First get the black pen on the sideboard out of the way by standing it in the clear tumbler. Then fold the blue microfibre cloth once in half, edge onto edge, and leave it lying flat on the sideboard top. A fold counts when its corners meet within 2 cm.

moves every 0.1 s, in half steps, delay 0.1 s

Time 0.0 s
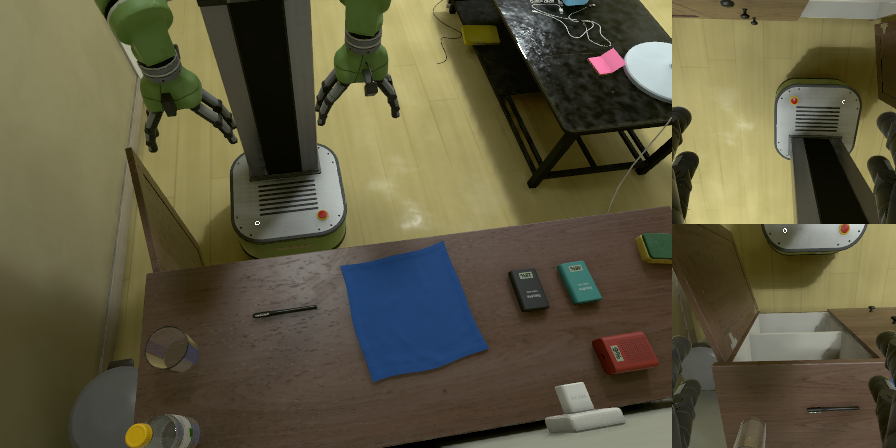C561 R437646377500600500599500514126t518426647i518574647m482574647r482426647e412611445 L516646394500600500401500487126t518574647i518426647m482426647r482574647e509608466

hold
R501500502 L501500502
L504500500499498498500
L514502497498496494500
L523502493498494490500
R498498501 L531502492496492484500e501500497
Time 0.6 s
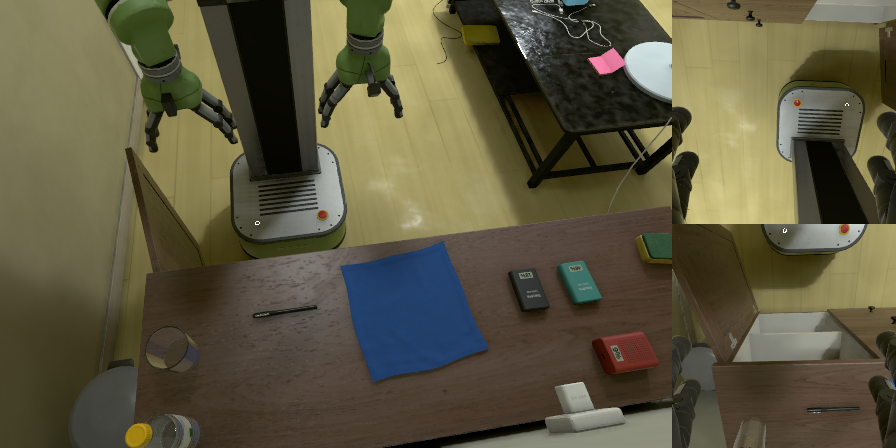C561 R437646378500600500599500514126t518426647i518574647m482574647r482426647e412611445 L518646393503600499401503485126t518574647i518426647m482426647r482574647e509609466

L540502488494490481500e499500498
L550500484493488477500e500504496
R501500502 L559498481490486474500e500506494
L566494476486484471500e500506494
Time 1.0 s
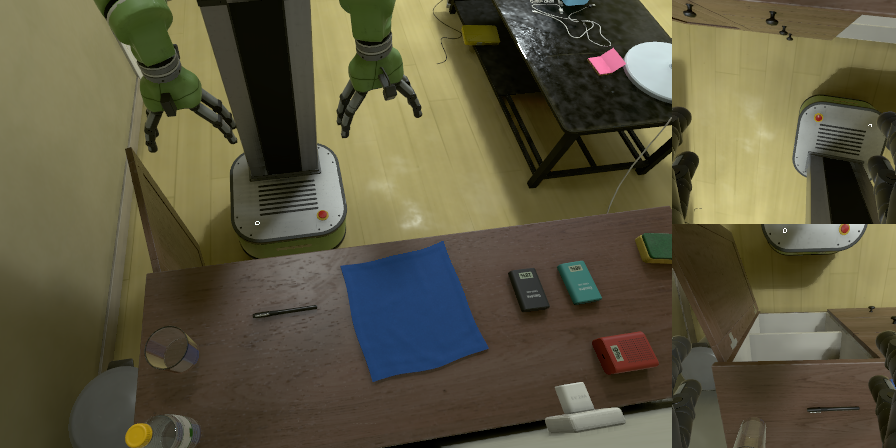C561 R437646377500600500599500514126t518426647i518574647m482574647r482426647e412611445 L528646390518598496404516476126t518574647i518426647m482426647r482574647e509609465

L571490473485482467500e500506494
L578484469481482464500e501508493
Re500498500 L580476463476482462500e501512491
Re500496500 L583470460473482459500e501512491
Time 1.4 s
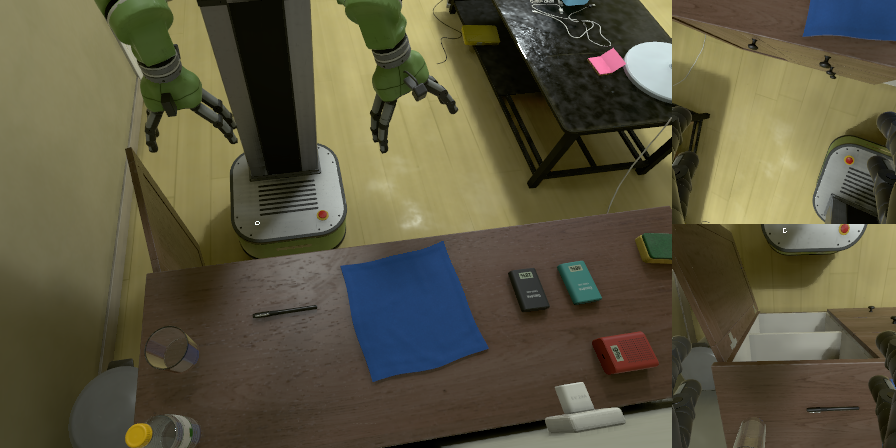C561 R437646377500600500599500514126t518426647i518574647m482574647r482426647e413611445 L545644383541590489414534461126t518574647i518426647m482426647r482574647e510610463

L583460456468482457500
L581448450463484457500e501508491
L577438445459488456500e501504491
Re500498500 L569432440455494458500e501510491
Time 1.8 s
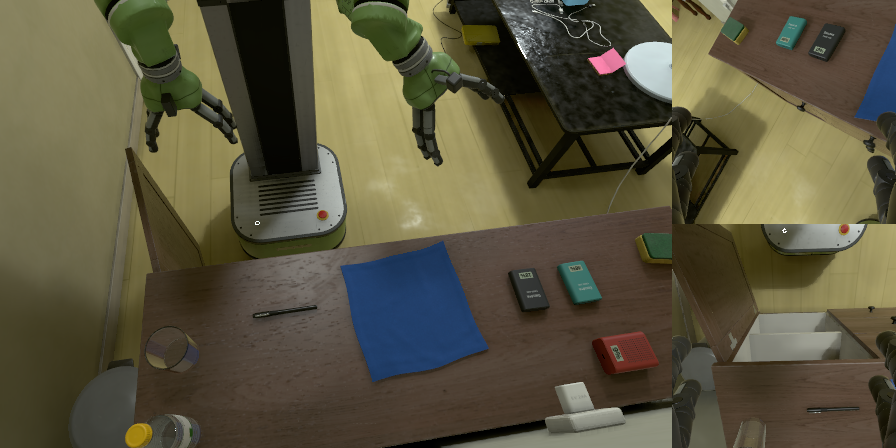C561 R437646377500600500599500514126t518426647i518574647m482574647r482426647e412610445 L564634372568570477433545441126t518574647i518426647m482426647r482574647e510613460

L558424436451498459500
L548414431448504461500e502512488
L534410428446510462500e503506490
Re500498500 L518408426445518464500e502510488
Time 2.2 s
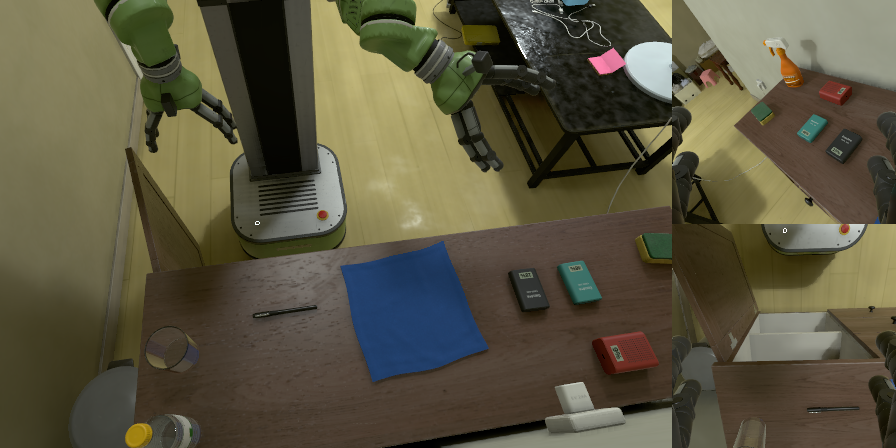C561 R437646377500600500599500514126t518426647i518574647m482574647r482426647e412610445 L576616357584536458446538425126t518574647i518426647m482426647r482574647e511615456

L502408426446524468500
L489408425449530469500e505510485
L476412425454538471500e505506485
L463418431458544472500
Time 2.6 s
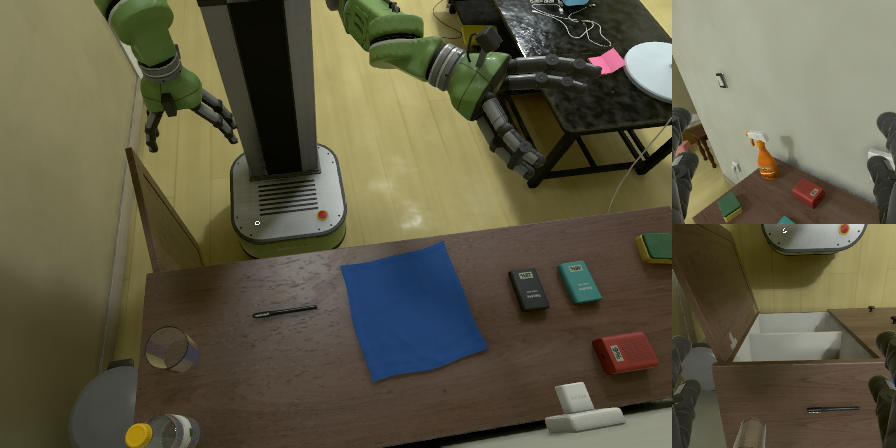C561 R437646377500600500599500513126t518426647i518574647m482574647r482426647e412610445 L576596339578497437439522424126t518574647i518426647m482426647r482574647e511617452

L456426438465546473500e508510482
L450432440474548474500e511500478
L446444442483550474500e514502475
L443460445491552478500
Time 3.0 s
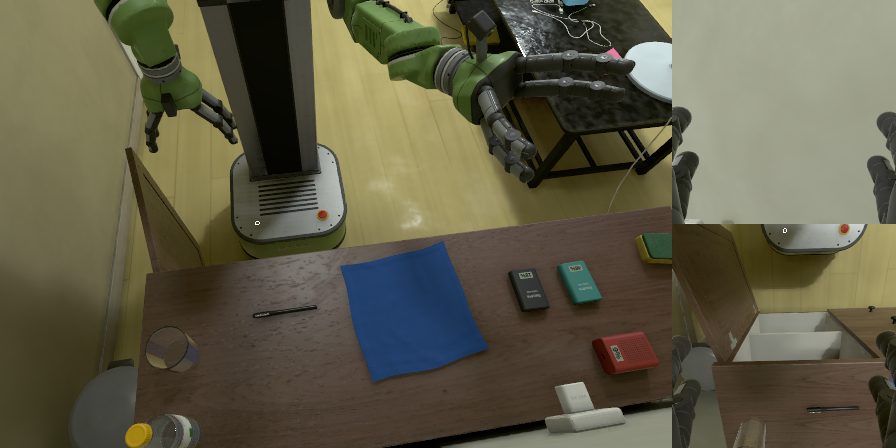C561 R437646377500600500599500514126t518426647i518574647m482574647r482426647e412610445 L566580325550468420421520442126t518574647i518426647m482426647r482574647e513618448

L442476448501554482500e518500469
L443492450510552487500
L450514451521548494500
L457528457530544499500
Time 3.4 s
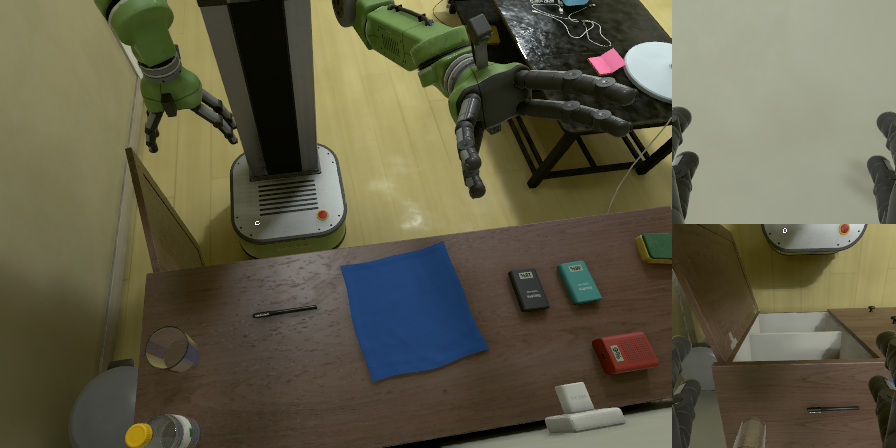C561 R437646377500600500599500514126t518426647i518574647m482574647r482426647e412610445 L553576312514467407408530475126t518574647i518426647m482426647r482574647e517618441

L470542463538536504500
L481550469542528509500
L495554478546518514500
L509560485549510515500
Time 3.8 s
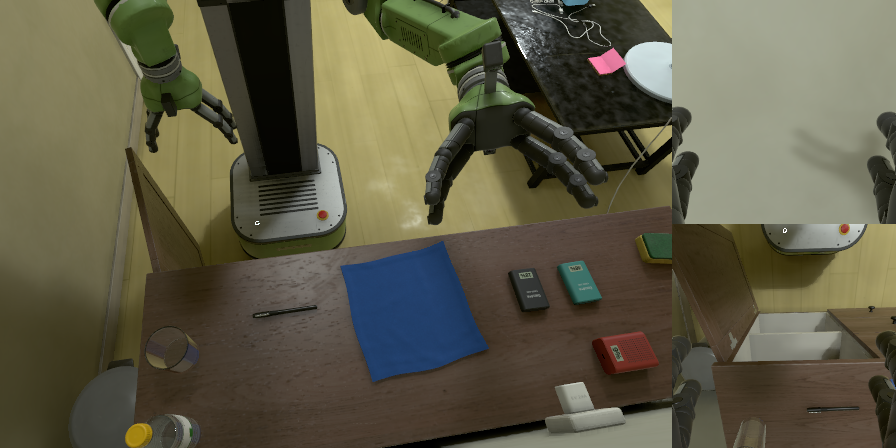C561 R437646377500600500599500514126t518426647i518574647m482574647r482426647e412610445 L547587304491494401404528506126t518574647i518426647m482426647r482574647e521607436

L523558493551502514500
L533556502548494513500
L541550510546488514500
L545546516544482513500
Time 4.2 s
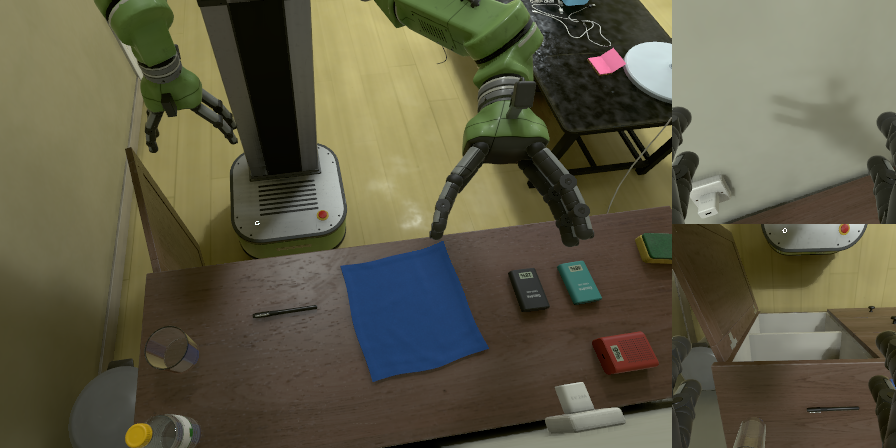C561 R437646377500600500599500514126t518426647i518574647m482574647r482426647e412610445 L553601302491528404402513514126t518574647i518426647m482426647r482574647e524597431

L549538521539478510500
L550534523536476509500
L549526526532476509500
L545520527529476508500
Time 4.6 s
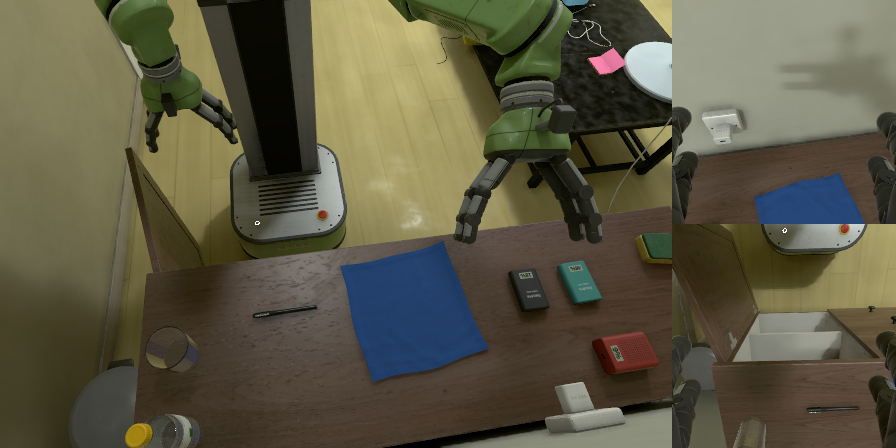C561 R437646377500600500599500514126t518426647i518574647m482574647r482426647e412610445 L564610307501553415400503500126t518574647i518426647m482426647r482574647e527593427

L541516527524476506500
L536512526519478503500
L531508524516482502500
L525502520513486501500
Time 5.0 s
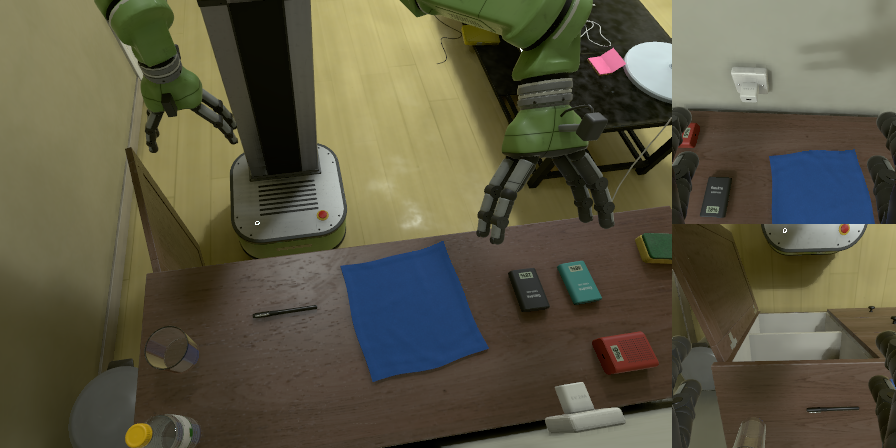C561 R437646377500600500599500514126t518426647i518574647m482574647r482426647e412610445 L573614313512566426401500484126t518574647i518426647m482426647r482574647e529589425

L517502515509488501500
L508500510504492500500
hold
hold
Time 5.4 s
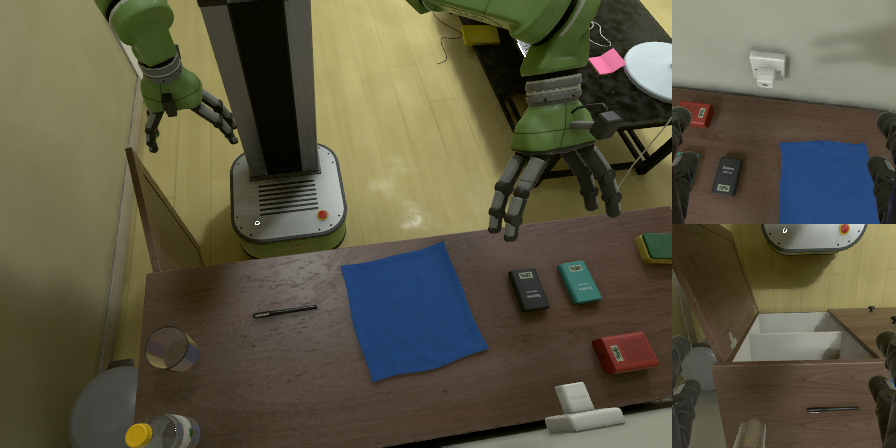C561 R437646377500600500599500514126t518426647i518574647m482574647r482426647e412610445 L577615315517570431403500476126t518574647i518426647m482426647r482574647e530588424

hold
hold
hold
L497498503
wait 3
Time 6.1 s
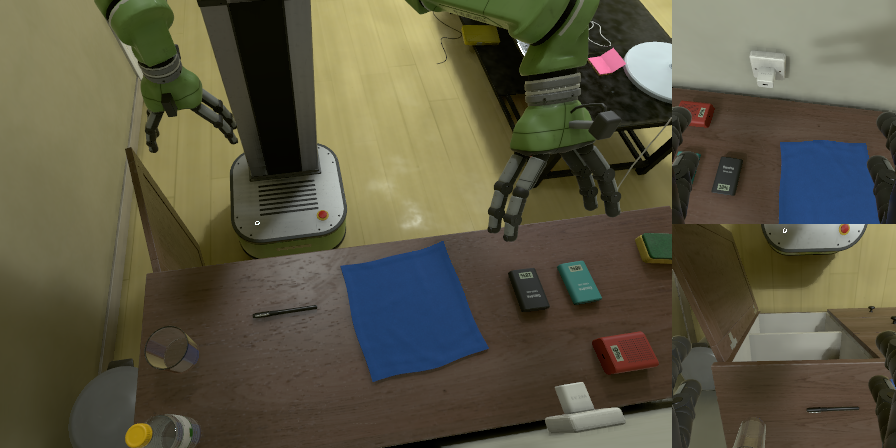C561 R437646377500600500599500514126t518426647i518574647m482574647r482426647e412610445 L577615315517570431403500477126t518574647i518426647m482426647r482574647e529588424

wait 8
R501498476t500501500i500499500m500499500r500501500 Lt500499500i500501500m500501500r500499500
R507498448t500507500i500494500m500494500r500506500 Lt500493500i500507500m500507500r500493500
R510500423t500512500i500488500m500488500r500512500 Lt500488500i500512500m500512500r500488500
R512500407500498500500t500511500i500489500m500489500r500511500 Lt500489500i500511500m500511500r500489500
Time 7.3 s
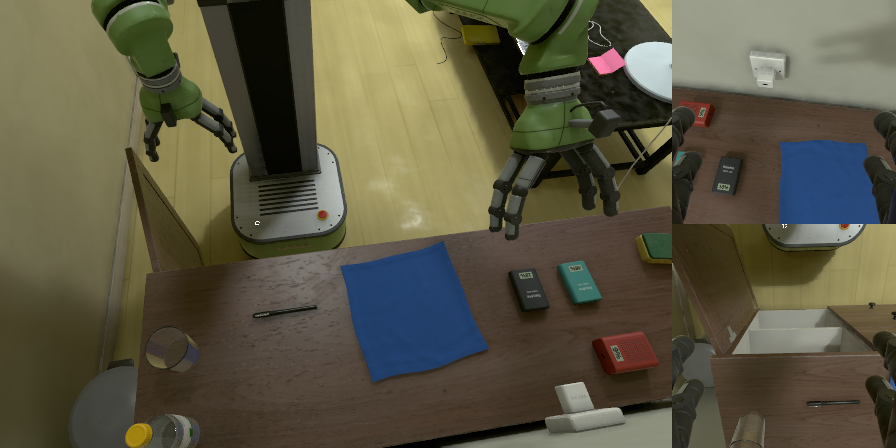C561 R438646370500600501599500514122t518431647i518569647m482569647r482431647e414609440 L577615315517570431403500476122t518569647i518431647m482431647r482569647e529588424

R514498410497490499500t500508499i500490499m500490499r500510499 Lt500491500i500511500m500511500r500489500
R516496427497482499500t500506500i500489500m500489500r500511500 L499498503t500494500i500511500m500511500r500489500
R520496447497474499500t500505500i500489500m500489500r500511500 Lt500496500i500511500m500511500r500489500
R521496461497468499500t500506500i500488500m500488500r500512500 Lt500495500i500511500m500511500r500489500
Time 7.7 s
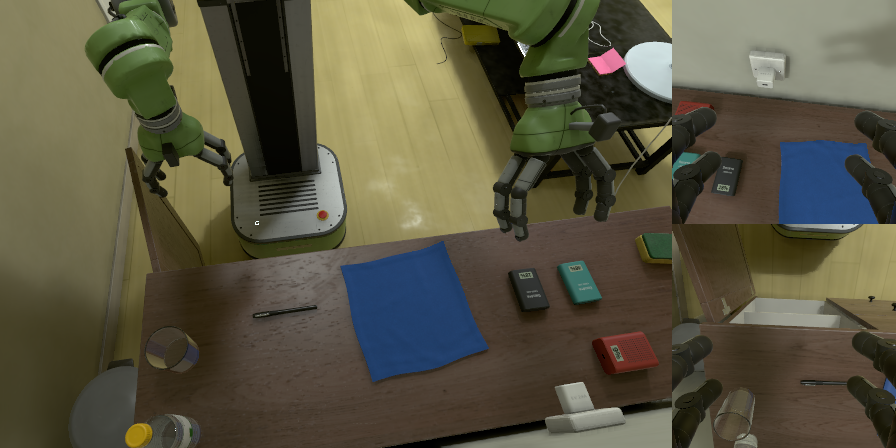C561 R442646352500600501597500523096t518443647i518555647m482555647r482445647e419608423 L577615315517570431403500476095t518557647i518446647m482446647r482554647e529588424

R520498468497464499500t500507500i500489497m500489497r500511497 L498496505t500493500i500511500m500511500r500489500
R520498468497462499500t500508500i500489492m500489492r500511492 Lt500492500i500511500m500511500r500489500
R521500468497462499500t500508500i500487486m500487486r500513486 Lt500491500i500511500m500511500r500489500
R521500468497464499500t500509496i500488487m500488487r500512487 Lt500491500i500512500m500512500r500488500
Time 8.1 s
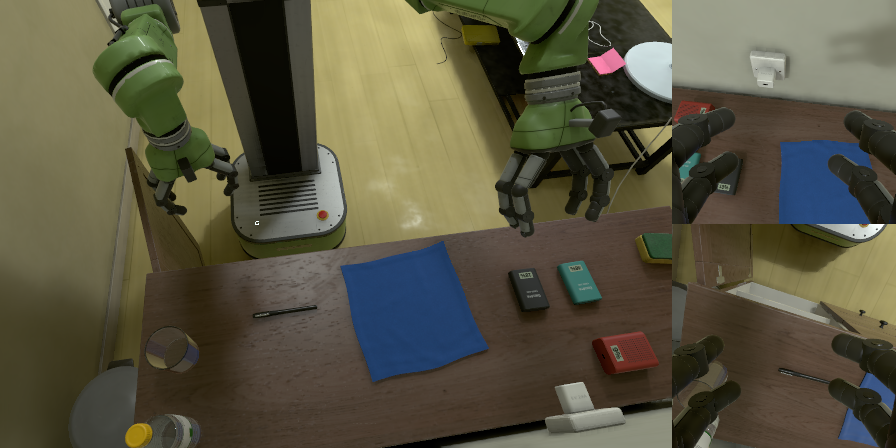C561 R447646344500600501587500549072t518451647i518539641m482539641r482461641e423606414 L577615316517570431403500476074t518549647i518459647m482459647r482541647e529588425

R521500468497464499500t500509493i500490492m500490492r500510492 Lt500491500i500512500m500512500r500488500
R521498468497462499500t500509489i500490497m500490497r500510497 Lt500492500i500512500m500512500r500488500
R520498468497462499500t500512488i500494499m500494499r500506499 Lt500489500i500506500m500506500r500494500
R520498468498464501500t500510491i500494499m500494499r500506499 Lt500488500i500506500m500506500r500494500
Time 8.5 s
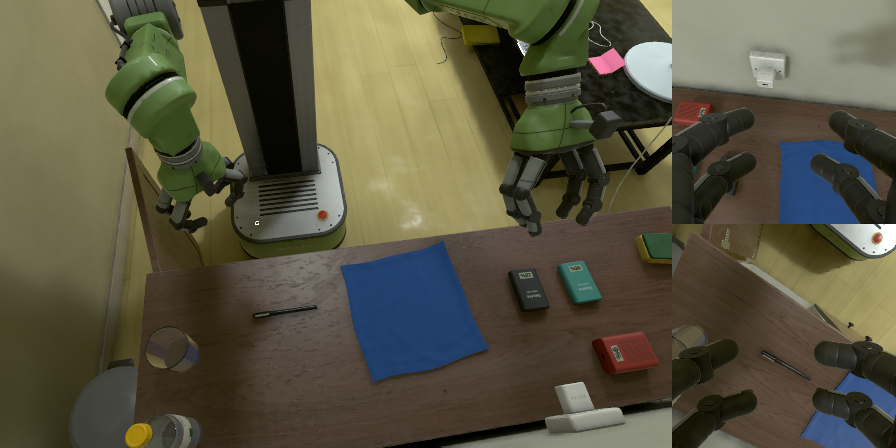C561 R452646336500600500570500571045t518464637i518525631m482525631r482475631e426604407 L577615315517570431403500476049t518538647i518473647m482473647r482527647e529588424

R520498468500464500500t500508496 Lt500487500
R520498468499462498500t500506499 Lt500495498i500511497m500511497r500489497
R520498468497462499500t500505499i500499500m500499500r500501500 Lt500498500i500501500m500501500r500499500
R521498468497464499500t500504499 Lt500498500
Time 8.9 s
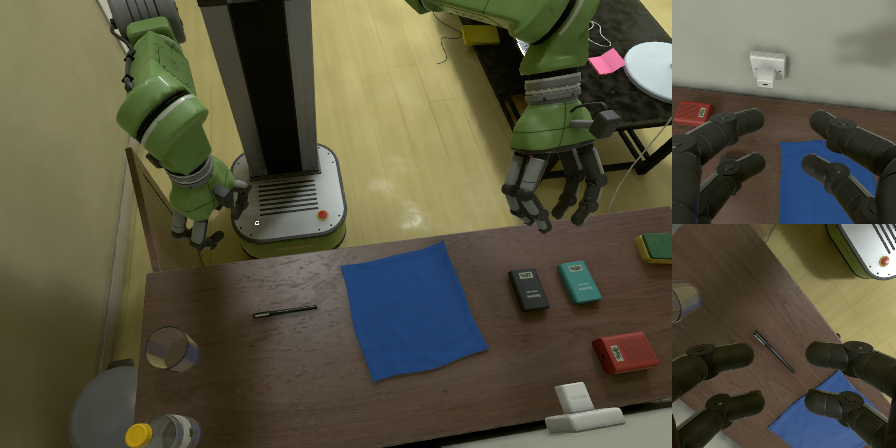C561 R457646329500600501548500588030t518475631i518521630m482521630r482479630e429600400 L577615315517570431403500476029t518525646i518480646m482480646r482520646e529588425

R520500468497464499500t500505499i500496499m500496499r500504499 Li500496501m500496501r500504501
R520500470499462498500t500502500i500500501m500500501r500500501
R520498470499462498500i500498500m500498500r500502500
R520498468497464499500i500501501m500501501r500499501
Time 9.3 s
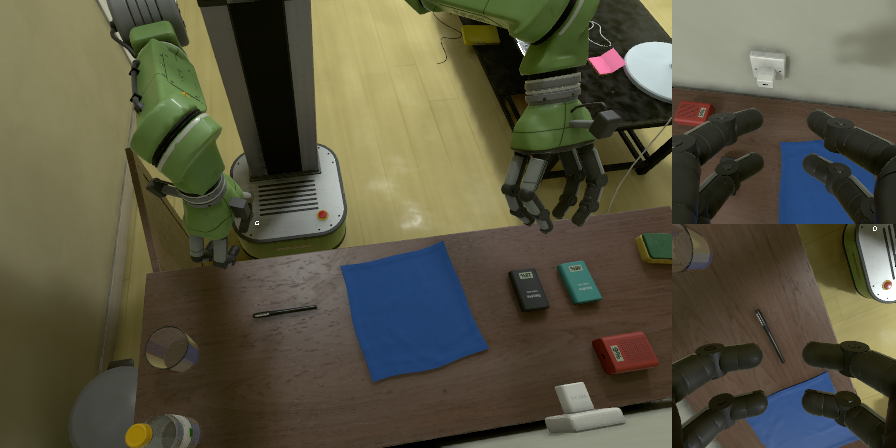C561 R462646322500600501521499598025t518479630i518520630m482520630r482480630e433597393 L577615315517570431403500476030t518523647i518477647m482477647r482523647e529588425

R520498468497464499500i500501500m500501500r500499500
R520498470498466501500
R516498476498470501500
R512498482497476499500
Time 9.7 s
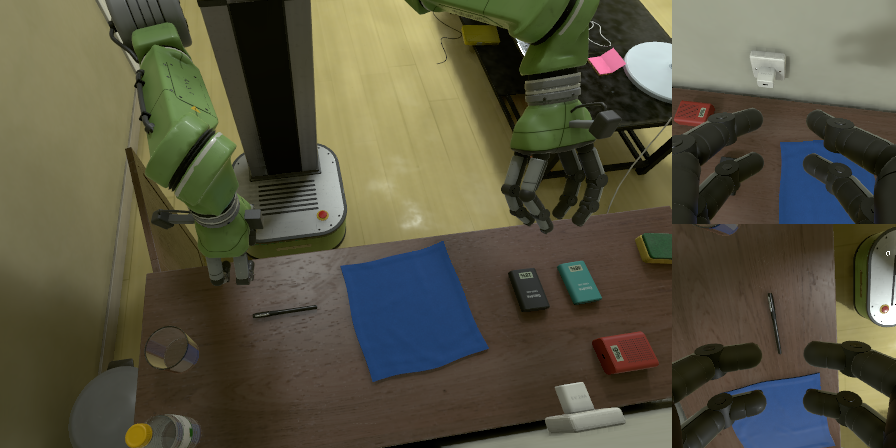C561 R466646314499600501495499600026t518479630i518521631m482521631r482479631e437591386 L577615315517570431403500476030t518523647i518477647m482477647r482523647e529588425

R505498491
hold
R496498501499500498500
hold
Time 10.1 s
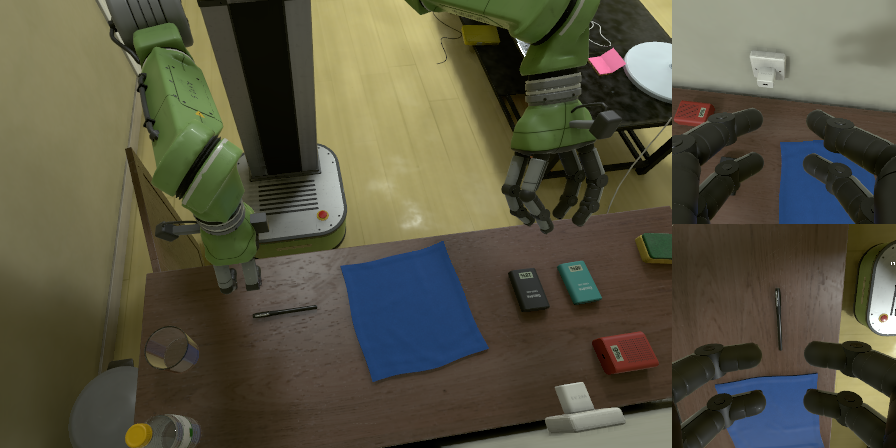C561 R468646312500600500487500599026t518479630i518521631m482521631r482479631e438590384 L577615315517570431403500476030t518523647i518477647m482477647r482523647e529588425

hold
hold
hold
R495498504
hold
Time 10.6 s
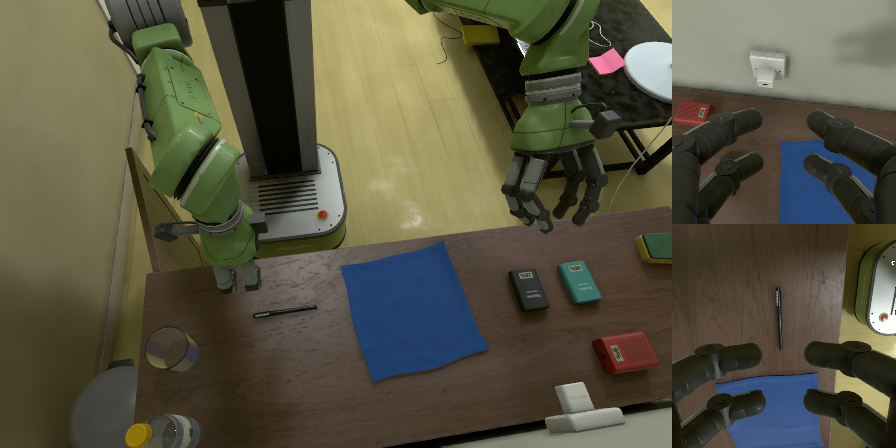C561 R468646312500600500487500599026t518479630i518521631m482521631r482479631e438590384 L577615315517570431403500477030t518523647i518477647m482477647r482523647e529588425

hold
R497498503
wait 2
R497502503 L499502503e504506494
R497510503 L497510503e504514494
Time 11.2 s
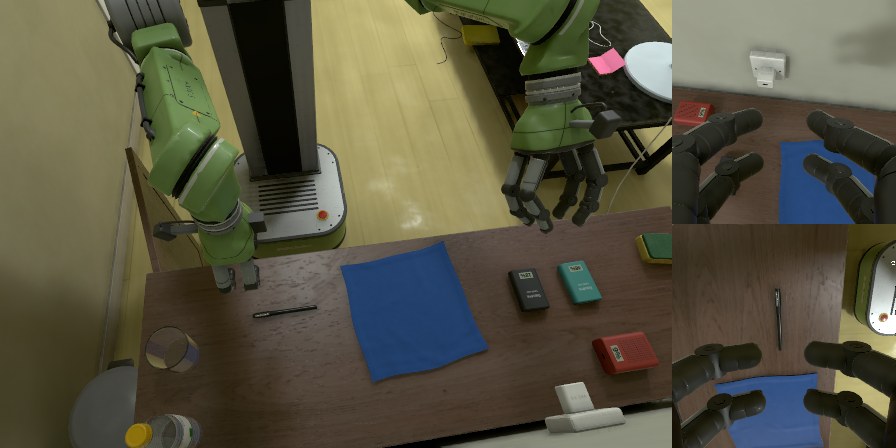C561 R467646312500600500487500599026t518479630i518521631m482521631r482479631e438590384 L577615315517570431403500477030t518523647i518477647m482477647r482523647e529588425

R497524503e501514497 L497522503e502528495
R499536503e501524497 L496534501500500500500e502536495
R499546503e501538497 L498546501e502542495
R499546503e501544497 L498546501e501544497
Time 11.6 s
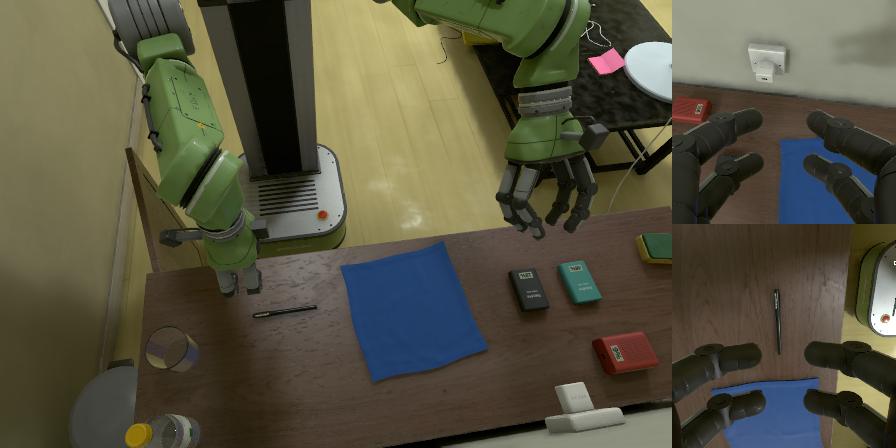C561 R467653313500600500487500599026t518479630i518521631m482521631r482479631e438594384 L577621315517571431403500477030t518523647i518477647m482477647r482523647e529594424

R497544503e501544497 L499544503e501544497
R496540501e501542497 L497538503e501542497
R496542501e500542496 L497540503e501542497
R497542503e501542497 L497540503e500542496
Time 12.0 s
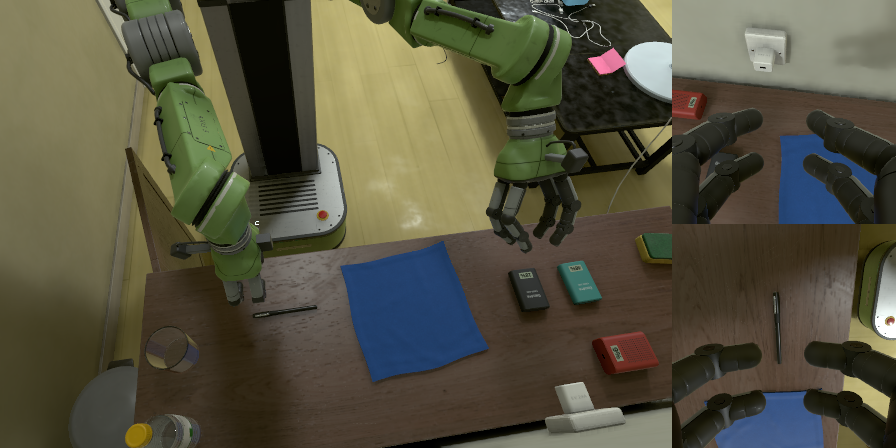C561 R467663313500600500487500599026t518479630i518521631m482521631r482479631e438603384 L577631315517571431403500477030t518523647i518477647m482477647r482523647e529603425

R499540503e501540497 L496540501e502542495
R499538503e503540497 L496538501e502542495
R499540503e501542497 L499540503e502542495
R497540503e501542497 L499540503e503542497
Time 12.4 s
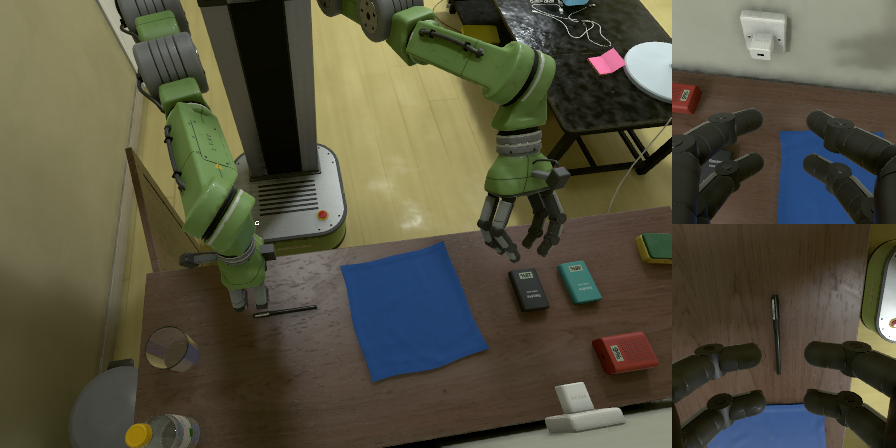C561 R467672313500600500487500599026t518479630i518521631m482521631r482479631e438613384 L577641315517571431403500477030t518523647i518477647m482477647r482523647e529612424

R496540501e500540496 L499540503e501542497
R496538501e500540496 L497538503e500540496
R499534503e501538497 L496534501e502538495
R499526503e503532497 L496524501e502534495
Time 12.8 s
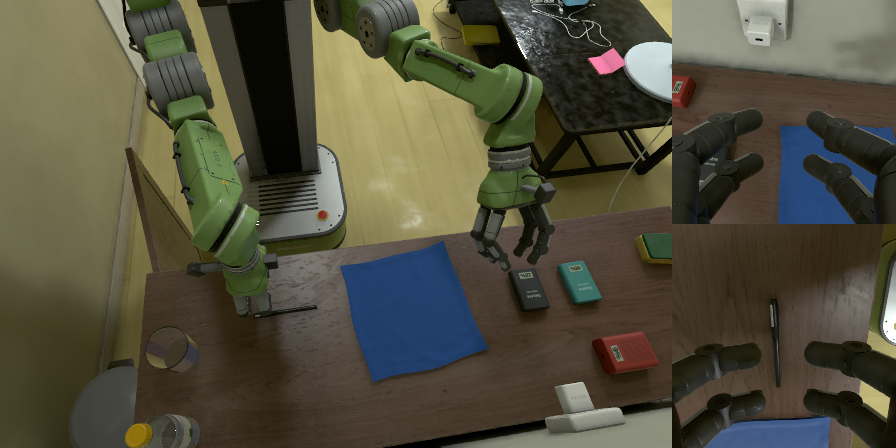C561 R467681313500600500487500599026t518479630i518521631m482521631r482479631e437622384 L577650315517571431403500477030t518523647i518477647m482477647r482523647e529622425

R499514503e503518497 L499512503e502520495
hold
hold
hold
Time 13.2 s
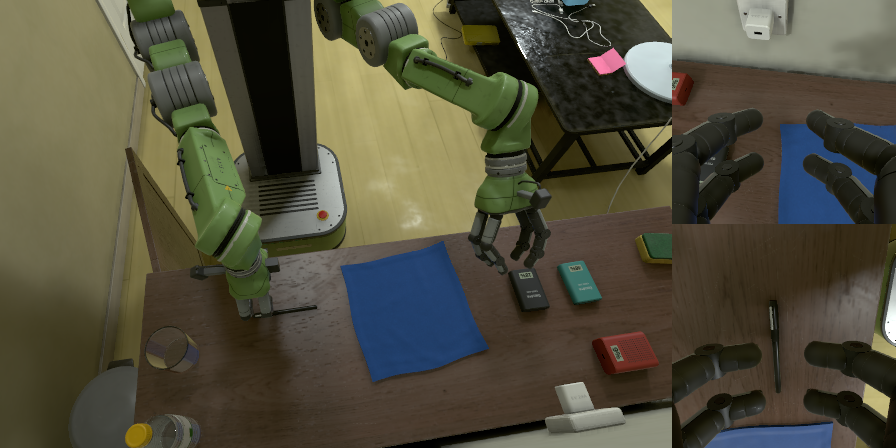C561 R468684313500600500487500599026t518479630i518521631m482521631r482479631e438626384 L577652315517571431403500477030t518523647i518477647m482477647r482523647e530626424

R496500501 L496500501
hold
R498510501
R498528501
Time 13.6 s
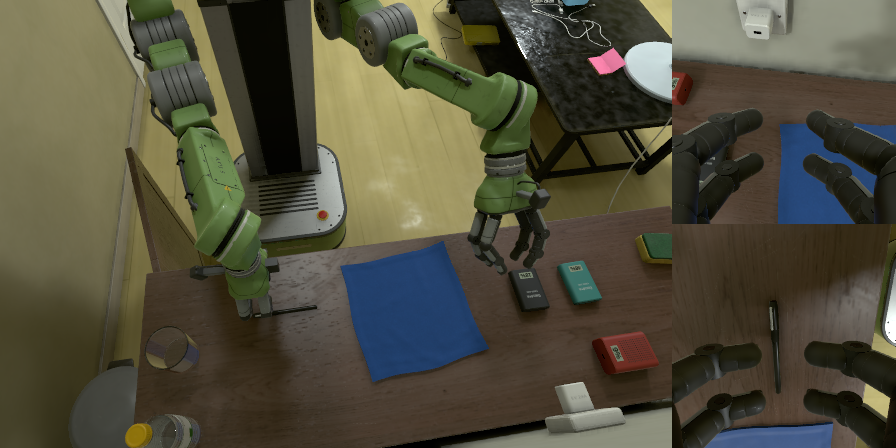C561 R467684312500600500487500599026t518479630i518521631m482521631r482479631e438626384 L577652315517571431403500477030t518523647i518477647m482477647r482523647e530626424

R497548497
R498564494
R499572492
R500572494
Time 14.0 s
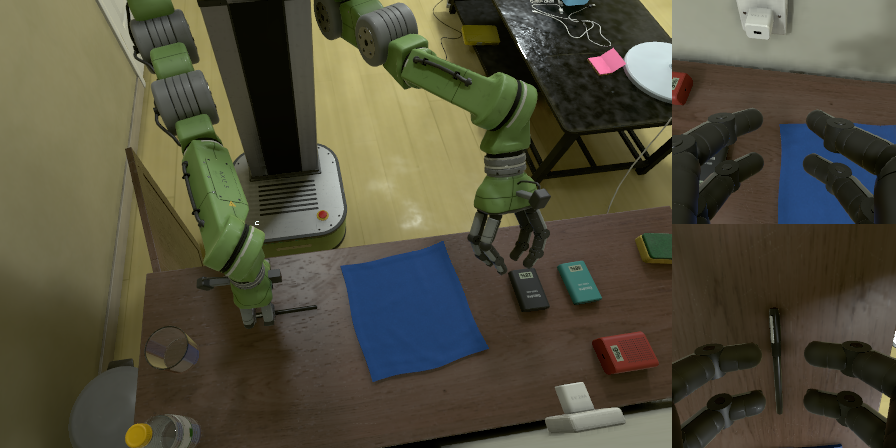C561 R467696311500600500487500599026t518479630i518521631m482521631r482479631e438630383 L577652315517571431403500477030t518523647i518477647m482477647r482523647e530626424

R499566496
R497556497
R497544499
R498532501
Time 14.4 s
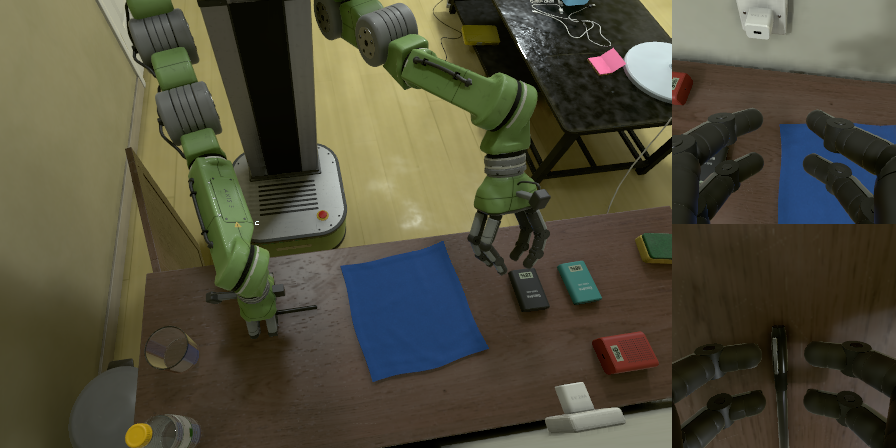C561 R467709310500600501487499599026t518479630i518521631m482521631r482479631e438634381 L577652315517571431403500477030t518523647i518477647m482477647r482523647e530626424

R499522503
R499514503
hold
R499502503
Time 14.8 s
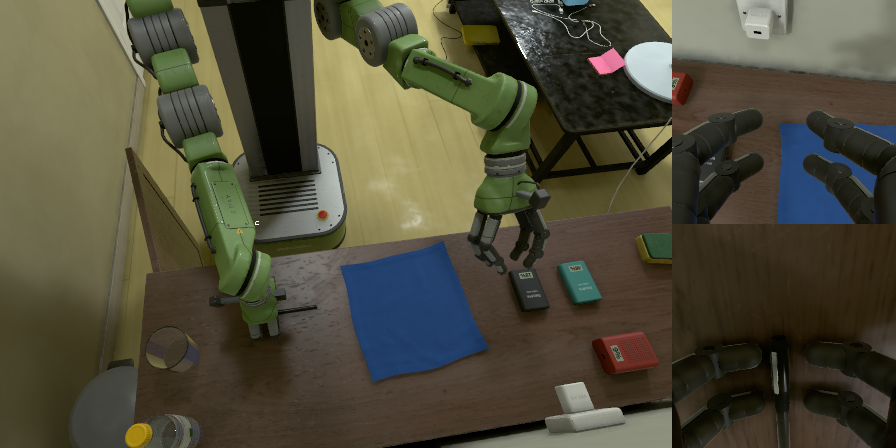C561 R467714310500600500487500599026t518479630i518521630m482521630r482479630e439636380 L577652315517571431403500477030t518523647i518477647m482477647r482523647e530626424

hold
hold
R497500503t500504500i500497500m500497500r500503500
R497498503t500505500i500495500m500495500r500505500
hold
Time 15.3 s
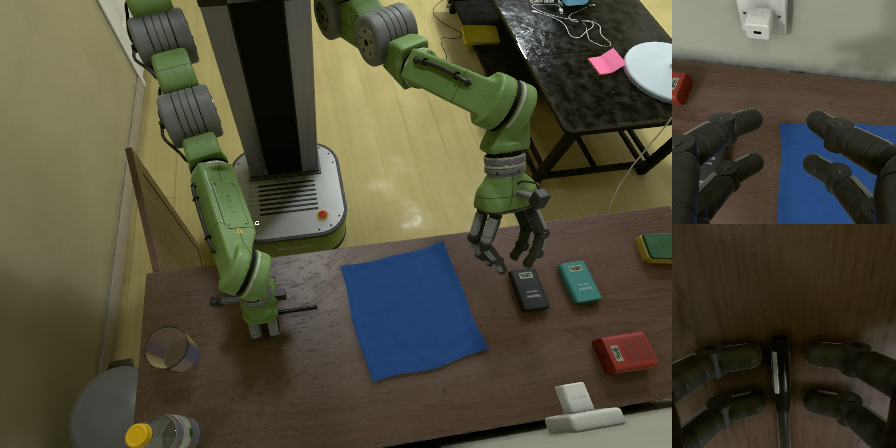C561 R467714310500600500487500599024t518480630i518520630m482520630r482480630e439636380 L577652315517571431403500477030t518523647i518477647m482477647r482523647e530626424

Rt500503500i500496500m500495500r500505500
Rt500502500i500496500m500495500r500505500
Rt500503500i500496500r500505500
Rt500503500i500496500m500495500r500505500
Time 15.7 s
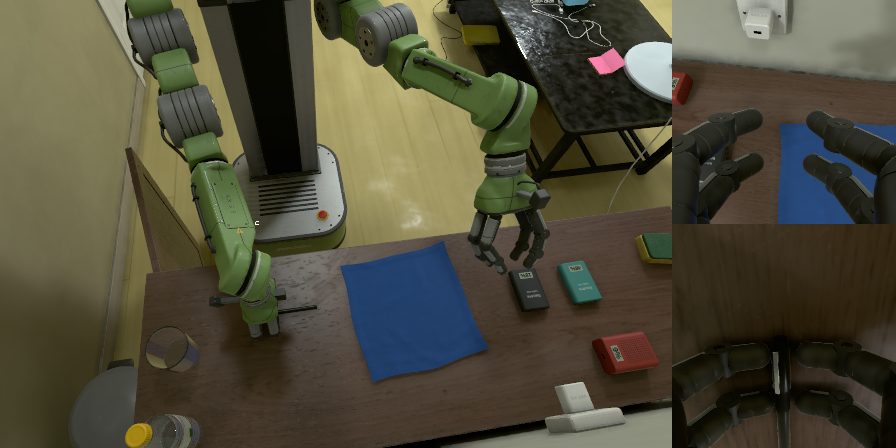C561 R467714310500600500487500599014t518485630i518515630m482514630r482486630e439636381 L577652315517571431403500477030t518523647i518477647m482477647r482523647e530626424

Rt500503500i500496500m500495500r500505500
Rt500499500i500499500m500499500r500501500
Rt500501499i500497498m500497498r500503498
Rt500502498i500495497m500496497r500505497
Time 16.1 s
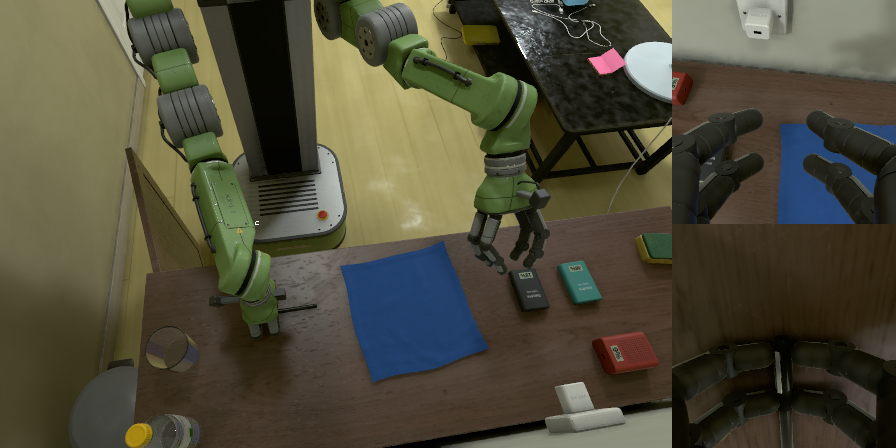C561 R467714310500600500487500599010t518487631i518512631m482511631r482489631e439636381 L577652315517571431403500477030t518523647i518477647m482477647r482523647e530626424

hold
Ri500497499
hold
hold
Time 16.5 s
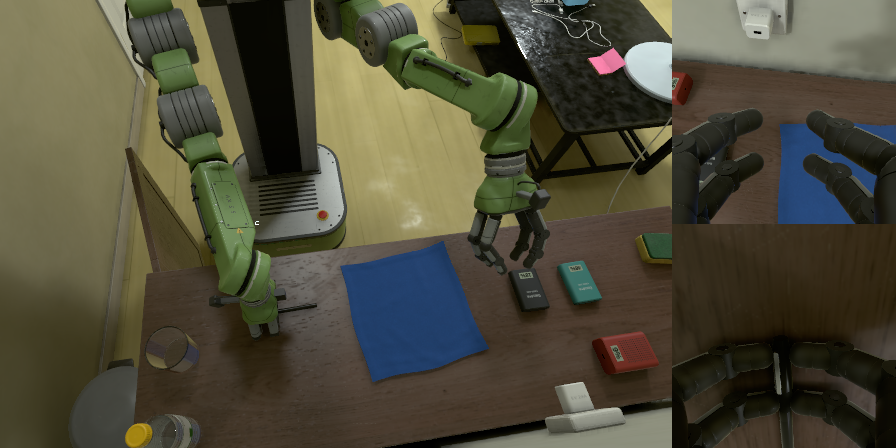C561 R467714310500600500487500599008t518487630i518511630m482511630r482489630e439636381 L577653315517571431403500477030t518523647i518477647m482477647r482523647e530626424

R499492503i500497498
R499486503
R499480503
R497474503
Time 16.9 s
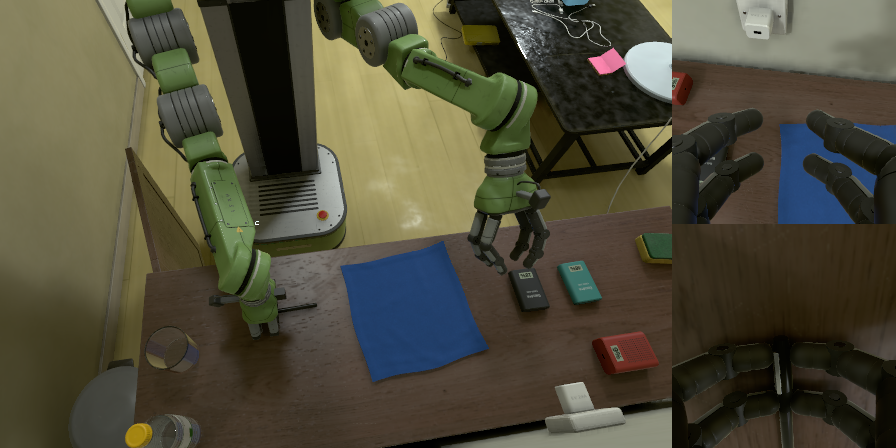C561 R467713310500600500487500599008t518487630i518511630m482511630r482489630e438636381 L577653315517571431403500477030t518523647i518477647m482477647r482523647e530626424

R496460501499500503500
R494448500497498503500
R490438497492494507500
R484436498486488512500
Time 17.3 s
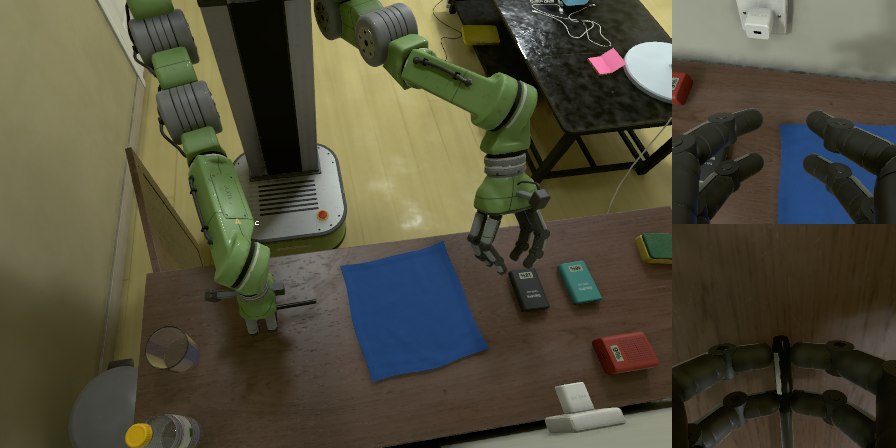C561 R467705310499600498486502599008t518487630i518511630m482511630r482489630e438634382 L577653315517571431403500477030t518523647i518477647m482477647r482523647e530626424

R481434495481484518500
R475436493480484521500
R471444488479482523500
R468454485479482523500
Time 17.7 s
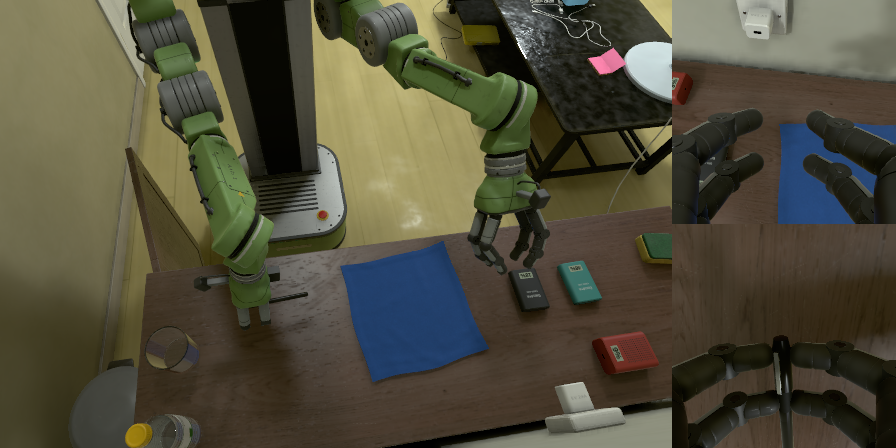C561 R463691308489598485475512596008t518487630i518511630m482511630r482489630e438634388 L577652315517571431403500477030t518523647i518477647m482477647r482523647e530626424

R463462483479484523500
R458468480482484525500
R457472479483484526500
R458472480481484527500
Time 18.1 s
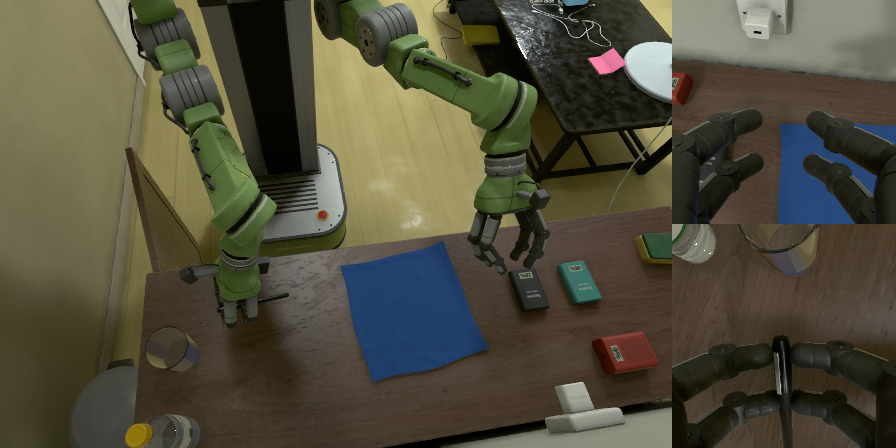C561 R455682303475591468460521589008t518487630i518511630m482511630r482489630e438635392 L577653315517571431403500477030t518523647i518477647m482477647r482523647e530626424

R458472480481484527500
R458474480481484527500
R458472480483486526500
R458472480483488528500
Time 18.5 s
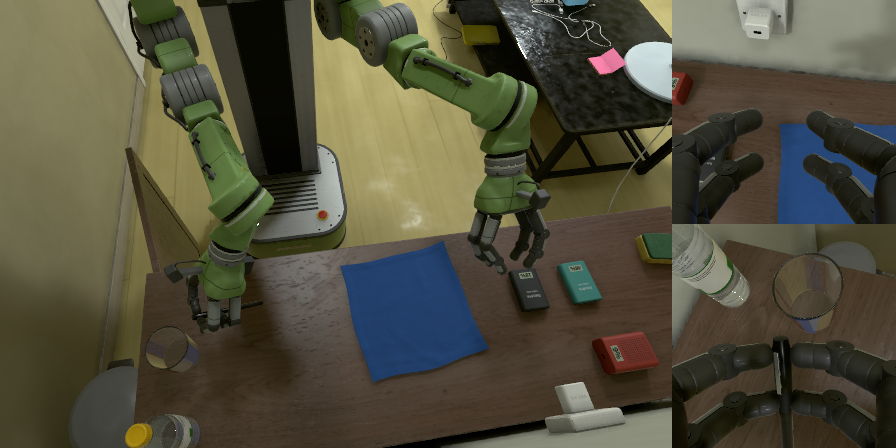C561 R446676298463580452445523581008t518487630i518511630m482511630r482489630e436639397 L577652315517571431403500477030t518523647i518477647m482477647r482523647e530626424

R457472479482488529500
R457476479482486531500
R457474479484488530500
R457474479484490530500
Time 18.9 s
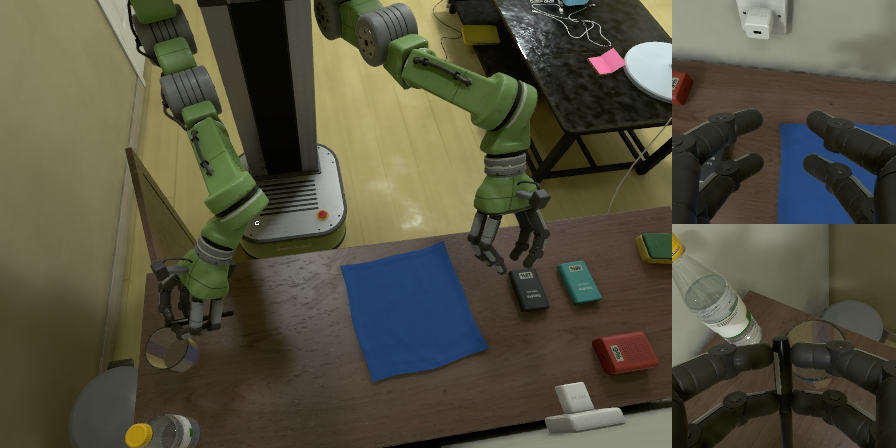C561 R437670292453564439433519572008t518487630i518511630m482511630r482489630e434642400 L577653315517571431403500477030t518523647i518477647m482477647r482523647e530626424

R455474479484492530500
R456474481485492532500
R458474480485492532500
R459476480485492532500
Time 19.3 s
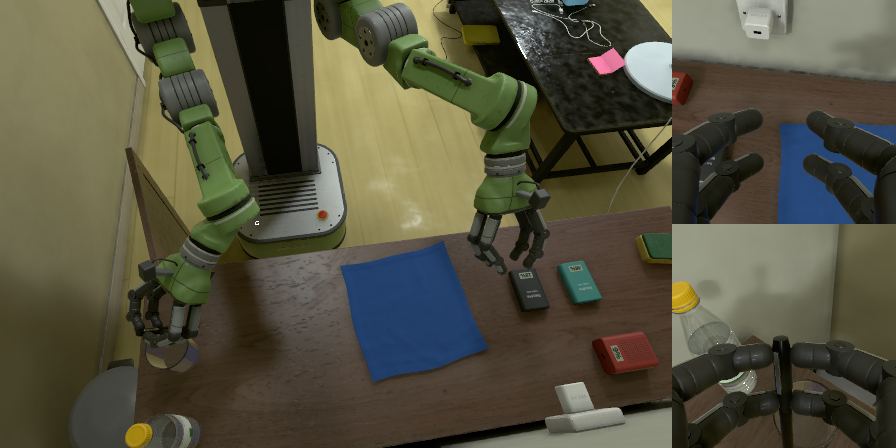C561 R427664287445545430425510565008t518487630i518511630m482511630r482489630e431646402 L577652315517571431403500477030t518523647i518477647m482477647r482523647e530626424

R465478484487494527500
R474484489490494519500
R485490495496496510500
hold
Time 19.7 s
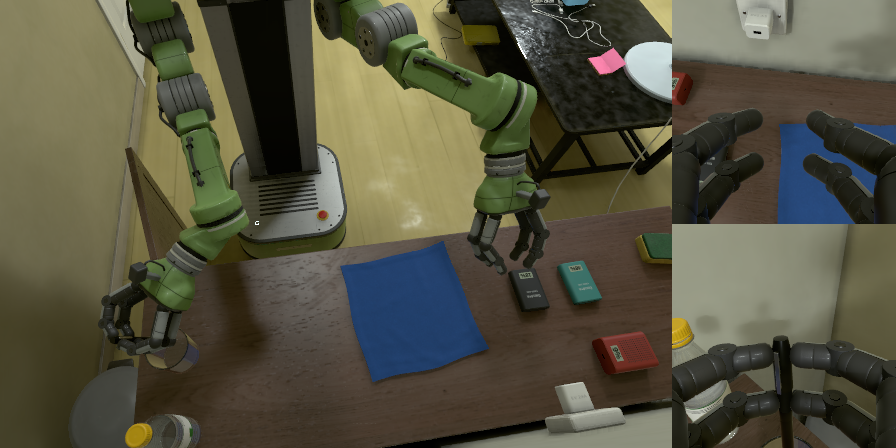C561 R420659283442527423421501561008t518487630i518511630m482511630r482489630e429649403 L577652315517571431403500477030t518523647i518477647m482477647r482523647e530626424

R496498501498500501500
hold
Re502486495
hold
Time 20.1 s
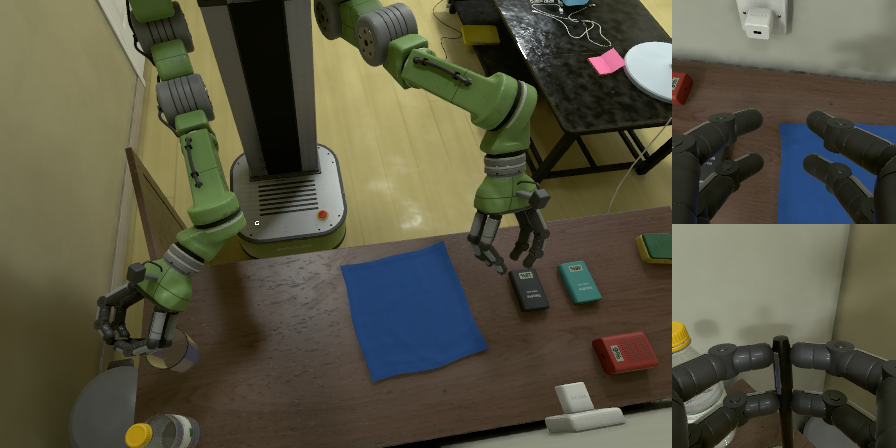C561 R419659282442526423420500560008t518487630i518511630m482511630r482489630e428649403 L577652315517571431403500477030t518523647i518477647m482477647r482523647e530626424

hold
R499500503
R501516504i500498500r500505497
R504534505
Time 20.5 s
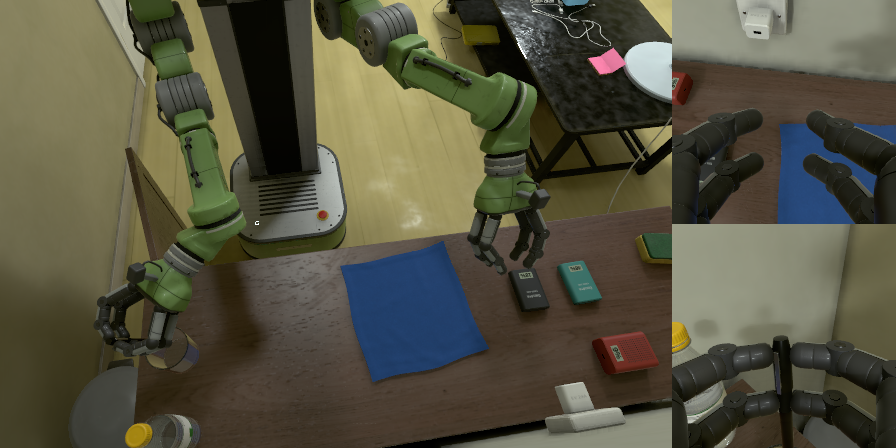C561 R419659282442526423420500560008t518487630i518511630m482511630r482489630e428649403 L577652315517571431403500477030t518523647i518477647m482477647r482523647e530626424

R505552507
R505564507i500497498
R505564507
R507558506
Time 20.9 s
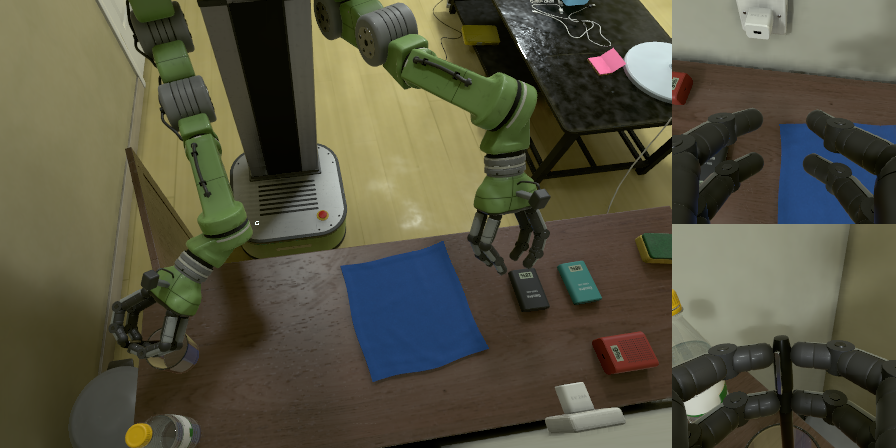C561 R420669283442526423420500560009t518487630i518512630m482511630r482490630e429652404 L577652315517571431403500477030t518523647i518477647m482477647r482523647e530626424

R505550507t500501500i500497499
R502540506
R501526504
R500516504
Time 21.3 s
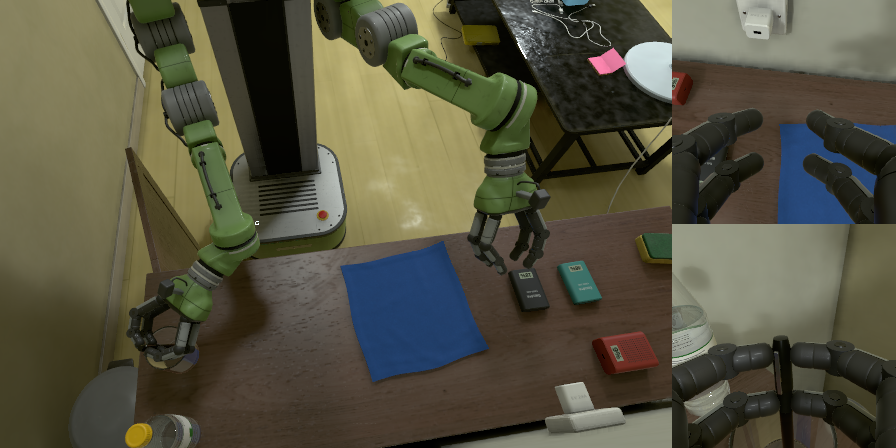C561 R422681284442526423420500560009t518487630i518511630m482511630r482490630e429654404 L577652315517571431403500477030t518523647i518477647m482477647r482523647e530626424

R500508504t500502499
R499502503
hold
hold
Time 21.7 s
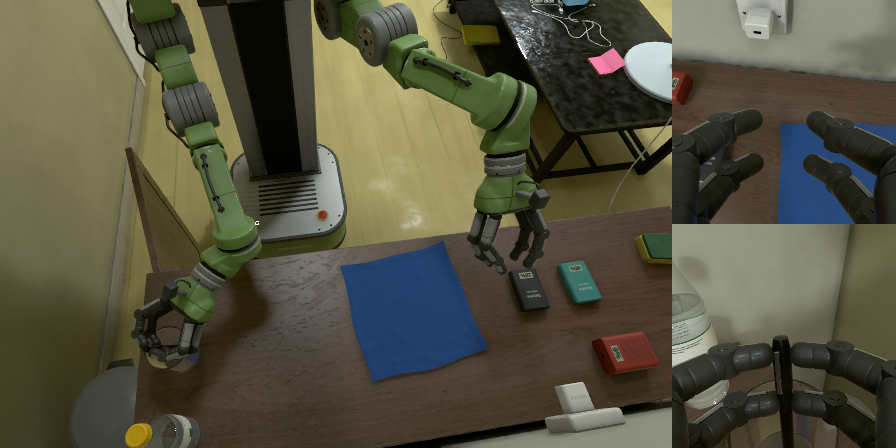C561 R422683284442526423420500560009t518487630i518511630m482511630r482490630e429655404 L577652315517571431403500477030t518523647i518477647m482477647r482523647e530626424

Rt500501500i500499500m500498499r500502499
Rt500499500i500499500m500499500r500501500
Ri500501500m500501500r500499500
Rt500498500i500502500m500502500r500498500
Rt500498500i500503500m500502500r500498500
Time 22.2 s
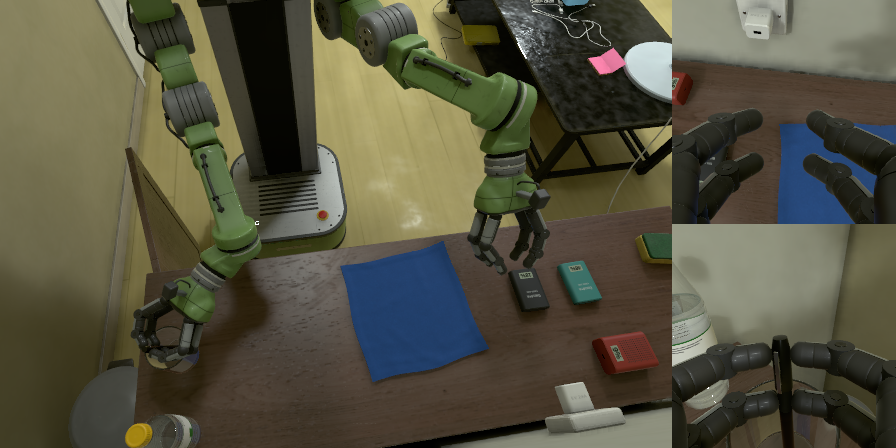C561 R422683284442526423420500560011t518485630i518512631m482512630r482488630e429655404 L577652315517571431403500477030t518523647i518477647m482477647r482523647e530626424

Rt500497500i500503500m500503500r500497500
Rt500492501i500509500m500509500r500491500
Rt500493500m500509500r500491500
Rr500493500
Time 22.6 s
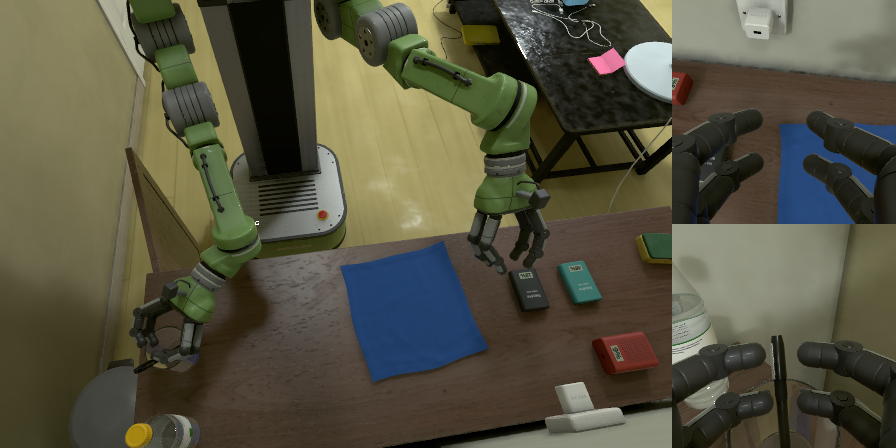C561 R422683284442526423420500560023t518479631i518518631m482518630r482483630e429655404 L577652315517571431403500477030t518523647i518477647m482477647r482523647e530626424

Ri500503500r500496500
hold
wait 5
R500492506
R507482512
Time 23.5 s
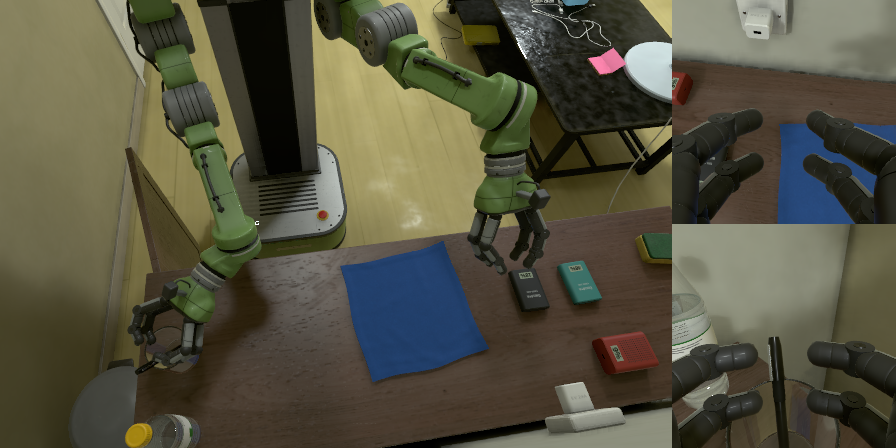C561 R422683284442526423420500560030t518477630i518523631m482523631r482477630e429655404 L577652315517571431403500477030t518523647i518477647m482477647r482523647e530626424

R512468519
R517456526
R518448529
R518438529
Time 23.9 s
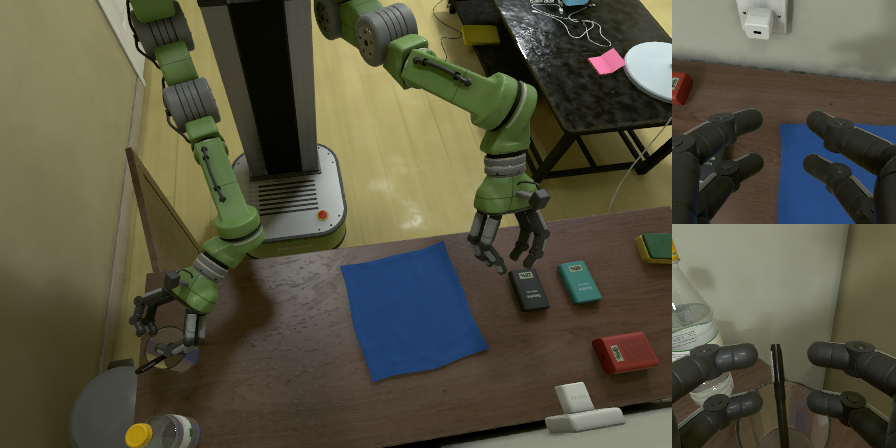C561 R425677288442526423420500560030t518477630i518523631m482523631r482477630e429655407 L577652315517571431403500477030t518523647i518477647m482477647r482523647e530626424

R517438526
R515446522500502500500
R509462516
R503480507
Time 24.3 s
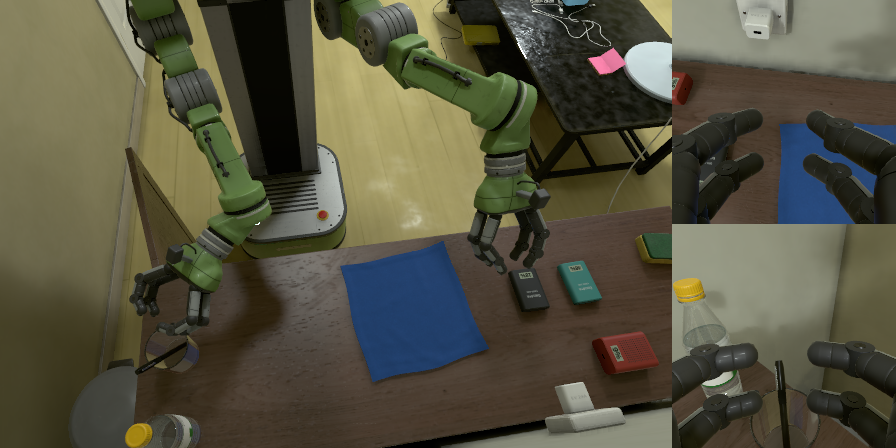C561 R429665293442526423420500560030t518477630i518523631m482523631r482477630e430653411 L577652315517571431403500477030t518523647i518477647m482477647r482523647e530626424

hold
hold
hold
Rt500499502i500502502m500502502r500498502
Rt500488511i500513511m500513511r500488511
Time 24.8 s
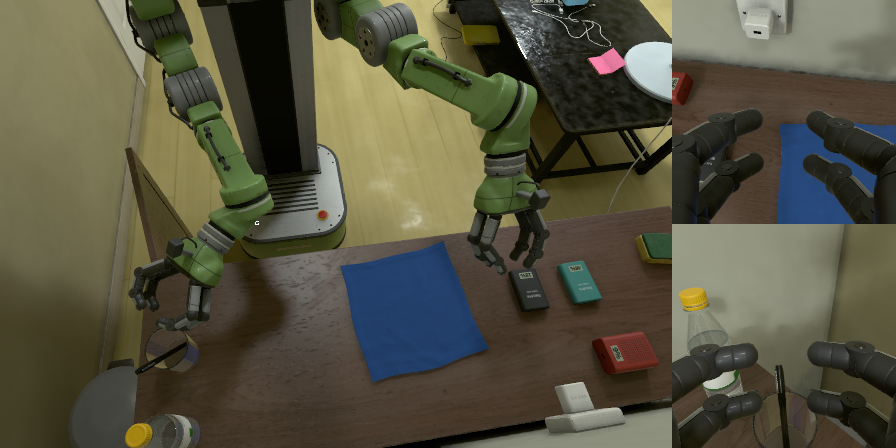C561 R429662294441526423420500561030t518476631i518523631m482523631r482477630e430652411 L577653315517571431403500477030t518523647i518477647m482477647r482523647e530626424

Rt500472517i500531517m500531517r500469517
Rt500461513i500539513m500539513r500461513
Rt500466505i500532505m500532505r500467505
Rt500478499i500521499m500520500r500480500
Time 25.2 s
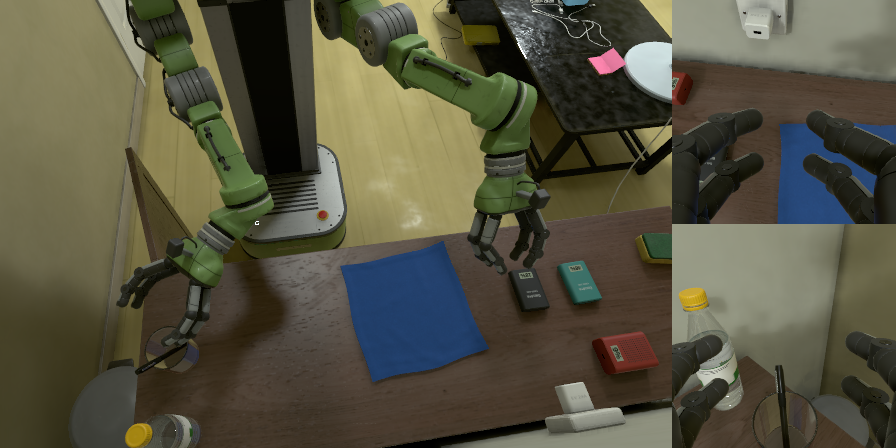C561 R429662294441526423420500561100t518442648i518558648m482558648r482442648e430652411 L577652315517571431403500477030t518523647i518477647m482477647r482523647e530626424

Ri500511499m500511499r500489499
Rt500496499i500506499
hold
R510496503502496499500t500510500i500494500m500494500r500506500 L499496503
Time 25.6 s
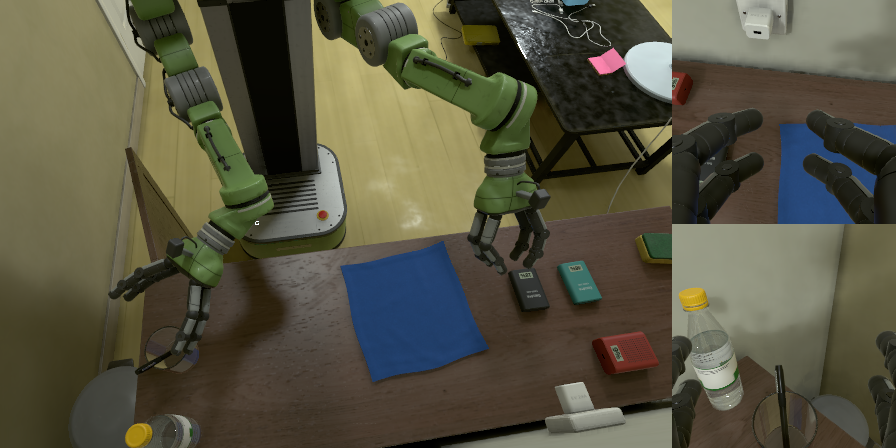C561 R429662294441526423420500561126t518426647i518574647m482574647r482426647e430652411 L577652315517571431403500477030t518523647i518477647m482477647r482523647e530626424

R532490504504490499500t500513500i500488500m500488500r500512500 L500494500
R556482505507482497500t500511500i500489500r500511500 L500490500e505506491
R576478506512474497500t500507499i500490499m500490499r500510499 L500490500e506510489
R589476507512470497500t500505499i500490499m500490499r500510499 L502488499e506506489
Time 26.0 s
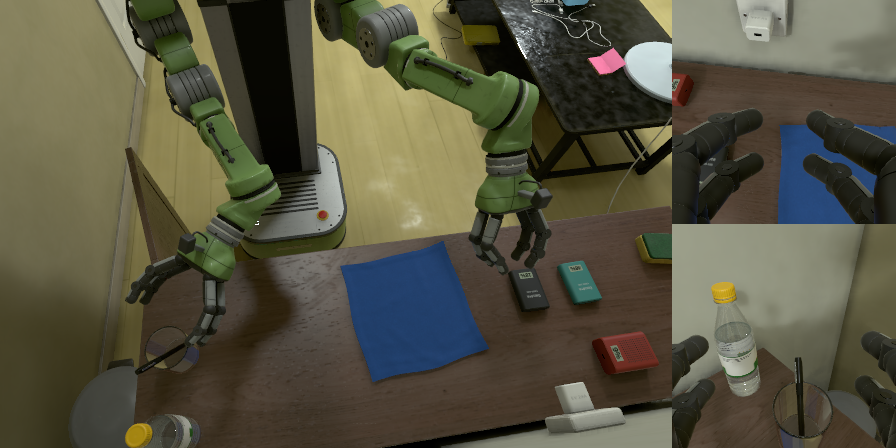C561 R438660295449530419415499553106t518440647i518562647m482562647r482438647e431651412 L577652315517571431403500477030t518523647i518477647m482477647r482523647e530626424

R593474506512470497500t500505500i500489500m500489500r500511500 L502486499e506502489
R593474506512470497500t500506500i500488500m500488500r500512500 L502486499e506502489
R594474508511468496500t500507500i500488500m500488500r500512500 L502488499e506502489
R594474508509468496500t500507500i500488500m500488500r500512500 L502486499500500500500e506502489
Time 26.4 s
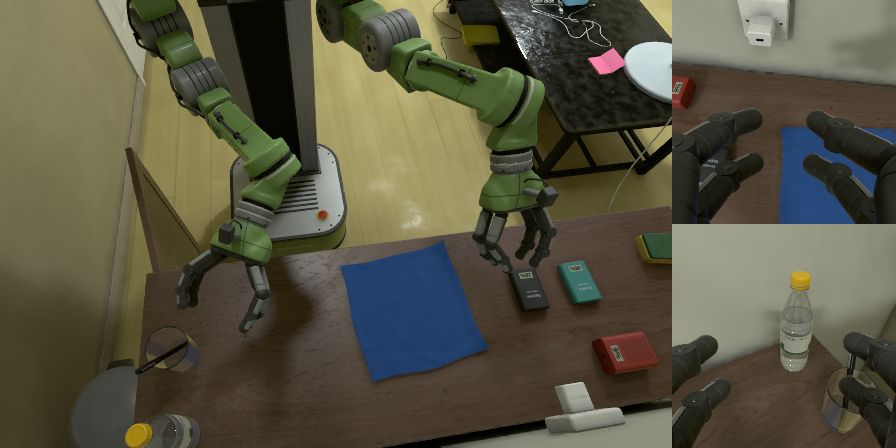C561 R460655295469538413405496532085t518447646i518548647m482548647r482452647e435648412 L578649314517571431403500477030t518523647i518477647m482477647r482523647e531628422

R591474506509468496500t500508500i500488500m500488500r500512500 L500486500e506502489
R591474506509468496500t500508500i500488500m500488500r500512500 L499486498e506502489
R590476505507468497500t500509500i500488500m500488500r500512500e522468489 L501486497e506502489
R593476506507466497500t500509500i500488500m500488500r500512500e522466489 L501486497e503504492
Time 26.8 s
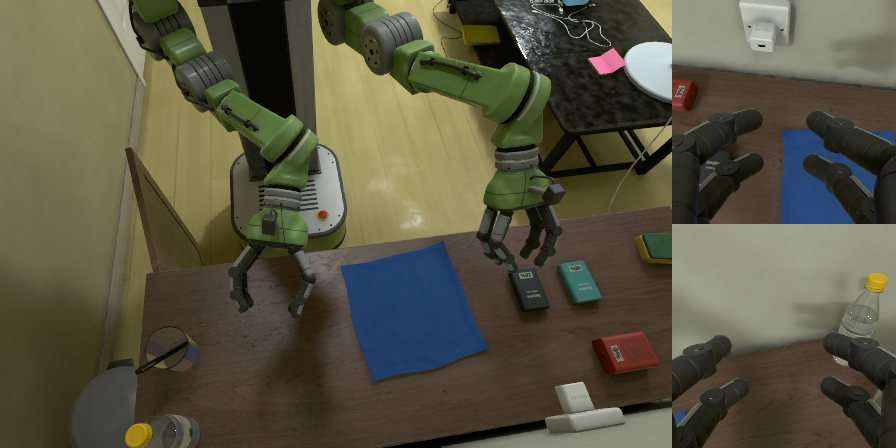C561 R481650297490544411400496509061t518457646i518534647m482534647r482466647e440643411 L579647314516571431403500477030t518523647i518477647m482477647r482523647e532628420

R593474506506466498500t500512500i500495500m500495500r500505500e510484492 L502486499e505494491
R593474506505466496500t500512500i500495500m500495500r500505500 L500488500
R590474505505468496500t500512500i500497500m500497500 L500488500
R579478505506472498500t500502500i500493499m500493499r500507499 L499488498
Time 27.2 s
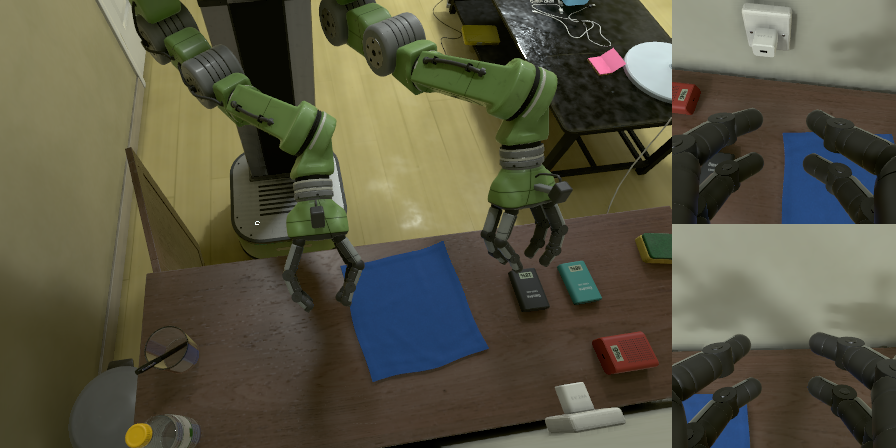C561 R502645297512548413401498485038t518471646i518525647m482525647r482475647e445638408 L579644313517571431403500476030t518523647i518477647m482477647r482523647e533628419

R564482504503476497500t500508498i500483495m500483495r500517495 L499490498
R542486502501482497500t500501500i500499500m500499500r500501500 L500492500
R516494502t500507498i500495498m500495498r500505498
Rt500500501i500509502m500509502r500491502
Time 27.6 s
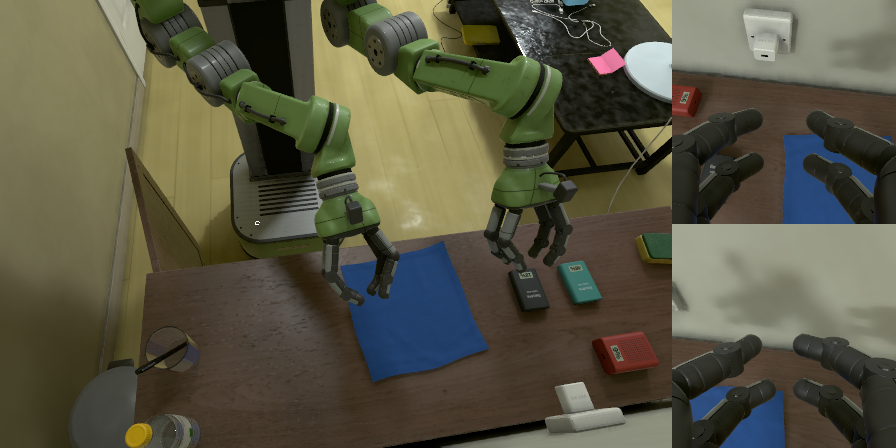C561 R515642298525550417405499470023t518477646i518516645m482516645r482484645e449633405 L580643312516571431403500477030t518523647i518477647m482477647r482523647e534626418

Rt500499501
hold
hold
hold
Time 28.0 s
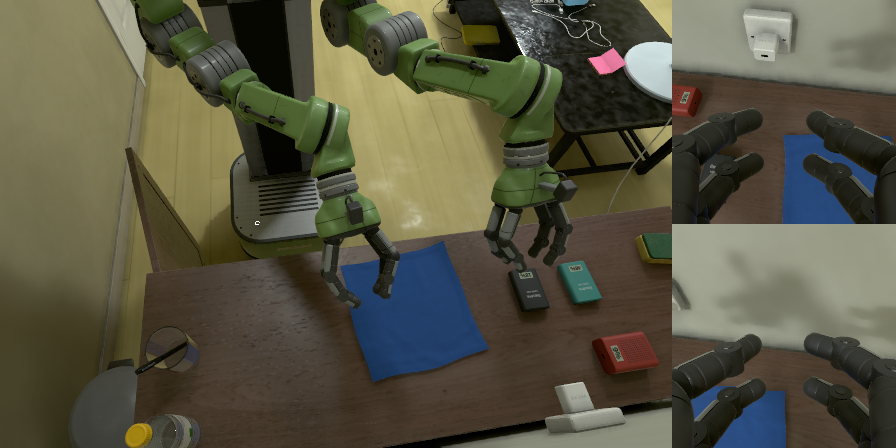C561 R515642298526550417405500470030t518477647i518523646m482523646r482477646e449633405 L580643312517571431403500477030t518523647i518477647m482477647r482523647e534626418

R496504501 L496502501
R496514501e499506498 L496512501e502514495
R497524503e499516498 L497526503e503524497
R499532503e499524498 L497532503e501528497
R498528501e501524497 L498526501500500500500e501526497
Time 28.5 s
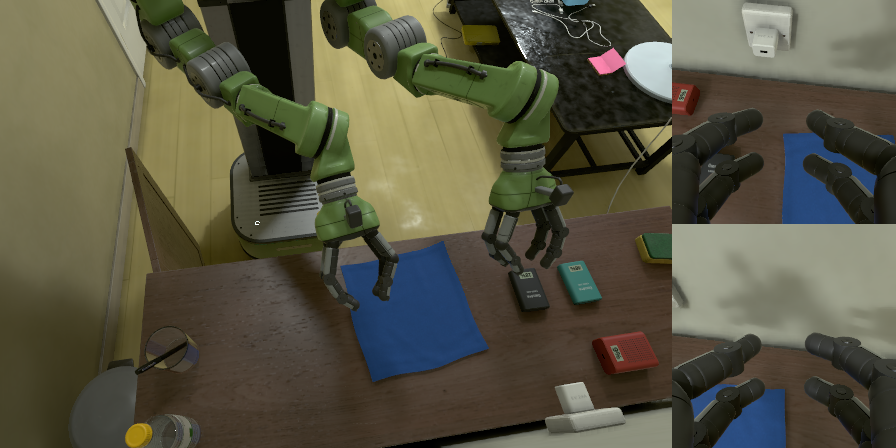C561 R515645298526550417405500470030t518477647i518523646m482523646r482477646e449635405 L580646313516571432403500477030t518523647i518477647m482477647r482523647e533629418

R496524501e500524496 L498522501e502524495
R497520503e500524496 L497520503e501522497
R497522503e501522497 L497520503e501522497
R499518503e502520495 L499516503e502520495
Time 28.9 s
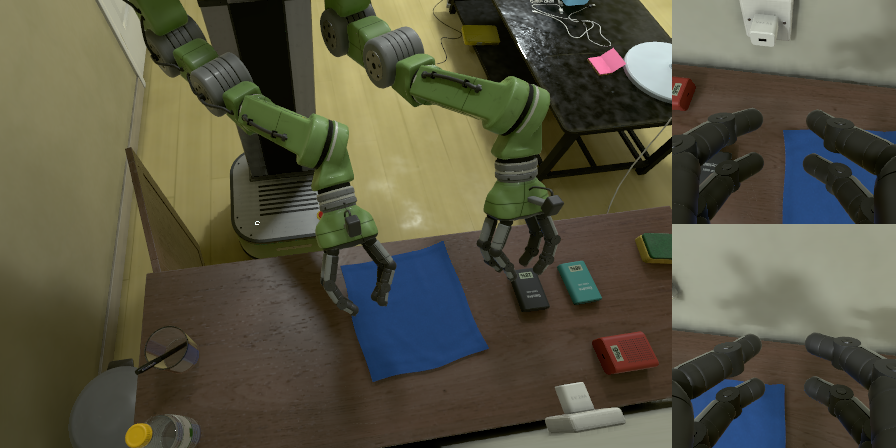C561 R515651298526550417405500470030t518477647i518523646m482523646r482477646e449641405 L580652312516571432403500477030t518523647i518477647m482477647r482523647e533635418

R498520501e502522495 L498518501e502522495
R498522501e500524496 L496522501e501524497
R496526501e501524497 L496526501e501526497
R497522503e501522497 L497522503e501524497
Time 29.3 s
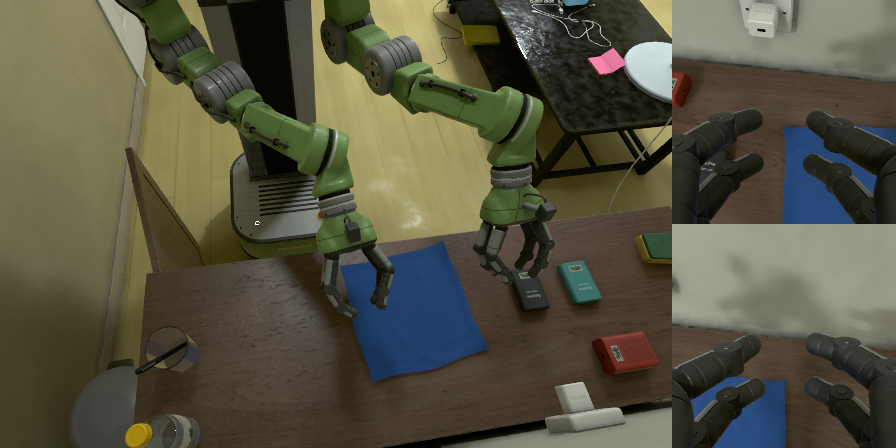C561 R515656298526550417405500470030t518477647i518523646m482523646r482477646e449646405 L580657312516571432403500477030t518523647i518477647m482477647r482523647e533640418

R497520503e501520497 L499518503e501522497
R499518503e500520496 L499518503e501520497
R498518501e502520495 L498520501e501520497
R498518501e500520496 L496520501e501520497
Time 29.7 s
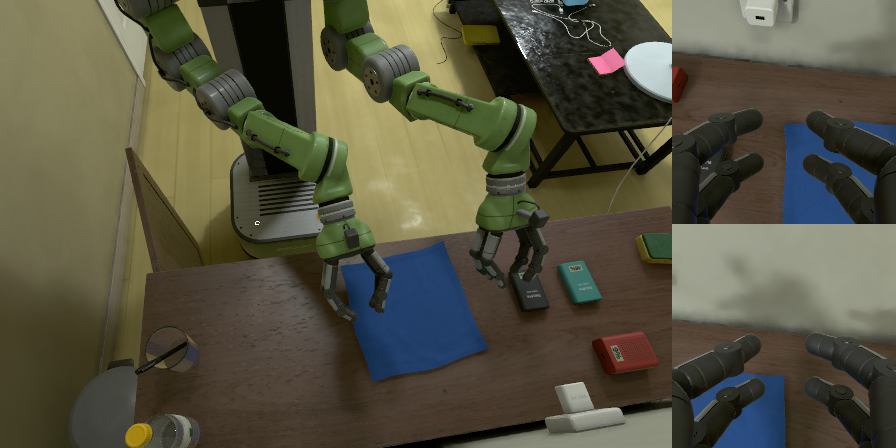C561 R515662298526550417405500470030t518477647i518523646m482523646r482477646e449651405 L580662313516571432403500477030t518523647i518477647m482477647r482523647e534645418

R496520501e501520497 L496518501e501520497
R497520503e501520497 L497518503e501520497
R497520503e501520497 L499520503e501522497
R499520503e501520497 L499520503e501522497
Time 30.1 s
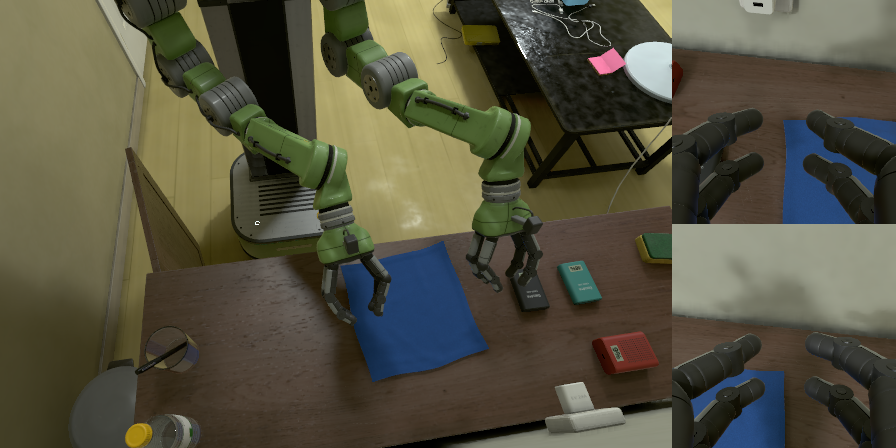C561 R515666298526550417405500470030t518477647i518523646m482523646r482477646e449655405 L580667313516571432403500477030t518523647i518477647m482477647r482523647e533650418

R498522501e500522496 L498520501e501520497
R498518501e500520496 L498516501e502518495
R496516501e500518496 L496514501e502520495
R497516503e501520497 L497516503e501520497
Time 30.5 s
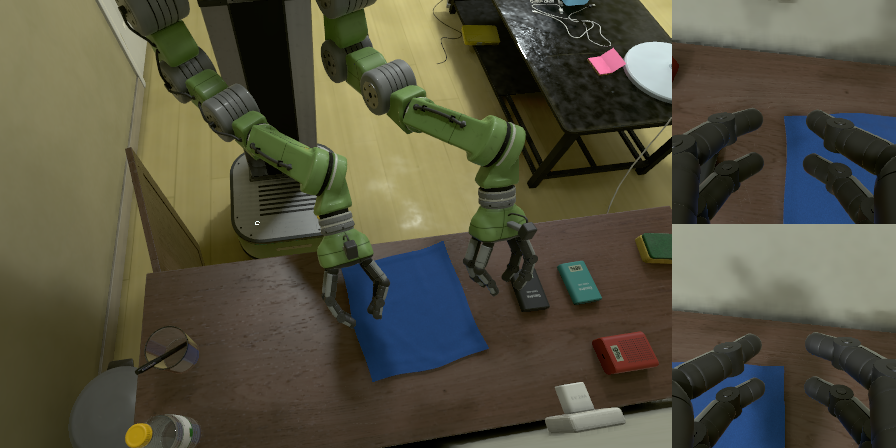C561 R515671298526550417405500470030t518477647i518523646m482523646r482477646e449660405 L580671312516571432403500477030t518523647i518477647m482477647r482523647e534654418

R497520503e501520497 L497520503e501520497
R498520501e501518497 L498520501e501520497
R498518501e500518496 L498518501e501520497
R498518501e500520496 L498518501e501520497
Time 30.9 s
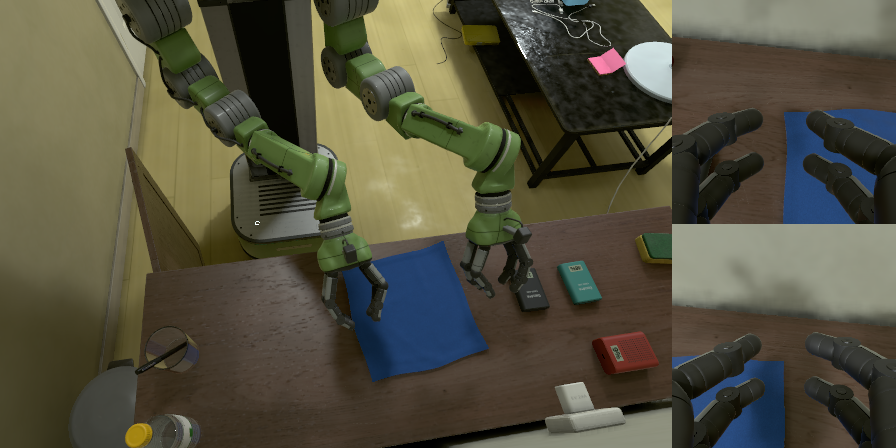C561 R515675298526550417405500470030t518477647i518523646m482523646r482477646e449664405 L580676313516571432403500477030t518523647i518477647m482477647r482523647e533659418

R499518503e501520497 L499518503e501520497
R497518503e501520497 L497518503e501520497
R497516503e501520497 L497516503e501520497
R498518501e500520496 L498518501e501520497
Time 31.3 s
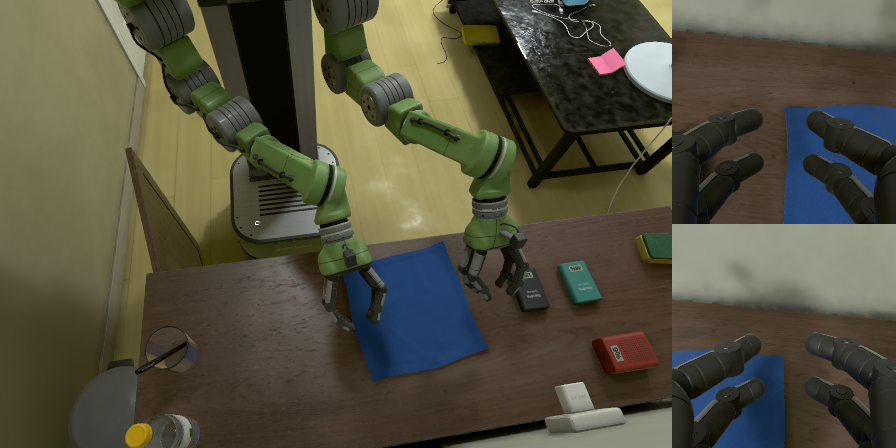C561 R515680298526550417405500470030t518477647i518523646m482523646r482477646e449669405 L580680313516571432403500477030t518523647i518477647m482477647r482523647e533663418

R498520501e500520496 L498520501e501520497
R498520501e501518497 L498518501e501520497
R497518503e501518497 L498516501e501518497
R497516503e501518497 L497514503e501518497
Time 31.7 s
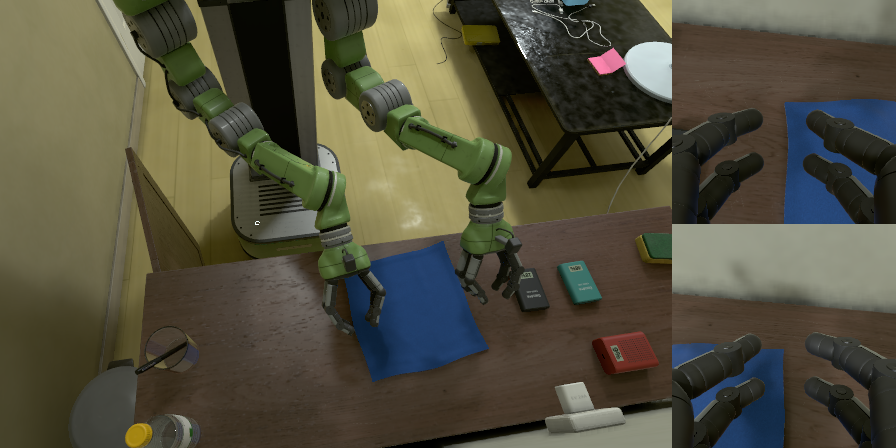C561 R515684298526550417405500470030t518477647i518523646m482523646r482477646e449673405 L580685312516571432403500477030t518523647i518477647m482477647r482523647e534668418

R498516501e500518496 L497518503e501520497
R498518501e502518495 L498518501e501520497
R498518501e501518497 L498518501e501518497
R499516503e501516497 L499514503e501516497
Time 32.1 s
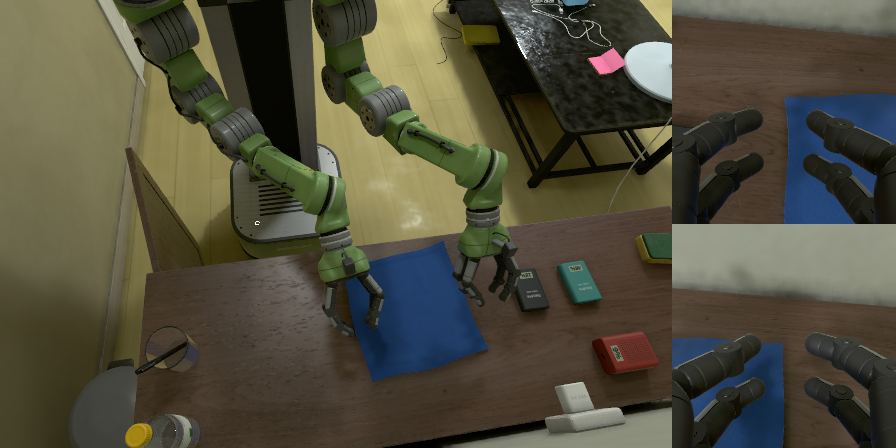C561 R515688298526550417405500470030t518477647i518523646m482523646r482477646e449677405 L580689312516571432403500477030t518523647i518477647m482477647r482523647e534672418

R497514503e501516497 L499514503e501516497
R497514503e501516497 L497512503e501516497
Re502512495 L496508501e500512496
R498500501e502508495 Le502508495
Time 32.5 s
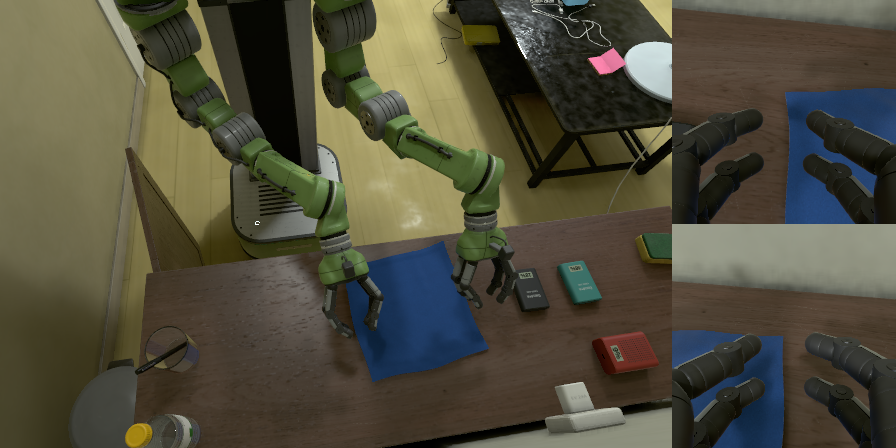C561 R515692298526550417405500470030t518477647i518523646m482523646r482477646e449681405 L580692313516571432403500477030t518523647i518477647m482477647r482523647e534675418

hold
hold
hold
L499498503
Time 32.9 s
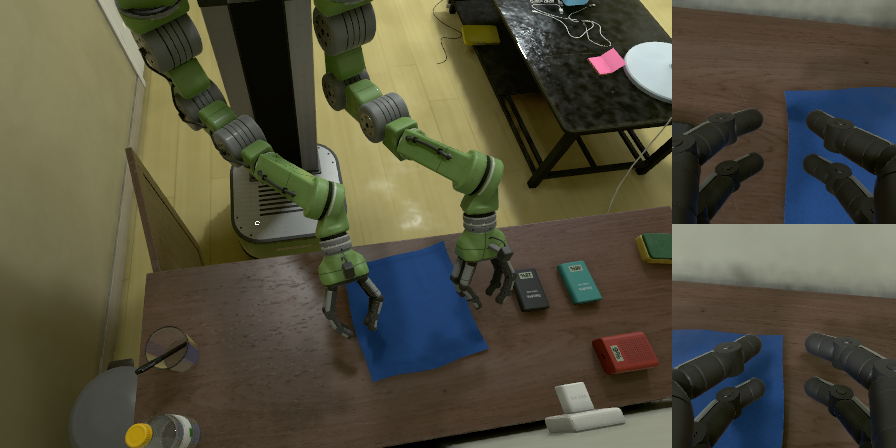C561 R515692298526550417405500470030t518477647i518523646m482523646r482477646e449682405 L580693312516571432403500477030t518523647i518477647m482477647r482523647e534676418

L499496503
R498498501e503504497 Le502504495
Re502508495 Le504508494
Re504512494 L498498501e503512492
R498494501e504514494 Le505512491
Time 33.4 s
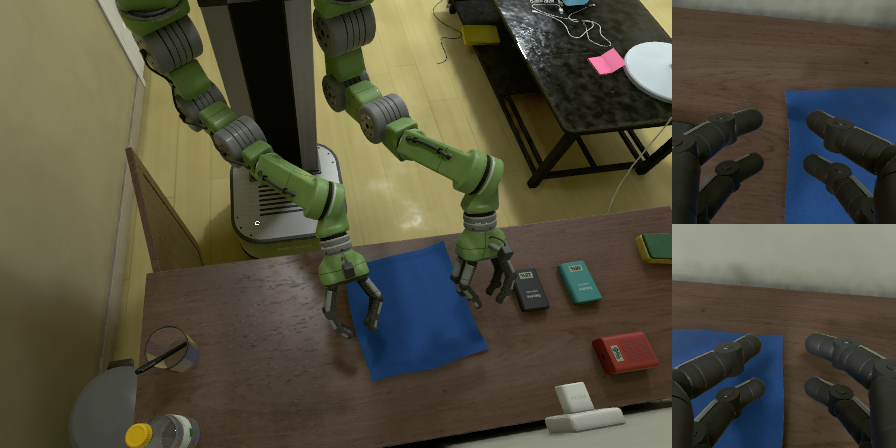C561 R515692298526550417405500470030t518477647i518523646m482523646r482477646e449683405 L580693313516571432403500477030t518523647i518477647m482477647r482523647e534677418

Re504514494 Le505512491
Re504510494 Le503510492
Re502508495 Le504508494
Re502506495 Le502506495
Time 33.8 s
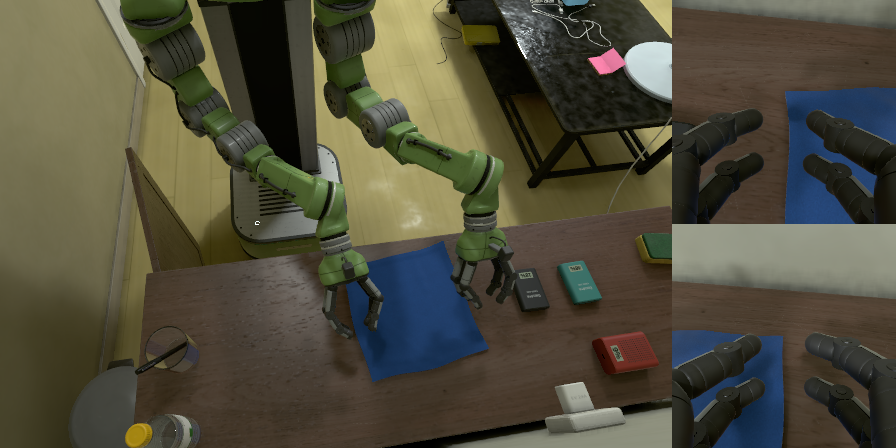C561 R515692298526550417405500470030t518477647i518523646m482523646r482477646e450686404 L580693313516571432403500477030t518523647i518477647m482477647r482523647e535680416

Re502504495 Le502504495
Re503504497 Le502504495
Re501504497 Le502504495
hold
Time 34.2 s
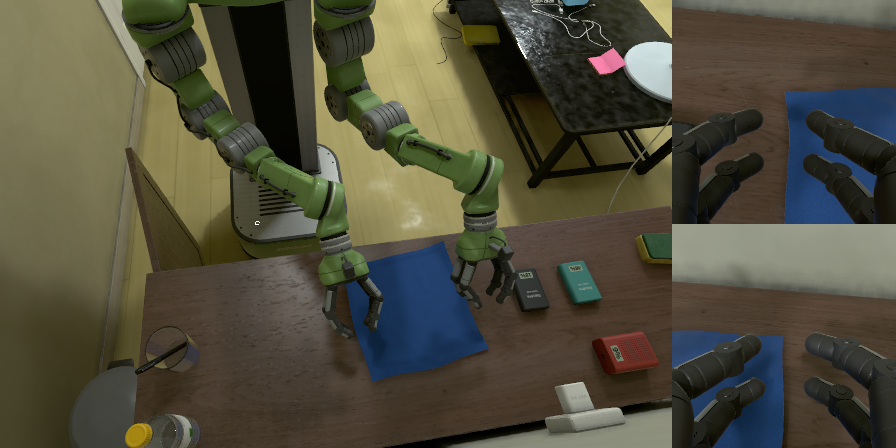C561 R515692298526550417405500470030t518477647i518523646m482523646r482477646e450687404 L580693313516571432403500477030t518523647i518477647m482477647r482523647e535681416

hold
Re501500497 Le501500497
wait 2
Re501500497 Le501500497
Re501502497 Le501500497
hold
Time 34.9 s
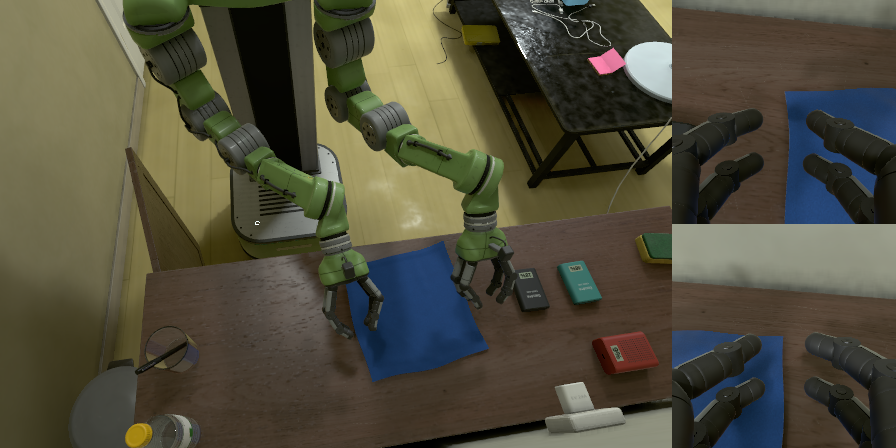C561 R515692298526550417405500470030t518477647i518523646m482523646r482477646e450688403 L580693313516571432403500477030t518523647i518477647m482477647r482523647e535682416

hold
hold
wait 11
R508504488 L496504484
R519512473 L495512467
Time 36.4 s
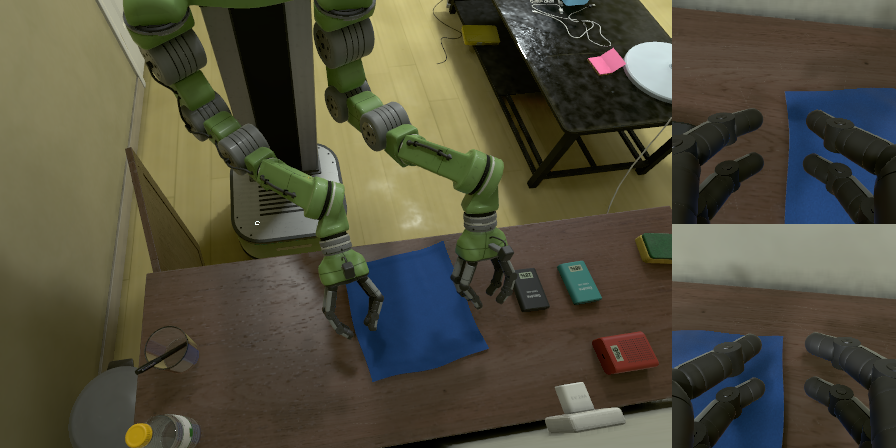C561 R516692298526550417405500470030t518477647i518523646m482523646r482477646e451688403 L580693312516571432403500477030t518523647i518477647m482477647r482523647e535682416

R530518458 L493520451
R536522451 L493522440
R540522449 L492522437
R536524451 L491522441
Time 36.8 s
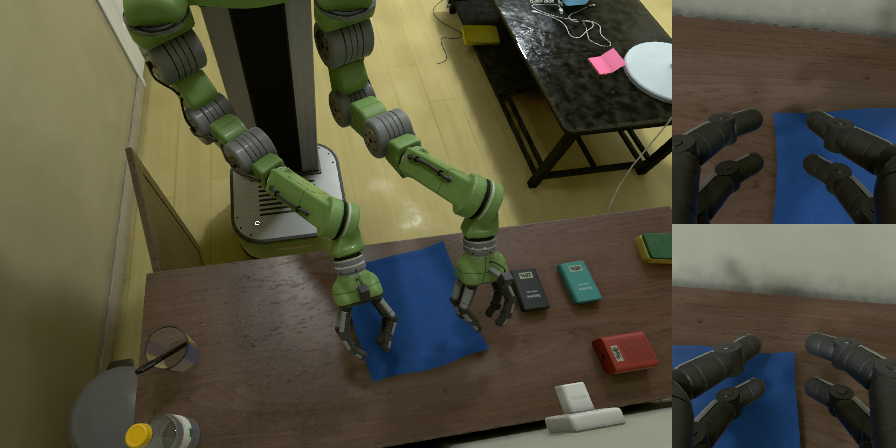C561 R523697288525550417405499470030t518477647i518523646m482523646r482477646e456684397 L579697300516572432403500477030t518523647i518477647m482477647r482523647e536680409

R530524458 L492524449
R523524465 L497524460
R513522478 L499522477
R504520488 L499520487497500499500
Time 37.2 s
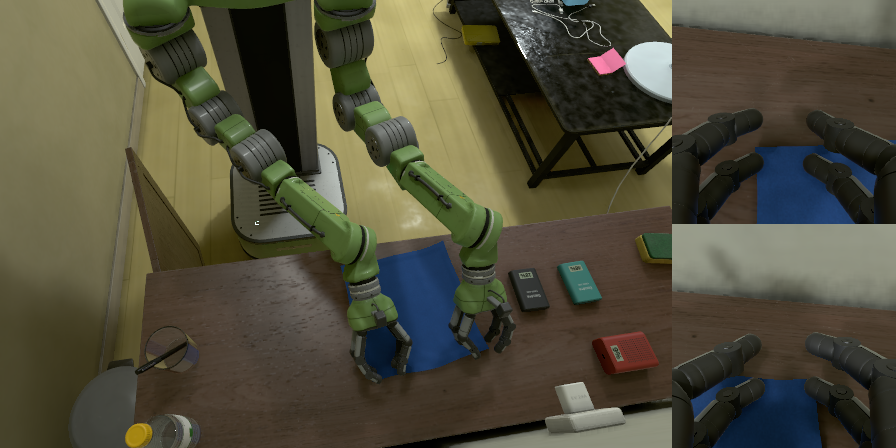C561 R529703279525550417404500470030t518477647i518523646m482523646r482477646e462677389 L578703290516572432403500477030t518523647i518477647m482477647r482523647e537678401

R499516496 L499516496
R497510499 L497510499
R498504501 L498504501
hold
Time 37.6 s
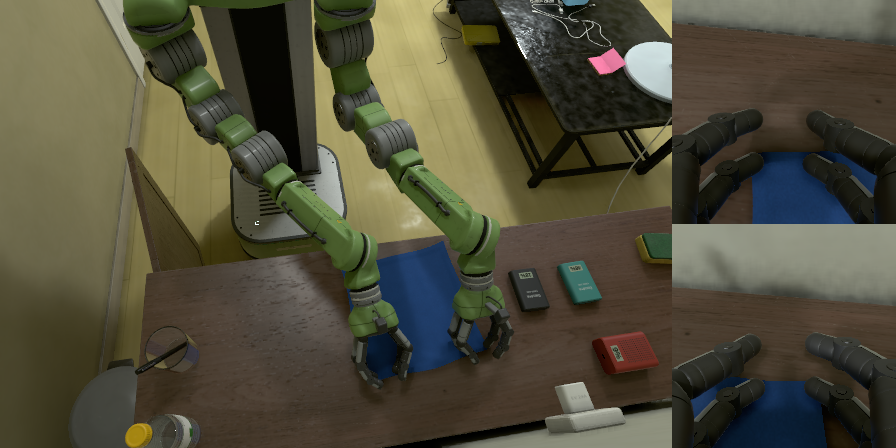C561 R530706277526550417405500470030t518477647i518523646m482523646r482477646e463676388 L578706289516571431403500477030t518523647i518477647m482477647r482523646e537679400

hold
Rm500500501r500500501
Rt500503500i500498500m500498500r500502500 Lt500497500i500503500m500503500r500498500
Rt500505500i500496500m500496500r500504500 L498502501t500495500i500505500m500505500r500495500
R499502503t500505500m500495500r500505500 L496502501t500495500i500505500
R501500502t500505500i500496500m500495500 L496502500t500495500i500505500m500505500r500495500
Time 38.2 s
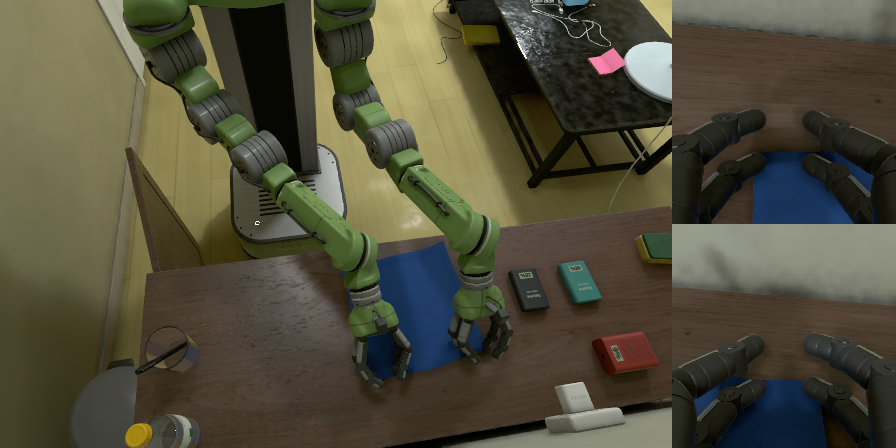C561 R530706277526550417405500470024t518481647i518521646m482521646r482478647e463676388 L578706289516571431403500477023t518519647i518480647m482480647r482521647e537679400

R501500502t500505500i500496500m500495500r500505500 L496502500t500495500i500505500m500505500r500495500
Rt500505500i500496501m500495500r500506500 Lt500495500i500505500m500505500r500494500
R501500502t500505500i500496501m500495500 L496502501t500495500i500505500m500505500r500494500
Rt500505500i500495500m500495500r500506499 L496502501t500495500i500505500m500505500r500494499
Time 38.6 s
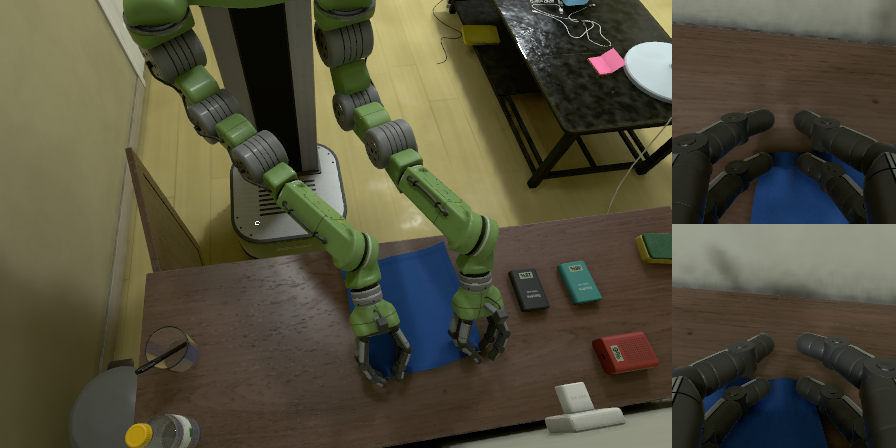C561 R530706278526550417405500470014t518487647i518516647m482516647r482482647e463676388 L578706288516571431403500477011t518513647i518486647m482485647r482518647e536679400

R501502502t500505500i500494500m500495500r500507499 L496502501t500495500i500505500m500505500r500493499
Rt500505500i500494500m500495500 Lt500495500i500505500m500505500r500493499
Rt500505500i500494500m500495500r500506500 L498502501t500495500i500505500m500505500r500493499
R499502503t500505500i500494500m500494500r500506500 L498502501t500495500i500506500m500506500r500493499
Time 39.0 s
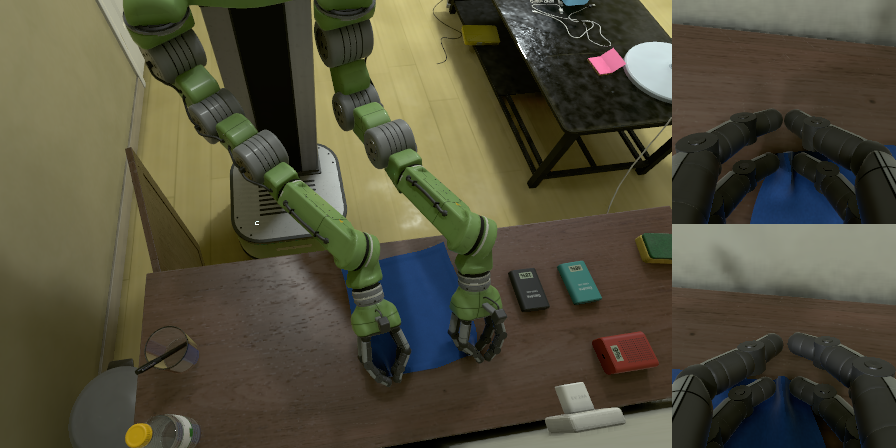C561 R531706278526550417405500470001t518493647i518510647m482511647r482486647e463676388 L577706288516571431403500477000t518507647i518491647m482490647r482514647e536679400

R501502502t500505500i500494500m500494500r500507499 L498502501t500495500i500506500m500506500r500493499
Rt500505499i500493499m500494499r500508498 L498502501t500494499i500507499m500507499r500496499
R499500503t500505499i500492498m500493499r500508498 L498500501t500495499i500508498m500508499r500498499
R496488506t500505498i500492497m500494498r500507498 L498490505499500498500t500493497i500510495m500509496r500491496
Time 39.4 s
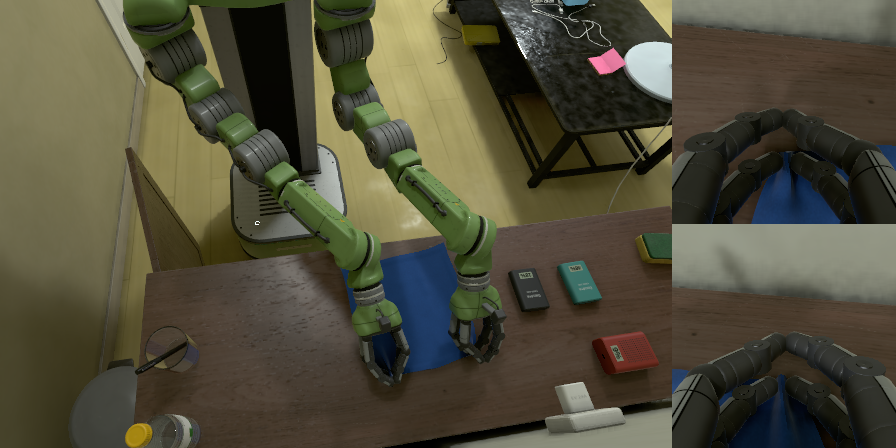C561 R531706278526550417405500470000t518496648i518508649m482508648r482488648e464675388 L577706288516571431403500477000t518505648i518492649m482493648r482513648e536679400

R494472511t500513494i500481491m500483492r500518492 L496474512497500499500t500486493i500522489m500519490r500479491
R493450520t500521488i500469481m500471482r500530483 L494452522495500498500t500477487i500533480m500530481r500467483
R493436526497502499500t500527483i500461473m500463474r500538475 L492436529492500497500t500473482i500539473m500536474r500461476
R492438527 L492438529493500499500t500473483
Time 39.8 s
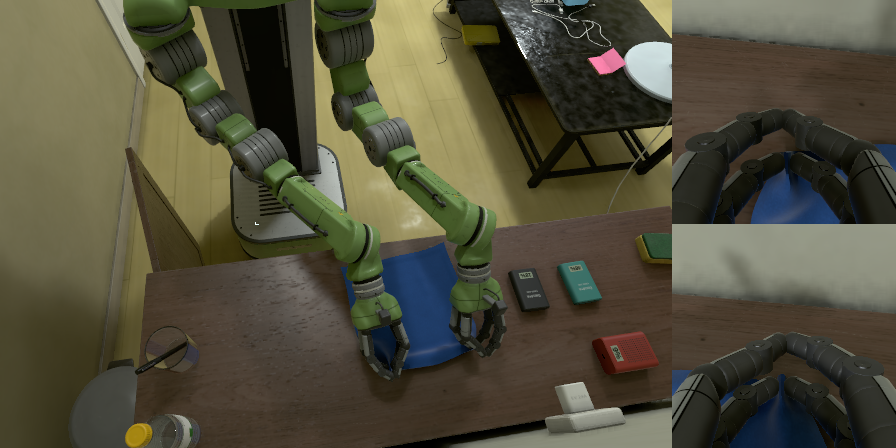C561 R531699280526550417405500470000t518497647i518507648m482506647r482489648e463676389 L576699291517569429403500477000t518503648i518494648m482494648r482512647e535679402

R492452523m500464475 L492452523494500500500
R494472513 L494474513m500536475
L498492505
hold
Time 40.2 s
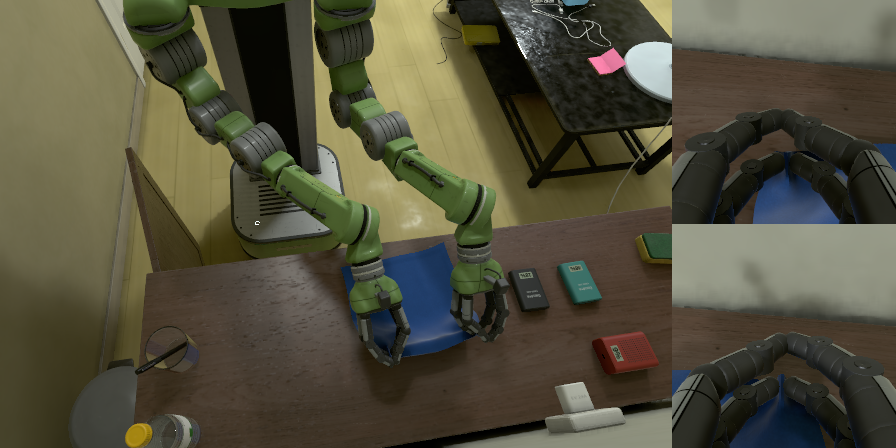C561 R530691284526549417404500471000t518498647i518507648m482506647r482489647e462675392 L575691295517566427403500477000t518503647i518494648m482495647r482512647e534679406

L498496501
L498496501499500498500
R496492506 L496492506
R494482517 L494480517497500499500
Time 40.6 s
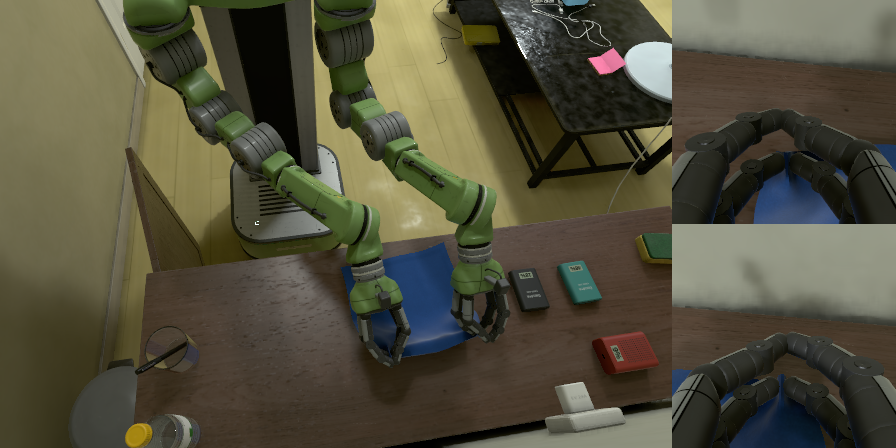C561 R530691284525549417404500471000t518498647i518507648m482506647r482489647e462675392 L575691295518566427403500477000t518503647i518494648m482495647r482512647e534679406

R491468532497502499500 L490466530495500498500
R488456546 L488458546493500499500
R484454556 L485454558491500499500
R480460564498502501500 L483462565490500497500
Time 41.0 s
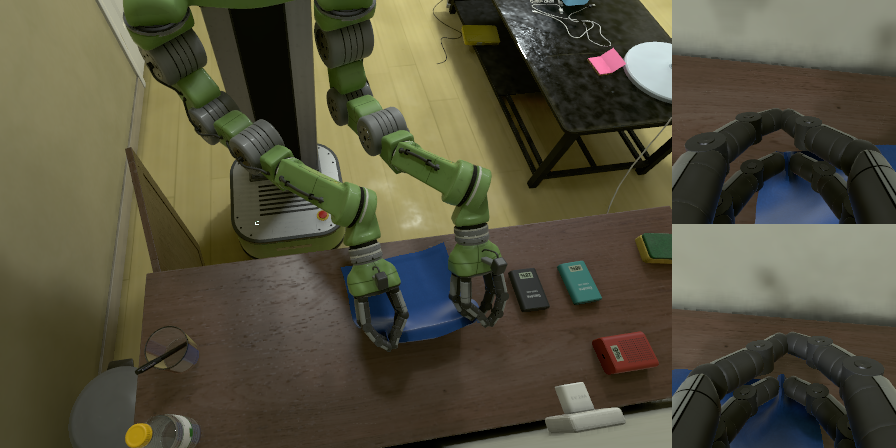C561 R528684292525548416404500471000t518498647i518507648m482506647r482489647e461676396 L573684302518562424403500477000t518503647i518494648m482495647r482512647e533680411

R482474568497504499500 L483474569490500497500
R481490570 L482490572490500497500
R482508572498504501500 L482508574490500497500
R482524568498504501500 L483526569490500497500
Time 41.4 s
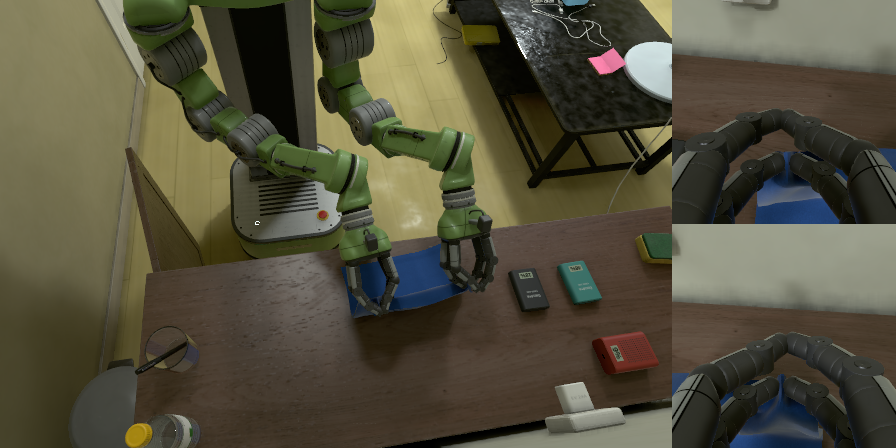C561 R524679306524546415404500473000t518498647i518507648m482506647r482489647e457682405 L570679317520555419403500476000t518503647i518494648m482495647r482512647e528686423

R484538562 L483540565490500497500
R485550554498502501500 L484550556490502497500
R488558546497504499500 L487558548490502497500
R490560534 L492560538493500499500
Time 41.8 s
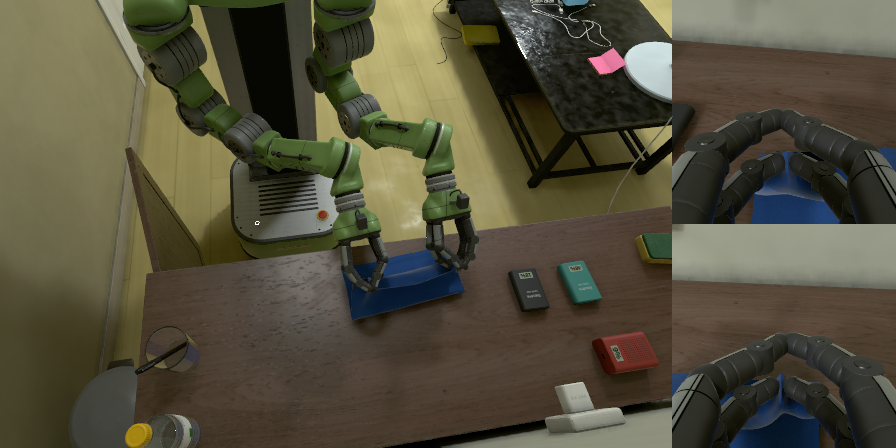C561 R521688319523545414403500474000t518498647i518507648m482506647r482489647e452691415 L566688330521549415403500477000t518503647i518494648m482495647r482512647e522697438

R493554526498502501500 L492554529493500499500
R494542517 L495542519
R494530513 L496530512496500500500
R497514508 L496516506
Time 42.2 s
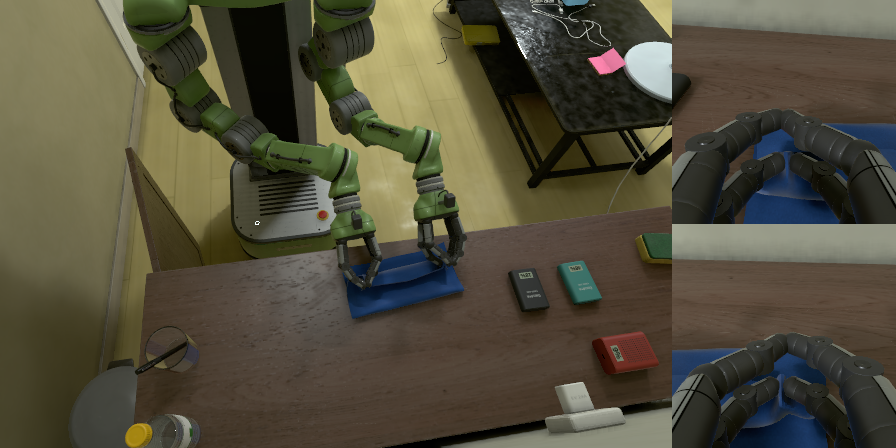C561 R520699324522544413403500476000t518498647i518507648m482506647r482489647e448699420 L565699335521544413403500477000t518503647i518494648m482495647r482512647e516705448

hold
hold
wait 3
R495494504
hold
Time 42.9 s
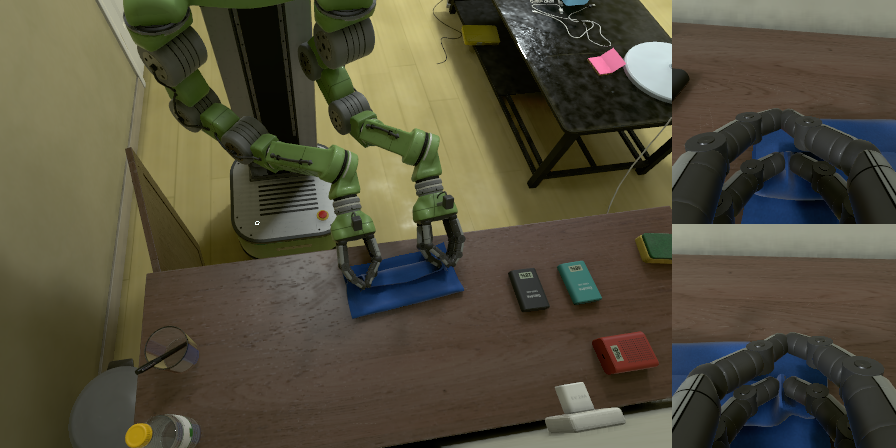C561 R520700324522544413403500476000t518498647i518507648m482506647r482489647e447700421 L565700335521544413403500477000t518503647i518494648m482495647r482512647e516706450

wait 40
Rt500523485i500464475m500466477r500535478 Lt500476485i500536475m500534477r500464478
Rt500510492i500480487m500481488r500521488 Lt500490492i500521487m500518488r500478488
Rt500490498i500503496m500505497r500499497 Lt500510498i500496496m500495497r500500497
Rt500484500i500516499m500516500r500488500 Lt500515499i500484498m500483499r500511499
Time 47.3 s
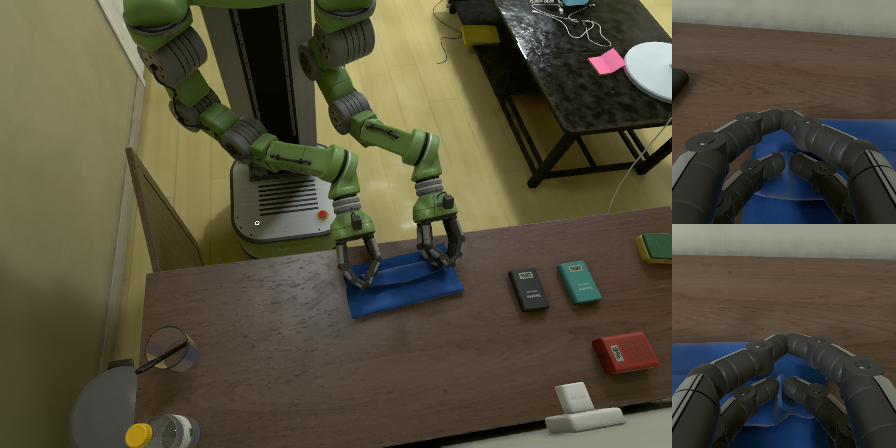C561 R520700324522544413403500476000t518497647i518507648m482506647r482489647e447700421 L565700335521544413403500477000t518504647i518494648m482494647r482512647e516706450

Rt500483501i500517501m500518500r500487500 Lt500517501i500483501m500482500r500513500
Rm500514501r500488501 Lm500485501r500512501
Rm500505500r500496500 Li500494501m500495501r500505501
Rt500498500 Lr500501500
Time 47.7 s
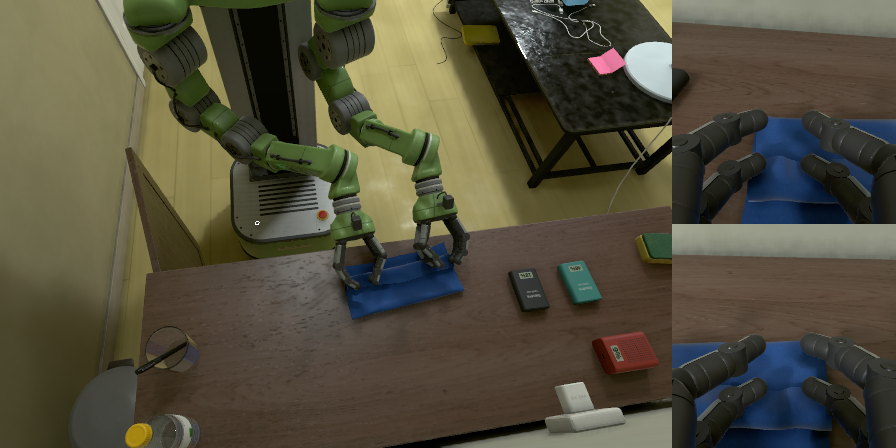C561 R520700324522544413403500476026t518479646i518521647m482523646r482477646e447700421 L565700335521544413403500477026t518521647i518479647m482477646r482523646e516706450

Lr500499500
Lm500501500
Re500498500 Le503508497
hold
R499496496 L499494498
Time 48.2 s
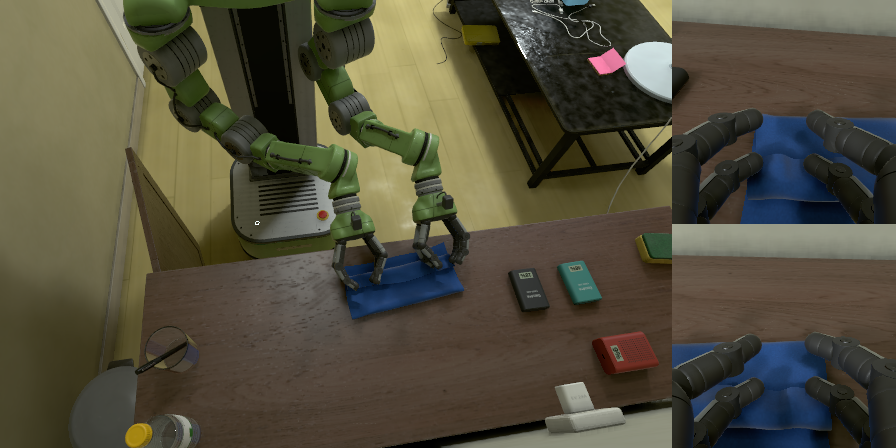C561 R520700324522544413403500476030t518477646i518523647m482524646r482476647e447700421 L565700336521544413403500477030t518523647i518477647m482477647r482523647e516706450

R503496481 L503496481
R505500470 L507500469502500499500
R507508469 L506508467
R504514479499500498500 L504514477504500500500
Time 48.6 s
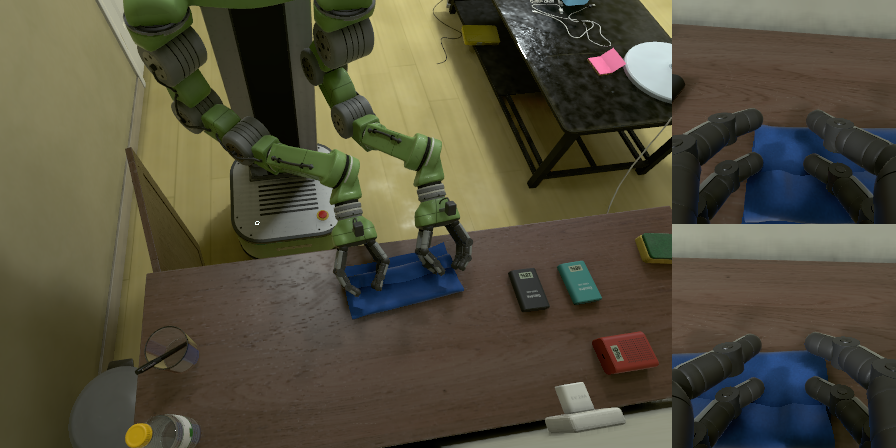C561 R521700320521544413403500476030t518477646i518523647m482524646r482477647e449699419 L566700331521544413403500477030t518523647i518477647m482477647r482523647e518706446

R499514498 L499514496510500503500
R494510517 L495508515512500504500
R490502530500500500500 L492502529514500503500
R489494537504500500500 L491494536517500504500
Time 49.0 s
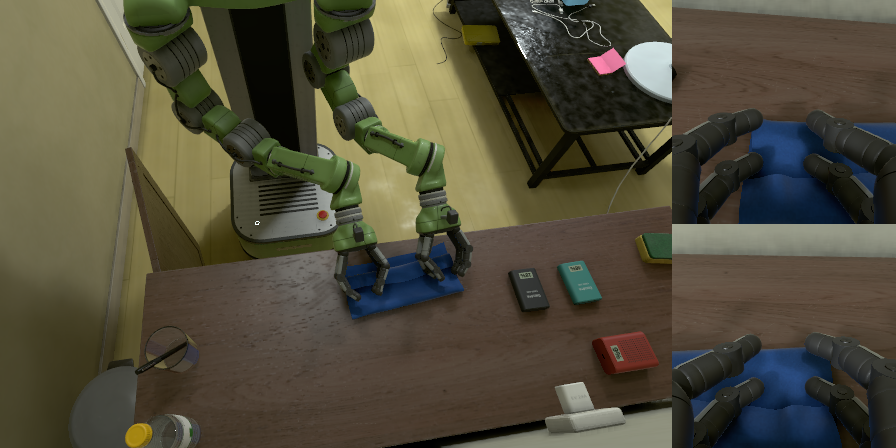C561 R521704320522544413403500476030t518477646i518523647m482524646r482477647e449700418 L566704331520551416403500477030t518523647i518477647m482477647r482523647e519705444

R490486539509500501500 L489484537519500505500
R489482541512500504500 L490480539521500504500
R489478541517500506500 L489476541524500506500
R491466536519500505500 L491466536524500506500
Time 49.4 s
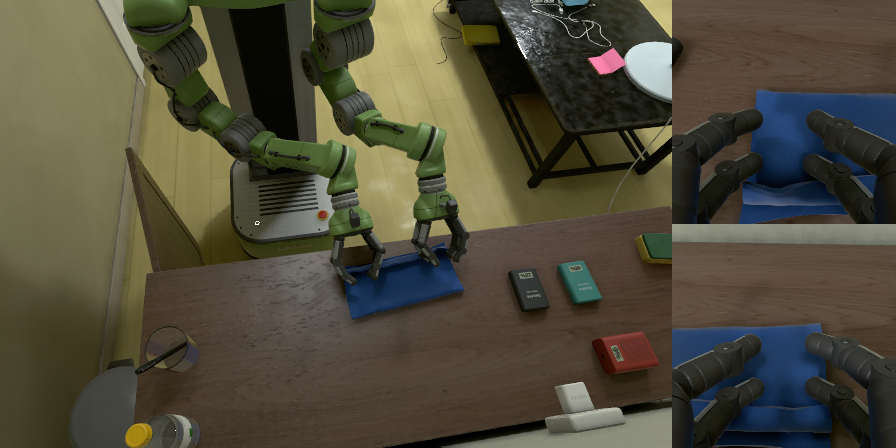C561 R519701329521550416403500476030t518477646i518523647m482524646r482477647e447699422 L564702339518563425403500477030t518523647i518477647m482477647r482523647e519701444

R493444520521500504500 L495444519519500503500
R496428506522502506500 L498428505514500503500
R499426496519502505500 L499426498512500504500
R500440496514500503500 L499440498
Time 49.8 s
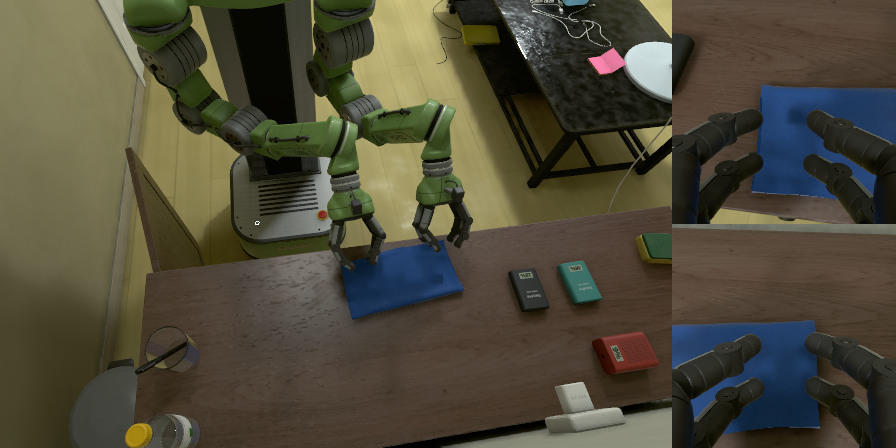C561 R518689332518563425403500476030t518477646i518523647m482524646r482477647e450689419 L563690343516572433403500476030t518523647i518477647m482477647r482523647e523696436

R497466499 L497468499
R496488501503500501500 L496490501502500499500
hold
hold
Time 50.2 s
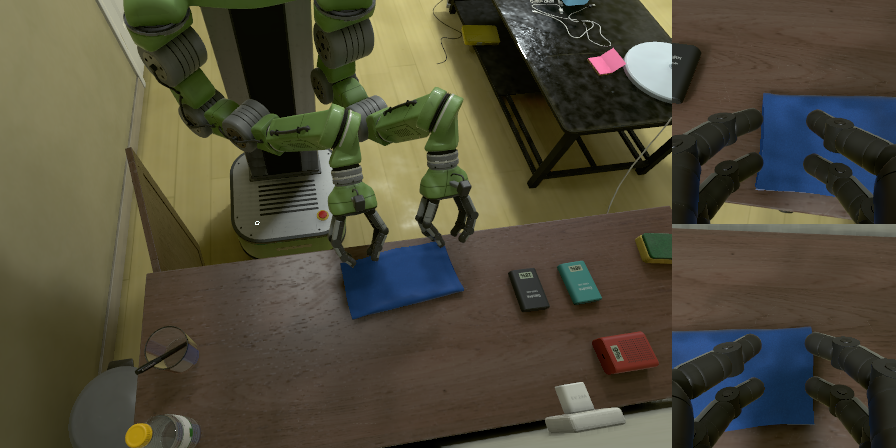C561 R518684332518567428403500476030t518477646i518523647m482524646r482477647e453682416 L563684343516574435403500476030t518523647i518477647m482477647r482523647e526692431

hold
hold
R500500500
R502502499
R500500500
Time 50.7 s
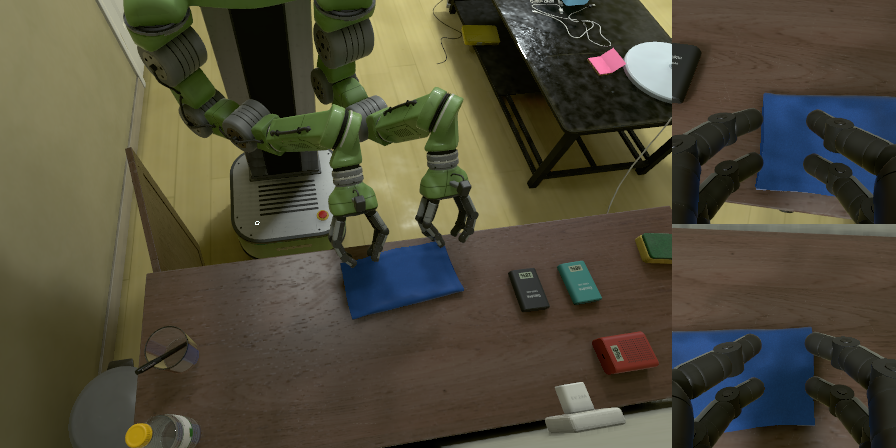C561 R518684331518567428403500476030t518477646i518523647m482524646r482477647e453682416 L563684343516574435403500476030t518523647i518477647m482477647r482523647e526692431

hold
hold
hold
hold
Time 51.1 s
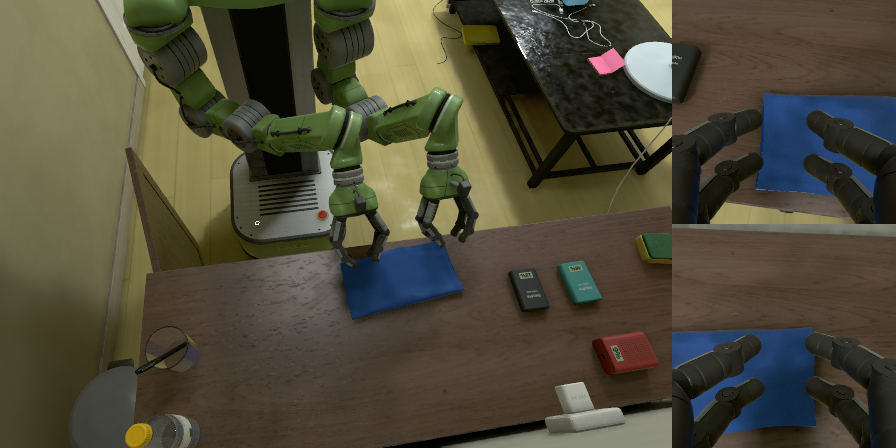C561 R518684331518567428403500476030t518477646i518523647m482524646r482477647e453682416 L563684343516574435403500476030t518523647i518477647m482477647r482523647e526692431

hold
hold
hold
hold
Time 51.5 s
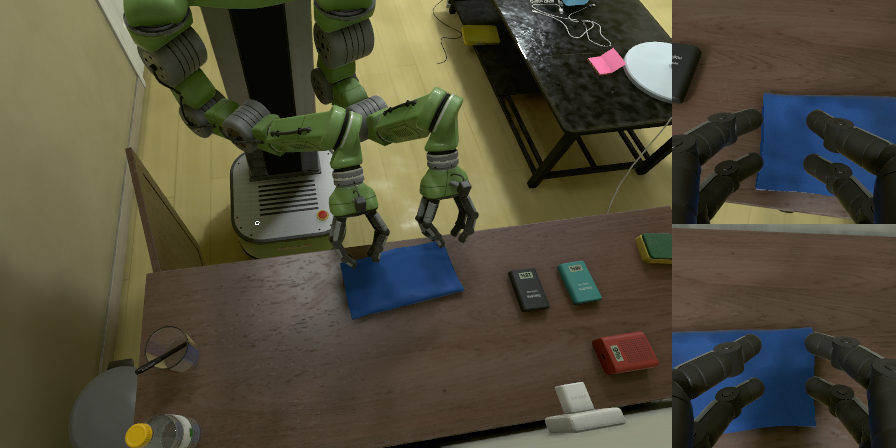C561 R518684331518567428403500476030t518477646i518523647m482524646r482477647e453682416 L563684343516574435403500476030t518523647i518477647m482477647r482523647e526692431

done
